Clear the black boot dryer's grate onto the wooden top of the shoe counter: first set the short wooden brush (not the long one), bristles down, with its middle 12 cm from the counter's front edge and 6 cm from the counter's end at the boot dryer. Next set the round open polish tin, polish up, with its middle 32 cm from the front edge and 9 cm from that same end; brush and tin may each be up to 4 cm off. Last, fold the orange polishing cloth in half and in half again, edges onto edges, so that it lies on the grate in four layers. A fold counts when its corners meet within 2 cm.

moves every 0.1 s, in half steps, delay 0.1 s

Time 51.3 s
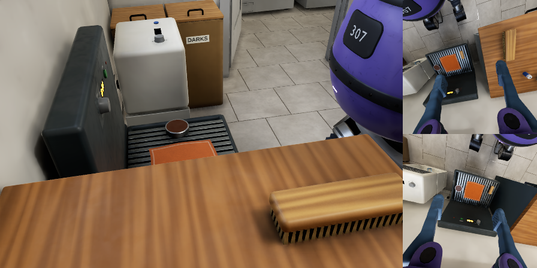C538 R519511452500600500517500401100e552469523 L541510360500600500517500402100e602468309

hold
R496514502499498502500 L494514501
R491536506498496503500 L486534505500500500496
R481564509498494506500 L474558509
R476586512498490506500e485530524 L466578510499500502497e469514502
R472596515497488508500e486534527 L461590509e465516504
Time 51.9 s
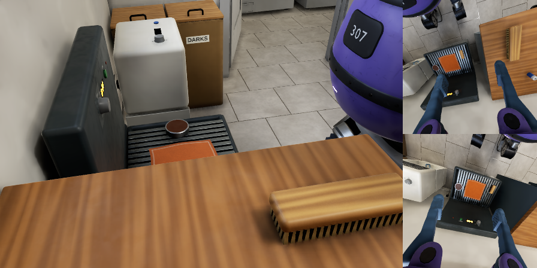C538 R516521453497600498521499402100e551472526 L537520361500600500517500402093e598470308

R472598515496490509500e485540528 L460594511500500503497e459520505
R472600515496490509500e484542526 L461596514e457524506
R472600515496488509500e484542523 L463596513500500503497e454524509
R472600515496488509500e485544521 L466596513e455526512
R472600515494488508500e484544518 L469596515500498503497e452534512
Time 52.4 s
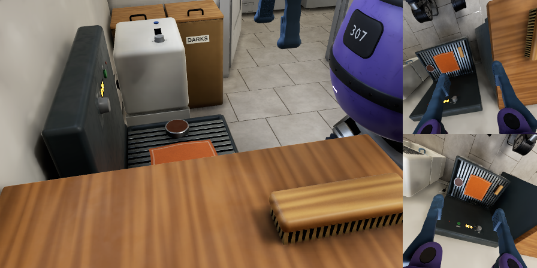C538 R508549457489599494532498405100e546483533 L527546364499600500517500402087e586476311

R472600515496488509500e484544516 L471598516e450542508
R472600515496490509500e483544513 L473598517500500503497e450546511
R472600515496490509500e485546511 L476598517e452548512
R472600515496488509500e484562516 L479600519500500503500e453552513
R472600515496488509500e484570516 L482600519e455556514
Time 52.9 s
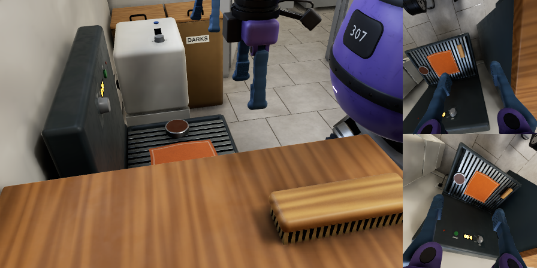C538 R500580461482598488543497410100e540500537 L519577370497600499518500402081e569490315

R472600515495490511500e486562509 L485600521499500504495e457568511
R472600515495490511500e489566509 L486600522e461572514
R472600515496488509500e491574509 L489600522500500503497
R469600515496490509500e492564501 L488600523
R469600515495490511500e490552493 L489598522500500503497e470582521
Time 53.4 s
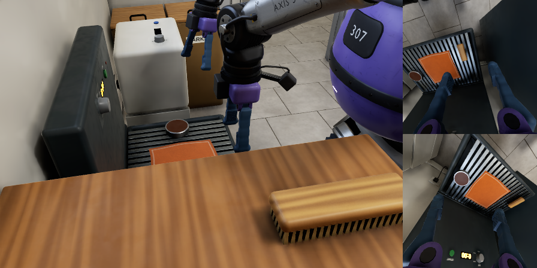C538 R493606465476595482552497415100e537515539 L515602375496600499518500402073e560505319

R472600515495490511500 L491600523500498503500
R471598513496490509500 L489600522500498503497
R472598515496490509500 L489598522
R472594515496490509500 L490594520500500503500e488580531
R475580511497490508500 L493580517e495570524
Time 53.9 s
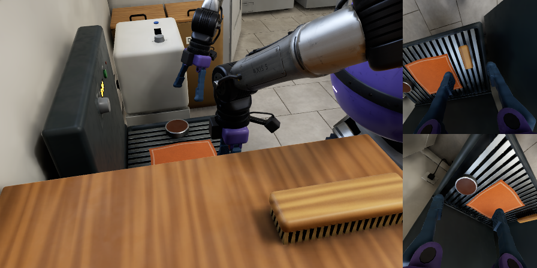C538 R485634469470592475561498421100e535530535 L512630382495600499519500402067e553526328

R480558508497494508500 L493558513500500503500e495548524
R489532505498498506500 L495532506e497526515
R496510502 L498512503499500502500e499510504
R497500500 L500500500
hold
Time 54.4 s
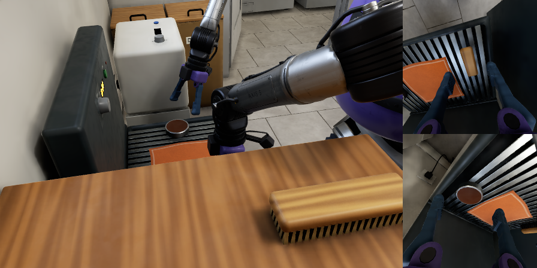C538 R482645470467590473564500423100e534539532 L511641384493600498519500402067e552538332

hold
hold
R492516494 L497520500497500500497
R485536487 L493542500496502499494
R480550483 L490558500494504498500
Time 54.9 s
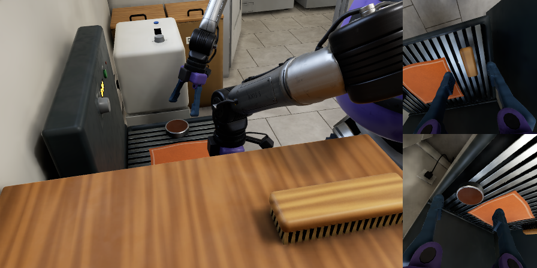C538 R481647470467590473564500423100e533540531 L511644384493600497519498402067e551539333

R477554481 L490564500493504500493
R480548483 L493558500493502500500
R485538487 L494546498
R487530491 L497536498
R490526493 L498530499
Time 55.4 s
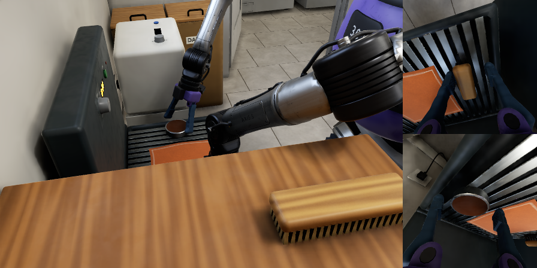C538 R476660465468591473564500423100e530549519 L509659384495600492517493402060e552551342

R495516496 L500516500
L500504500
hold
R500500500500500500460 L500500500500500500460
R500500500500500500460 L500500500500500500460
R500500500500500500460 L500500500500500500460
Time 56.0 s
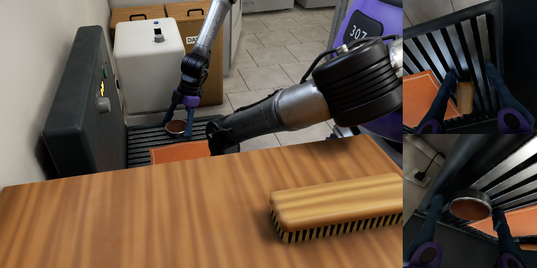C538 R475663464467590473564500423097e530552516 L508662384494600492516493402060e552554343

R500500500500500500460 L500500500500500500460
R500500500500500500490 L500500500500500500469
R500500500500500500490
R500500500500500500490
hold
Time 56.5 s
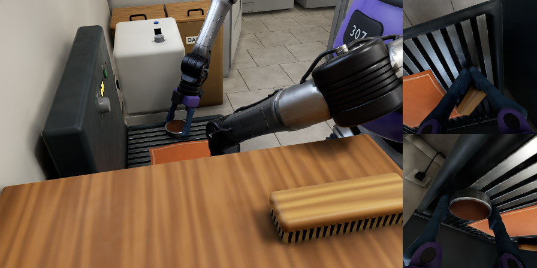C538 R475663464467590473564500423078e530552516 L508662384494600492516493402000e552554343

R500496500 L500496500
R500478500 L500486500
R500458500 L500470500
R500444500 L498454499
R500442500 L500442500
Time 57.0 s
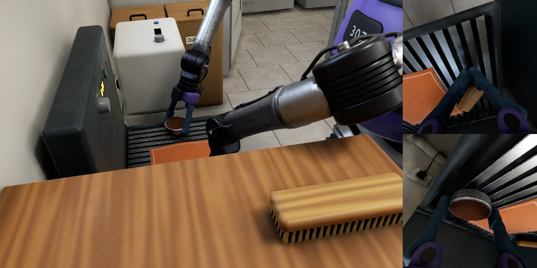C538 R475658465467590473564500423078e530549518 L508659384494600493517494402000e552552342

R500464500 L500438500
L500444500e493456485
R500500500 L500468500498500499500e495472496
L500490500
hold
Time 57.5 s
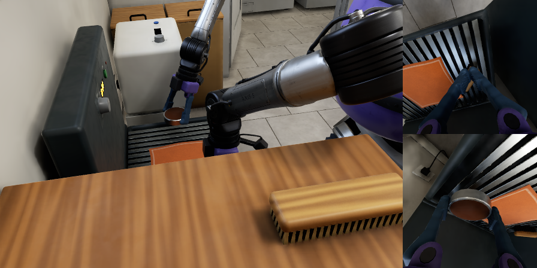C538 R475650465467590473564500423078e530543522 L508644384494599492516493402000e551541337

hold
L494500501500508500510
L489500502499518502520
L483502503499526504500
L479502502499532504531
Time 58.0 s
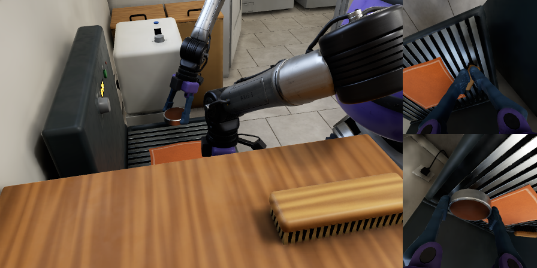C538 R475650464467590473564500423078e530543522 L507645384493599492507492401012e550542338

L476500502498534503500
L475500504496534505514
L478502504498536506500
L478502504499536504513e497498508
L476500502498534503500
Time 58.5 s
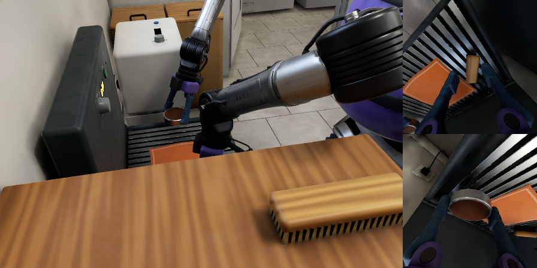C538 R475650465467590473564500423078e530543522 L500645385486599494474490404052e550543339

L478498504498532503506
L483500503499524504500
L489502502499516504500
L494500501499510502500
hold
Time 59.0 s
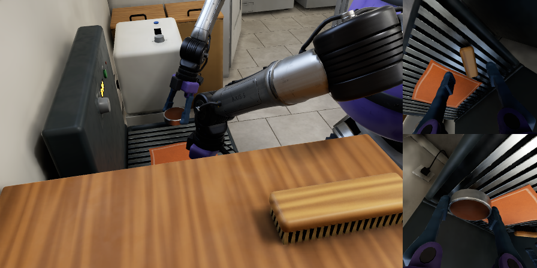C538 R475650465467590473564500423078e530543522 L496645385482598496453488413066e550543341

hold
hold
L496516499500500500497
L493534500500500500494
L492546501
L490550500
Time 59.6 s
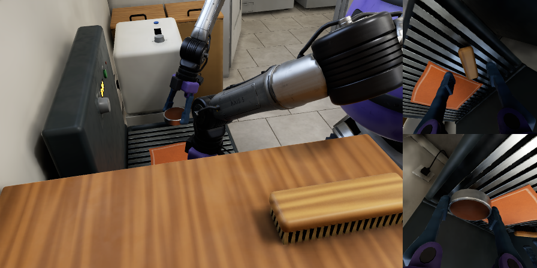C538 R475650465467590473564500423078e530543522 L495649385482598496452488413065e550546343

L491546499
L494536498
L496528499e502518518
L496524499
L496514499
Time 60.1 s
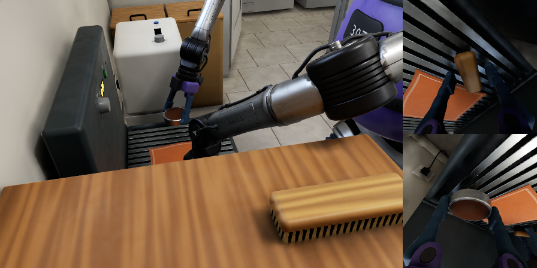C538 R475650464467590473564500423078e530543522 L493660385482598496452488413060e552555349

L500504500
hold
L500500500500502500460
L500500500500502500460
L500500500500500500460
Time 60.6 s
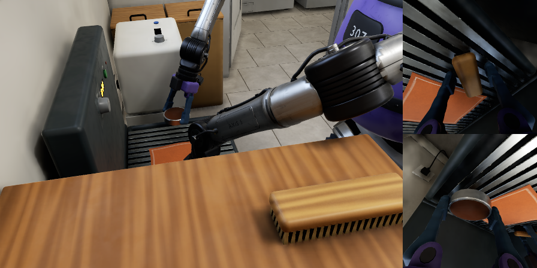C538 R475650465467590473564500423078e530543522 L492662385482598496451488413056e552557350

L500500500500498500460
L500500500500500500467
hold
L500498500
L500486500
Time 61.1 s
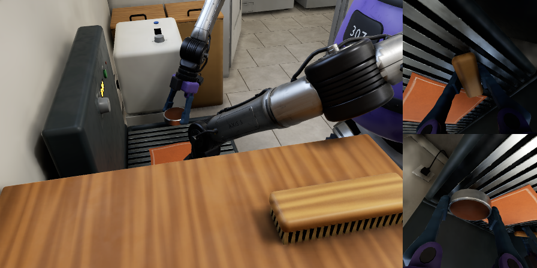C538 R475650465467590473564500423078e530543522 L492662385482598496451488413028e552557350

L498470499
L500452500
L500440500
L500438500e490450476
L500444500e493454483
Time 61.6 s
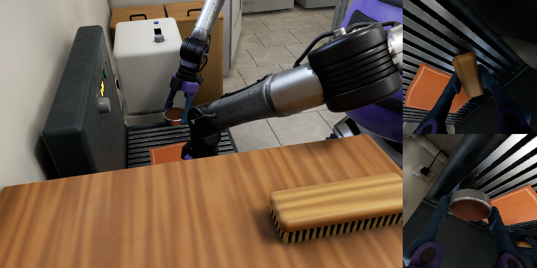C538 R475650464467590473564500423078e530543522 L492650385481598496452488413028e550549345

L500466500
hold
L500500500
hold
hold
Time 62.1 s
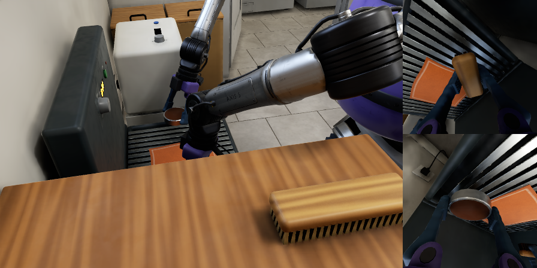C538 R475650464467590473564500423078e530543522 L492644385482598496452488413028e549543342

hold
R509498477500502500500 L506478495500494500500
R520498455500504500500 L512452487503488500500
R525498442502504501500 L518426481503482500500
R527500438500506500500 L522412479503478500500e507432453
R528498437500506500500 L525404476502478497500e512428452
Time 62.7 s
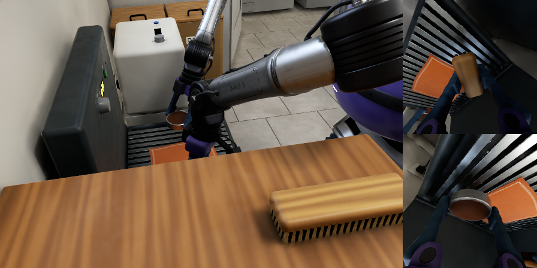C538 R478650456467590474562500422078e529545519 L495635383482598496459489409028e550536336

R530498435500506500500 L526400474502476497500
R528498434500506500500 L525400476504476498500e522434456
R529500432500506500500 L525400476504476498500e525436459
R530498435500506500500 L526400474502476497500e529436464
R528498437500506500500 L528400475502476497500
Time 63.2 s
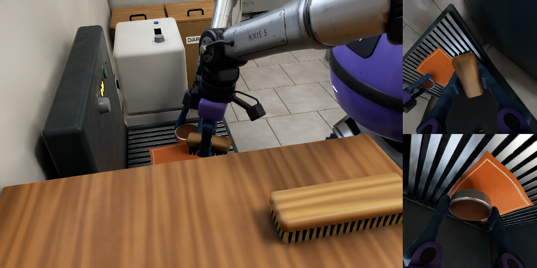C538 R486650438465591476557500418078e528549509 L501607376483598495480492402028e556517323

R528500437500506500500 L526398477501476498500
R528496434500506500500 L526398474503476500500
R530498435500506500500 L529404469504476498500e542450466
R528498437499506502500 L531408463502476497500
R527498435499506502500 L538418451502480497500
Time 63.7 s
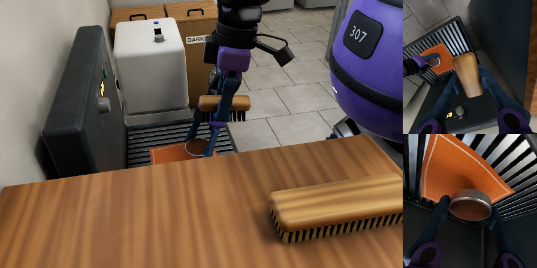C538 R494650420464591478552500415078e528554497 L509579369485599495503495400028e566502312

R527500435500506500500 L547434438502484497500
R530500435500506500500 L552454424501486498500
R530498435500506500500 L555472417e582500441
R528496434500506500500 L559490412500496497500e588512440
R530500435500506500500 L558502409e590526444
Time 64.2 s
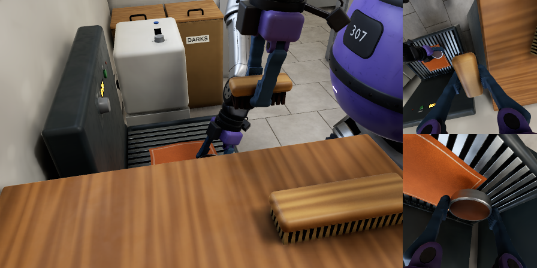C538 R502650402463591480547500412078e530559481 L522563351486599494517497401028e586497298

R527508438500506500500 L558510409e591536449
R524518443499506502500 L552516417e588540457
R516538464 L535536444e556536474
R508558486 L517556473e521526488
R501554498 L504552491
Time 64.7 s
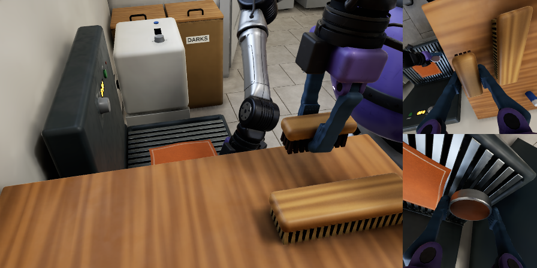C538 R509654387461590483542501409078e537564466 L536567329487599495518497402028e608506285

R501536498498500499520 L501536498500500500524
R500518500 L500516500
L500504500
hold
hold
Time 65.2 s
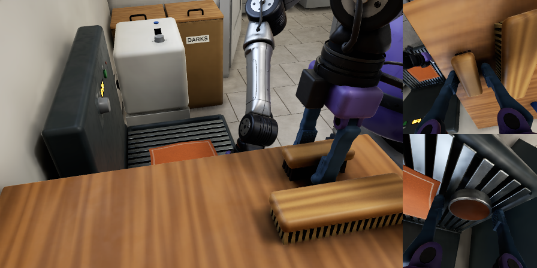C538 R509663386462591482542500409098e542569462 L537576328487599494518496402052e608509285

hold
R500478500 L500476500
R500452503 L499448504500500500508
R497428510501506498500 L491432526
R494418523500514497500 L483434552500500500522
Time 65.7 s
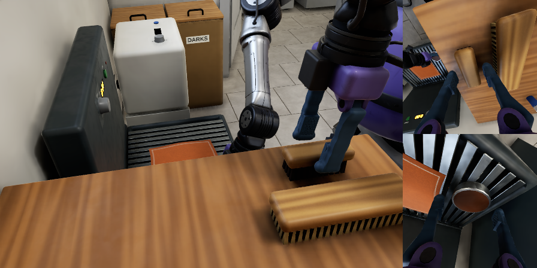C538 R509653387462591483540500409098e536564466 L536566330487599494518497402054e607506286

R488430538496522495500 L472458576e438450534
R483450552494530491500 L467488594500500500516e420452546
R481466558495534489500 L464508602e410464553
R481476558495534489500 L465520600500498500512e409478558
R481478558494534491500 L468538593502496501500e415490560
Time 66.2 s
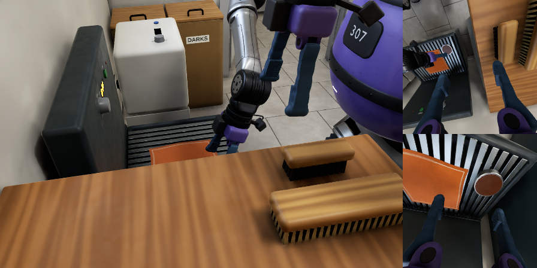C538 R505640399464592488517494402098e530557478 L528562352487599494518496402094e590496295

R481478558496534492500 L468556585502494501500e421504559
R482478556496534492500 L474576567502490501500e431520551
R483478557494534491500 L478592551502488504500e441530544
R482478559494532491500 L482602539502488504500
R481478558495534489500 L486606529503488502500
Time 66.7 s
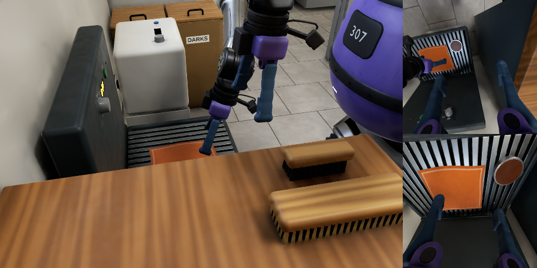C538 R500634415469595494484488402098e528555492 L520581372487599493526496404100e569498311

R482478556497534490500 L487606525503488502500
R482478556496534492500 L487606525500488503500e460558535
R483478557494534491500 L486608527500488503500e460556545
R483478557494534491500 L486608527502488504500
R482478556494532491500 L487606525502488504500
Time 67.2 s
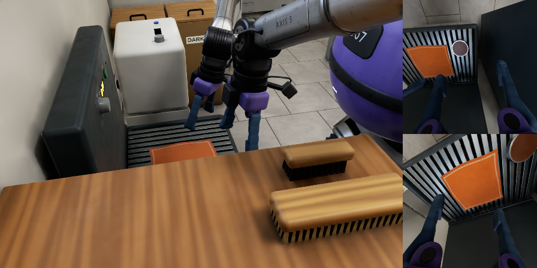C538 R495628431476597498452486413098e528552505 L517611380486599492538498407100e557514322

R483478557497532490500 L487606525500488503500
R483478557497534490500 L488604523500488503500e479574549
R482478556494534491500 L489598522500488503500e485568548
R482478556494534491500 L490576517500490503500
R485480556494534491500 L493554513500494503500e502552518
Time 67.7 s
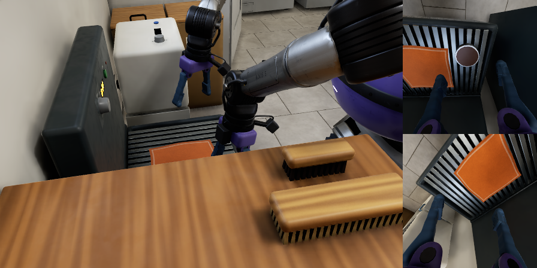C538 R490621447484599499426488434098e530548518 L513639387486599491548499412100e550533335

R484478553496532492500 L496528505
R485480551496530492500
R486484539497524493500 L498500499502500501500
R490488527498516496500
R495494514
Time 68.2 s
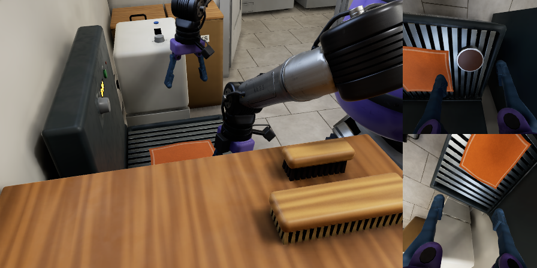C538 R486616460491600499410491457098e533546527 L512644388485598491550500413100e550540337

R499498504500502500500
R500500500
hold
L500504500
L497518498
L495536496
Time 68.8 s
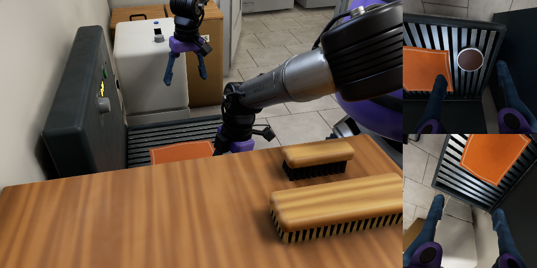C538 R486616461491600498409491459098e533545528 L512644388485598491550500413100e550540337

L494554495
L492562494
L492554494e513552509
L494540495e513542507
L495532494
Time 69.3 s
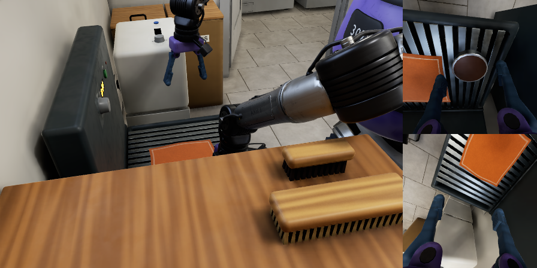C538 R486616461491600499409491459098e533546528 L510657387485599492550500413100e553552340

L494526498
L498518499
hold
hold
L500498500500500500460
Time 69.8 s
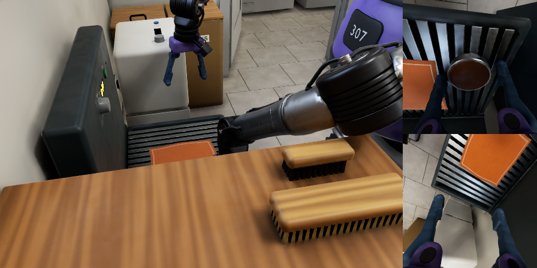C538 R486616461491600499409491459098e533546528 L510663386485598491550500413100e554557342

L500500500500500500460
L500500500500500500460
L500500500500500500460
L500500500500500500490
L499500502500500500490
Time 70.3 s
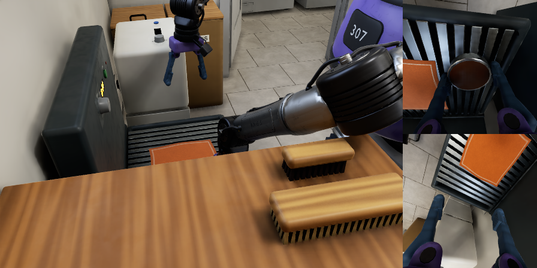C538 R486616461491600499409491459098e533546528 L510663386485598492550500413079e554556342

L499496502500500500490
L500478500
L500454500
L500434500
L500428500e490450476
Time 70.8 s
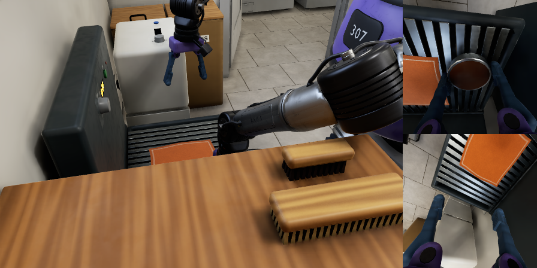C538 R486616461491600499409491459098e533546528 L509658386484598492550500413079e553553340

L500452500
hold
hold
hold
R499500494500508500500 L496478495500502500500
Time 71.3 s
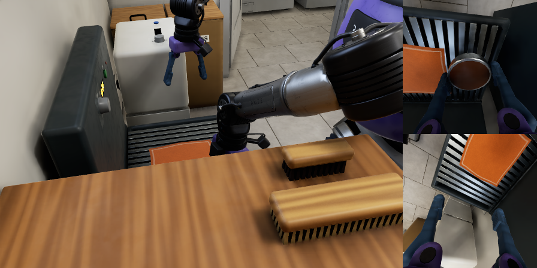C538 R486616461491600499409491459098e533546528 L510648386485598492550500413079e552546336

R499500487498518499497 L492452487500506500500
R501498481498526499500 L488428479500508500500
R501498478498532499494 L489414475500510500500e502436462
R500498476498534499500 L485404472498510499500
R499498477500536497497 L485402472498510499500
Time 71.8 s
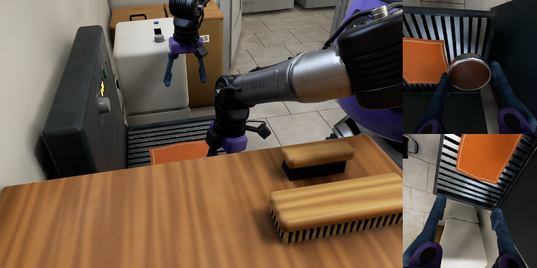C538 R486615457492600499403492477092e532547525 L507634382484598493544501410079e553536329

R500496476498536499500 L485400472501512498500
R500498476498536499496e498504489 L485402472501512498500e519442467
R500498476498536499500e491500474 L484402471498512499500e517442473
R499498474501536498497e493500473 L485402472498512499500e519448474
R500498473498534499500 L485402472500510500500e522450476
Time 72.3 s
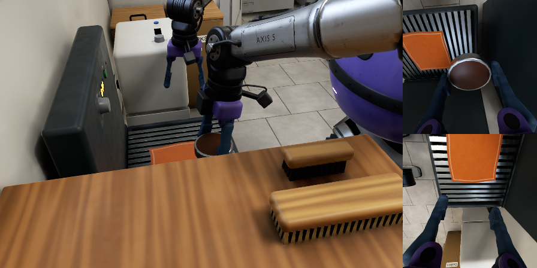C538 R486615451494600500401494512085e530548519 L503606374484598494534500406079e557520319

R500498476498534499497 L485404472500510500500e525454476
R502498477498536499500 L483402468500512500500e524460478
R500498476498536499497 L484406461498512499500e525462479
R500498476498536499500 L483416448498510499500e526470477
R499498474498536499496 L480426436500508500500e529478474
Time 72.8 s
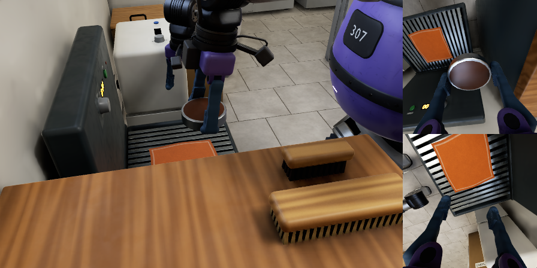C538 R486614444495600501411495545076e528550512 L499579365483598496523500403079e564508312

R500498476498536499500 L480442422500506500500e531486471
R501498474498536499497 L481458410500504500500e531494471
R500496476498536499500 L481476403500504500500e531500471
R500496476498534499497 L484492399
R498498476498534499500 L482502398
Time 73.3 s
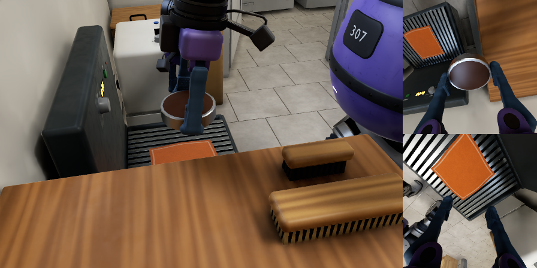C538 R486613437497600501432497573069e527551505 L494565343483599497517500402079e573505304

R499498474498536499496 L482506398
R500498476500536497500 L484510399
R501498474498534499500 L485516408e510512490
R500498476500534500500 L490534439e505516494
R501498478500532500496 L496550475e501520496
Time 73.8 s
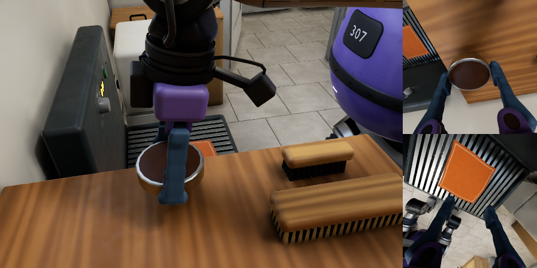C538 R486613429499600500463499593062e527552497 L489568313483599498517501401079e577510299

R500498483498526499500 L499548494e500518497
R499500487498518499500 L500534500499500502521e498510499
R499500494500510500500 L500516500500500500500
L500504500
hold
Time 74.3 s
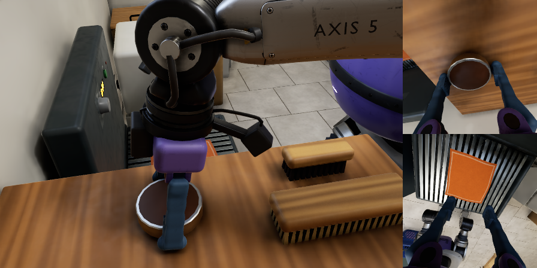C538 R486613426500600500481500598058e527553494 L489577312483598497517500401096e577513299

hold
hold
L503480502
L509456501
L518432503
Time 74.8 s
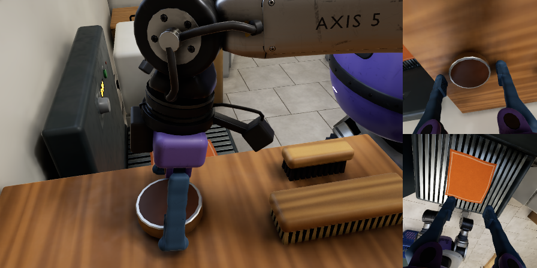C538 R486613426500600500481500598058e527553494 L490574312483598497517500401100e577512299

L526420504500500497500
L541418505501500496500
L551420507503500492500e534466487
L561426507503500490500e535464489
L569430507501500488500
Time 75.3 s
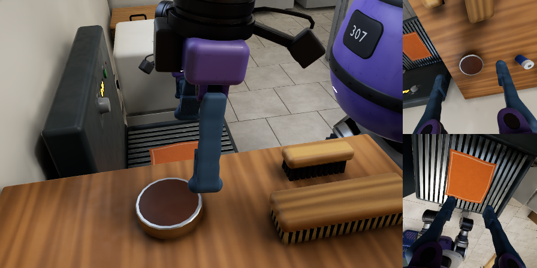C538 R486612426500600500481500598058e527553494 L500553313486599498517500401100e584505296

L573434508501500488500
L575438509502500487500
L572440510502500487500
L566444508503500490500
L551456505501500491500
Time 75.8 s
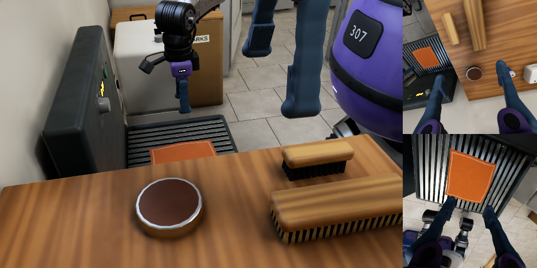C538 R486612426500600500481500598058e527553494 L520535316496600499517500401100e595499292

L536470504501500491500
L518486503
hold
L500500500
hold
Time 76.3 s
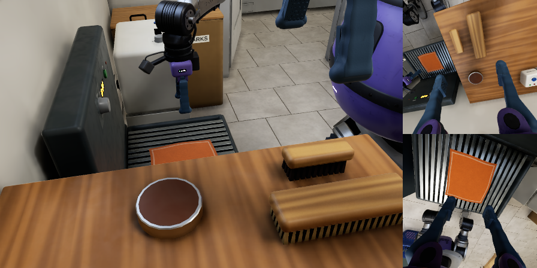C538 R486612426500600500481500598058e527553494 L527529316500600500517500401100e599498291

hold
R500508500e500508500 L500508500e502502501
R500522500e500522500 L500522500e502516501
R500536500e500536500 L500536500e502534501
R500546500e500544500 L500546500e501544498
R500554500e503548500 L500554500e502548497
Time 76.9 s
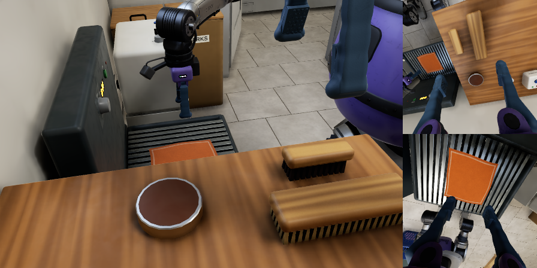C538 R486617426500600500481500598058e527557494 L527534317500600500517500401100e599501291

R500548500e501544498 L500548500e501544498
R500540500e500540500 L498540499e500540500
R500538500e500540500 L500538500e500540500
R500538500e500540500 L500538500e500540500
R500538500e499538502 L500538500e500538500
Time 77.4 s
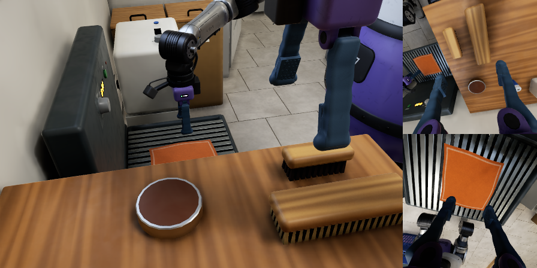C538 R486630426500600500481500598058e527569494 L527547316500600500517500401100e599514291

R500540500e500540500 L500540500e500540500
R500540500e500540500 L500540500e500540500
R500532500e499536502 L500532500e499536502
R500516500e498524503 L500518500e499524502
hold
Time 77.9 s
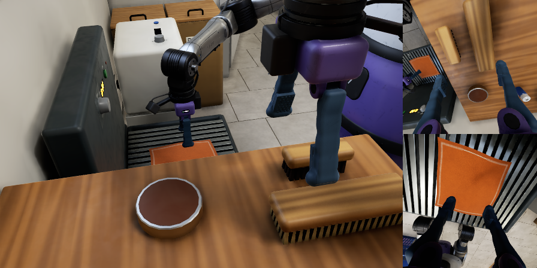C538 R486641426500600500481500598058e527580494 L526558316500600500517500401100e599525291

hold
L500500500
hold
hold
R498522496
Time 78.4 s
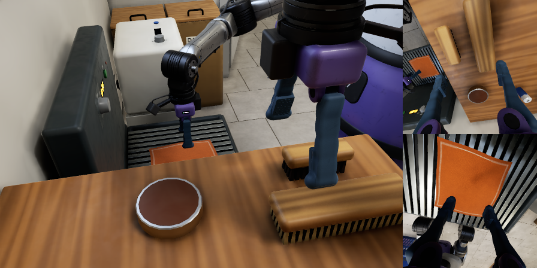C538 R486641426500600500481500598058e527581494 L526558316500600500517500401100e599526291

R493546493
R490570490
R488580489
R493572493
R495556496
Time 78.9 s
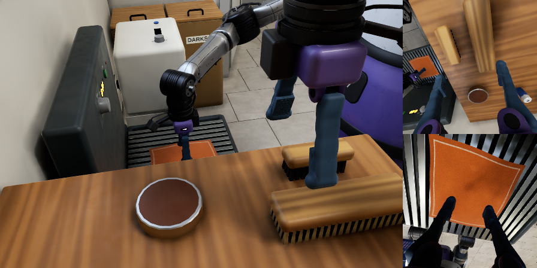C538 R484655424501600500481500598058e529586488 L526558316500600500517500401100e599526291

R498540499
R500526500499498502500
R500514500
hold
hold
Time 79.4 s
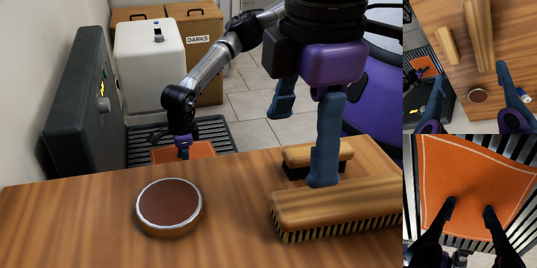C538 R483663423500600500480500598058e531589485 L527558316500600500517500401100e599525291

hold
R502508501500500500490
R502504501500500500490 L497498500
R502502501500500500490
R500502503500500500490 L500496500
R500502503500502500490
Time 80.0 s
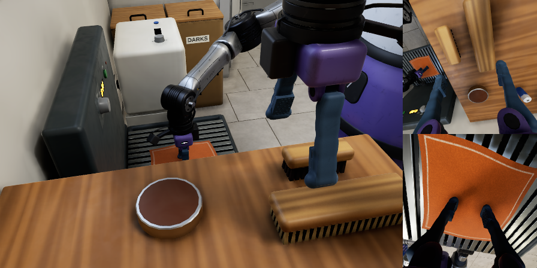C538 R484663423500600500480500598048e531589485 L526558317500600500517500401100e599525291

R500502500501502498490 L500498500
R500502500501500498490 L500498500
R500502500500500500490 L500498500
R500502500499500502490 L500498500
R500502500500500500490 L500498500
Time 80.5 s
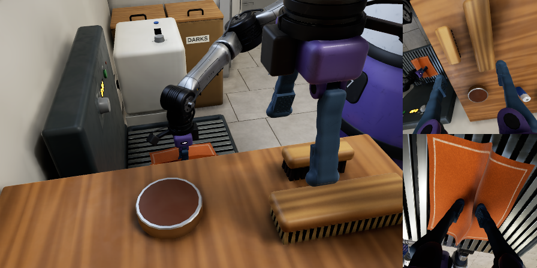C538 R484663423500600500481500598024e531589485 L527557316500600500517500401100e599525291

R500502500500500500491 L500498500
R500502500500500500493 L500496500
hold
R500500500500500500495 L500498500
L500498500
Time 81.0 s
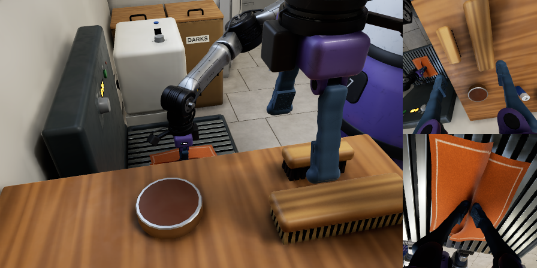C538 R484664423500600500481500598004e531590485 L527556316500600500517500401100e599525291

R500498500
R500496500 L500498500
R500494500 L498498499
hold
L500500500
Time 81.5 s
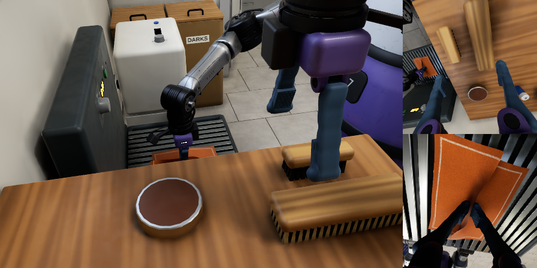C538 R483662423500600500481500598002e530589485 L526555316500600500517500401100e598525291

hold
hold
hold
R500478503
R498454506
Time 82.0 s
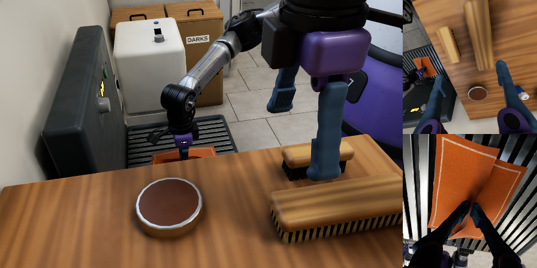C538 R484663423500600500480500598002e531589485 L526555316500600500517500401100e598525291

R497442510
R498442516
R494450533
R491466550497500498500
R488486565484500496500
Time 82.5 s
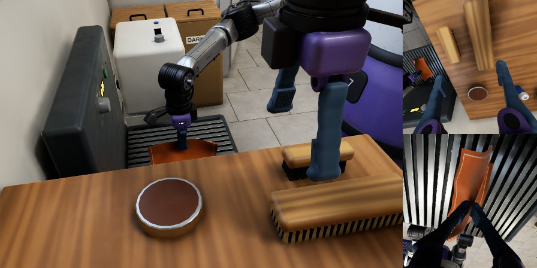C538 R483649428499600500481499598002e528583493 L527555316500600500517500401100e598525291

R485498576470500493500
R484514577464500491500
R486528571460498491500
R484548570461500492500
R488564565465500494500
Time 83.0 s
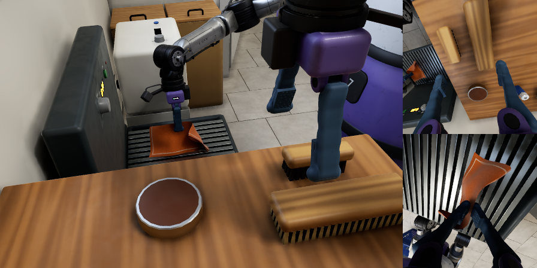C538 R479649447505596474481526595002e533587516 L527555316500600500517500401100e599525291

R491556547478500496500
R493538537
R497518518
hold
R500502500
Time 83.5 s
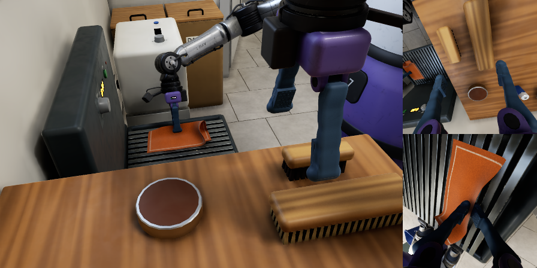C538 R476661459508590458482543589002e539593522 L527555316500600500517500401100e598525291

hold
R500500500500500500500
hold
hold
hold
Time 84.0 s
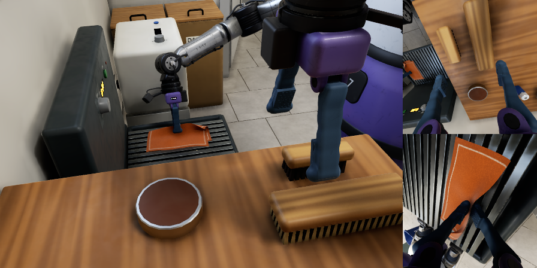C538 R476661460508590458482543589002e539593522 L527555316500600500517500401100e598525291

hold
hold
hold
hold
R501500498
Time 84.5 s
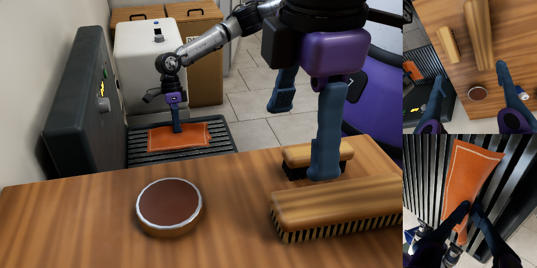C538 R476661460508591458482542589002e539593522 L526555316500600500517500401100e598525291

hold
hold
R500500503500500500519
R498498506
R499496504
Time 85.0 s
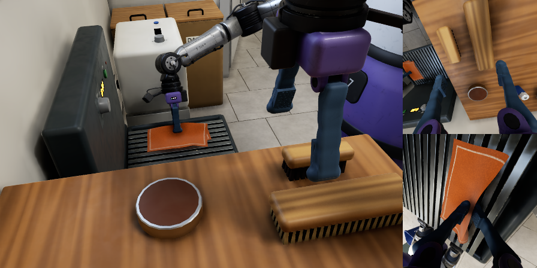C538 R476661460508590458482543589002e539593522 L526555316500600500517500401100e598525291

R499494509
R495492524
R493490534
R491476536509500501500
R493460527519500504518
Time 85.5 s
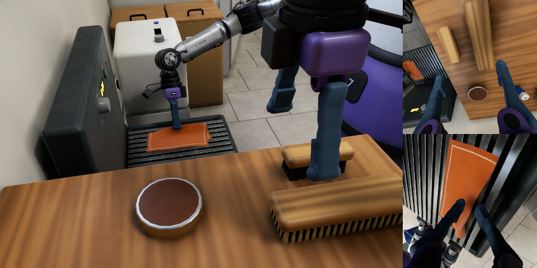C538 R476659464508591458482542589022e539592525 L526555316500600500517500401100e598525291

R501446496528500505500
R507442463534500505538
R510442441535498506500
R512448439535500506500
R509464453528500505500
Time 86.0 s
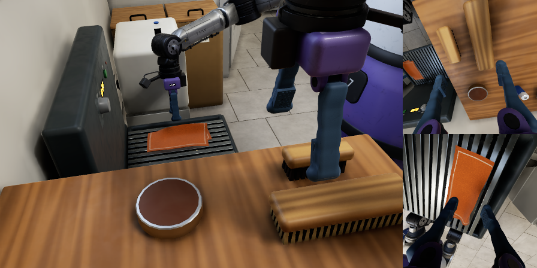C538 R476645460503599483480517597060e534583522 L526555316500600500517500401100e598525291

R505480472521492505500
R503492490510456503500
R502498497503418500500
R500500500500402500500
R498500499500398500500
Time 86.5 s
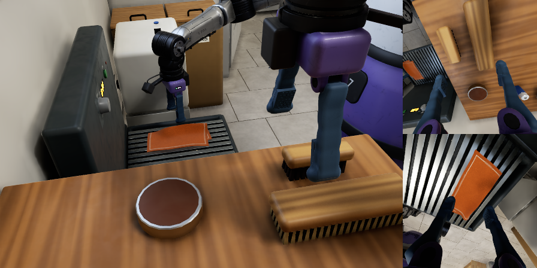C538 R478640453500600500450500586060e529578514 L526555316500600500517500401100e598525291

R500500500500398500500
R500502500500398500500
R500500500500398500500
R500500500500406500500
R500500500498442499500
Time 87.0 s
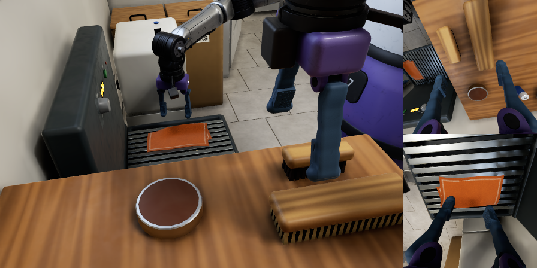C538 R478640453500600500400500506060e528575514 L526555316500600500517500401100e598525291

R500500500501480498500
hold
R500500500500500500500
hold
R503504500500500500497
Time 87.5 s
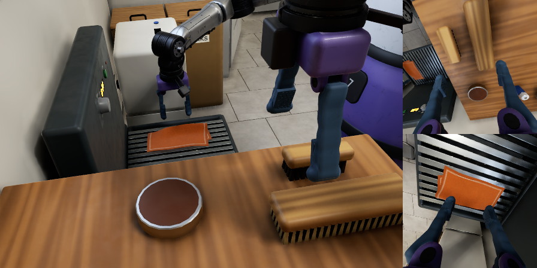C538 R477640453500600500402500480060e528575514 L526555316500600500517500401100e598525291

R515518496
R529536491500500500493
R545558486
R552572486500500500497
R546574498
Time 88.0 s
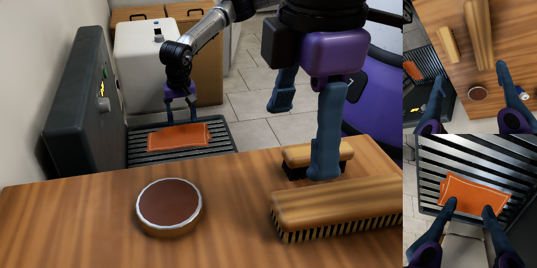C538 R484648451500600501402500480053e530579515 L526555316500600500517500401100e598525291

R529564514
R512540531
R500518542
R494506545
R493502547
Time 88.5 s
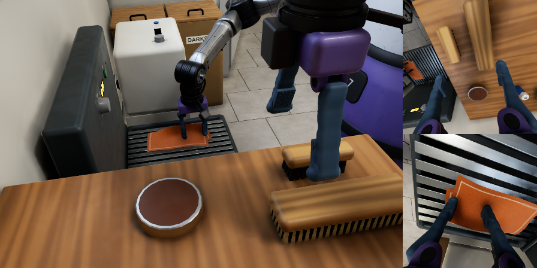C538 R490662457500600501402500480050e533584520 L526555316500600500517500401100e598525291

R493500547
R493496544
R492478541
R488456531500500500505
R475442490
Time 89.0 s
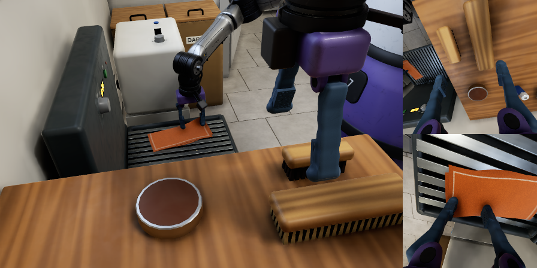C538 R488660469500600500402500480050e537582529 L526555316500600500517500401100e598525291

R465438450500500500506
R459438434
R461442435
R469454448
R479470465
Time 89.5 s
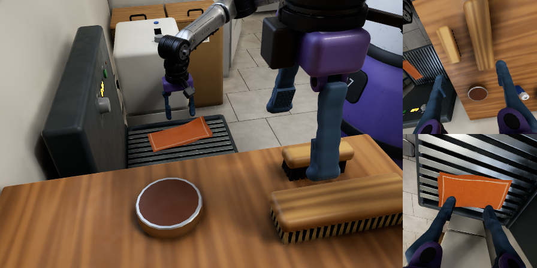C538 R479644458500600500402500480058e530576519 L526555316500600500517500401100e598525291

R488486482
R496496495500500500503
hold
hold
hold
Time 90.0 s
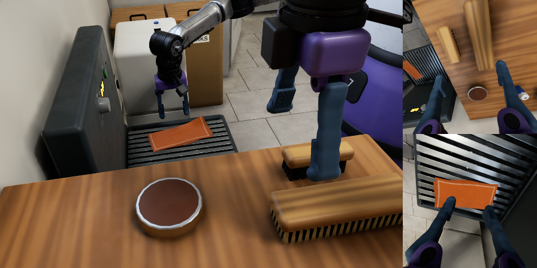C538 R476639453500600500402500480060e528574513 L526555316500600500517500401100e598525291

R500500500
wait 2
R504522505500496500500
R506546512500490500500
R507570517500482500500
R509580519500480500500
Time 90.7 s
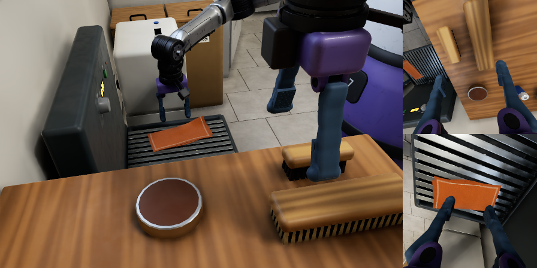C538 R477644454500600500403500476061e528576514 L526555316500600500517500401100e598525291

R508574516500484500500
R504558508
R502540501499496502500
R502528501
R499514502500500500500
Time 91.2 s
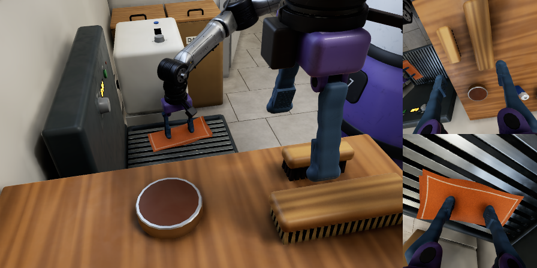C538 R478662458500600500406500465061e531584513 L526555316500600500517500401100e598525291

hold
hold
hold
R502510501500500500495
R502512501500500500490 L500498500
L499496502
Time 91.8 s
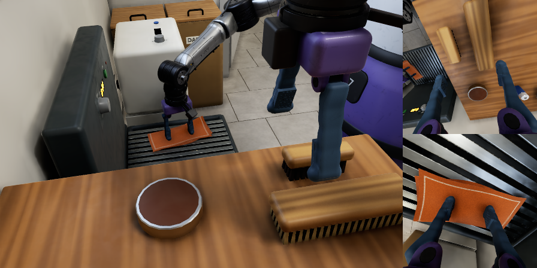C538 R478663458500600500407500464061e531584513 L527555316500600500517500401100e598525291

R502512501501500498490
R502512501501500498497 L497498500
R503512502502502501493 L498498499
L500498500
R503512502501500498496 L500498500
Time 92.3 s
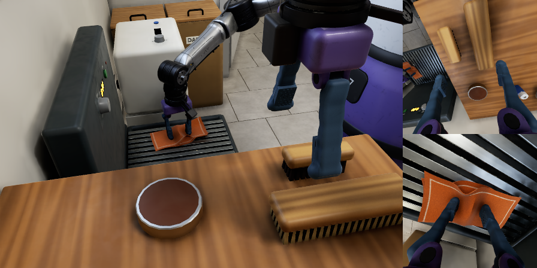C538 R478663458500600500406500465044e531584513 L527554316500600500517500401100e598524292

L497498500
R502512501500500500495 L497496500
hold
R503512502501500498496 L499498502
L497498500
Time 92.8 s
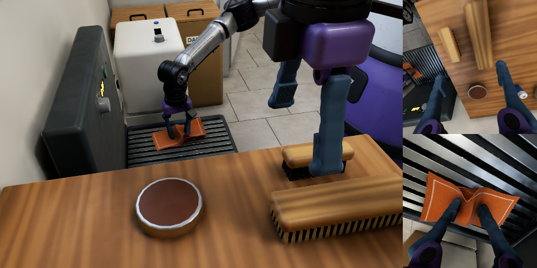C538 R478663458500600500406500465032e531584513 L527554316500600500517500401100e598524292

R503512502502500501496
L500498500
R503512502501500498495 L500496500
hold
R502512501500502500496 L497498500
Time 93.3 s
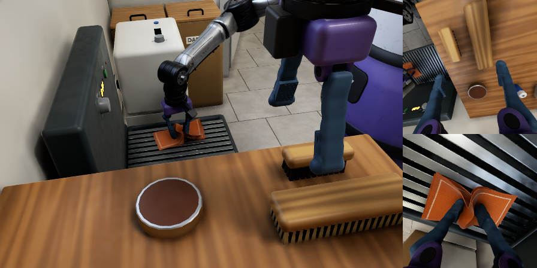C538 R478663458500600500407500464024e531584513 L527553316500600500517500401100e598524292

L497498500
R503510502501500498496
L499498502
R503510502503500500496 L500496500
hold
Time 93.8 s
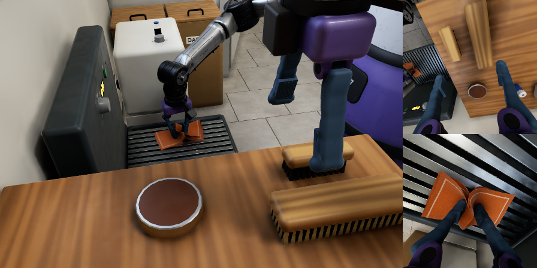C538 R478663458500600500406500465013e531584513 L527552316500600500517500401100e598524292

R503508502500500500497 L498498499
hold
R502508501501500498497 L499498502
R502506501 L499498502
L500498500
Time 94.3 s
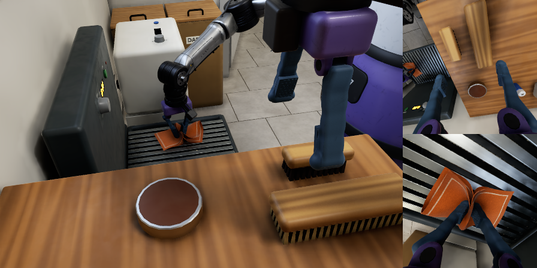C538 R478664458500600500406500465004e531585513 L527551316500600500517500401100e598523292

L500498500
L500498500
L500498500
L500496500
R502502501
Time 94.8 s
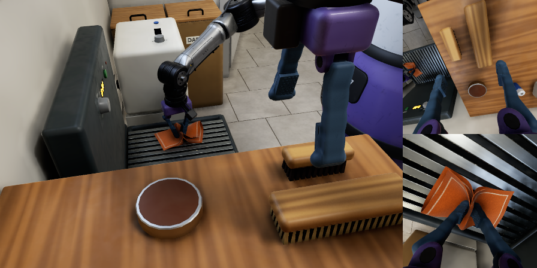C538 R478664458500600500406500465004e531584513 L527551316500600500517500401100e598523292

R502498501 L499498502
R503496500
R503494500 L500498500
R500494500
hold
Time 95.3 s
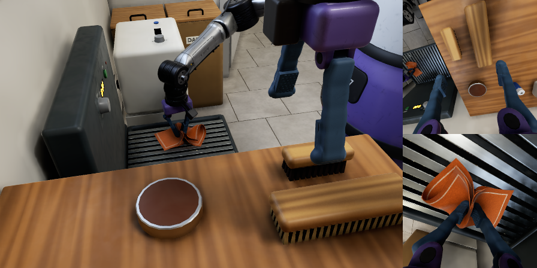C538 R479663458500600500406500465004e531584513 L527550317500600500517500401100e598523293

hold
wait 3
R500506500
R500512500500500500508 L500502500
R500510500
R500506500500500500518 L498504499
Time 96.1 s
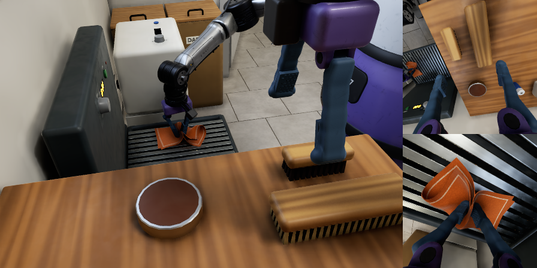C538 R478663458500600500406501465005e531584513 L527550317500600500517500401100e598523293

R502506501 L498504499
R502506501500500500512 L500504500
hold
R502508501501500498511 L500502500
L497504500
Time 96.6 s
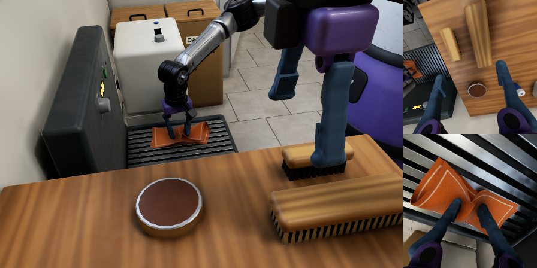C538 R478663458500600500406500465034e531584513 L527551316500600500517500401100e598523292

R502508501500500500512 L497504500
hold
R503508502501500498512 L500502500
L500504500
R502508501 L500504500
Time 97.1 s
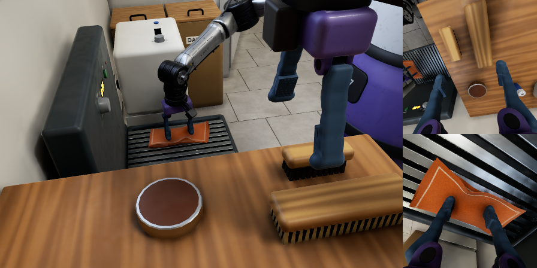C538 R478663458500600500406500465068e531584513 L527551316500600500517500401100e598523292

L500504500
R502502501
R502490501 L497504500
R502470501
R500440500 L500502500
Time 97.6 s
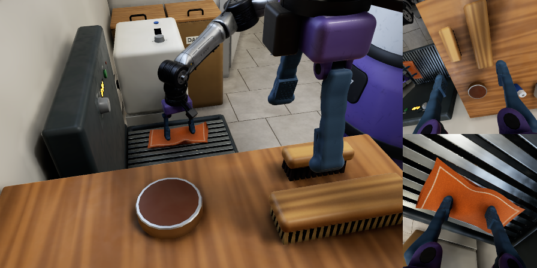C538 R478662458500600500406500465068e531584513 L526552316500600500517500401100e598524292

R499418502500500500490
R500410500 L500504500
R500416500
R500450500
R500484500
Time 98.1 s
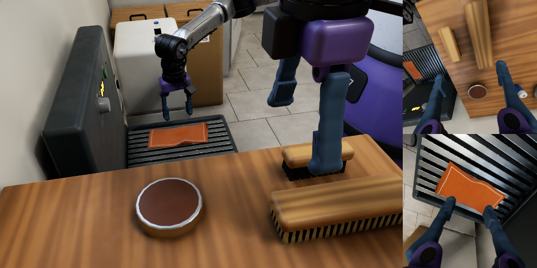C538 R478641458500600500406500465058e529575519 L526553316500600500517500401100e598524292

hold
hold
hold
hold
R498522499500508500500
R498544499500518500500
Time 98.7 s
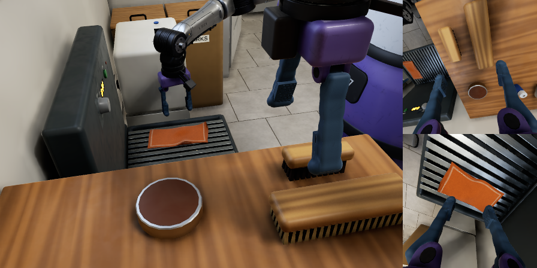C538 R478640458500600500406500466058e529574519 L526553316500600500517500401100e598524292

R497566498500526500500
R498578496500530500500
R500576497500524500500
R498562499500516503500
R498544499
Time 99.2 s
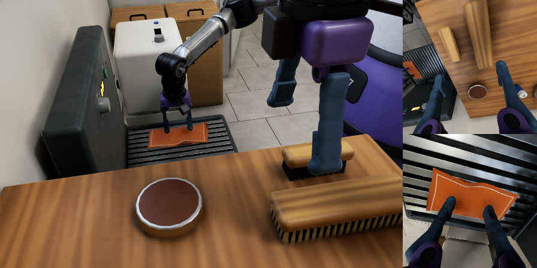C538 R478658457501600500401501487058e530582514 L526553316500600500517500401100e598524292

R500528500
R500514500500500500500
hold
hold
R503508500500500500497
R503510500
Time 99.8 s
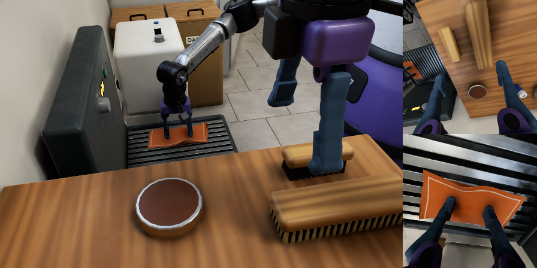C538 R478663457500600500401500490058e531585512 L527553316500600500517500401100e598524292

R503512500500500500493 L500498500
hold
R502512501500500500496 L497498500
L497498500
R502512501501498498496
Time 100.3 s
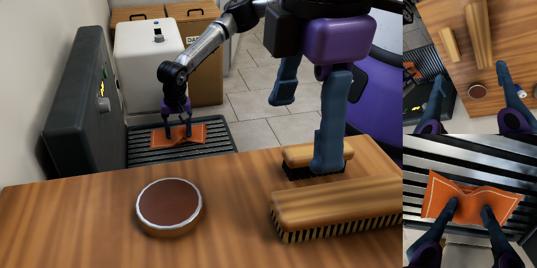C538 R477663457500600500401500490048e531585512 L527553316500600500517500401100e598524292

L500496500
R503512502500500500496
L497498500
R503512502501500498495 L497498500
hold
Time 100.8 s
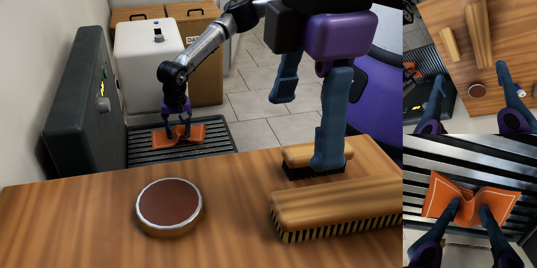C538 R477663457500600499401500489040e531585512 L527552316500600500517500401100e598524292

R502512501500500500496 L500498500
hold
R503512502503500500496 L497498500
L497498500
R503512502501500498496 L500498500
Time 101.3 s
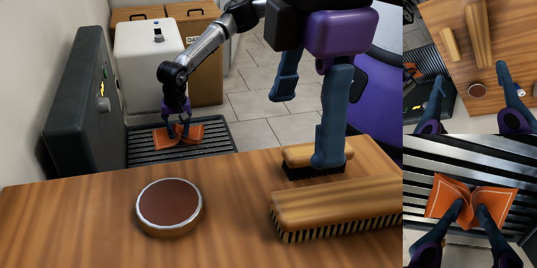C538 R477663457500600500401500489028e531585511 L527551316500600500517500401100e598523292

L500496500
R503512502500500500495
L497498500
R502510504501500498496 L497498500
hold
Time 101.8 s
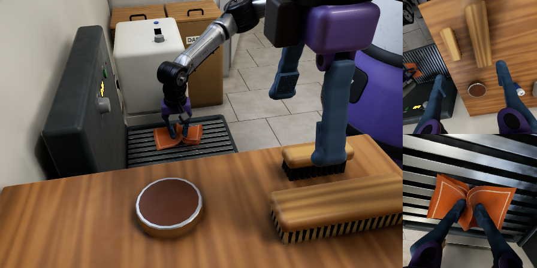C538 R478663456500600500401500489019e531585512 L527550316500600500517500401100e598523292

R502510501500500500496 L500498500
L500496500
R503508502501500498497
L497498500
R500508503500500500497
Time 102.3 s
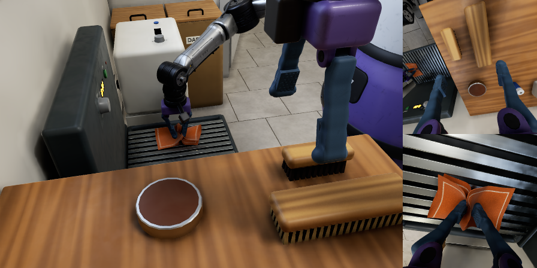C538 R478663457500600500401500490009e531585511 L527550316500600500517500401100e597523293

L500498500
R503506502 L500498500
L500498500
L499496502
R502504501
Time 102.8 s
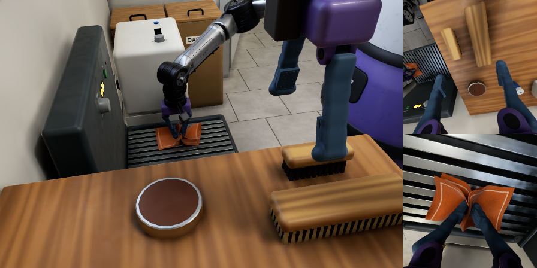C538 R478664457500600499401500490004e531585512 L527549316500600500517500401100e597523293

L498498499
R502502501
R502498501 L500498500
R500496503
R499492502 L500496500
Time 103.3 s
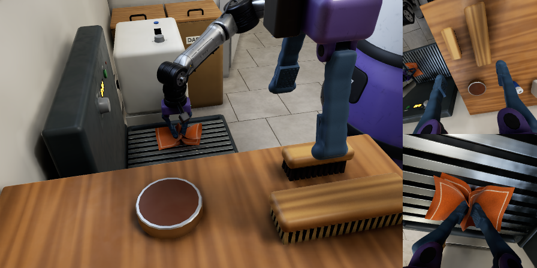C538 R478663457500600500401500490004e531585512 L526548316500600500517500401100e597522293

R500494500
hold
hold
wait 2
R500480500
R500456500500500503500
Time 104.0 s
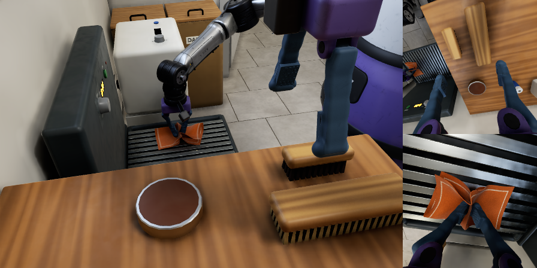C538 R478662457500600500401500490004e531585512 L526548316500600500517500401100e597522293

R496438499499500514500
R493434500499500526500
R493436500497500532500
R496442499495500534500
R497458500497500535500
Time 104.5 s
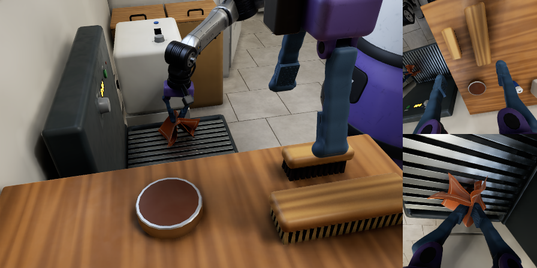C538 R477647457483598498402483490004e532578522 L526548316500600500517500401100e597522293

R499474502498500533500
R500490500497500532500
R500500500497500532500
R501508498497500528500
R503512500496500522500
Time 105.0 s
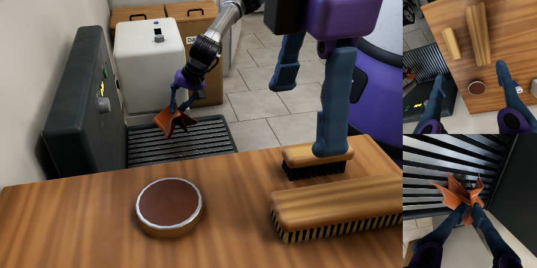C538 R476640457452588496413452491004e536577531 L526548316500600500517500401100e597522293

R516520502498500513500
R532532503
R546540504
R557544507
R561548507
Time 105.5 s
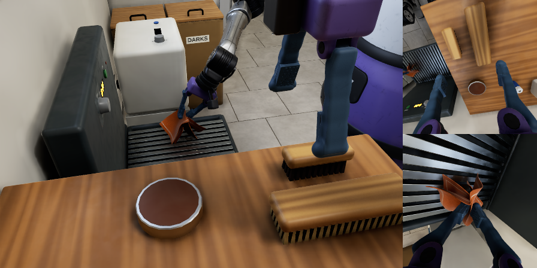C538 R483647457443582494418443491004e540582534 L526548316500600500517500401100e597522293

R563548506
R555542505
R545534506
R532524503
R522516501
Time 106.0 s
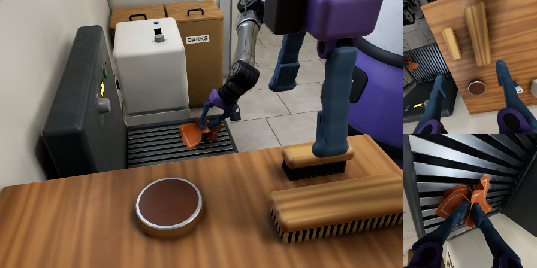C538 R498659459443582495418443491004e545589537 L526548316500600500517500401100e597522293

R512512501
R504506501
hold
hold
R500484500
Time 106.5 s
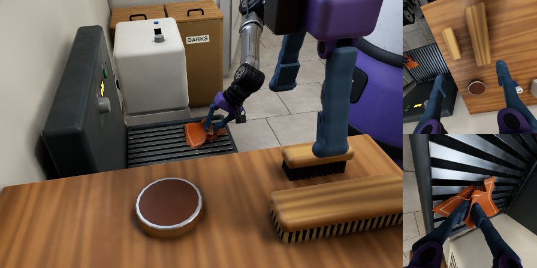C538 R501661459443582495419443492004e546590537 L527548316500600500517500401100e597522293

R500464500
R498448499
R498438499
R495436496
R489440492501500496500
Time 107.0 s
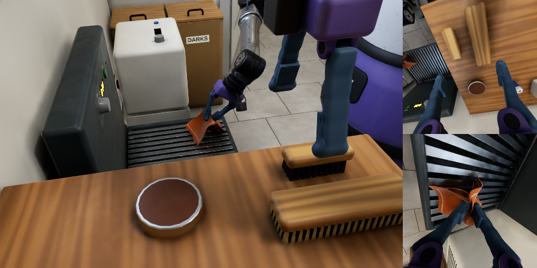C538 R501648459443582494418443491004e545586539 L526548316500600500517500401100e597522293

R478450482501500488500
R469460471502500487500
R469472471502500487500
R476484475501500488500
R487494488
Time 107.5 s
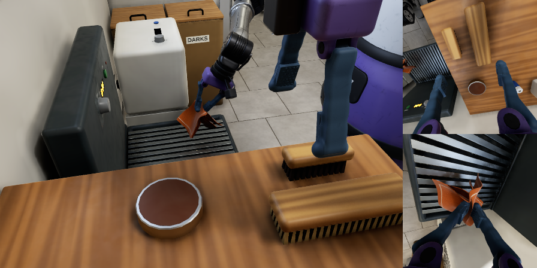C538 R495637453452588495413452491004e539581534 L526548316500600500517500401100e597522293

R495498496
hold
hold
hold
hold
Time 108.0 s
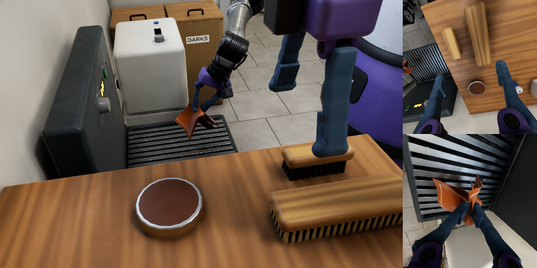C538 R494636452453588495412453491004e538580532 L526548316500600500517500401100e597522293

R500500500
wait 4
R501500496496504495500
R501502491493512490500
R502502487489518485500e493500490
R502502484486522482500e494500488 Le503496502
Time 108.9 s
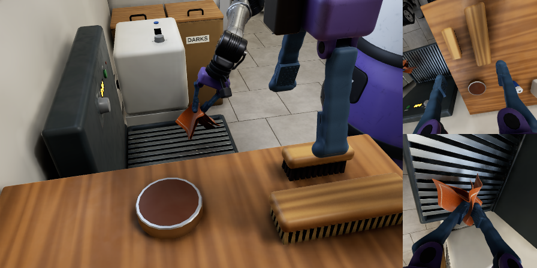C538 R494637451456590495410456496004e537581531 L526548316500600500517500401100e597522293

R500500483484524481500
R501502481482524480500
R501502481482524480500
R501502481482526480500
R501502481482526480500
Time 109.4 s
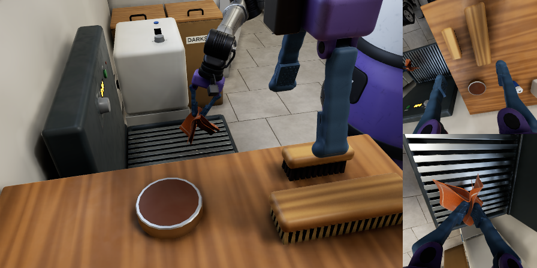C538 R494637446472595489406475522004e536582528 L526548316500600500517500401100e597522293

R501502481485524479500
R501502481485524479500
R501500481482524480500
R501500481482524480500
R502502480484524481500
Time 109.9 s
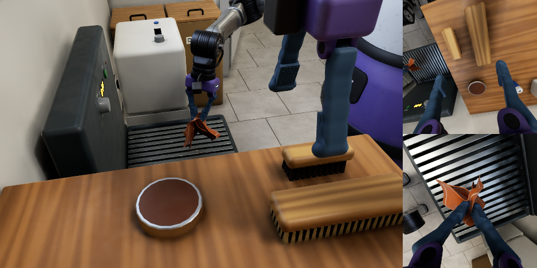C538 R494638441487597478412499547004e536585525 L526548316500600500517500401100e597522293

R502500480484526481500
R501500481482526480500
R501502481482524480500
R500500480482524480500
R500500480484524481500
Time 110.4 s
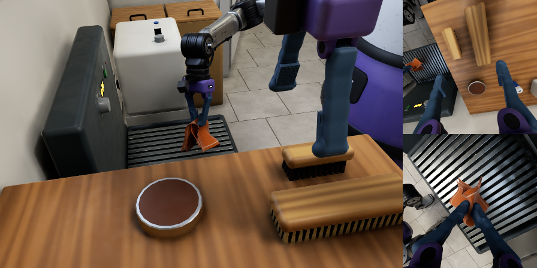C538 R495638435499594465427524565004e537589523 L526548316500600500517500401100e597522293

R501500481484524481500
R501500481482526480500
R501500481482526480500
R500500480482524480500
R500500480484524481500
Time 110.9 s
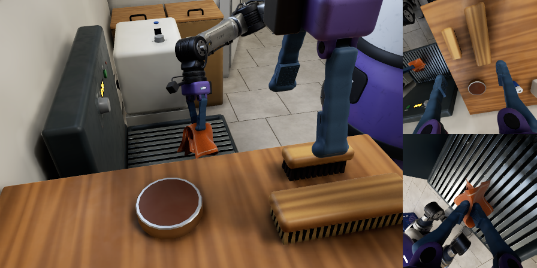C538 R495638430506586449451547574004e539593522 L526548316500600500517500401100e597522293

R500498480484524481500
R500500480482524480500
R498500482484524481500
R500500483486522482500
R499498484488518486500
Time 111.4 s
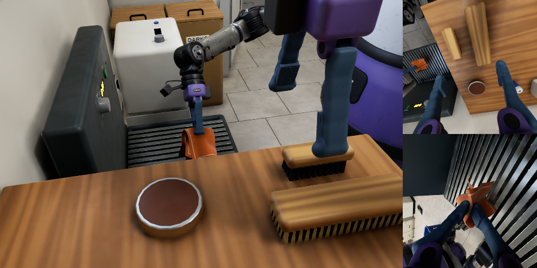C538 R495638424508576435479565573004e542598522 L526548316500600500517500401100e597522293

R500500490491512489500
R500500497496506495500
R500500500
hold
hold
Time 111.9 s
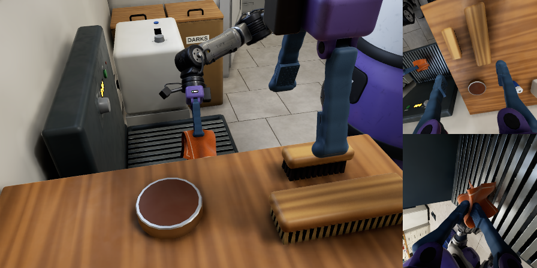C538 R495638422507571430492571570004e543600521 L526548316500600500517500401100e597522293

hold
hold
hold
R501504498484500498500
R501510496471500496500
R501516496466500495500
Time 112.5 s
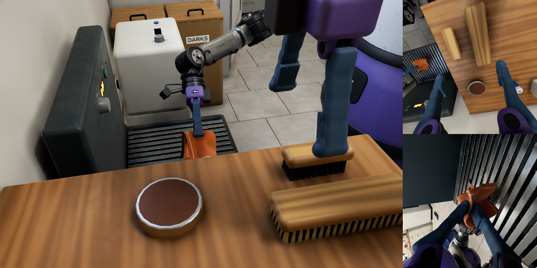C538 R495638422508565424493576565004e545602522 L527548316500600500517500401100e597522293

R501518496465500497500
R500520500470502498500
R499520504474502499500
R498520516484500498500
R497520528
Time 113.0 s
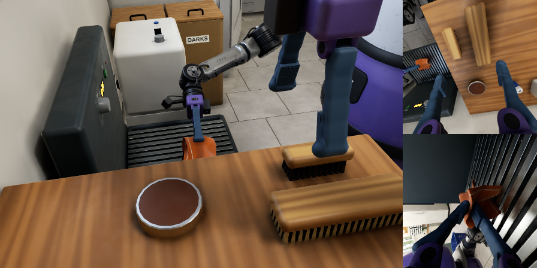C538 R495643422509541409495591541004e553611520 L526548316500600500517500401100e597522293

R496516539
R498518548
R494524553504500501500
R493528554507500500500
R493532557514500501500
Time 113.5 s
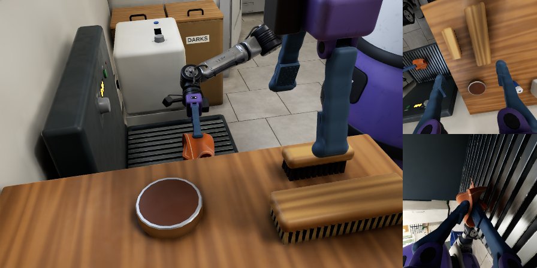C538 R494649435509542410495591542004e556612524 L526548316500600500517500401100e597522293

R495536555520500502500
R494536550525500503500
R497536542528500503500
R497530532526500501500
R498522523522500501500
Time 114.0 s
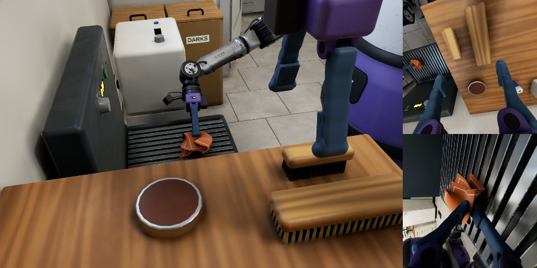C538 R492659448508560421493580560004e556608530 L526548316500600500517500401100e597522293

R498512513513500502500
R499504504
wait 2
R500498500500500500516
R499496502
R499494504
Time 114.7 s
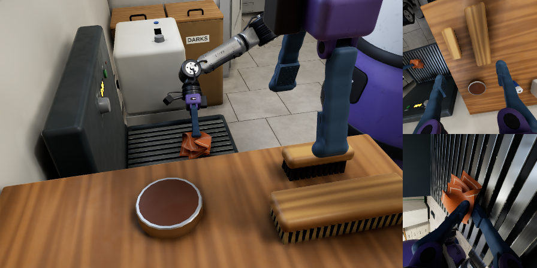C538 R492661451507567426493575566004e555606532 L526548316500600500517500401100e597522293

R501492506
hold
hold
hold
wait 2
R498492513500500500506
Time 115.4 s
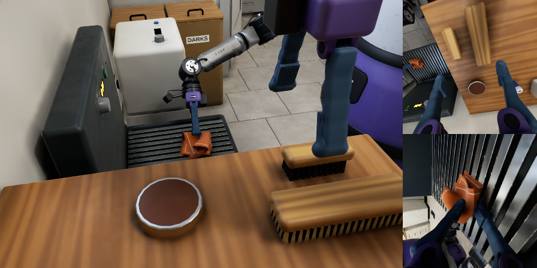C538 R492660451507567426493575566020e555605533 L526548316500600500517500401100e597522293

R496484526501500498510
R496472536506500499500
R498462538513500502511
R496448529523500502500
R498438516532500503505
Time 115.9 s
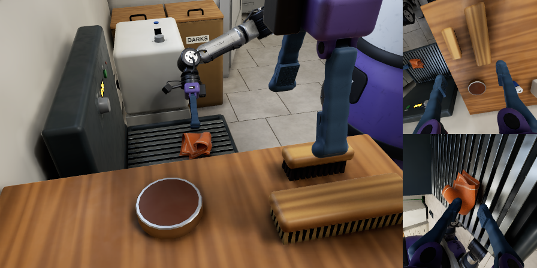C538 R491654459507570429493571570041e555601538 L526548316500600500517500401100e597522293

R501438496536500504500
R502442480535498503500
R502450467535498503500
R502462462538500502500
R505474459538500502500
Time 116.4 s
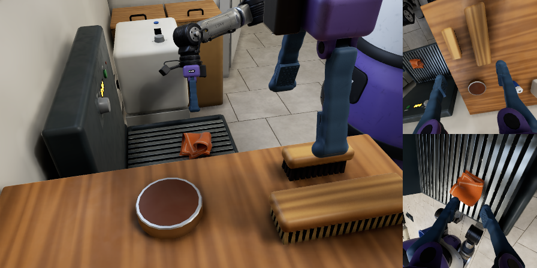C538 R491638456504589455490545589045e546590537 L526548316500600500517500401100e597522293

R503484465532500503500
R502492480520500502500
hold
hold
R500500500
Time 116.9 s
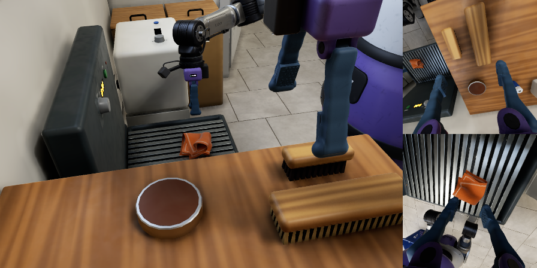C538 R492634449502597478490522597045e537586526 L526548316500600500517500401100e597522293

R500500500500498500500 L501502498
R501500496503492500500 L502502484499500504500
R501502491507486497503 L503504468499500509500
R503504485512478497503 L506506460499500512500
R504506484515470496500 L505506459498500513500
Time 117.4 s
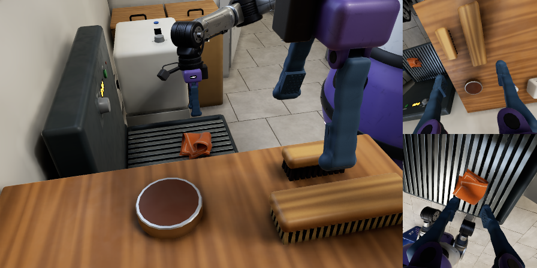C538 R492634448505598482482519597048e536586524 L527548312496600499517500401100e600523292

R506506482515468496500 L506506457498500513500
R506508482518468496500 L506506457498500513500
R504506481518466496500 L505506462497500510500
R504506481517466497504 L503504468499500509500
R503506482517468497500 L503502482
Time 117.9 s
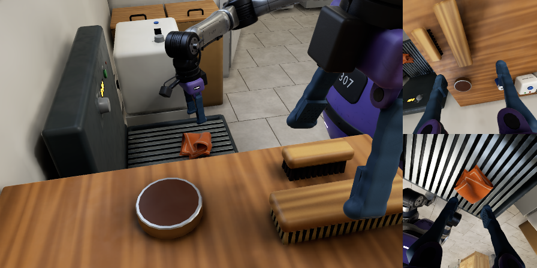C538 R494636443512599500453505588052e530583512 L529550301484599497517500401100e608529287

R503506482518468496500 L502500494499500502500
R503506482516468494500
R503506482515468496503
R504506481517468497500
R504506481518468496500
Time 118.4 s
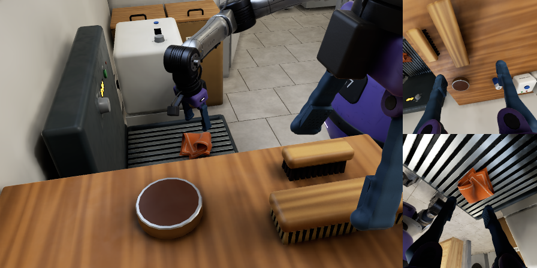C538 R495638438513597520428495569055e527580498 L529550299483598497517500401100e610530286

R504504481518466496500e493480448
R503506482517466497503e493476451 Le503494502
R501504481517468497500
R503504482516468494500
R503506482516468494500e503486451
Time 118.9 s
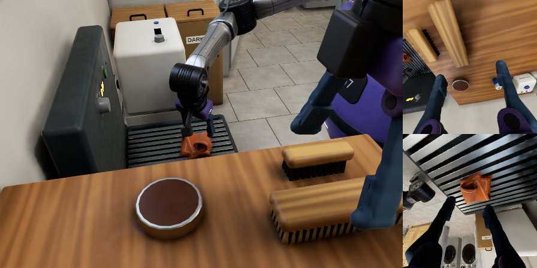C538 R496639433507591540410489542058e525576484 L529550299483598497517500401100e610529287

R501506481517468497503
R501508481517468497500
R503516482515472496500
R501528488508482499500
R502538494503490500500
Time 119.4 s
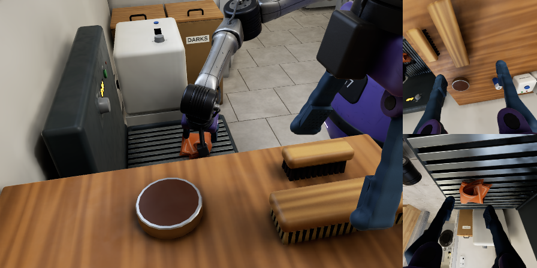C538 R496642428497584554401488513061e528574470 L529550299483598497517500401100e610529286

R498526499
R500508500
hold
hold
R501516513
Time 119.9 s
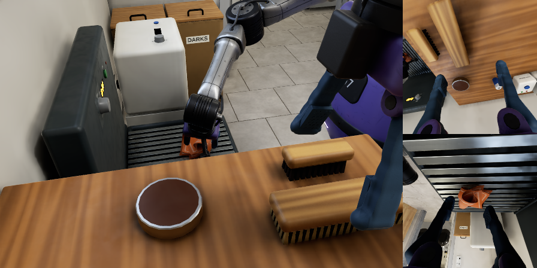C538 R496647428496584554401488510061e529577468 L529550299483598497517500401100e610529286

R499530526
R499534529
R499530526
R499530522
R499526519
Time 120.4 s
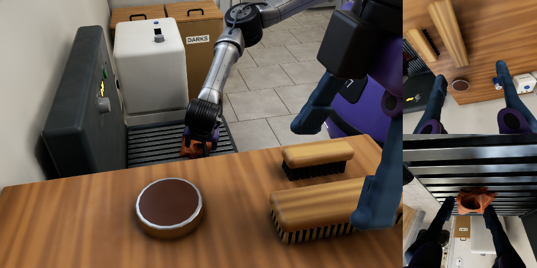C538 R496654434496584554401488510061e529580472 L529550299483598497517500401100e610529286

R500514510
hold
R500500500
R500500500500500500460
R500500500500500500460
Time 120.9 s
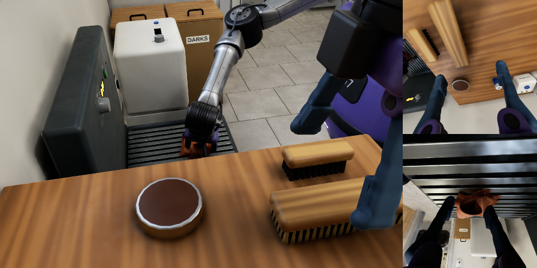C538 R496657436496584554401488510060e529581474 L529550299483598497517500401100e610529286

R500500500500500500460
R500500500500500500460
hold
hold
hold
hold
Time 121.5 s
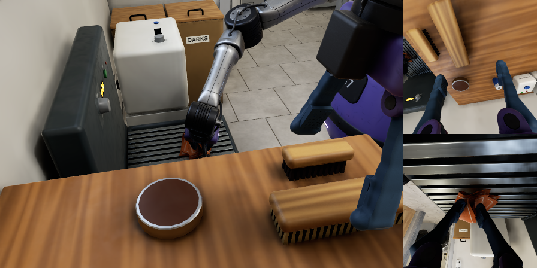C538 R496657436496584554401488510021e529581474 L529550299483598497517500401100e610529286

hold
hold
hold
hold
R502492501487500501500
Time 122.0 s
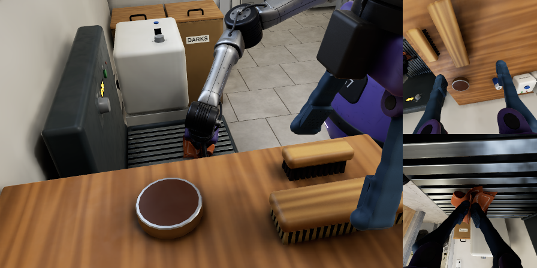C538 R496657436496584554401488510002e529581474 L529550299483598497517500401100e610529286

R502482504472500502500
R500478507466500503500
R503480507466500503500 L500500500
R503480510466502503500
R502480511466502503500
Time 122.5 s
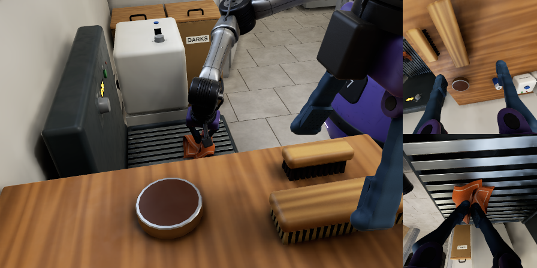C538 R497652437493595530401489513002e526578491 L529550299483598497517500401100e610529286

R502482511466502503500
R503484512467502501500
R503484512467500501500
R502484514468500504500
R503484517468502504500
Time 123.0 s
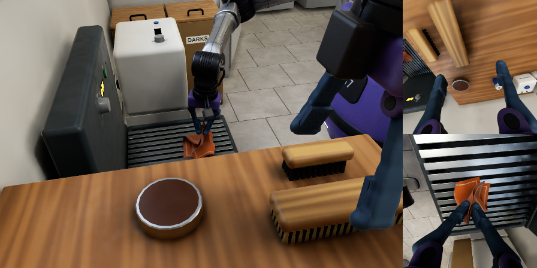C538 R497647440490600498402491517002e529578513 L529550299483598497517500401100e610529286

R504486518467502501500
R503488517466502503500
R503490517466502503500
R503490520466502500500
R502492521467502501500
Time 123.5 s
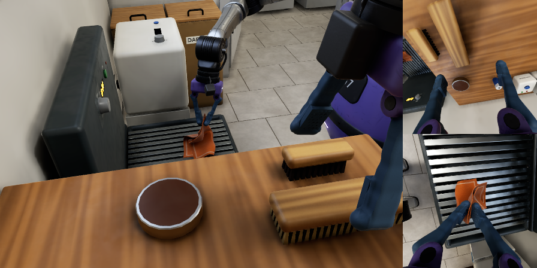C538 R498643445487594467403494522002e538579533 L529550299483598497517500401100e610529286

R502494521466504503500
R505494521466502503500
R504496522466502500500
R504496522466502500500
R504498522467500501500
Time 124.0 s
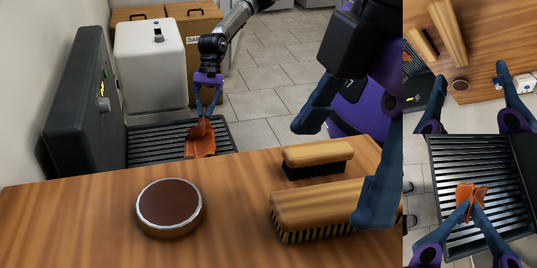C538 R499642451485578440403501525002e550580548 L529550299483598497517500401100e610529286

R502500521467500501500
R502502521466500500500
R504504522466500500500
R504506522466500500500
R502506521464500501500
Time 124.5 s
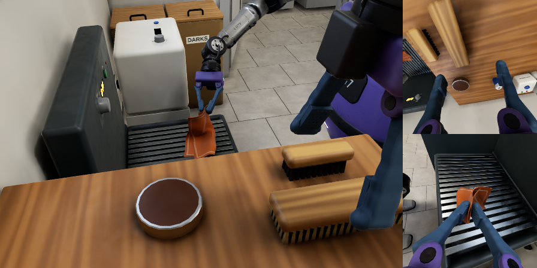C538 R500642458485555418403508524002e562585555 L529550299483598497517500401100e610529286

R503506520466500503500
R503508520469500502500
R502506511480500500500
R500502503
hold
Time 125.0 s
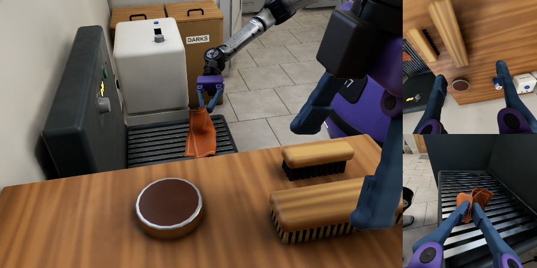C538 R500644462484533407403513521002e571595555 L529550299483598497517500401100e610529286

hold
hold
R501508513
R500518527
R501524533
R501528530
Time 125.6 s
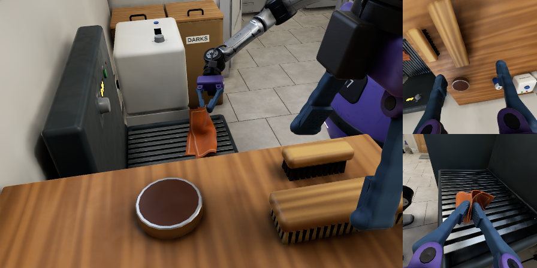C538 R500645465484533407403513521002e572595555 L529550299483598497517500401100e610529286

R500530524
R500528520500500500528
R501522516
R500514510500500500538
R501506506
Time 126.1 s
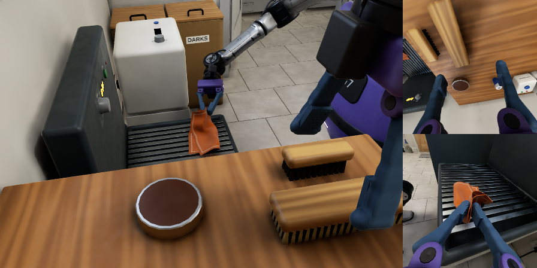C538 R500653472484533407403513521002e573598554 L529550299483598497517500401100e610529286

R501496506503500500528
R500478517516500499500
R501462530530500499500
R502446528536500499500
R500436517536500499500
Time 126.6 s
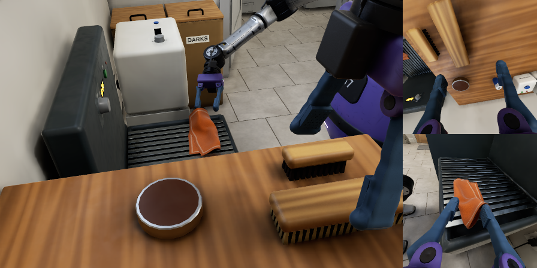C538 R500649476484544411403510522045e573590559 L529550299483598497517500401100e610529286

R499440502533500499500
R498450489533498499500
R495462479533498499500
R493472473534496497503
R492488467535494496500
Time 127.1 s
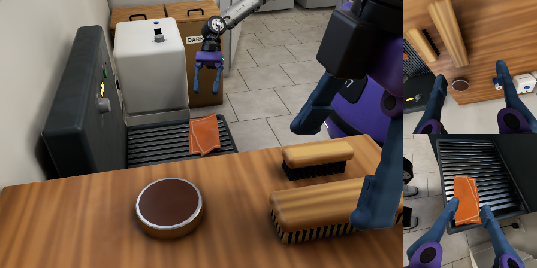C538 R500634476485570430403503524045e568575563 L529550299483598497517500401100e610529286

R490500463535494496504
R489508460534494495500
R488510459534492495503
R488510459535492496500e431504438
R488510459534492497500
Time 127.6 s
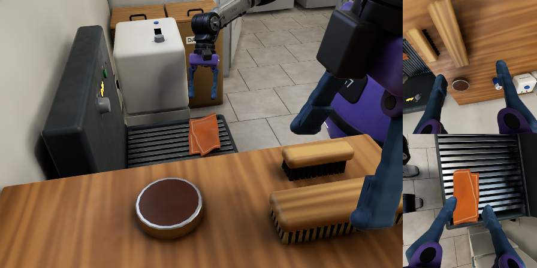C538 R497634465492589456402501518054e552578551 L529550299483598497517500401100e610529286

R488510459534492497500
R489510460535492496505
R489508460534492495500
R490508463531492495500
R493506473524494498500
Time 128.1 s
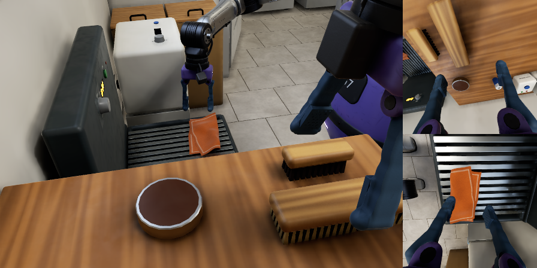C538 R494637454498599487401500511059e535578530 L529550299483598497517500401100e610529287

R494504481517496500500
R497502490
hold
R500500500500500500500
hold
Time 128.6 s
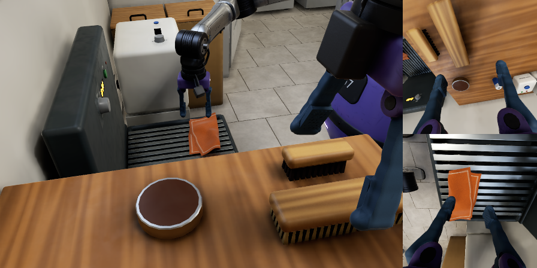C538 R493638449500600500400500507059e530577520 L529550299483598497517500401100e610529286

R501500498500498500503
R503504492506498502503
R506510482515496503503
R508516471525494506500
R512520467531492508500
R511520464533492509500
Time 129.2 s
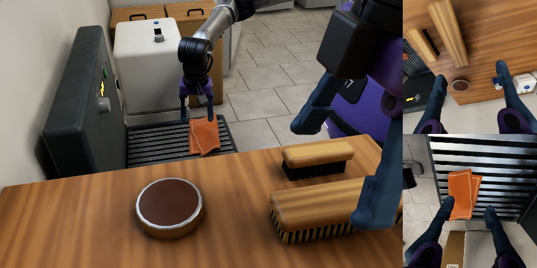C538 R494640446497599511400497504063e528577512 L529550299483598497517500401100e610529286

R511520464533492509504
R511518464535492510500
R512518462535492510500
R511518461533492509500
R511522461533492509503
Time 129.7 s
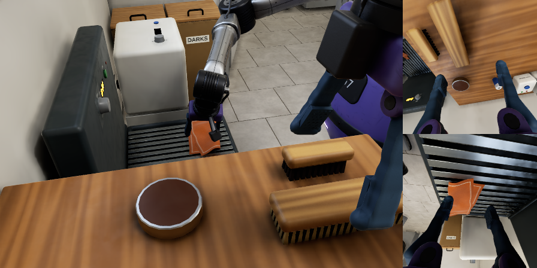C538 R497645435487590542401489494067e526578487 L529550299483598497517500401100e610529287

R511532464530492509500
R511544468526492509500
R507546480516494504500
R503542492
R500526500
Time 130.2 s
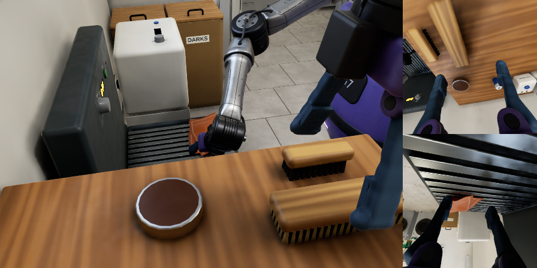C538 R500655427478575562402485484070e533584464 L529550299483598497517500401100e610529287

hold
R498500499499500502500
hold
R500496503
R503476510
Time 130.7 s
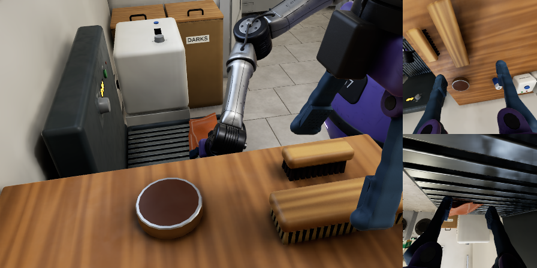C538 R500658427477575562403484484070e534585462 L529550299483598497517500401100e610529286

R503460517496500499500
R504464522484500498500
R503476527472500497500
R502488524466500495500
R502498521464500496500
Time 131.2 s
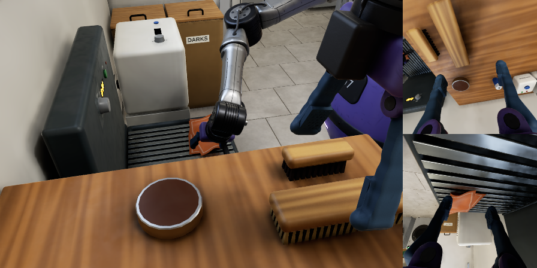C538 R501651431478582553403483485070e528580477 L529550299483598497517500401100e610529286

R502502518464500496500
R502504518464500496500
R502504518464500496500
R502504518466500495500
R503504517468500497500
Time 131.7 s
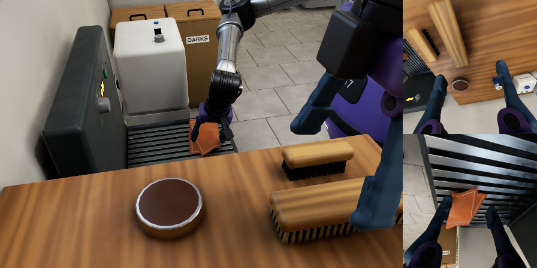C538 R501651437480596521402482491070e527580502 L529550299483598497517500401100e610529286

R501506513471500496500
R496516509481500499500
R494528505491500499500
R489530502
R483524500
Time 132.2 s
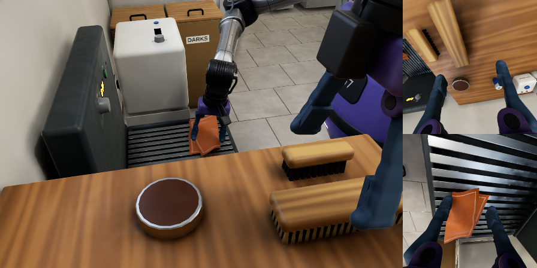C538 R501654440483598500402483494070e531583515 L529550299483598497517500401100e610529286

R480520498
R477520498
R476520500
R476512500
R480506500
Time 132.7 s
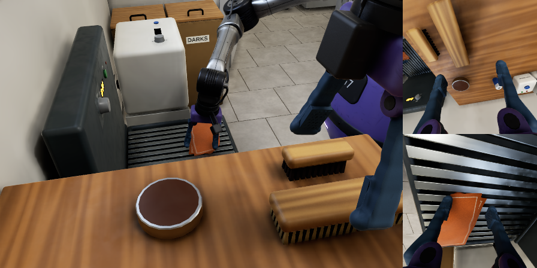C538 R494661440483599500402483495070e531585512 L529550299483598497517500401100e610529287

R486500499
R488484499
R491466499
R496452499
R501444506
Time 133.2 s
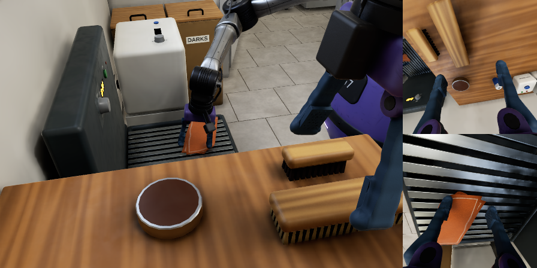C538 R491657439483599500402483494070e530583511 L529550299483598497517500401100e610529286

R502438521499504494500
R508438537499508487500
R508450550501508481500
R509466556501508478500
R506476546500508483500
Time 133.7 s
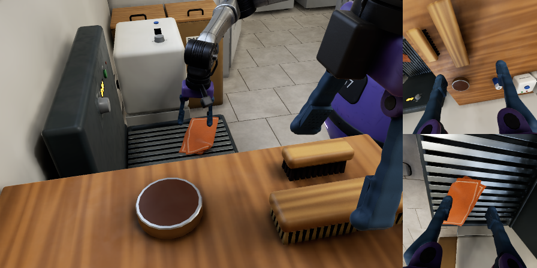C538 R492642447491600500400491499070e530576519 L529550299483598497517500401100e610529286

R507484532501506488500
R503492517
R501498506
hold
hold
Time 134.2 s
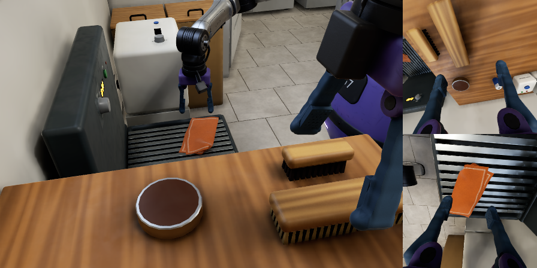C538 R493638454500600500400500503070e531574524 L529550299483598497517500401100e610529286

R499516492500498500494
R496534482500496500482
R496554475500492500500
R493564468500490500476
R495570466500490500500
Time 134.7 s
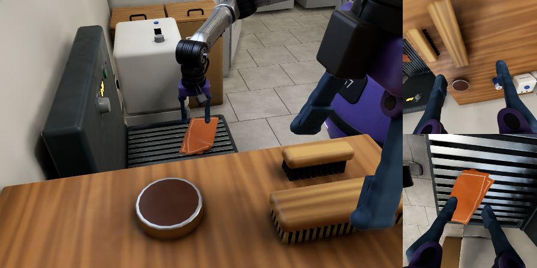C538 R492646450500600500400500499047e531577520 L529550299483598497517500401100e610529287

R495566469499490502500
R497554480499494502500
R497540493
R500530500
R500522500
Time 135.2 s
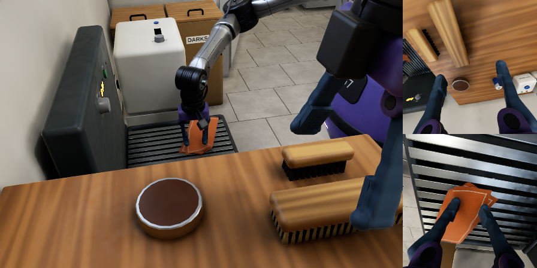C538 R492662445500600500400500493040e530584511 L529550299483598497517500401100e610529287

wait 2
R502506501
hold
R502506501501500498492
R504506501
R507504500500500500490
R509504501
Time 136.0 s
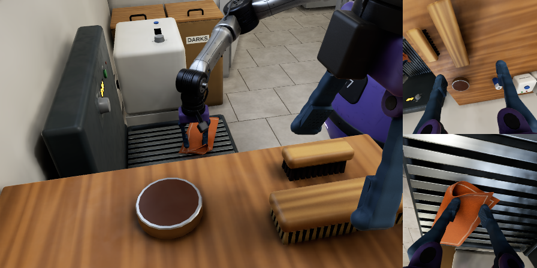C538 R491663444500600500400500493040e531585511 L529550299483598497517500401100e610529286

R510504503501500498490
R510504503501500498490
R512502501498500499490
R512504501
R510504503501500498490
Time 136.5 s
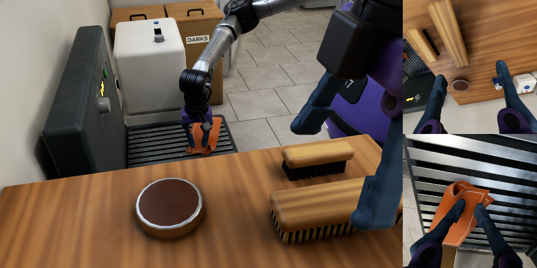C538 R494663445500600500400500493020e531586512 L529550299483598497517500401100e610529287

R510502503501500498494
R509502501500500500495
R507504500500500500495
hold
R500498500
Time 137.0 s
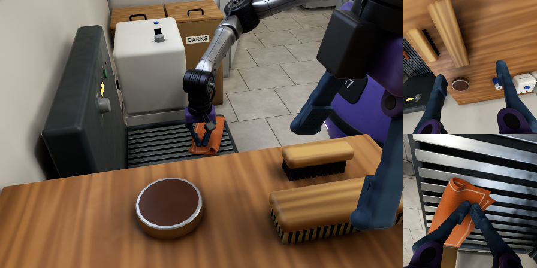C538 R496664445500600500400500493000e532586513 L529550299483598497517500401100e610529287

R500496500
R500494500
R501492498
R500494500
hold
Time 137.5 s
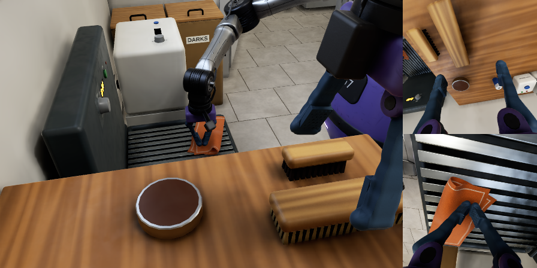C538 R496662445500600500400500493000e532586513 L529550299483598497517500401100e610529287

hold
hold
R500476500500500500529
R500450500500500500540
R502430511500500500540 L500500500
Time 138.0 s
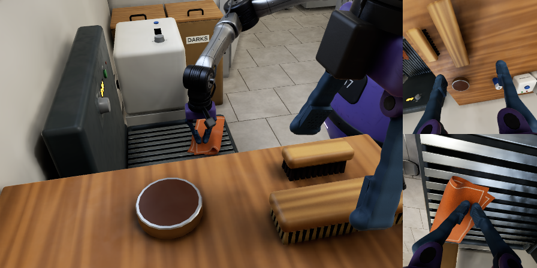C538 R496658445500600500400500493012e531585514 L529550299483598497517500401100e610529287

R505424524500500500534
R505438531
R506460526501506498500
R503480517501538498500
R501494506501572498500
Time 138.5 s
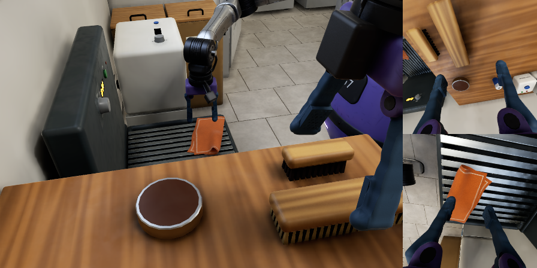C538 R497643451500600500400500499058e531577522 L529550299483598497517500401100e610529287

R500502500500586500500
R500502500500590500500
R500500500500590500500
R500500500500590500500
R500500500500590500500
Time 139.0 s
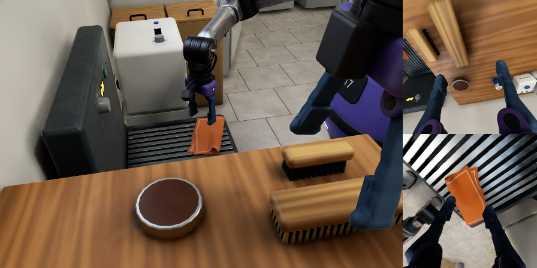C538 R498643451500600500432500573058e533579523 L529550299483598497517500401100e610529287

R500500500500590500500
R500500500500588500500
R500500500500582500500
R501502498500552500500
hold
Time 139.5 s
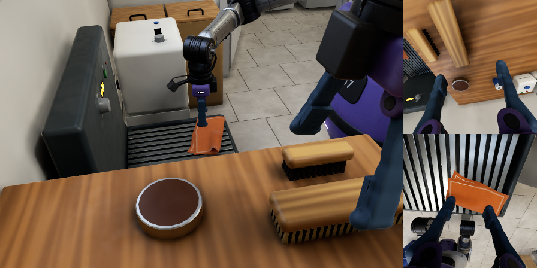C538 R498643451500600500506500600058e534583523 L529550299483598497517500401100e610529287

hold
hold
R497518500500498500500
R496540502500494500503
R495562504500490500500
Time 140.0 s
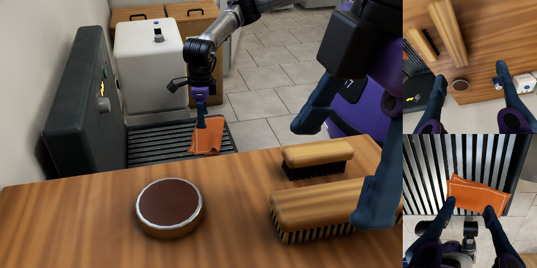C538 R497645451500600500508500600058e534584522 L529550299483598497517500401100e610529287

R493572503500490500500
R494562501
R497548500499498502500
R500534500
R500524500
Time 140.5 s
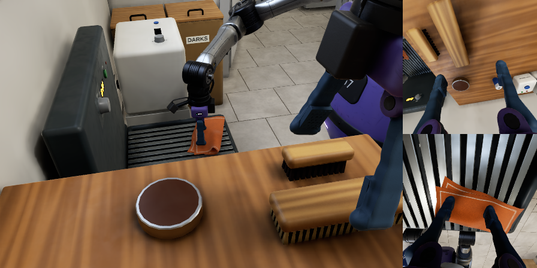C538 R496662452500600500502500600061e536590519 L529550299483598497517500401100e610529287

R500512500
hold
hold
R502506501501500498490
R500504500501500498490 L500498500
R500504500500500500490 L500496500
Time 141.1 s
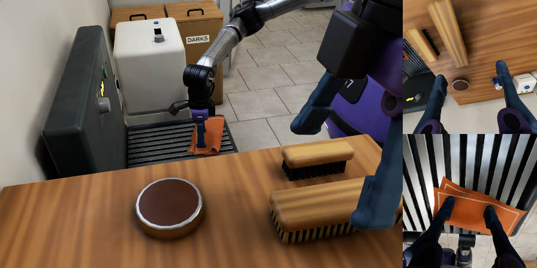C538 R496663452500600500502500600061e536591519 L529550299483598497517500401100e610529287

R500504503500500500490
R500504503500500500490 L497498500
R502504501500500500490 L497498500
R502504501500500500490 L500496500
R502504501500500500490
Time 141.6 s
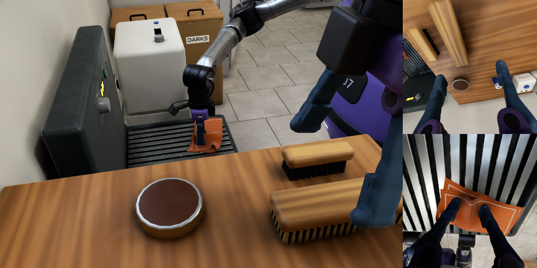C538 R496663452500600500502500600039e536591519 L529550299483598497517500401100e610529287

R502504501500500500490 L500498500
R500504500501500498490 L500498500
R500502500501500498490 L500496500
R502502501500500500490
R502502501500500500494 L499498502
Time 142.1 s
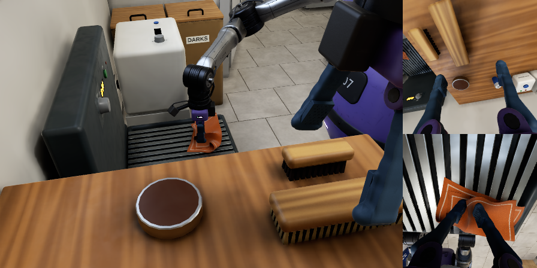C538 R496663452500600500502500600012e536591519 L529549299483598497517500401100e610529287

R500502500500500500495 L500498500
L500498500
L500496500
hold
R500498500 L500498500
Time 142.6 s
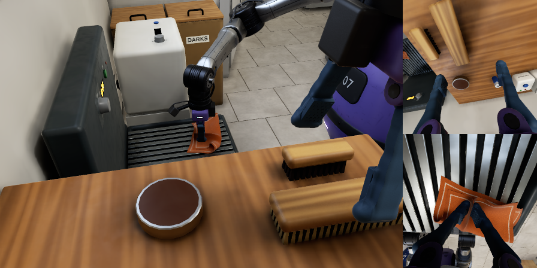C538 R496663452500600500502500600003e536591519 L529548299483598497517500401100e609528287

R500494500 L500498500
R499492502 L500498500
L500498500
hold
hold
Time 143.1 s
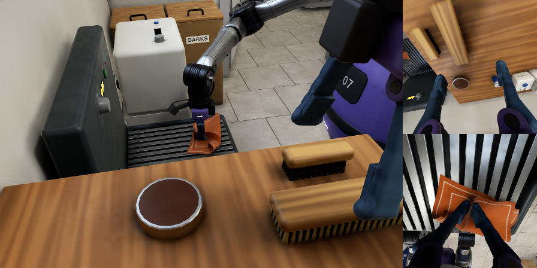C538 R496662452500600500502500600003e536591519 L529547299483598497517500401100e609528287

hold
R494494501500502500500
R489490502500504500500
R488492503500508500500
R492498504500510500500
R493500503500508500500
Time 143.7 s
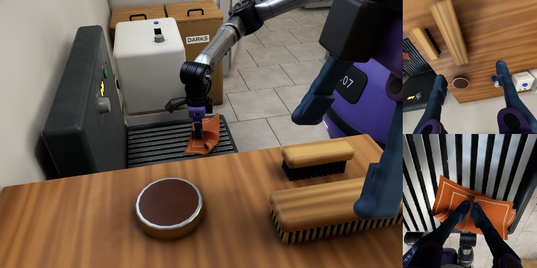C538 R494661452500600500506500600003e536590519 L529547299483598497517500401100e609528287

R493500503500508500500
R493500503500510500500
R495502504500510500500
R496508502500506500500
R497512500500504500500
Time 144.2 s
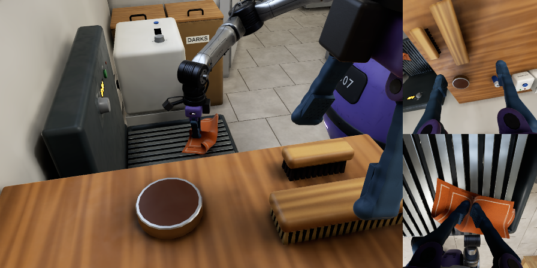C538 R492661453500600500514500599002e536590519 L529547299483598497517500401100e609528287

R498510499
hold
hold
hold
R500500500
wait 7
R504484501
R508468499
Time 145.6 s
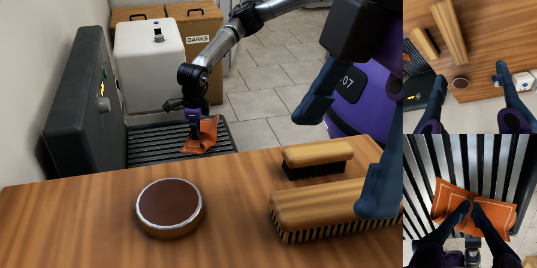C538 R492663453500600500516500599002e536591518 L529547299483598497517500401100e609528287

R508464499500504500500
R506472499500508500500
R500484500500510500500
R497492500498512499500
R497496500498512499500
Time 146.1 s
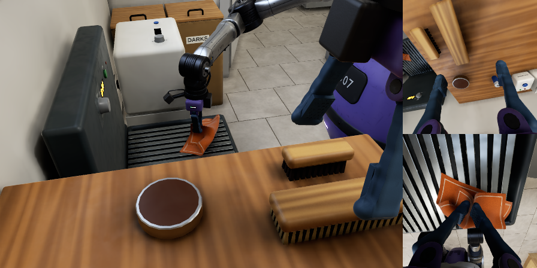C538 R493655453500600500520500598003e535589520 L529547299483598497517500401100e609528287

R497498500501512498500
R497498500500512500500
R497496500500510500500
R499498502500506500500
hold
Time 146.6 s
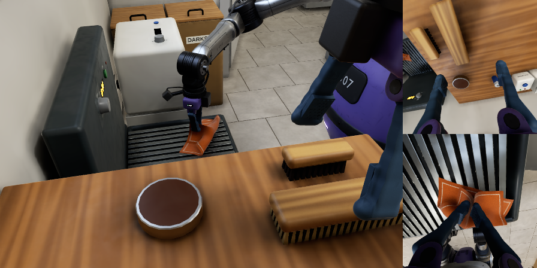C538 R493654453500600500531500595002e535589520 L529547299483598497517500401100e609528287

hold
hold
hold
hold
hold
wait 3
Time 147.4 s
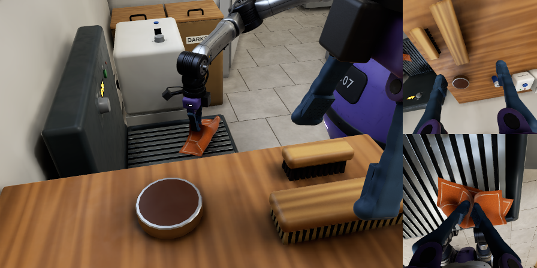C538 R493654453500600500532500595003e536589520 L529547299483598497517500401100e609528287

hold
hold
R489506502500502500500
R480514503
R483518503500502500500
R492520501
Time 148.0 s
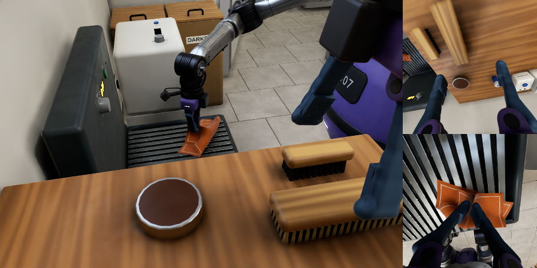C538 R490656454500600500533500594002e535589519 L529547299483598497517500401100e609528287

R496522499
R500522497
R501520496500498500500
R500518497
R500512500
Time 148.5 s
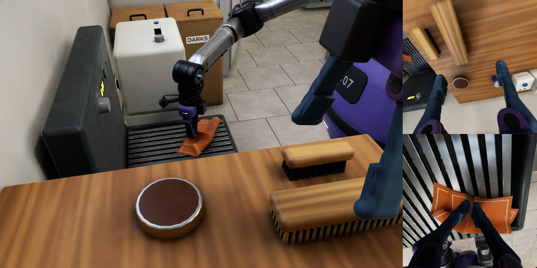C538 R489662453500600500533500594003e535591517 L529547299483598497517500401100e609528287

hold
hold
hold
hold
hold
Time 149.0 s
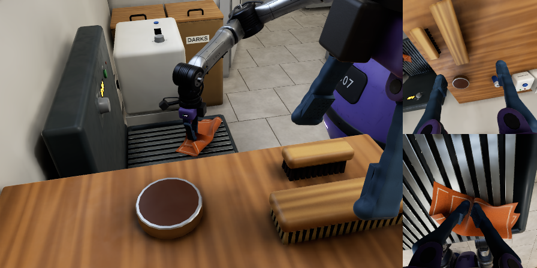C538 R489663453500600500533500595003e536592516 L529547299483598497517500401100e609528287

hold
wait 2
R500504500
R500506500500500500509 L500502500
L500504500
R500504500500500500520
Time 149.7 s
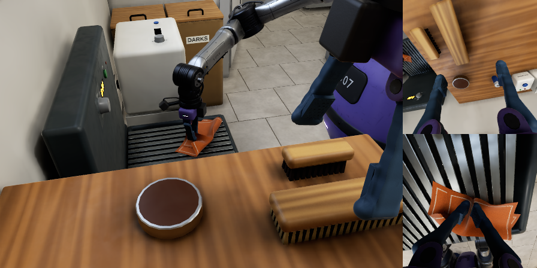C538 R489663453500600500533500595003e536592516 L529547299483598497517500401100e609528287

L500502500
R502504501500500500515 L500504500
hold
R500506503500500500512 L498502499
L500502500
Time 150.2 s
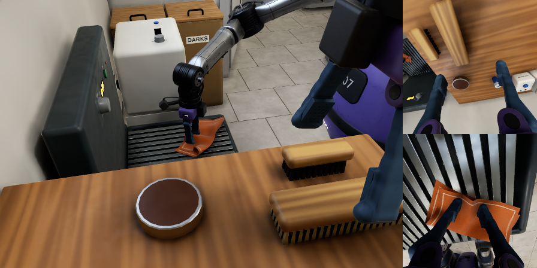C538 R489663453500600499533501595034e536592516 L529548299483598497517500401100e609529287

R500506503501500498511 L499504502
hold
R502506501500500500512 L498502499
L500502500
L500504500
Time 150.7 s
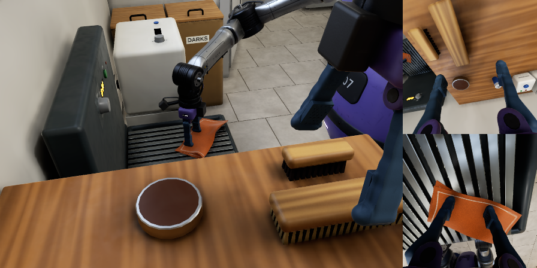C538 R489663453500600500532500595068e536592516 L529549299483598497517500401100e609529287

hold
R502502501 L500504500
R502488501
R502470501 L500502500
R500438500 L500502500
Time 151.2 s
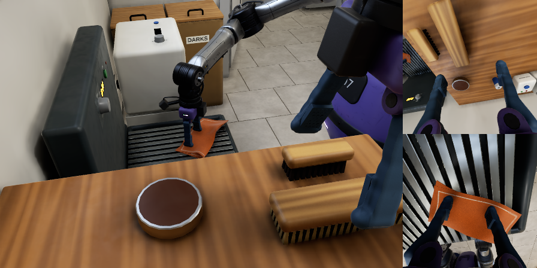C538 R489662453500600500533500595068e536591517 L529550299483598497517500401100e610529287

R498420499
R498446499 L500502500
R499482502
hold
R500500500
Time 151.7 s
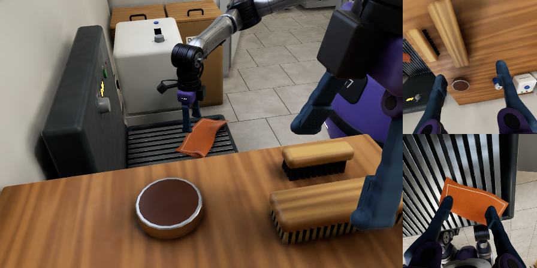C538 R489649453500600499533501595068e534586520 L529550299483598497517500401100e610530286

R501504498500500500497
R504514488500504500500
R506526477500510500495
R509540470500514500500
R512548467500516500500
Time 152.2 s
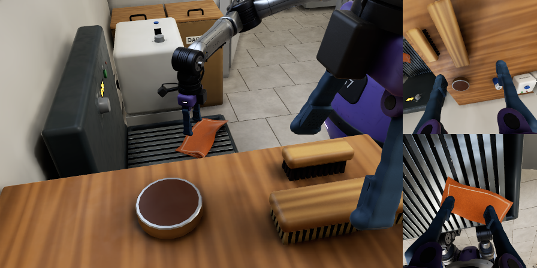C538 R490651451500600499536500593062e534588517 L529550299483598497517500401100e610529286

R506544477
R501536491502504501500
R501528498
R500520500
R500512500
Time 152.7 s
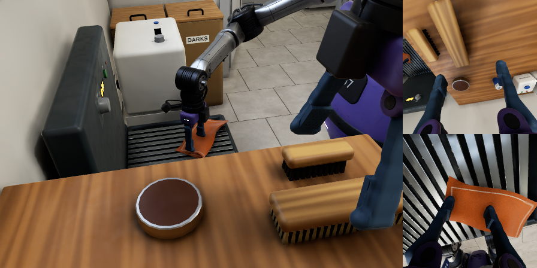C538 R491662446500600500543500590062e535593512 L529550299483598497517500401100e610529286

hold
hold
R502508511500498500500
R503508520500496500500
R506508526501496498500
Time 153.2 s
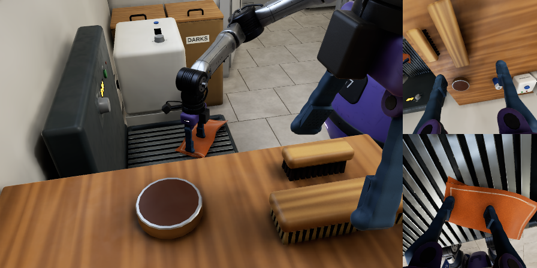C538 R491663446499600500543501590062e535593512 L529550299483598497517500401100e610530286

R507508525501494498500
R506508522501492498500
R506508519501490498500
R507508515501490498500
R507508515501490498500
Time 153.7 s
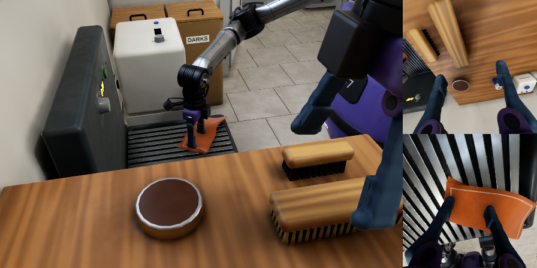C538 R492663451499600500537500593062e536593517 L529550299483598497517500401100e610530286

R508508516501490498500
R508508516501490498500
R508508513501490498500
R508508513501490498500
R508508516501490498500
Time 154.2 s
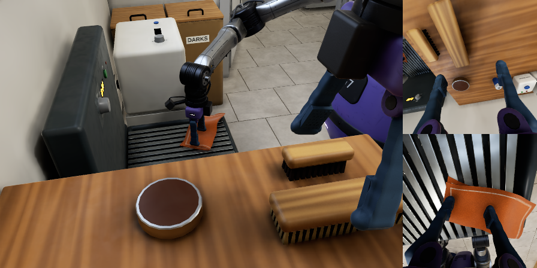C538 R494663455500600500527500596062e537592521 L529550299483598497517500401100e610530286

R508508516501490498500
R508508513501488498500
R507508515501490498500
R507508515501490498500
R508508513500490500500
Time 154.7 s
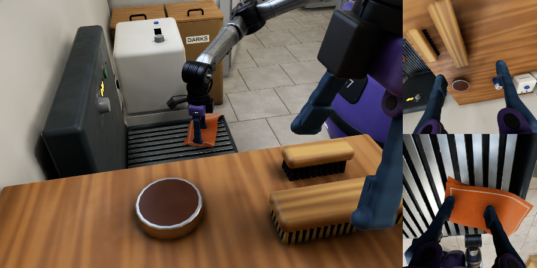C538 R495663458500600500519500598062e538591523 L529550299483598497517500401100e610530286

R508508513500490500500
R507508515501490498500
hold
hold
hold
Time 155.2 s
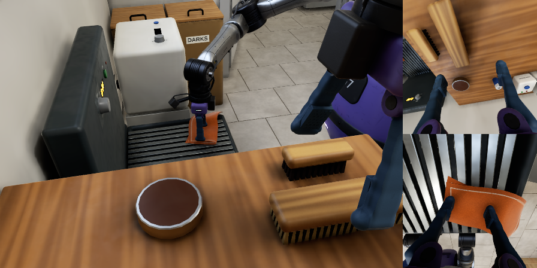C538 R496663460499600499511501599062e539591526 L529550299483598497517500401100e610530286

hold
R503486507
R505462511498500499500
R504448518489500502500
R506450529479502502500 L500500500
R509466536470504503500
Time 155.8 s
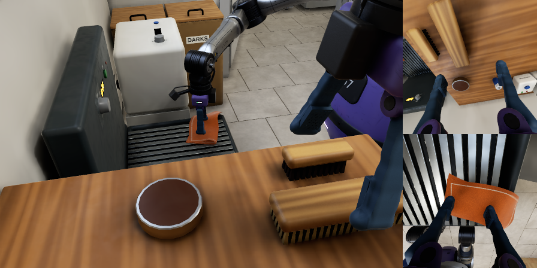C538 R497656462499600496511504599062e540588531 L529550299483598497517500401100e610530286

R510480537466504503500
R509486539465502504500
R508488540465502504500
R511490540465504504500
R511494540465504504500
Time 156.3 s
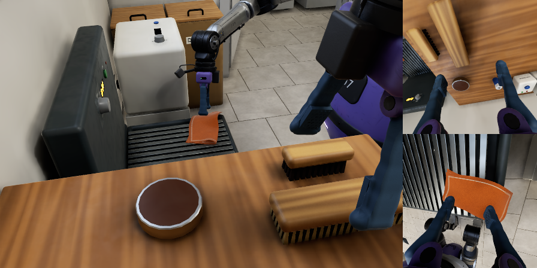C538 R499650473495594466513534593062e555583550 L529550299483598497517500401100e610530286

R511502540465500504500
R510508541465500504500
R510510541465500504500
R508512540465500504500
R508512540466500505500
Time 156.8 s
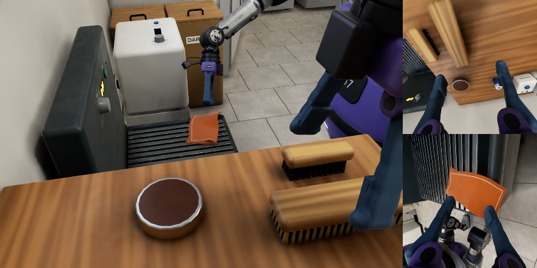C538 R502650484491577437512564576062e569580562 L529550299483598497517500401100e610530286

R508510537468500507500
R506506529475500504500
R506506519483500503500
R503502510492500501500
R500500503497500500500
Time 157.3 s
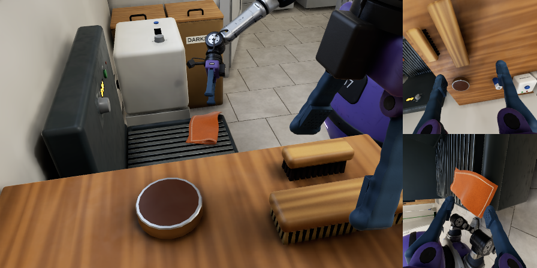C538 R504652493487558420509581558062e576582564 L529550299483598497517500401100e610530286

hold
hold
R500518500500500500503e494504495
R498534499500500500506
R498540499
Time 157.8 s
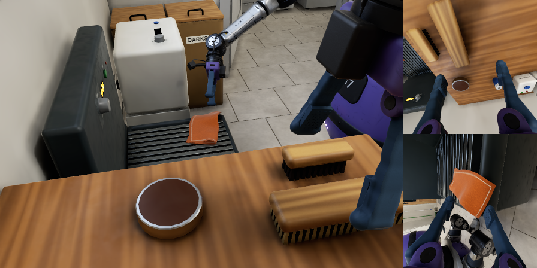C538 R504655494487557419509582556062e576583564 L529550299483598497517500401100e610529286

R500542500500500500503
R499540502
R499534502
R500518500
R500506500
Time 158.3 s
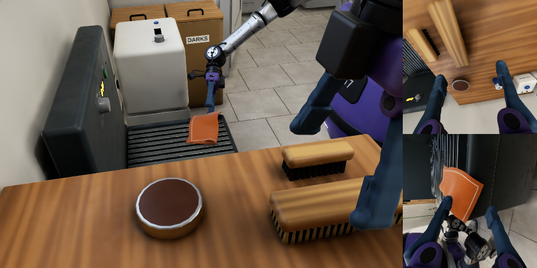C538 R504665494487557419509582556070e574590560 L529550299483598497517500401100e610529286

hold
hold
R497500483500500500495
R495498472500500500487
R497492473
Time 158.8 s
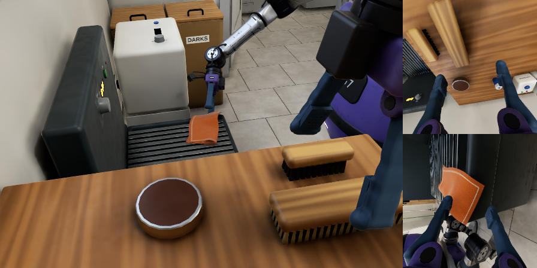C538 R503665491487557419509582556070e574590559 L529550299483598497517500401100e610529286

R496482482500500500483
R497476490
R500472497500500500492
R501472498
R500474497
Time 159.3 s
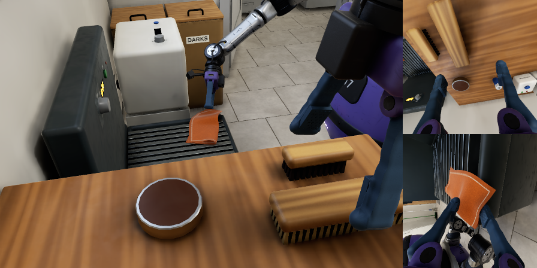C538 R503660488487557419509582556042e573588560 L529550299483598497517500401100e610529286

R498484499
hold
hold
hold
hold
R500506503500500500486
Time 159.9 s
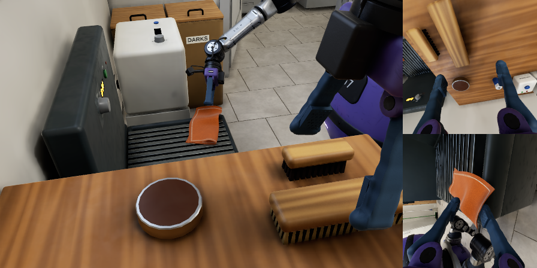C538 R503657488487557419509582556042e574586561 L529550299483598497517500401100e610529286

R501512506500500500472
R501514506
R502514504500500500473
R501514506
R501514506
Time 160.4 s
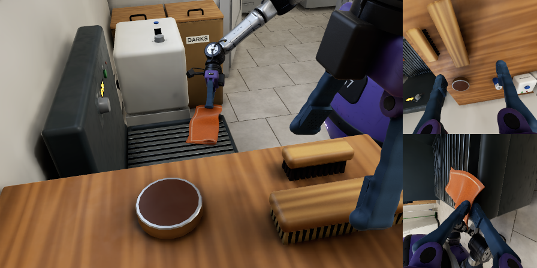C538 R503660489487557419509582556002e574588560 L529550299483598497517500401100e610529286

hold
R500500500
hold
hold
hold
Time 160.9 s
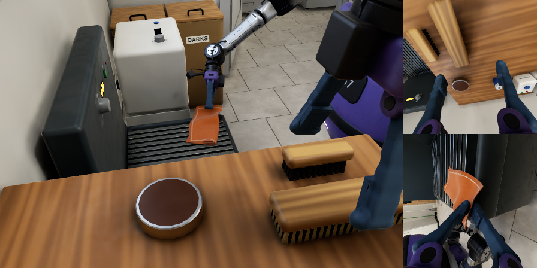C538 R503661490487557419509582557002e574588560 L529550299483598497517500401100e610529286

hold
R500492497508500499500
R499482492518500498500
R498472486528500495500
R497468483532500493500
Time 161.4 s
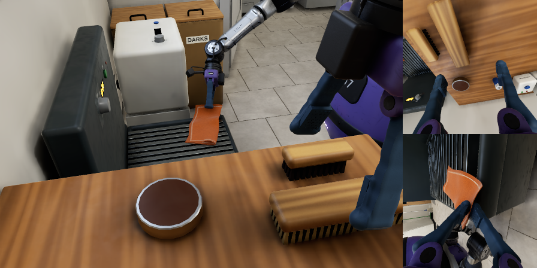C538 R503659488488565425510576564002e573586561 L529550299483598497517500401100e610529286

R498470482535500493500
R498474482536500494500
R496478478539500494500
R496478478537500492500
R495480479536500494500
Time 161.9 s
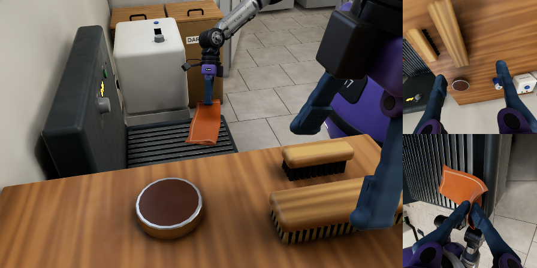C538 R502651483492587451513550586002e565578560 L529550299483598497517500401100e610529286

R496486478538500495500
R496490475539500494500
R494490474537500492500
R494492471536500494500
R494494471538500495500
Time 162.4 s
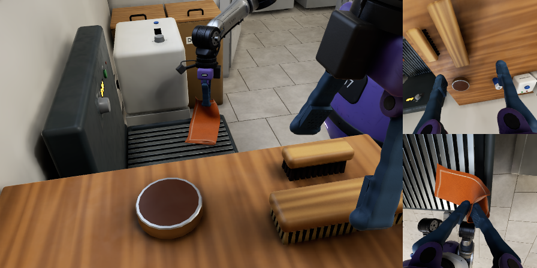C538 R501647476498599484515516597002e551579549 L529550299483598497517500401100e610529286

R495498469538500495500
R495502466536500494500
R495508462537500492500
R494510461536500494500
R494516461535500496500
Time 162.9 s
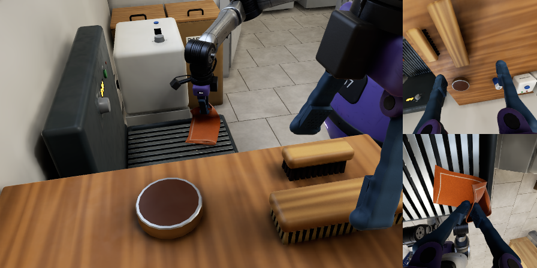C538 R499648466504598519515481597002e536582528 L529550299483598497517500401100e610529286

R495520462534500495500
R495516469527500497500
R495510479518498498500
R498508489
R501502496503500500500
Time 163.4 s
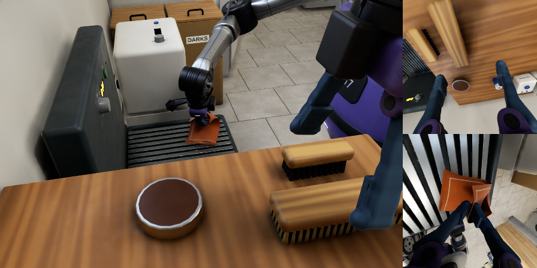C538 R498652458507590543514457589002e529584505 L529550299483598497517500401100e610529286

R500502500
hold
hold
hold
hold
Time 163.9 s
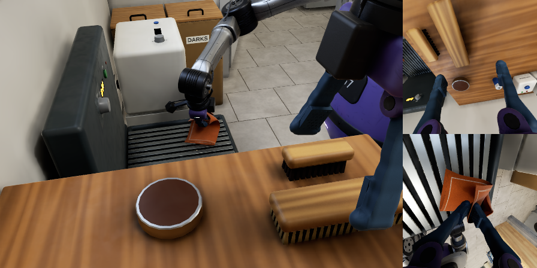C538 R498652458507590543514456589002e529584504 L529550299483598497517500401100e610529286

hold
hold
hold
hold
hold
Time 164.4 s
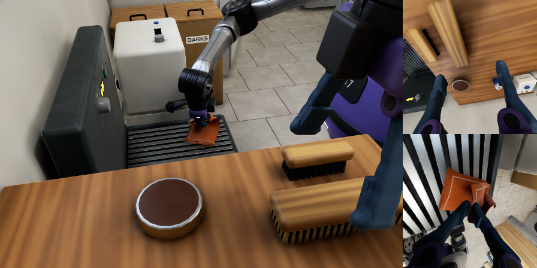C538 R498652458507590543514456589002e529584504 L529550299483598497517500401100e610529286

hold
hold
hold
hold
hold
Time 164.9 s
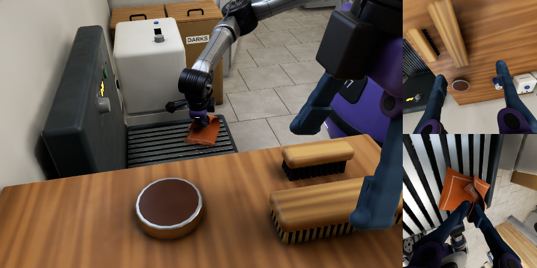C538 R498652458507590543514456589002e529584504 L529550299483598497517500401100e610529286

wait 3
R495506489500506500500
R491514479503510500500
R489520475506510499500
R489522477504510501500
R490522483502508501500
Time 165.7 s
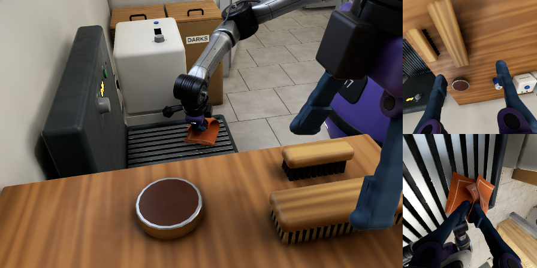C538 R496655455511589545519454587002e529586497 L529550299483598497517500401100e610529286

R491522489500506500500
R494522491500504500500
R496522492500504500500
R496514495
hold
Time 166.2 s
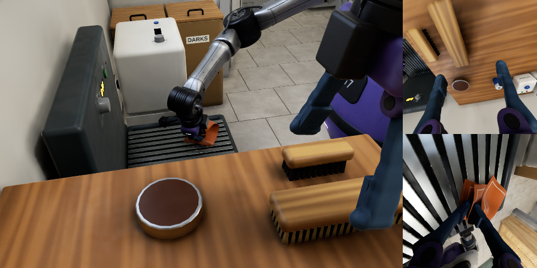C538 R494661451513588545524453585002e530588489 L529550299483598497517500401100e610529286

hold
hold
hold
hold
R502482514493498503500
R506464529486498505500
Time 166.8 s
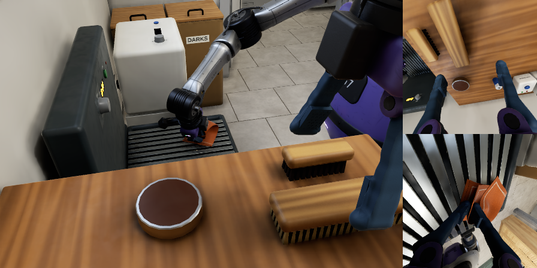C538 R494661451513588545524453585002e530588489 L529550299483598497517500401100e610529286

R510454541476498505500
R513454547471498506500
R512460548465498507500
R512470545465498507500
R510480541465498507500
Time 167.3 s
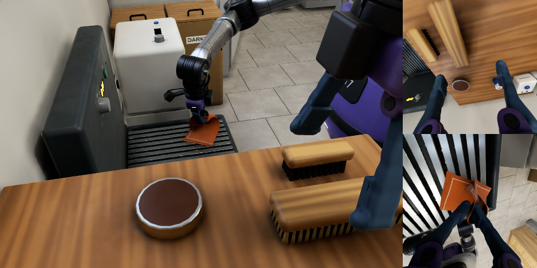C538 R496650462506597524524476594002e532584517 L529550299483598497517500401100e610529286

R509486539464498509500
R509492539464498509500
R498500499500500503500
hold
hold
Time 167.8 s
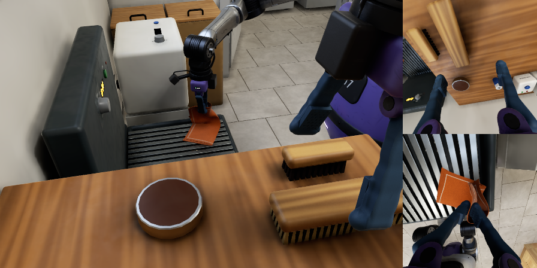C538 R498647468501600505524495597002e539582533 L529550299483598497517500401100e610529286

hold
hold
hold
hold
hold
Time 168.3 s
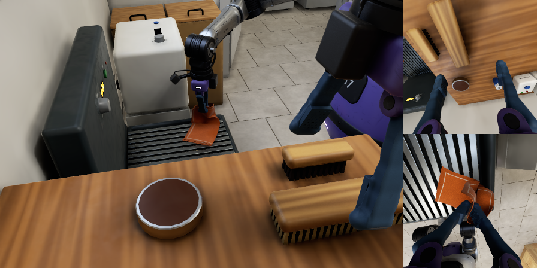C538 R498647468501600504524495597001e539582533 L529550299483598497517500401100e610529286

hold
hold
hold
hold
hold
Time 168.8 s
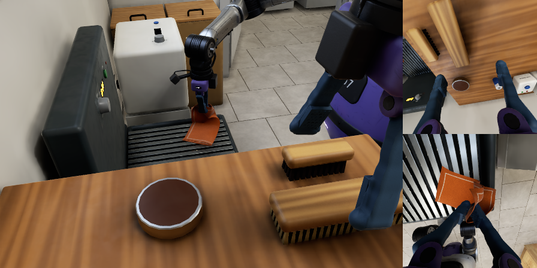C538 R498647468501600504524496597002e539582533 L529550299483598497517500401100e610529286

hold
hold
hold
hold
hold
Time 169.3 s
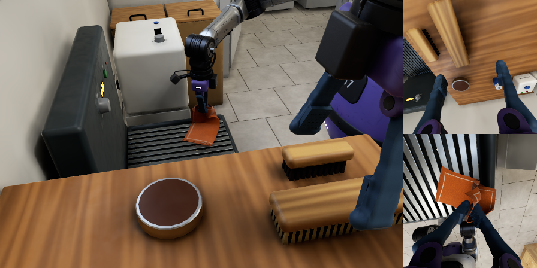C538 R498647468501600504524495597001e539582533 L529550299483598497517500401100e610529286

hold
hold
hold
hold
hold
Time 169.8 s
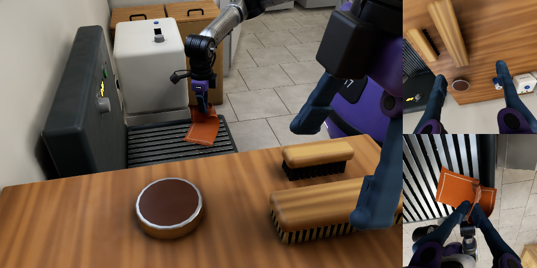C538 R498647468502600504524495597002e539582533 L529550299483598497517500401100e610529286

hold
hold
hold
hold
hold
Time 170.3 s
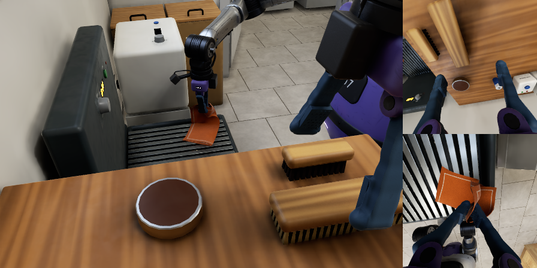C538 R498647468501600504524495597002e539582533 L529550299483598497517500401100e610529286

hold
hold
hold
hold
hold
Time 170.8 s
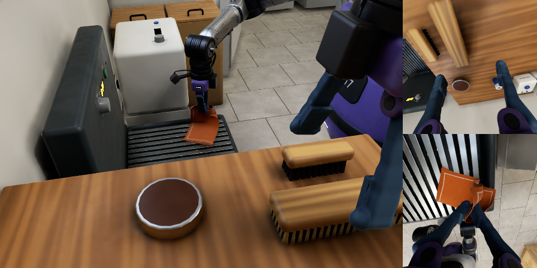C538 R498647468501600504523495597002e539582533 L529550299483598497517500401100e610529286

hold
hold
R500498500500500500500
R500500500
hold
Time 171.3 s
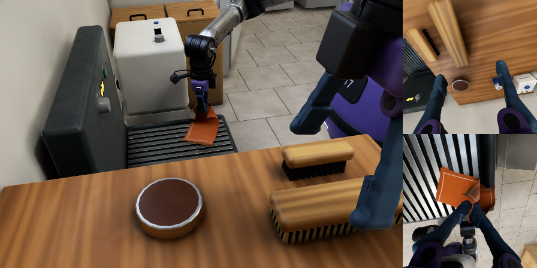C538 R498647468501600504524495597001e539582533 L529550299483598497517500401100e610529286

hold
hold
hold
R502504501
hold
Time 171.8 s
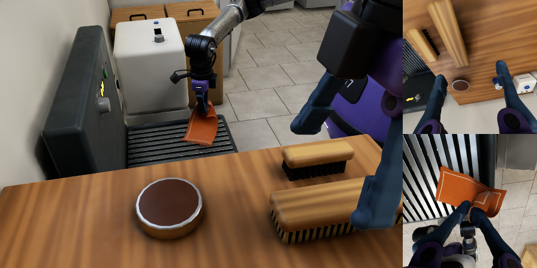C538 R498647468501600505524495597001e539582533 L529550299483598497517500401100e610529286

hold
hold
hold
hold
hold
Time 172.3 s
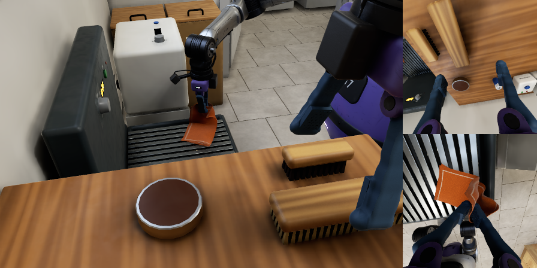C538 R498647468501600505524495597001e539582534 L529550299483598497517500401100e610529286

hold
hold
hold
hold
hold
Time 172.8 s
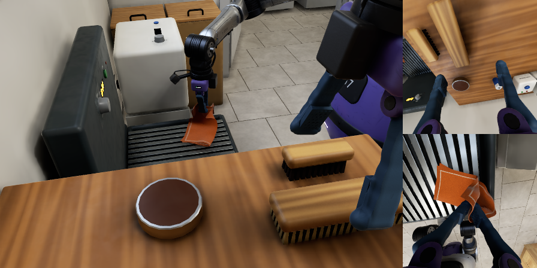C538 R498647468501600504524495597001e539582533 L529550299483598497517500401100e610529286

hold
hold
hold
hold
hold
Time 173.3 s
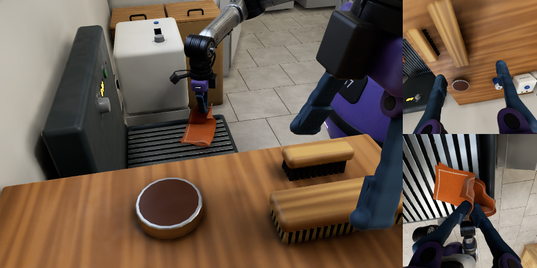C538 R498647468502600505524495597001e539582533 L529550299483598497517500401100e610529286

hold
hold
hold
hold
hold
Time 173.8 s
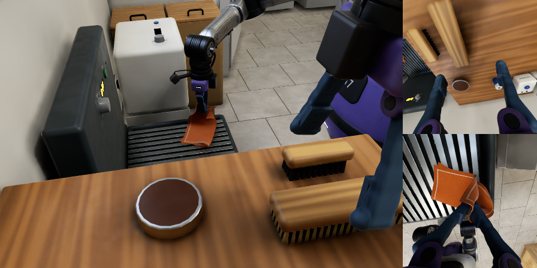C538 R499647468502600504524495597002e539582533 L529550299483598497517500401100e610529286

hold
hold
hold
hold
hold
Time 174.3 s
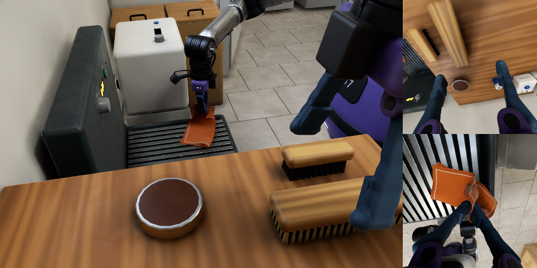C538 R499647468502600505524495597001e539582533 L529550299483598497517500401100e610529286

hold
hold
hold
hold
hold
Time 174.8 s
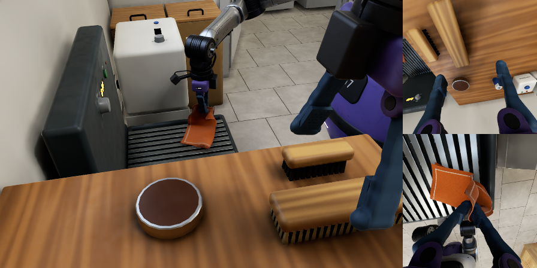C538 R499647468501600505524495597001e539582533 L529550299483598497517500401100e610529286

hold
hold
hold
hold
hold
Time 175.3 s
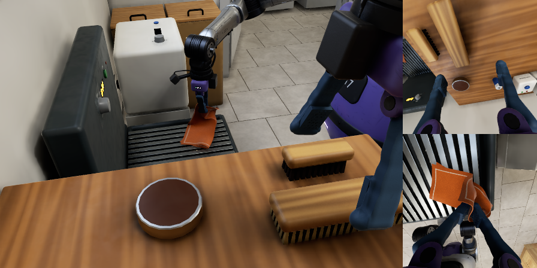C538 R498647468502600505524495597001e539582533 L529550299483598497517500401100e610529286

hold
hold
hold
hold
hold
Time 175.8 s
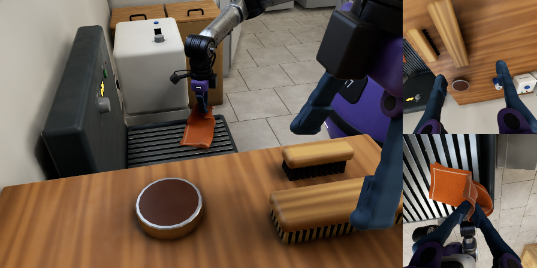C538 R498647468501600504524495597001e539582533 L529550299483598497517500401100e610529286

hold
hold
hold
hold
hold
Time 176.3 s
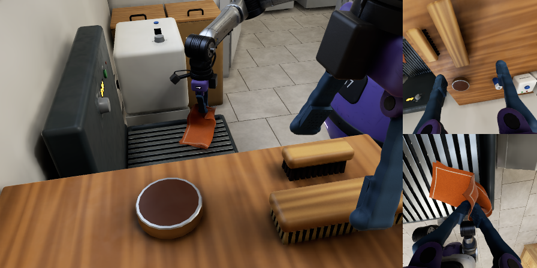C538 R498647468501600505524495597002e539582533 L529550299483598497517500401100e610529286

hold
hold
hold
hold
hold
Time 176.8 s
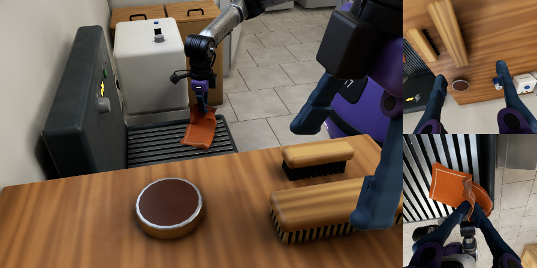C538 R498647468502600504524495597002e539582533 L529550299483598497517500401100e610529286

hold
hold
hold
hold
hold
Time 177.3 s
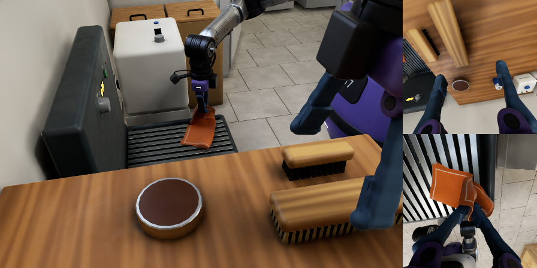C538 R498647468502600504524495597001e539582533 L529550299483598497517500401100e610529286

hold
hold
hold
hold
hold
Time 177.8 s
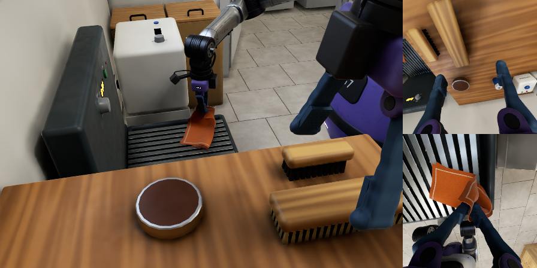C538 R498647468502600505524495597002e539582533 L529550299483598497517500401100e610529286

hold
hold
hold
hold
hold
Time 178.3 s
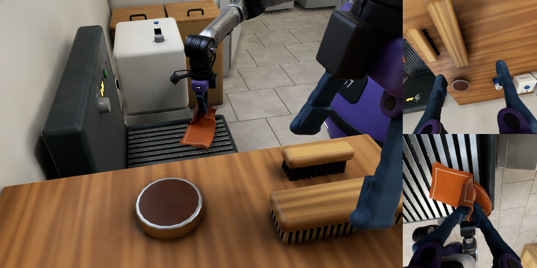C538 R498647468502600504524495597002e539582533 L529550299483598497517500401100e610529286

hold
hold
hold
hold
hold
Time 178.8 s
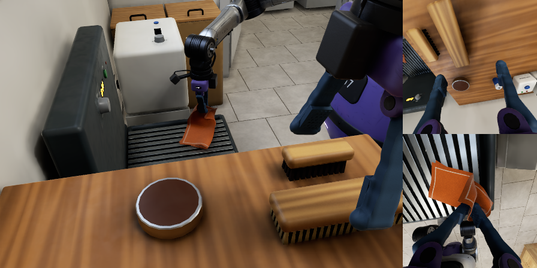C538 R498647468502600504524495597002e539582533 L529550299483598497517500401100e610529286

hold
hold
hold
hold
hold
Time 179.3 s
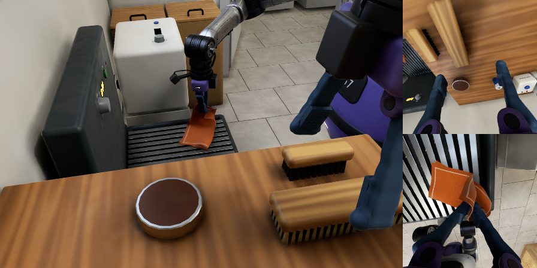C538 R498647468502600504524495597002e539582533 L529550299483598497517500401100e610529286

hold
hold
hold
hold
hold
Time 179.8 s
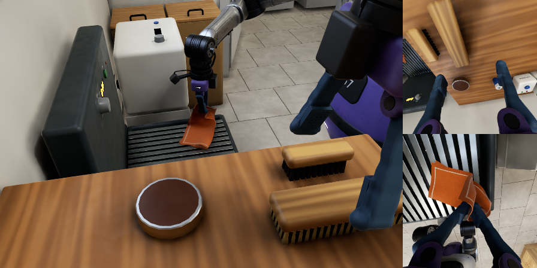C538 R498647468502600504524495597002e539582533 L529550299483598497517500401100e610529286

hold
hold
hold
hold
hold
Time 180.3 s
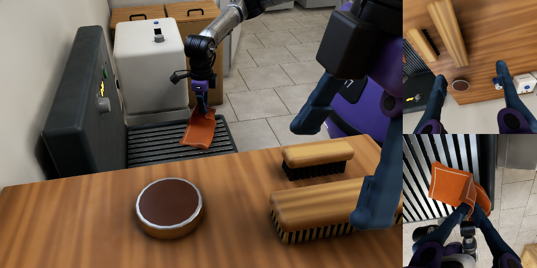C538 R498647468502600504524495597002e539582533 L529550299483598497517500401100e610529286

hold
hold
hold
hold
hold
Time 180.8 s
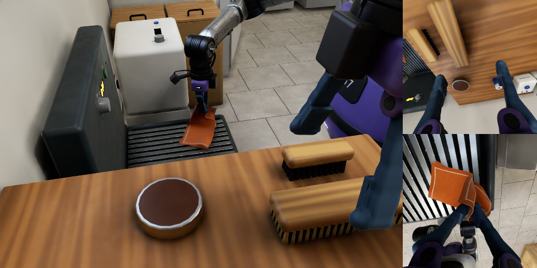C538 R498647468502600504524495597002e539582533 L529550299483598497517500401100e610529286

hold
hold
hold
R501500506492500501500
R502498514485498504500
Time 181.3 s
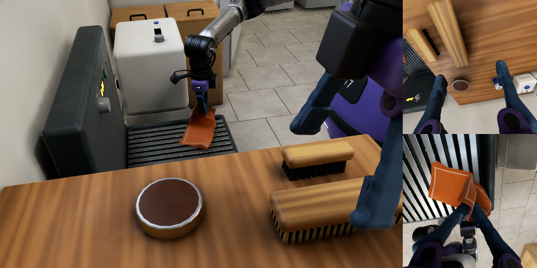C538 R498647468502600504524495597002e539582533 L529550299483598497517500401100e610529286

R503498520479498505500
R505498521476498505500
R505498521476498505500
R505498521476500505500
R505500521476500505500
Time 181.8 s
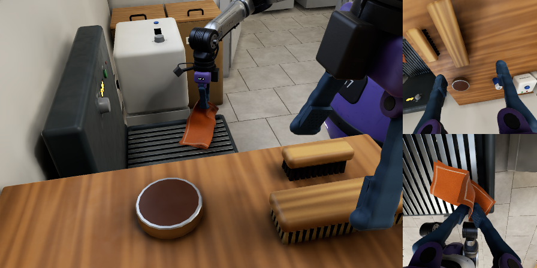C538 R499647473497599486522515597002e548581545 L529550299483598497517500401100e610529286

R503500520476498505500
R503502520475498504500
R505504521475498504500
R505508521476498505500
R505508521476498505500
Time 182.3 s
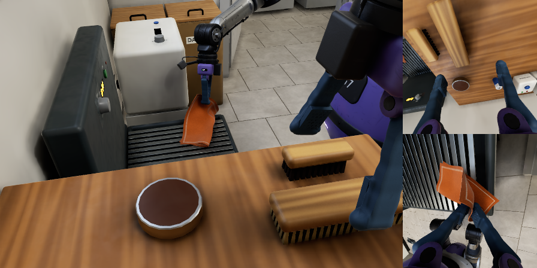C538 R501647479493593463519537591002e559579555 L529550299483598497517500401100e610529286

R505510521476498505500
R503512520476498505500
R502512521478498504500
R505510521478498504500
R504508518479498505500
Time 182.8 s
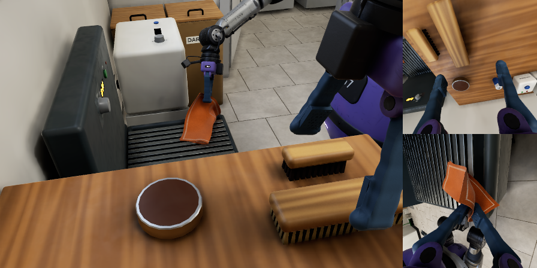C538 R502650485490582444516557581002e567578561 L529550299483598497517500401100e610529286

R502508514483498503500
R500504510
R500502503497500500500
hold
hold
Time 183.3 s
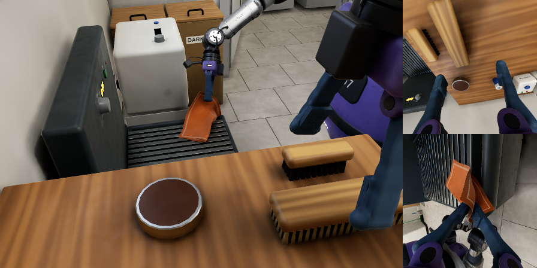C538 R502651488489575434513567573002e571578563 L529550299483598497517500401100e610529286

hold
hold
hold
hold
hold
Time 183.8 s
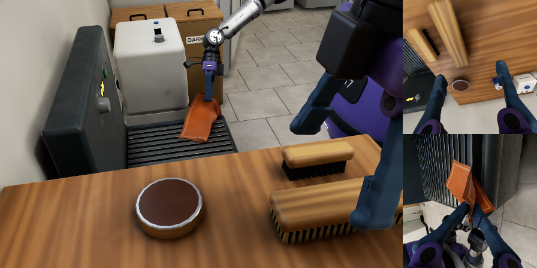C538 R502651488489575434513567573002e571578563 L529550299483598497517500401100e610529286

hold
hold
hold
hold
hold
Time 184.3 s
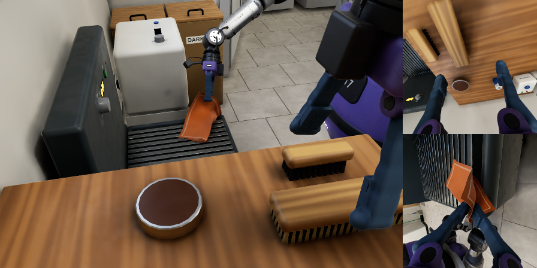C538 R502651488489574434513567573002e571579563 L529550299483598497517500401100e610529286

hold
hold
hold
hold
hold
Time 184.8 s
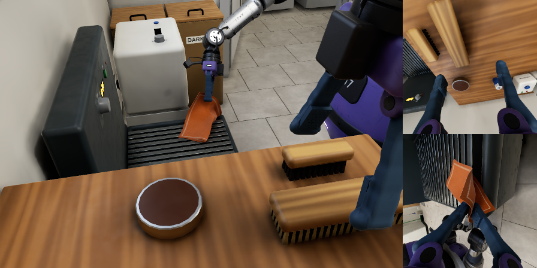C538 R502651488489575434513567573002e571578563 L529550299483598497517500401100e610529286

hold
hold
hold
hold
hold
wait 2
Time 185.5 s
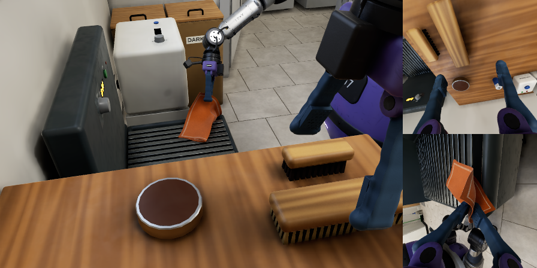C538 R502651488489575434513567573002e571579563 L529550299483598497517500401100e610529286

hold
hold
hold
hold
hold
hold
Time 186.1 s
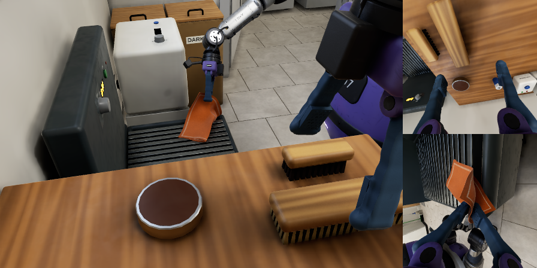C538 R502651488489575434513567573002e571578563 L529550299483598497517500401100e610529286

hold
hold
hold
hold
hold
hold
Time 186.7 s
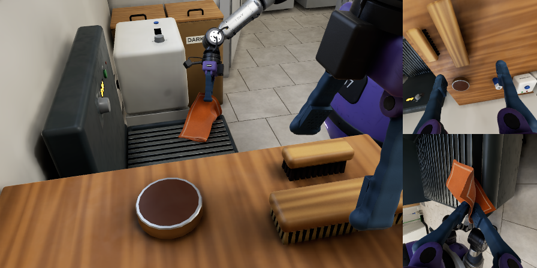C538 R502651488489575434513567573002e571578563 L529550299483598497517500401100e610529286

hold
hold
hold
hold
hold
hold
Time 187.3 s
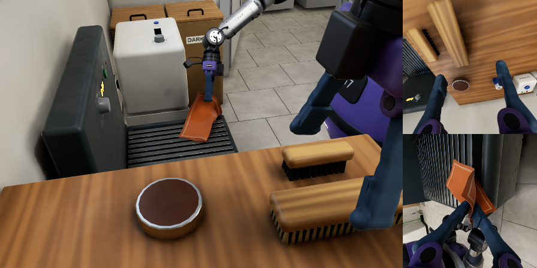C538 R502651488489575434513567573002e571578563 L529550299483598497517500401100e610529286

hold
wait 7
R503506502496502502500
R505512506492506501500
R507514507489508502500
R507514507490508503500
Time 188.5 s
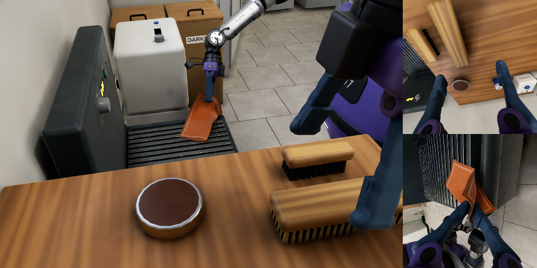C538 R503653488487573432514569571002e572579563 L529550299483598497517500401100e610529286

R509516509490508503500
R509516509490508503500
R507514507492508501500
R507514507492506501500
R507514507490506503500
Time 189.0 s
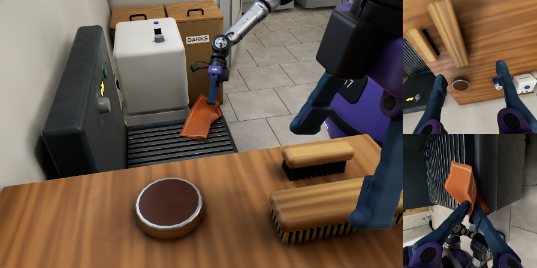C538 R505657490480566427518575563002e576580565 L529550299483598497517500401100e610529286

R506514505492508501500
R503508502
R502502501
hold
hold
R500500500499500502500
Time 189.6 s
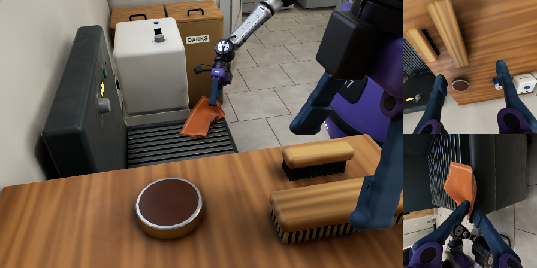C538 R506659492476562425520579559002e578581565 L529550299483598497517500401100e610529286

hold
R500500500500500500500
hold
hold
hold
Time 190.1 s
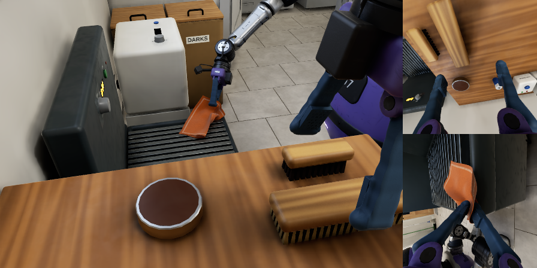C538 R506659492476562425519579558002e579582565 L529550299483598497517500401100e610529286

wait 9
R496500505504496501500
R493498510508490499500
R493498513511488495500
R491498513512488497500
R491498513511490498500
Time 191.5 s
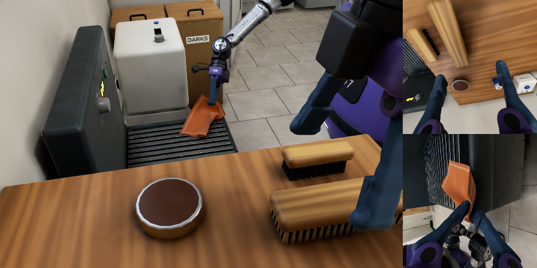C538 R505659494481566427517575564002e576581564 L529550299483598497517500401100e610529286

R493498513511490498500
R493498513511488498500
R491498513511488498500
R491500513511490498500
R495498511510492497500
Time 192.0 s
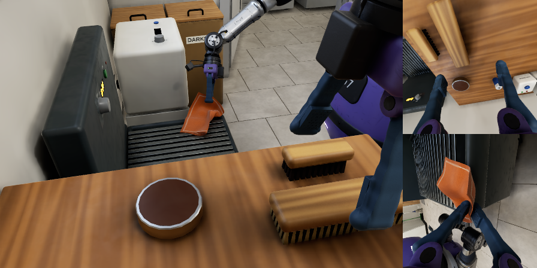C538 R503658497490574433511568573002e573580563 L529550299483598497517500401100e610529286

R497498508
R498500503503498500500
hold
hold
hold
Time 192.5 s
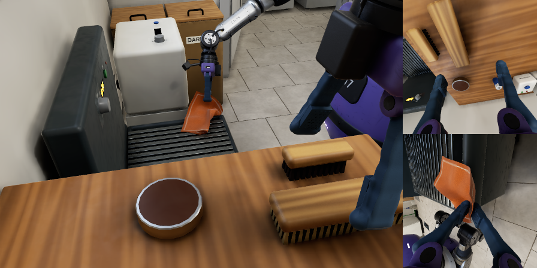C538 R502658499494577436508564576002e571580562 L529550299483598497517500401100e610529286

hold
hold
hold
hold
hold
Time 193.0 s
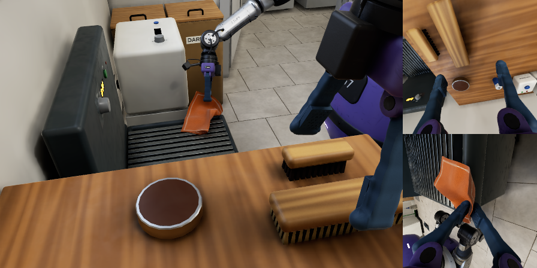C538 R502658499494577436508564576002e571580562 L529550299483598497517500401100e610529286

hold
hold
hold
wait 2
R501502496493500500500
R501504491486500502500
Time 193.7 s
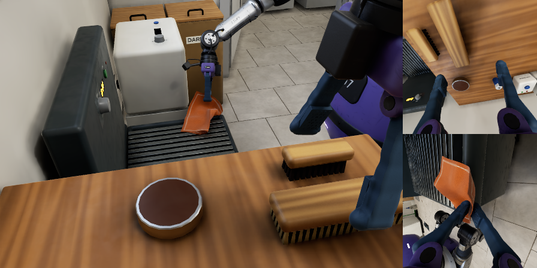C538 R502658499494577436508564576002e571580562 L529550299483598497517500401100e610529286

R501506488483500503500
R501506488484502501500
R503506490484502501500
R500506490483502503500
R502506487485502504500
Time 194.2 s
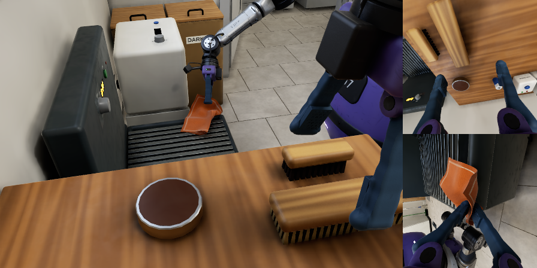C538 R502660496492567426508574566002e572584561 L529550299483598497517500401100e610529286

R501504486486502502500
R499502484489502502500
R500502483490502500500
R500502483490502500500
R499502484489502502500
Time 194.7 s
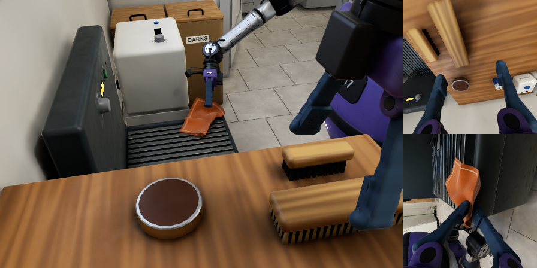C538 R502661492489557419508582557002e573589560 L529550299483598497517500401100e610529286

R500500490
hold
hold
hold
hold
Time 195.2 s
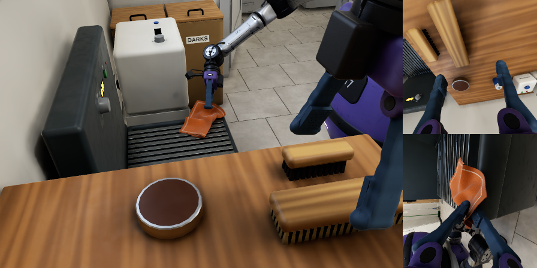C538 R502661490488553416508585552002e574591559 L529550299483598497517500401100e610529286

hold
hold
hold
hold
hold
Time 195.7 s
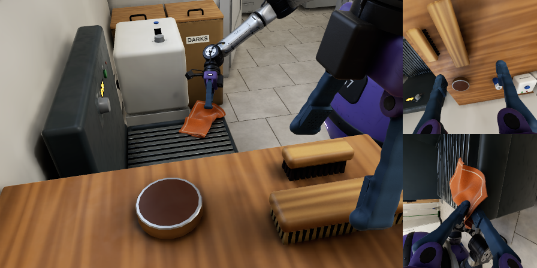C538 R502661490488553416508585552002e574591559 L529550299483598497517500401100e610529286

hold
hold
hold
hold
hold
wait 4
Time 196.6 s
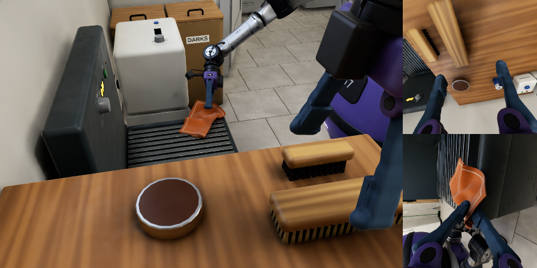C538 R502661490488553416508585552002e574591559 L529550299483598497517500401100e610529286

R498494499500500500512
R500488497500500500526
R500486497
R500486500500500500513
R501488508503500500500
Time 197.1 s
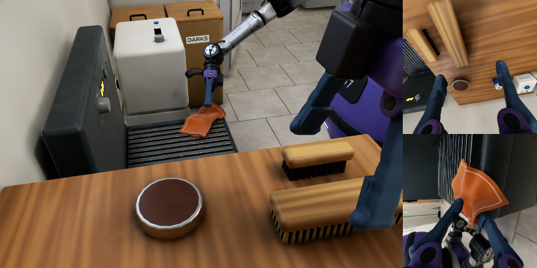C538 R502659489488553416508585552028e574590559 L529550299483598497517500401100e610529286

R503490517508500499500
R502492521514500498500
R502490518517500497500
R501484513520500497500
R501480506522500496500
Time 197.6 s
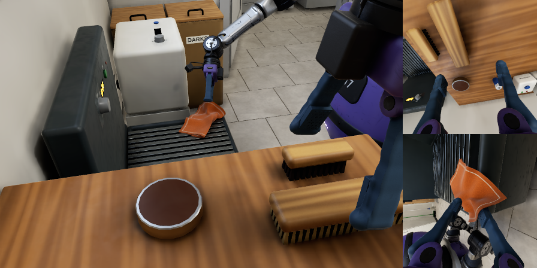C538 R502656493489561421509579560034e574584562 L529550299483598497517500401100e610529286

R498472496525502496500
R497466488526504494500
R497468480528504495500
R495474479528504495500
R491482474527504493500
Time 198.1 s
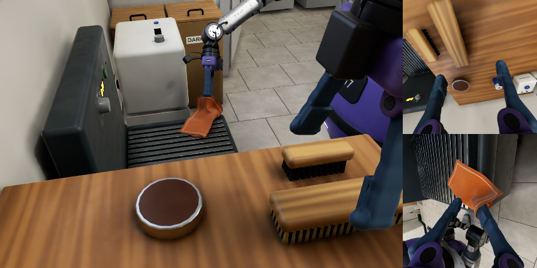C538 R502648492490578439513562577034e571576564 L529550299483598497517500401100e610529286

R489490470527504493500e459502478
R487496466526506494500
R487500463527506493500
R486504461527506493500
R485504462526508494500
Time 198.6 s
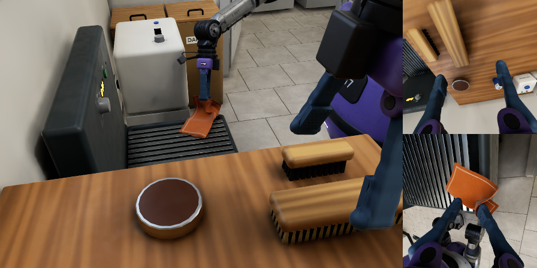C538 R499646483493592462520539590034e560577557 L529550299483598497517500401100e610529286

R485502462527508493500
R485502462527506493500
R485502462526506494500
R487502463526506494500
R491502469524504495500
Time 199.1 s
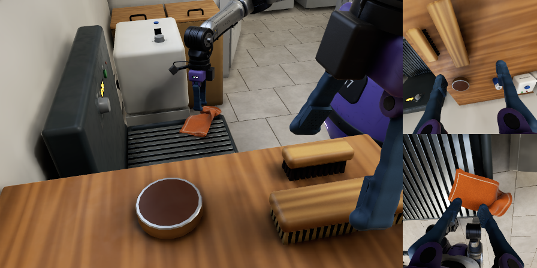C538 R495646472498599487528514595034e545582542 L529550299483598497517500401100e610529286

R492500477518504496500
R497500488
R499500494
hold
hold
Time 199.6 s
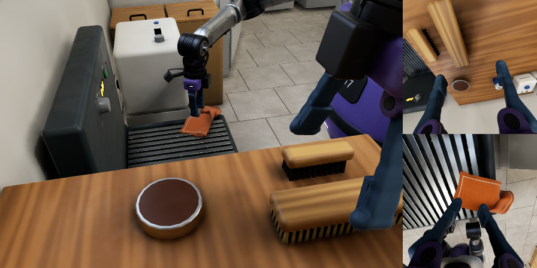C538 R493647467501600500531500595034e539582532 L529550299483598497517500401100e610529286

R496516499
R493534500500502500497
R491550499500504500500
R490556497502506501500
R494548498
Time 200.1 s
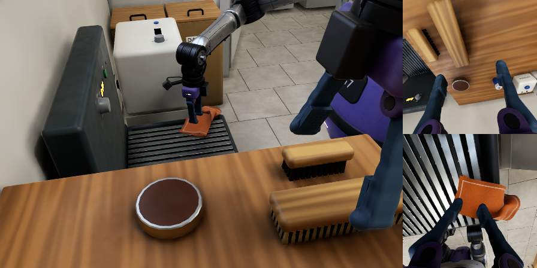C538 R492655467501600500533500594031e539585530 L529550299483598497517500401100e610529286

R498536499
R500526500
R500520500
R500512500
hold
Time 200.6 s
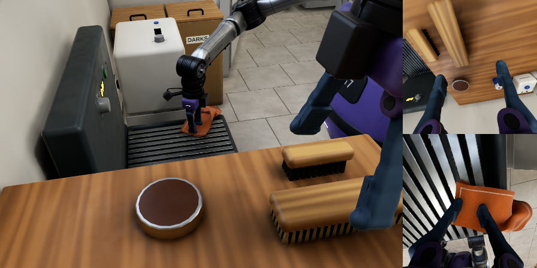C538 R491663466500600500534500594031e539589527 L529550299483598497517500401100e610529286

hold
R502506484500498500500
R502506467500496500500
R502504460500494500500
R503504458500494500500
R503506458501494498500
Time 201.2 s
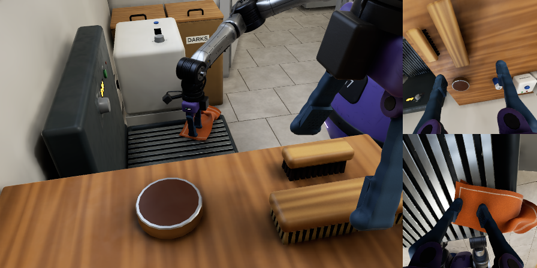C538 R491663461500600500532500595031e538590523 L529550299483598497517500401100e610529286

R503504458501494498500
R505504459500494500500
R503504458500494500500
R503504458500494500500
R503504458500494500500
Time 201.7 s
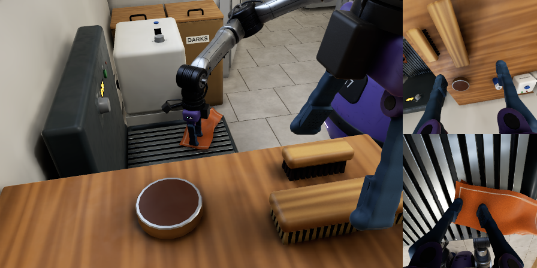C538 R492663449500600500526500596031e535591515 L529550299483598497517500401100e610529286

R503504458500494500500
R503504458501494498500
R503504458501494498500
R503504458500494500500
R502504460500494500500
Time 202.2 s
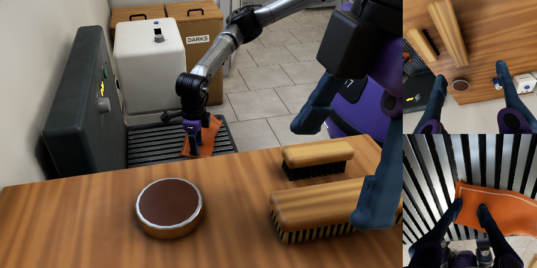C538 R492663438501600500521500598031e533592505 L529550299483598497517500401100e610529286

R503504465500496500500
R502504480500498500500
hold
hold
hold
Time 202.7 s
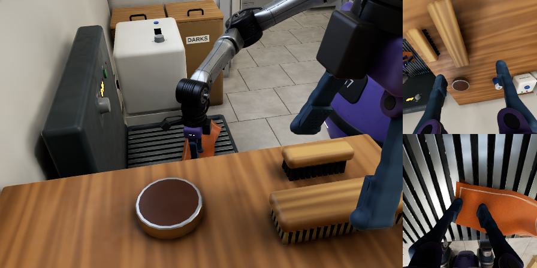C538 R493663431500600500518500598031e532592498 L529550299483598497517500401100e610529286

R499484502500500500497
R499462509500500500490
R496456536500500500492
R493464564500500500494
R491480585501502498500
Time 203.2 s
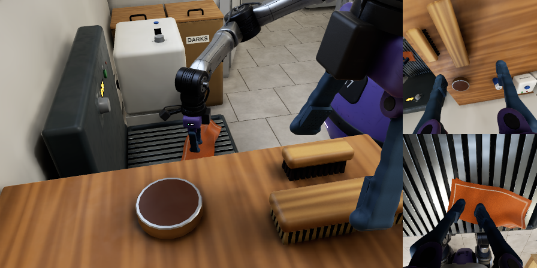C538 R492656436500600500518500598023e531589503 L529550299483598497517500401100e610529286

R488492595501502498493
R489500598
R491502592500502500500
R497514569
R503528547
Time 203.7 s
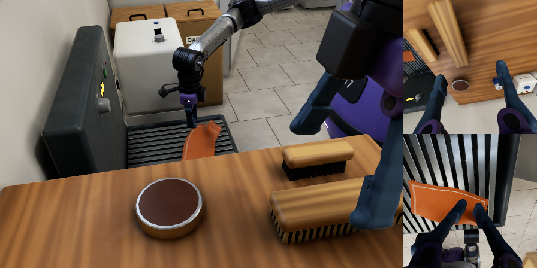C538 R489654461500600500520500598015e536586523 L529550299483598497517500401100e610529286

R510534527
R515530513
R522518501
R525504496
R529500494
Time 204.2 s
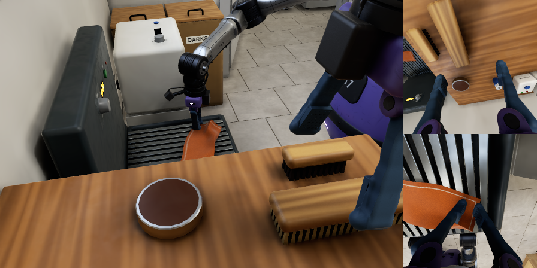C538 R493661466500600500520500598015e539588529 L529550299483598497517500401100e610529286

R528502495
R526502494
R525500493498500499497
R515498496
hold
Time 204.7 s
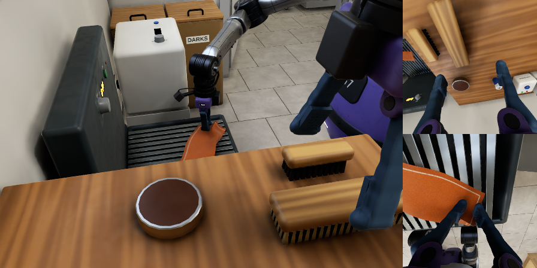C538 R500661465500600500520500598012e541589531 L529550299483598497517500401100e610529286

R502500501
hold
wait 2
R496480499
R494458501500500500518e491476506
R497450500
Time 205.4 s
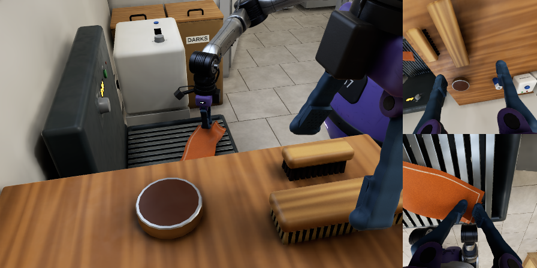C538 R500658465501600499520500598012e541588532 L529550299483598497517500401100e610529286

R506454499500494500525
R504472498500460500500
R500490500501422498510
R500500500501406498500
R500502500500404500509
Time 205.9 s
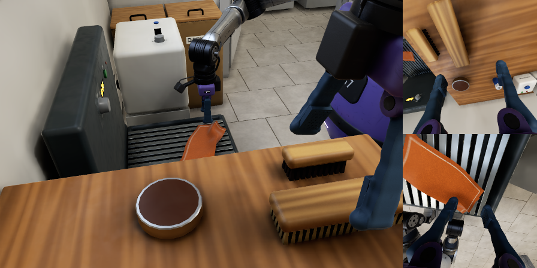C538 R501650465501600500480500598049e539583533 L529550299483598497517500401100e610529286

R499500502500404500500
R500500500500404500510
R500500500500402500500
R500500500500410500500
R508504499503444507500
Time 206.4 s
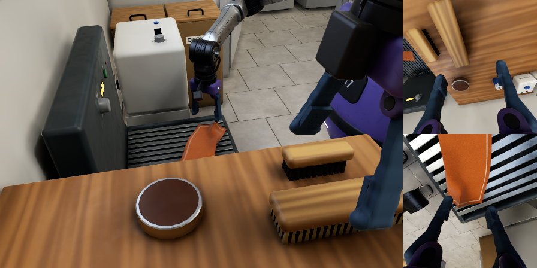C538 R501650465500600501410500543068e538580533 L529550299483598497517500401100e610529286

R519508494503482512500
R529512491506498519500
R533516489507500525500
R527530490505500521500
R517542493503500512500
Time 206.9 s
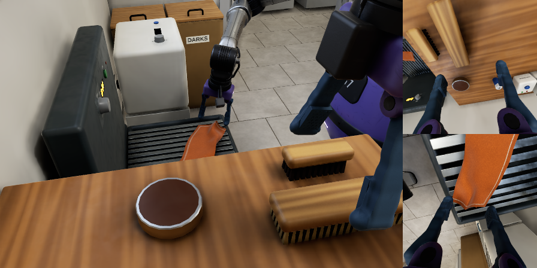C538 R507653463484599505405483527068e539580534 L529550299483598497517500401100e610529286

R510540497e500514490
R503528500500500503489
R503514500
R511506498498500499479
R512502497
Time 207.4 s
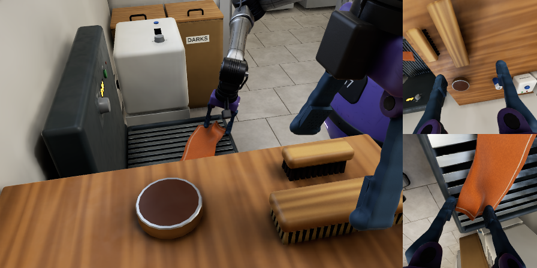C538 R509661462480598506406479527053e540584533 L529550299483598497517500401100e610529286

R511502495500500500491
R510502497
R510502497500500500491
R510504497
R510504497
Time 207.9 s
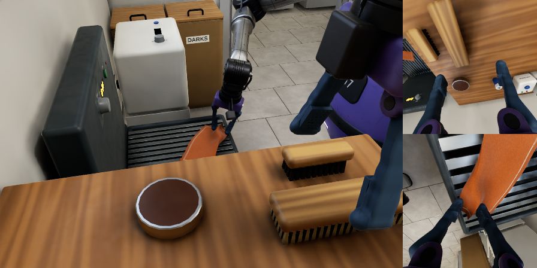C538 R512662461480598506406479527029e540585533 L529550299483598497517500401100e610529286

hold
hold
hold
hold
R500482500
R499460502500502497500
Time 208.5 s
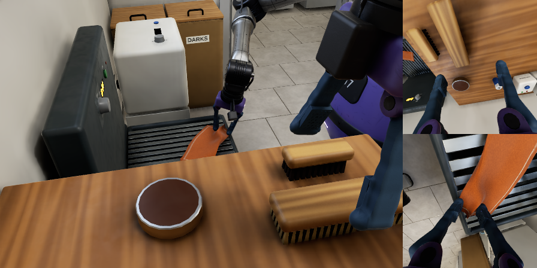C538 R513661461480598506406479527029e540585533 L529550299483598497517500401100e610529286

R498442503498502486500
R499438502495500476521
R498452499491502474500
R501474498492512477500
R503490500495544486500
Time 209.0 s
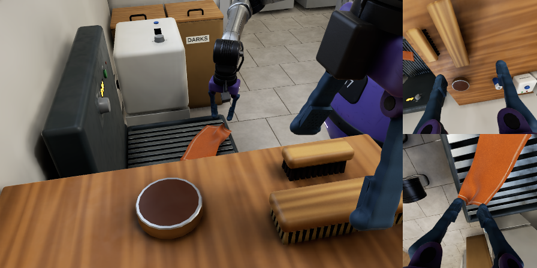C538 R513648461496600501405496530041e539579535 L529550299483598497517500401100e610529286

R500496500498576496500
R500500500500588500500
R500502500500590500500e503508500
R500502500500590500500
R499500502502592501500
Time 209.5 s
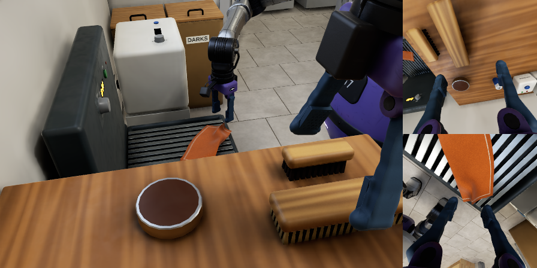C538 R513647461501600500457500590050e540582535 L529550299483598497517500401100e610530286

R500500500500590500500
R500500500500590500500
R500500500500590500500
R500500500500584500500
R500502503493552503500
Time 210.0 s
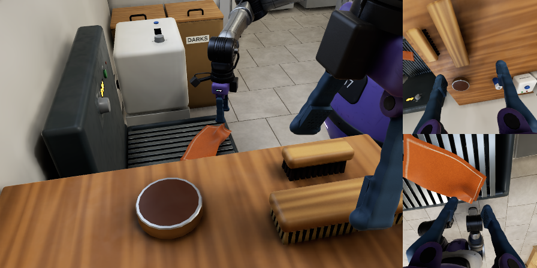C538 R513647461500600500533500594050e542585535 L529550299483598497517500401100e610530286

R502506504485518507500
R503506507480502510500
R503508507479498512500
R501508508479500512500
R501508508476500512500
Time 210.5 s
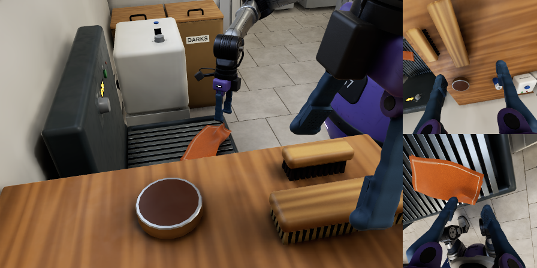C538 R514649462492598484546517587050e549587543 L529550299483598497517500401100e610530286

R504508508476500512500
R504508508477500511500
R501508508477500511500
R501510508478500514500
R504508508478500514500
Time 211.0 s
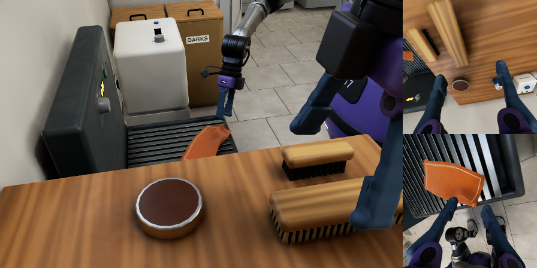C538 R514651465481591464543541580050e560585554 L529550299483598497517500401100e610530286

R503506510477500511500
R501508508477500511500
R501508508476500512500
R503508510476500512500
R503506510479500512500
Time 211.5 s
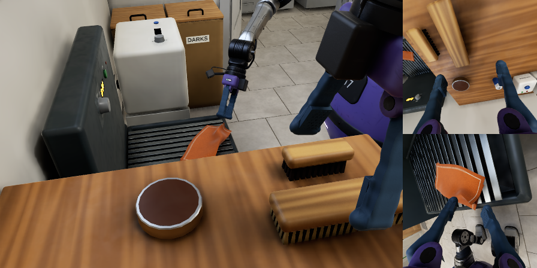C538 R515653467471578445537562569050e569582561 L529550299483598497517500401100e610530286

R503506507481500509500
R503504507485500507500
R502502504492500504500
hold
hold
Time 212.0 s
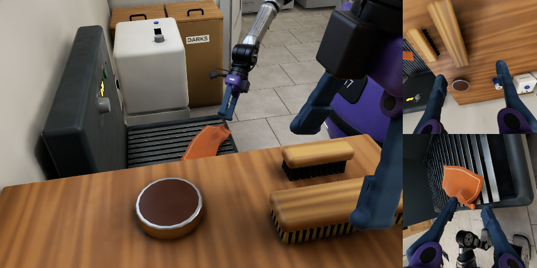C538 R516654469466568435532573560050e574580564 L529550299483598497517500401100e610530286

hold
R495492494507500497503e488496496
R489484487515500493506
R484480484520498490500
R484478481524498488510
R484478478524498488500
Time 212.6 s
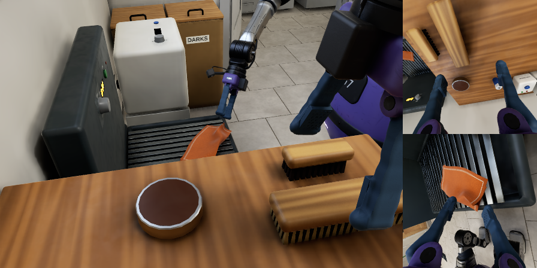C538 R514652466470576442535565567056e570580562 L529550299483598497517500401100e610530286

R482482480524498488504
R481490479524498488500
R479496475525498489504
R479504475525498489500
R479510475525498489505
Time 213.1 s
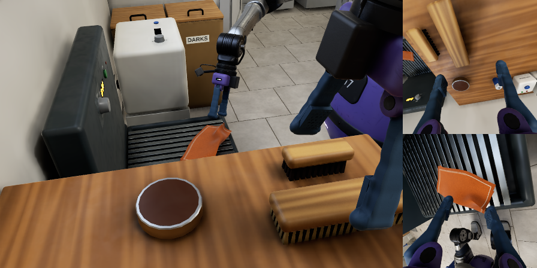C538 R509648460481590461540544580068e557585551 L529550299483598497517500401100e610530286

R477512474525498489500
R477510474525498489504
R478512472524496488500
R478512472524496488505
R477516474525498489500
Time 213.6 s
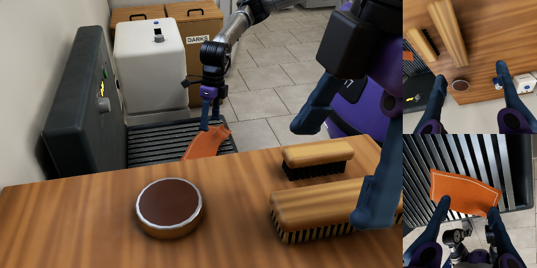C538 R502651453493598483542519589077e542588533 L529550299483598497517500401100e610530286

R480524476524498490500
R487540483515498493500
R495554494507500497500
R498548499
R500530500
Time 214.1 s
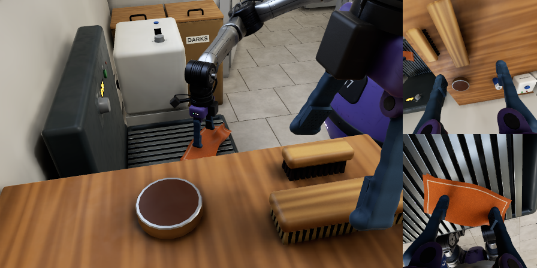C538 R498660448501600500541500591082e535591517 L529550299483598497517500401100e610530286

R500514500
hold
hold
R505506504500504500500
R509506509500508500500
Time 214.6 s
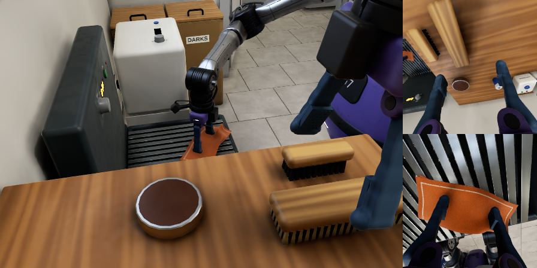C538 R498663447500600500541500591082e536592516 L529550299483598497517500401100e610530286

R512506511500510500500
R512506511501512498500
R510506510501512498500
R510506510500512500500
R512506511500512500500
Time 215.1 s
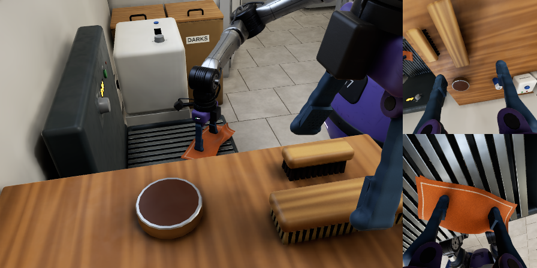C538 R500663449500600500549500587082e537593519 L529550299483598497517500401100e610530286

R512506511500510497500
R512506511500510497500
R512506511500512500500
R512506511500512500500
R512506511500512500500
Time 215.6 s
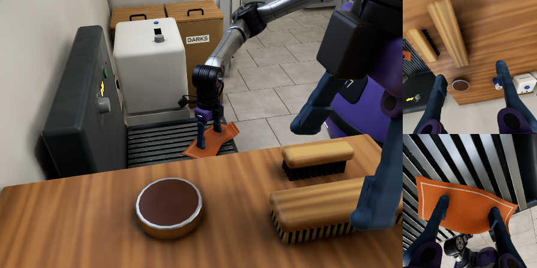C538 R503663452500600500558500581082e539594522 L529550299483598497517500401100e610530286

R512506511500512500500
R512506511500512497500
R510506510500510497500
R511506508500510500500
R513506509500512500500
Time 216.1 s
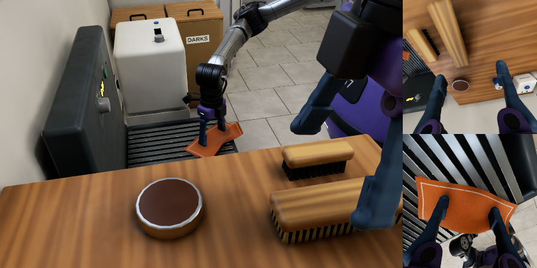C538 R505663454500600500566500575082e540594524 L529550299483598497517500401100e610530286

R512506511500512500500
R512506511500510500500
R510506510500510500500
hold
R505506504
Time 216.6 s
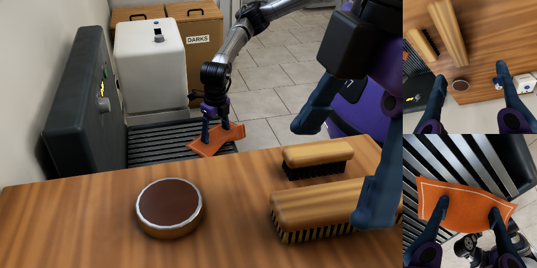C538 R508663456500600500573500568082e542594527 L529550299483598497517500401100e610530286

hold
hold
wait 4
R502496501
R502490501
R502490501
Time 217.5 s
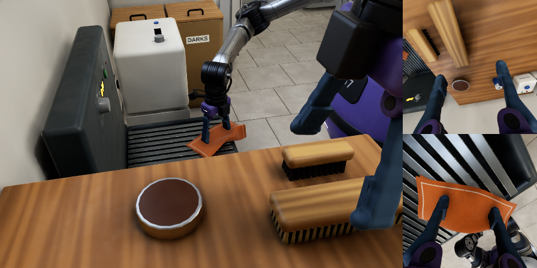C538 R508663456500600500574500568082e542594527 L529550299483598497517500401100e610530286

hold
hold
hold
R502478504498500499497
R509458509497500500494e499476522
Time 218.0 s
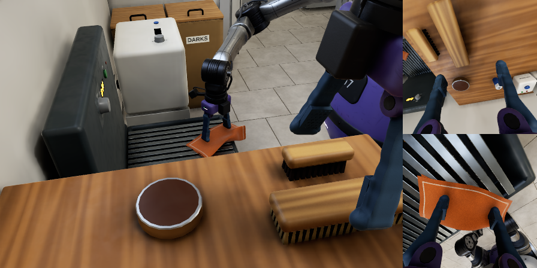C538 R508661457500600500574500567082e542594528 L529550299483598497517500401100e610530286

R513452512494500505500
R517458517487500508500
R517476517483500510500
R517492514482500512500
R515498511482500512500
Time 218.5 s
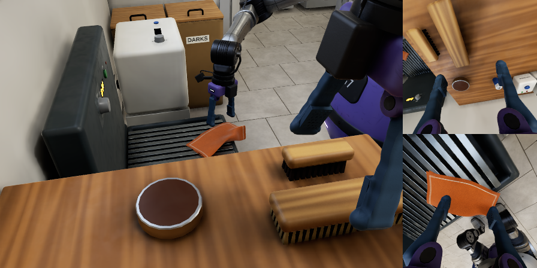C538 R512651461493599489573513567076e547589539 L529550299483598497517500401100e610529286

R513500512483500513500
R515502513483500513500
R515500513482500512497
R513500512481500513500
R513500512481500513500
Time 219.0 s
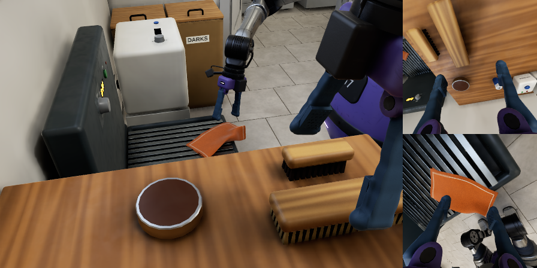C538 R516651464481594472571533563075e557586551 L529550299483598497517500401100e610529286

R515500513482500512500
R515500513482500512500
R515500513482500512500
R515498513482500512500
R513498512482500512500
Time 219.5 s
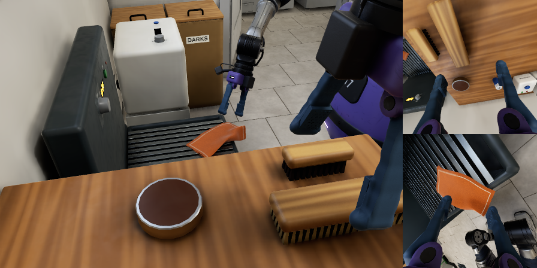C538 R520651468470585457566551555073e568582560 L529550299483598497517500401100e610529286

R513500512482500514500
R515500513482500514500
R515502513482500512500
R512514511486500509500
R510528507489500509500
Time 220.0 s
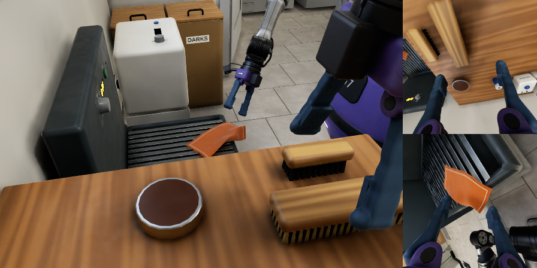C538 R525652471460572442558568545073e579576567 L529550299483598497517500401100e610529286

R505540504
R500544500497500500500e511536491
R497542498e513540489
R498538499
R499522502
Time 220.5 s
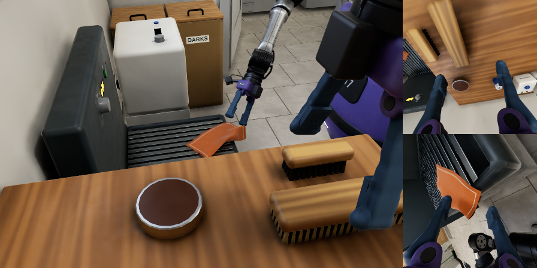C538 R525662472459569440557571542073e582583565 L529550299483598497517500401100e610529286

R500508500
hold
R500500500
R497500498500500500509
R485506489
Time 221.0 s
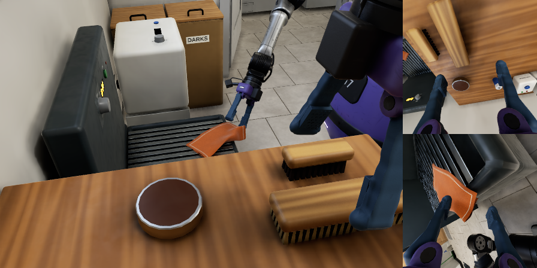C538 R525664472459569440557571543073e582585565 L529550299483598497517500401100e610529286

R474514479e491534481
R470514476
R474508479
R477500484
R484498491500500500488
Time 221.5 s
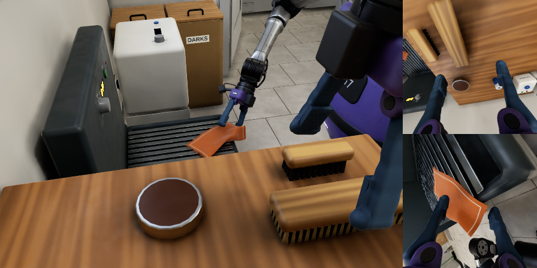C538 R518666466459569440557571542082e579592560 L529550299483598497517500401100e610530286

R495490496
R502482501500500500474
R506480505
R506482505500500500477
R505484506
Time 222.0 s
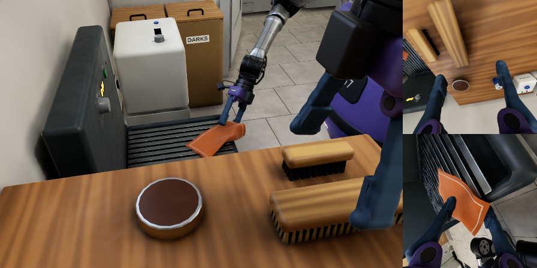C538 R518663466459569440557571542051e578591561 L529550299483598497517500401100e610530286

R504484505500500500485
R505488504
R505494504500500500485
R506498505
R506502505499500502486
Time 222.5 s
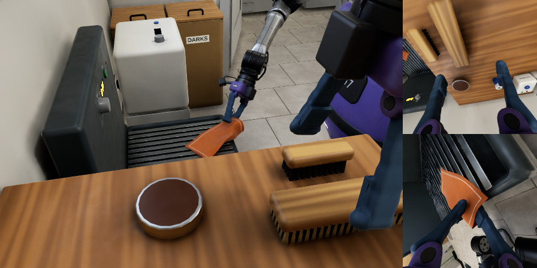C538 R519660467459569440557570543014e579588562 L529550299483598497517500401100e610530286

R506508505
R506510505
R506508502
hold
hold
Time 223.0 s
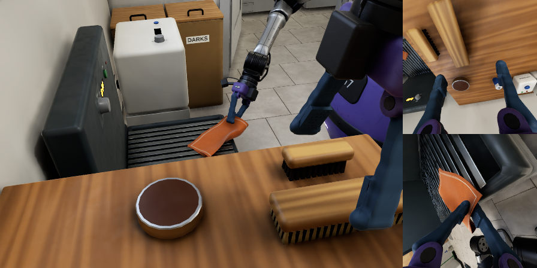C538 R521661468459568440556571542002e581588563 L529550299483598497517500401100e610530286

hold
hold
hold
hold
R500500500
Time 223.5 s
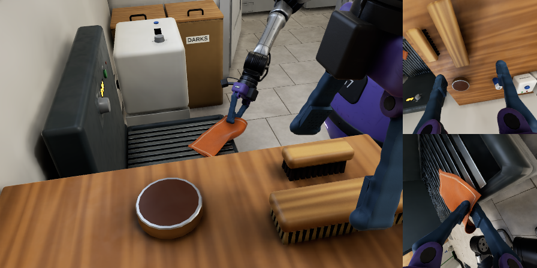C538 R521661468459568440556571542002e581588563 L529550299483598497517500401100e610530286

hold
hold
hold
hold
hold
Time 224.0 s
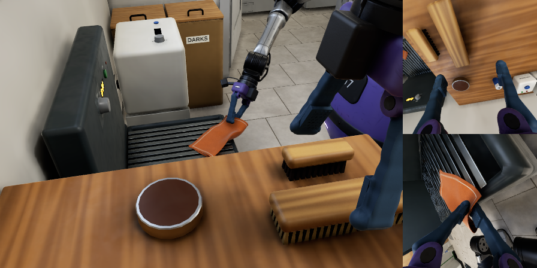C538 R521661468459568440556571542002e581588563 L529550299483598497517500401100e610530286

hold
hold
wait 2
R497494498507496500500
R496486495514492501500
R497482493517488500500e474484499
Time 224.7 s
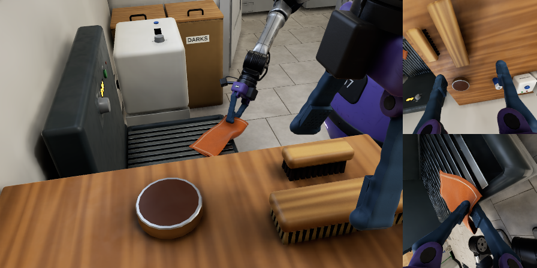C538 R520660468460570442555570546002e580588563 L529550299483598497517500401100e610530286

R495480494519486501500
R493478493519486501500
R494480491520488500500
R493482490521492495500
R491482489520496490500
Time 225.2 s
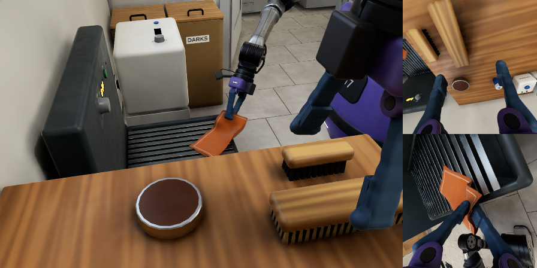C538 R519655466466580451548560564002e573586561 L529550299483598497517500401100e610529286

R488482489521498488500
R488484489519502487500
R489486487521504485500
R489486487521502485500
R489488485521502485500
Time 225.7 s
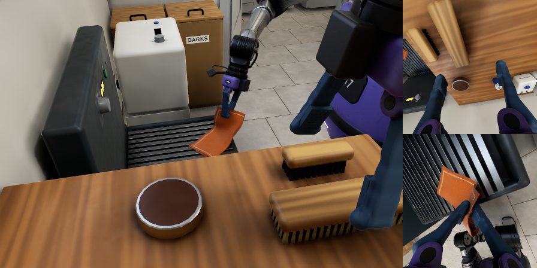C538 R516650462476591467555540573002e563589554 L529550299483598497517500401100e610529286

R488490486519504487500
R488492486518502486500
R488494486518502486500
R489494485521504485500
R489494485521504485500
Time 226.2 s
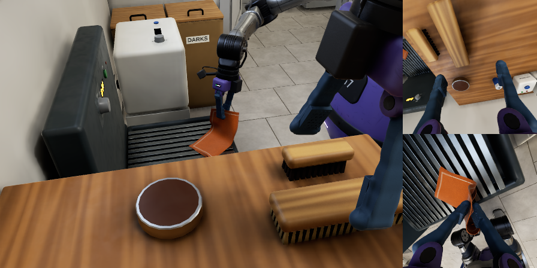C538 R513648458489598485561519577002e552592542 L529550299483598497517500401100e610529286

R487496483519502484500
R486498485518500486500
R486500485518500486500
R486502482519500487500
R486504482519500487500
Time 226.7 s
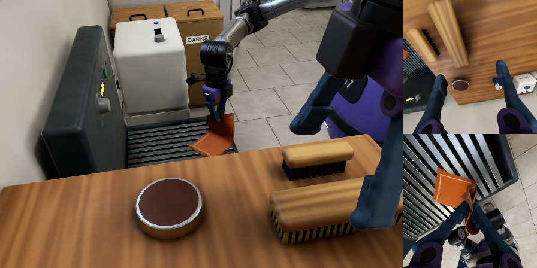C538 R509647454504600503563496578002e541593527 L529550299483598497517500401100e610529286

R486504482518500486500
R486506482519500484500
R486508482519500484500e474488437
R486510482518500486500e474482437
R486514482518500486500e475478435
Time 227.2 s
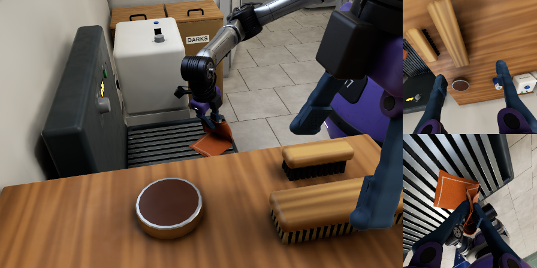C538 R505649448520595522560470574002e532590506 L529550299483598497517500401100e610529286

R487512483515500489500e480478442
R489508487513500492500e488484452
R495504494
hold
R500500500500500500500
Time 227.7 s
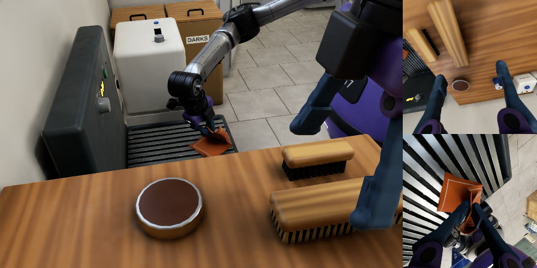C538 R503651446526591531558460571002e529587496 L529550299483598497517500401100e610530286

hold
hold
hold
hold
R495502496501504498500
R492504494502510497500e496490482
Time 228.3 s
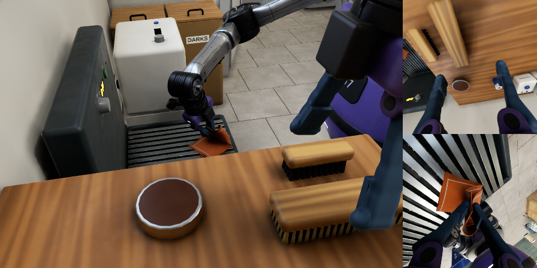C538 R502651446526591531558459570002e529587496 L529550299483598497517500401100e610530286

R491504491502512497500e492486477
R491504491504512498500e495490476
R489506492504514498500
R489508492502514497500
R490512493502512497500
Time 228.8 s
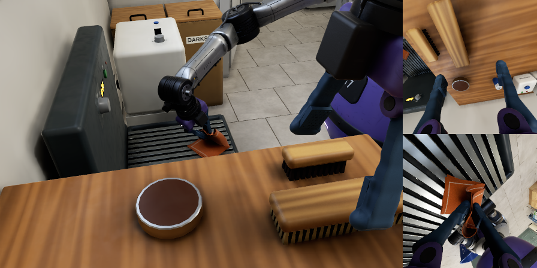C538 R500653443533589530565455561002e528585490 L529550299483598497517500401100e610530286

R492514494503512500500
R492516494503512500500
R494514495500512500500
R496508495
R498502499500502500500
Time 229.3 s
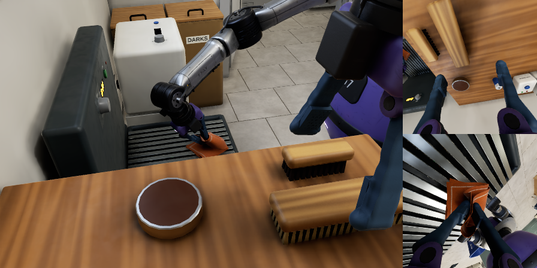C538 R498656442538588528571453553002e529586483 L529550299483598497517500401100e610530286

hold
hold
R496504499500496500500
R492508501500492500500
R492510501
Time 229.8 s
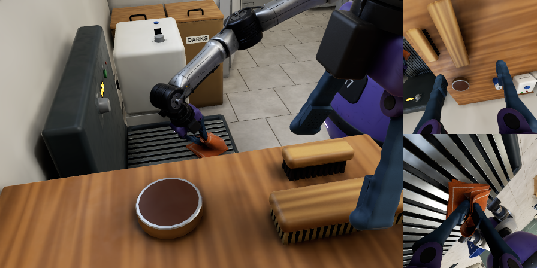C538 R497657442537588528570453554002e529586482 L529550299483598497517500401100e610530286

R493510500500498500514
R491506496499500502500
R487502491498500503526
R487498488495500506500
R487498488494500508500
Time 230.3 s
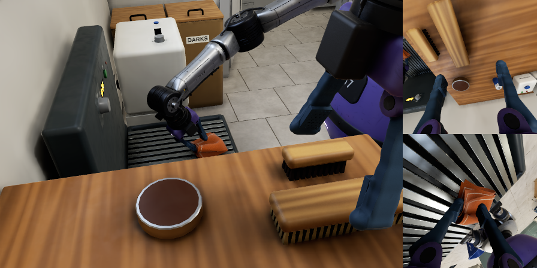C538 R494659440536589528569455556028e530586478 L529550299483598497517500401100e610530286

R485498489494500508500
R483498486493500510500
R482496484491500513500
R480492483488500513500
R481480486488500513500
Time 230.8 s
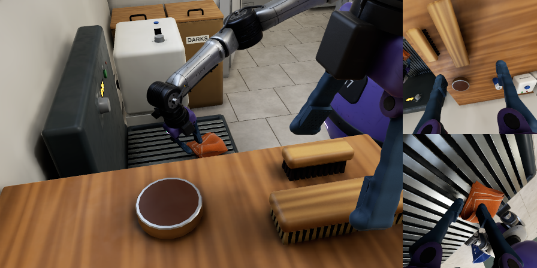C538 R490658437526594521573466559028e529585480 L529550299483598497517500401100e610530286

R484468488489500515500
R494462495489500515500
R503458502489500512504
R510448507488500513500
R511440508487500515506
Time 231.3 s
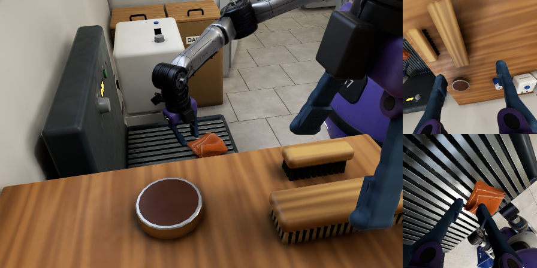C538 R488648435513599511577483562028e527582491 L529550299483598497517500401100e610530286

R509448509489500512500
R505462506491500509500
R503480502
hold
hold
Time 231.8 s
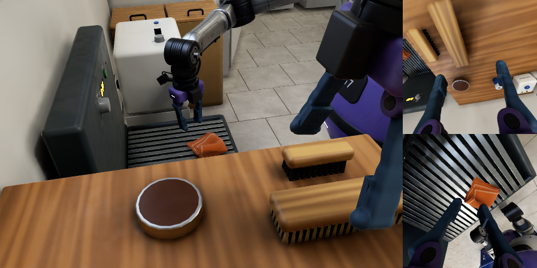C538 R489637437504600503578495563034e527579505 L529550299483598497517500401100e610530286

hold
hold
R500502500496500505497
R500500500494494508500
R500500500494458505500
R500500500497418500500
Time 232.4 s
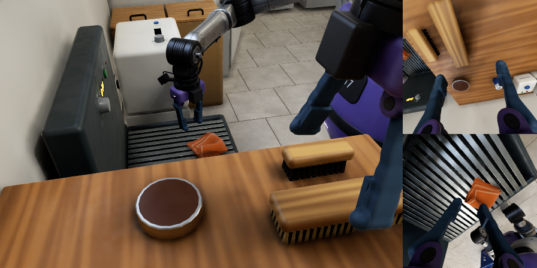C538 R489637437501600501577499564032e527579506 L529550299483598497517500401100e610530286

R498500499500402500500
R498500499500400500500
R500500500500398500500
R500498500500398500500
R500500500500398500500
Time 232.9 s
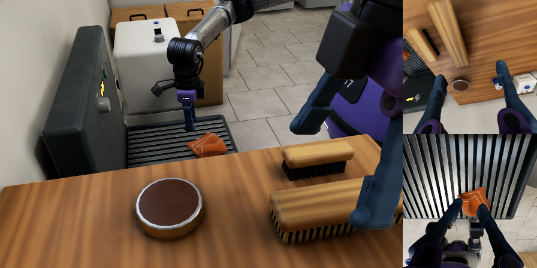C538 R489637437501600500499500600031e527576507 L529550299483598497517500401100e610530286

R503504500500406500500
R512520501500442500500
R523540502498480499500
R533562502
R538574502
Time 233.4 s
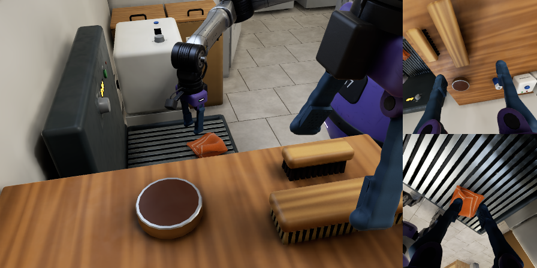C538 R492642437501600500438500578031e527576508 L529550299483598497517500401100e610530286

R525568503
R507554500
R501538498
R500526500
R500522500
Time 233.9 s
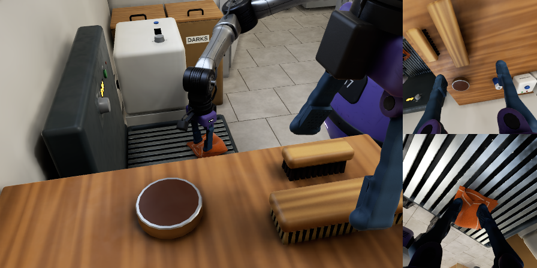C538 R497658437501600500438500579031e530584507 L529550299483598497517500401100e610530286

R500520500
R500512500
hold
R500502500
hold
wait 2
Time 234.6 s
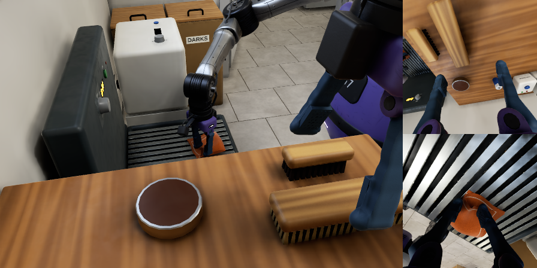C538 R497662437501600500438500579031e530586507 L529550299483598497517500401100e610530286

R500504500
R500504500500500500508
R499504502
R496504505500500500513
R495504506
R495504506500500500505
R498504506
R498504506
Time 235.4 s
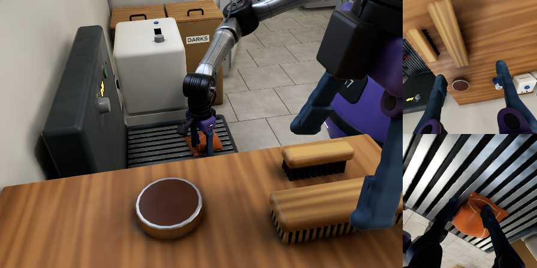C538 R496662438500600500438500579049e530586507 L529550299483598497517500401100e610530286

R496504505
R495504506
hold
R499504502500500500503
R500504500500500500503
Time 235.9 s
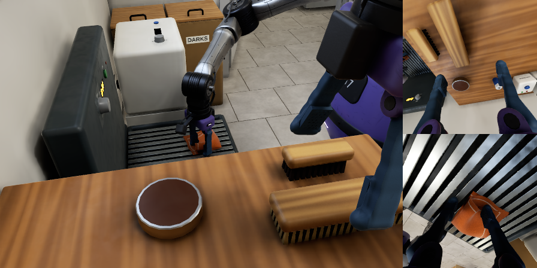C538 R496662439500600500438500579049e530586508 L529550299483598497517500401100e610530286

R500504500500500497503
hold
R502504501500500500500
hold
hold
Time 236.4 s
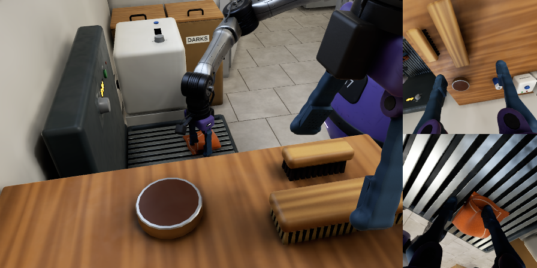C538 R496662439500600501438500579052e530586507 L529550299483598497517500401100e610530286

R500484500
R500464503498500499489
R499460514498496499500
R502470528500492500476
R501486536500492500500
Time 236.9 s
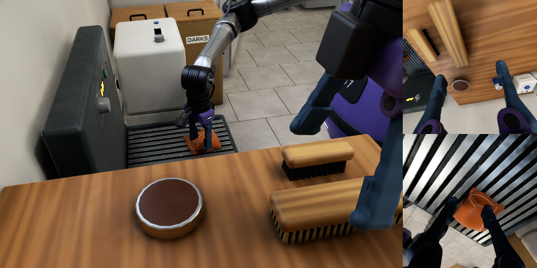C538 R496656440500600500437500578044e530583510 L529550299483598497517500401100e610530286

R499502536500492500500
R498518523501494498500
R500528510
R500528503
R500522500
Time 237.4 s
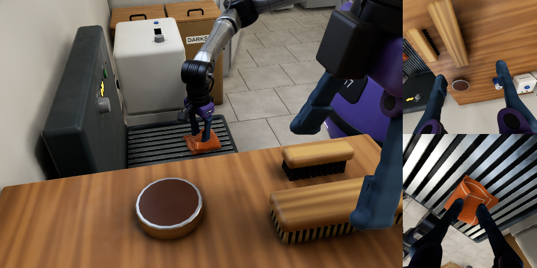C538 R496658447501600501433500574028e531583516 L529550299483598497517500401100e610530286

R500518500
R500518500
hold
hold
hold
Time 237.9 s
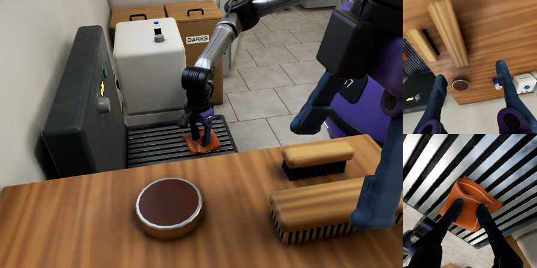C538 R495662448500600501433500574028e532585515 L529550299483598497517500401100e610529286

hold
R500504500500500500496
R499504502500500500490
R498504503498500499490
R496504505498500499490
R498504506
R499504504500500500497
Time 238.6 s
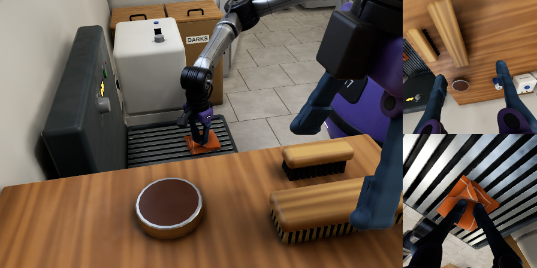C538 R495663448500600500433500574015e532585515 L529550299483598497517500401100e610530286

R498504503
R498504503
hold
hold
hold
R500484503
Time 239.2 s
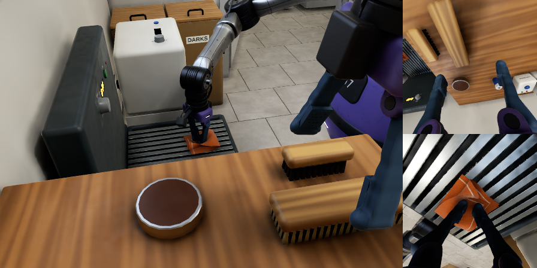C538 R494663449500600500433500574012e532585515 L529550299483598497517500401100e610530286

R500466503500498500504
R501456498500494500500
R501458498500492500514
R504472498500484500500
R506486495500476500510
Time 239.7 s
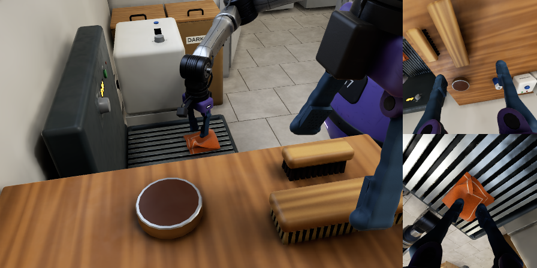C538 R495653449500600500427500569026e531580518 L529550299483598497517500401100e610530286

R508492496501474498500
R508492496501474498510
R508494496500474500500
R508494496500476500505
R505494496500482500500
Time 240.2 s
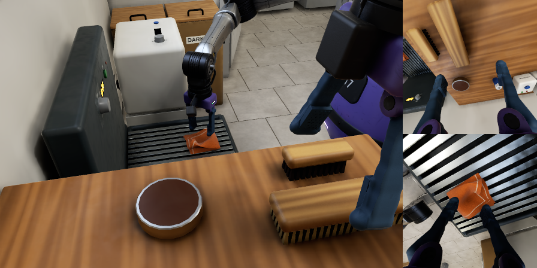C538 R497651447500600500414500550050e530579518 L529550299483598497517500401100e610530286

R502496497500486500500
hold
hold
hold
R502518501500506500505
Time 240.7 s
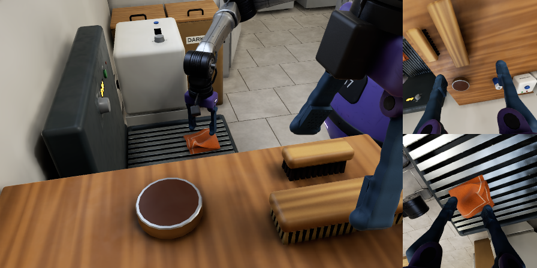C538 R497651447500600500410500543051e530578518 L529550299483598497517500401100e610530286

R503536500500510500507
R503536500500508500500
R501528498500506500500
R500524500
R500524500
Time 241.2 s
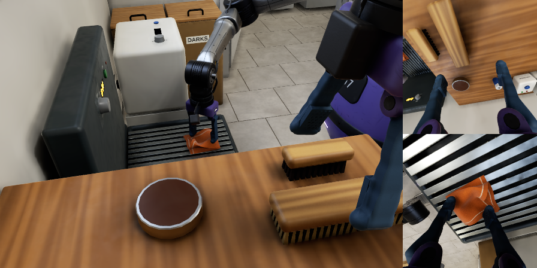C538 R498658447501600501413500549058e531582516 L529550299483598497517500401100e610530286

R500522500
R500520500
R500512500
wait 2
R499508502500500500504
R498508503498500499508
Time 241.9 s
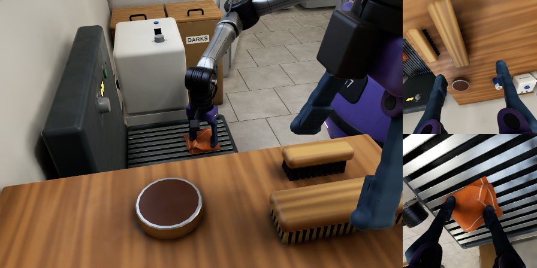C538 R498662447500600500413500549058e532584515 L529550299483598497517500401100e610530286

R498508503
R495508504500500500511
hold
R498508503501500498503
R496508505
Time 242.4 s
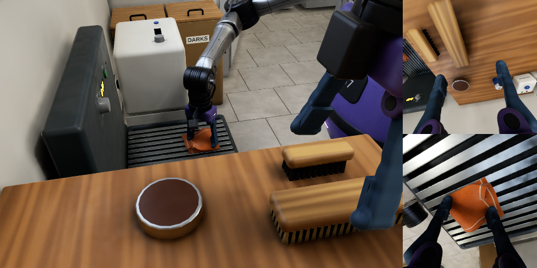C538 R497662447501600500413501549070e532584515 L529550299483598497517500401100e610530286

R496508505500500500503
R496508505
hold
hold
R499506502
hold
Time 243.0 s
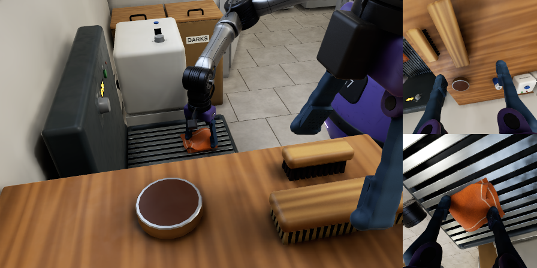C538 R496663448500600500413500549076e532584515 L529550299483598497517500401100e610530286

hold
R502488501
R500470503500500497493
R496468502500502500494
R496476502500506500486
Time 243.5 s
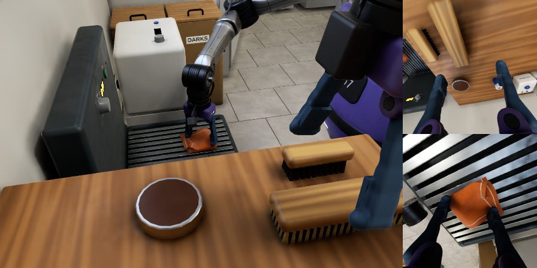C538 R496658448501600500413501549076e531582517 L529550299483598497517500401100e610530286

R496488502500506500500
R494496501502506501487
R494504501502506501500
R496512502502506501500
R499520502
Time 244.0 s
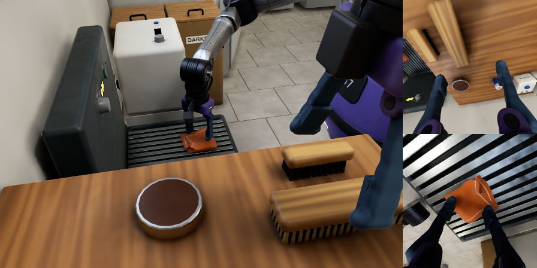C538 R494656448500600501415500553056e531581516 L529550299483598497517500401100e610530286

R500524500
R500524500
R500522500
R500514500
hold
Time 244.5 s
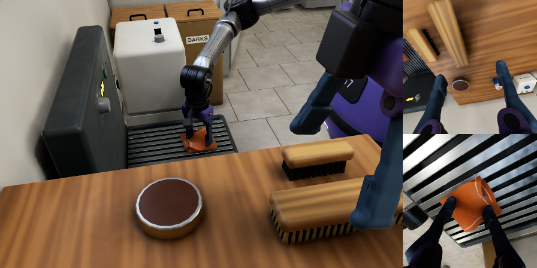C538 R494662449500600501416499555056e531584515 L529550299483598497517500401100e610529286

hold
hold
R502508501502500501504
R499508502
R498508503500500503508
R498508503
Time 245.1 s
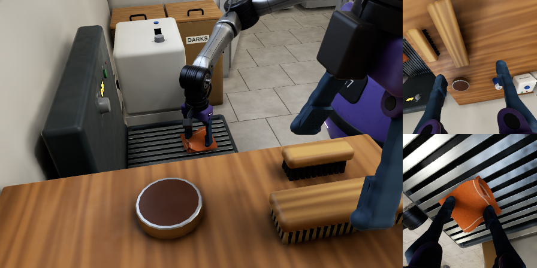C538 R494662449500600501416499555063e531584515 L529550299483598497517500401100e610530286

hold
R500510503
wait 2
R500498503
R500484503
R499464502
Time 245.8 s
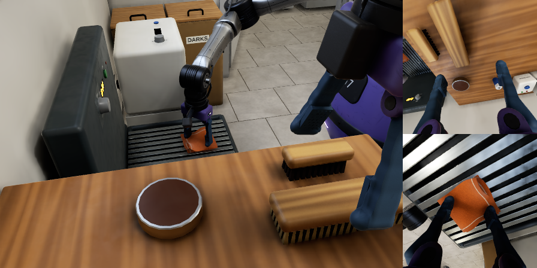C538 R493662449500600501416499555064e531584516 L529550299483598497517500401100e610530286

R498442499500500500500
R500426500
R500416500500500497500e491456513
R500428500
R500450500
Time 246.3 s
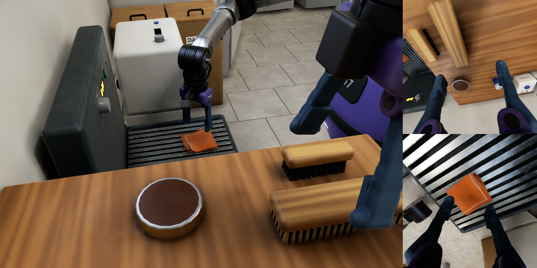C538 R493645449500600500416499555064e530576519 L529550299483598497517500401100e610529286

R500476500
R500492500
hold
hold
R497508498500508500497
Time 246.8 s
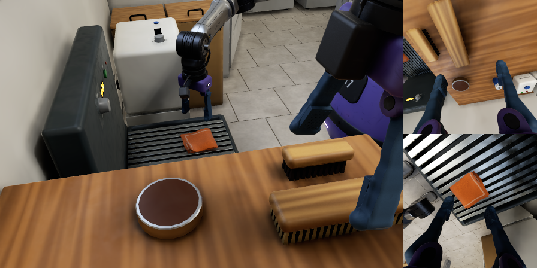C538 R493638449500600501416500555064e529572520 L529550299483598497517500401100e610529286

R495514496500516500493
R495520494500524500500
R491522491500530500489
R490524493500532500500
R490524493502532501495
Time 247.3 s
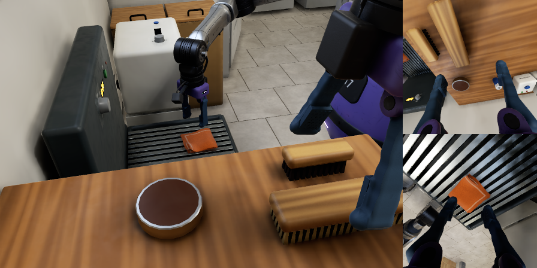C538 R492643448501600501429500571053e529575517 L529550299483598497517500401100e610529286

R491524491500532503500
R490524493499534502496
R490524493500532500500
R491526491500532500496
R493524493500532500500
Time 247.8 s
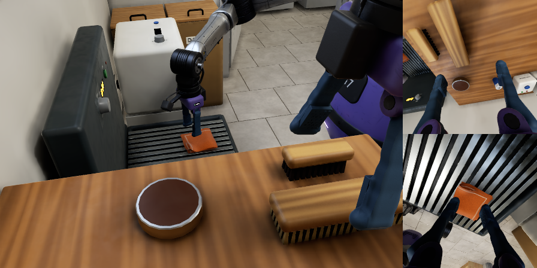C538 R489650446501600501455499589040e529579513 L529550299483598497517500401100e610529286

R492522494502528501500
R494522495502520501500
R497520498499512502500
R500520497499506502500
R500522500
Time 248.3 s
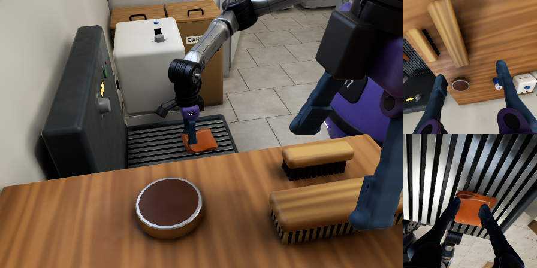C538 R488656444500600501474499597040e529582510 L529550299483598497517500401100e610529286

R500522500
R500520500
R500520500500500500500
R500520500
R500512500
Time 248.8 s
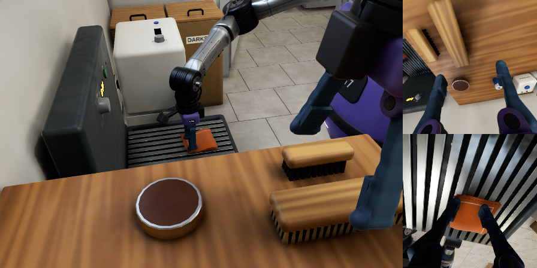C538 R488662444500600501474499597040e530585508 L529550299483598497517500401100e610529286

R500504500500500500497
hold
hold
hold
hold
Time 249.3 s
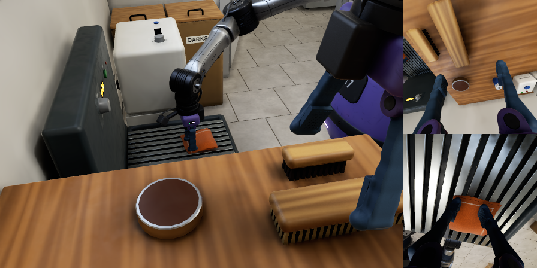C538 R488662444500600501474499597037e530586508 L529550299483598497517500401100e610529286

hold
R500494500
R500482500500500500505
R500470500
R500462500500500500517
R500446500
R500430500500500500514
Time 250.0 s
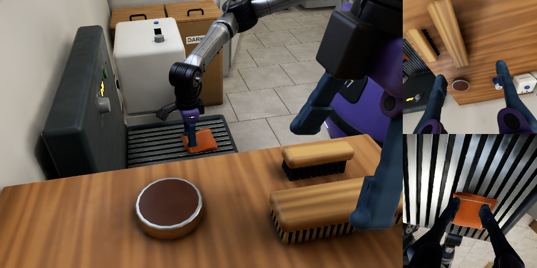C538 R488655444500600501474499597054e529582510 L529550299483598497517500401100e610529286

R500424500
R500428500498500499505
R500440500
R500458500501500498500
R500480500
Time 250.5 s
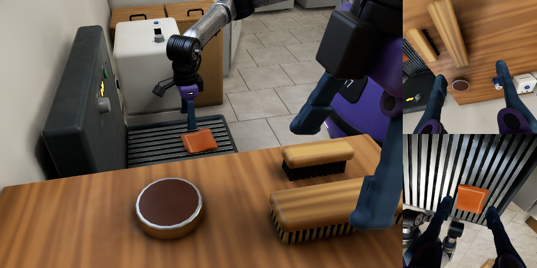C538 R488637444500600500474500597070e528575513 L529550299483598497517500401100e610529286

hold
R500500500
hold
hold
hold
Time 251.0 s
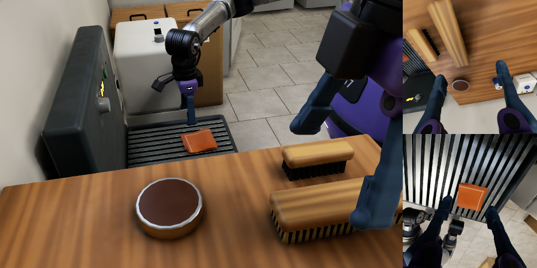C538 R488635444500600501474499597070e527574513 L529550299483598497517500401100e610529286

hold
hold
hold
hold
hold
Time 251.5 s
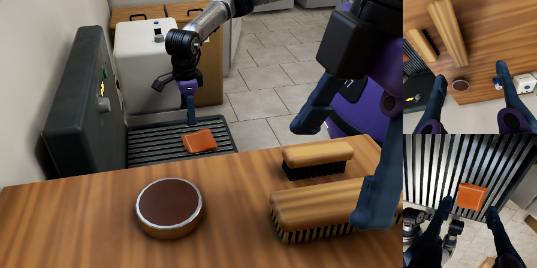C538 R488635444500600501474499597070e527574513 L529550299483598497517500401100e610529286

done
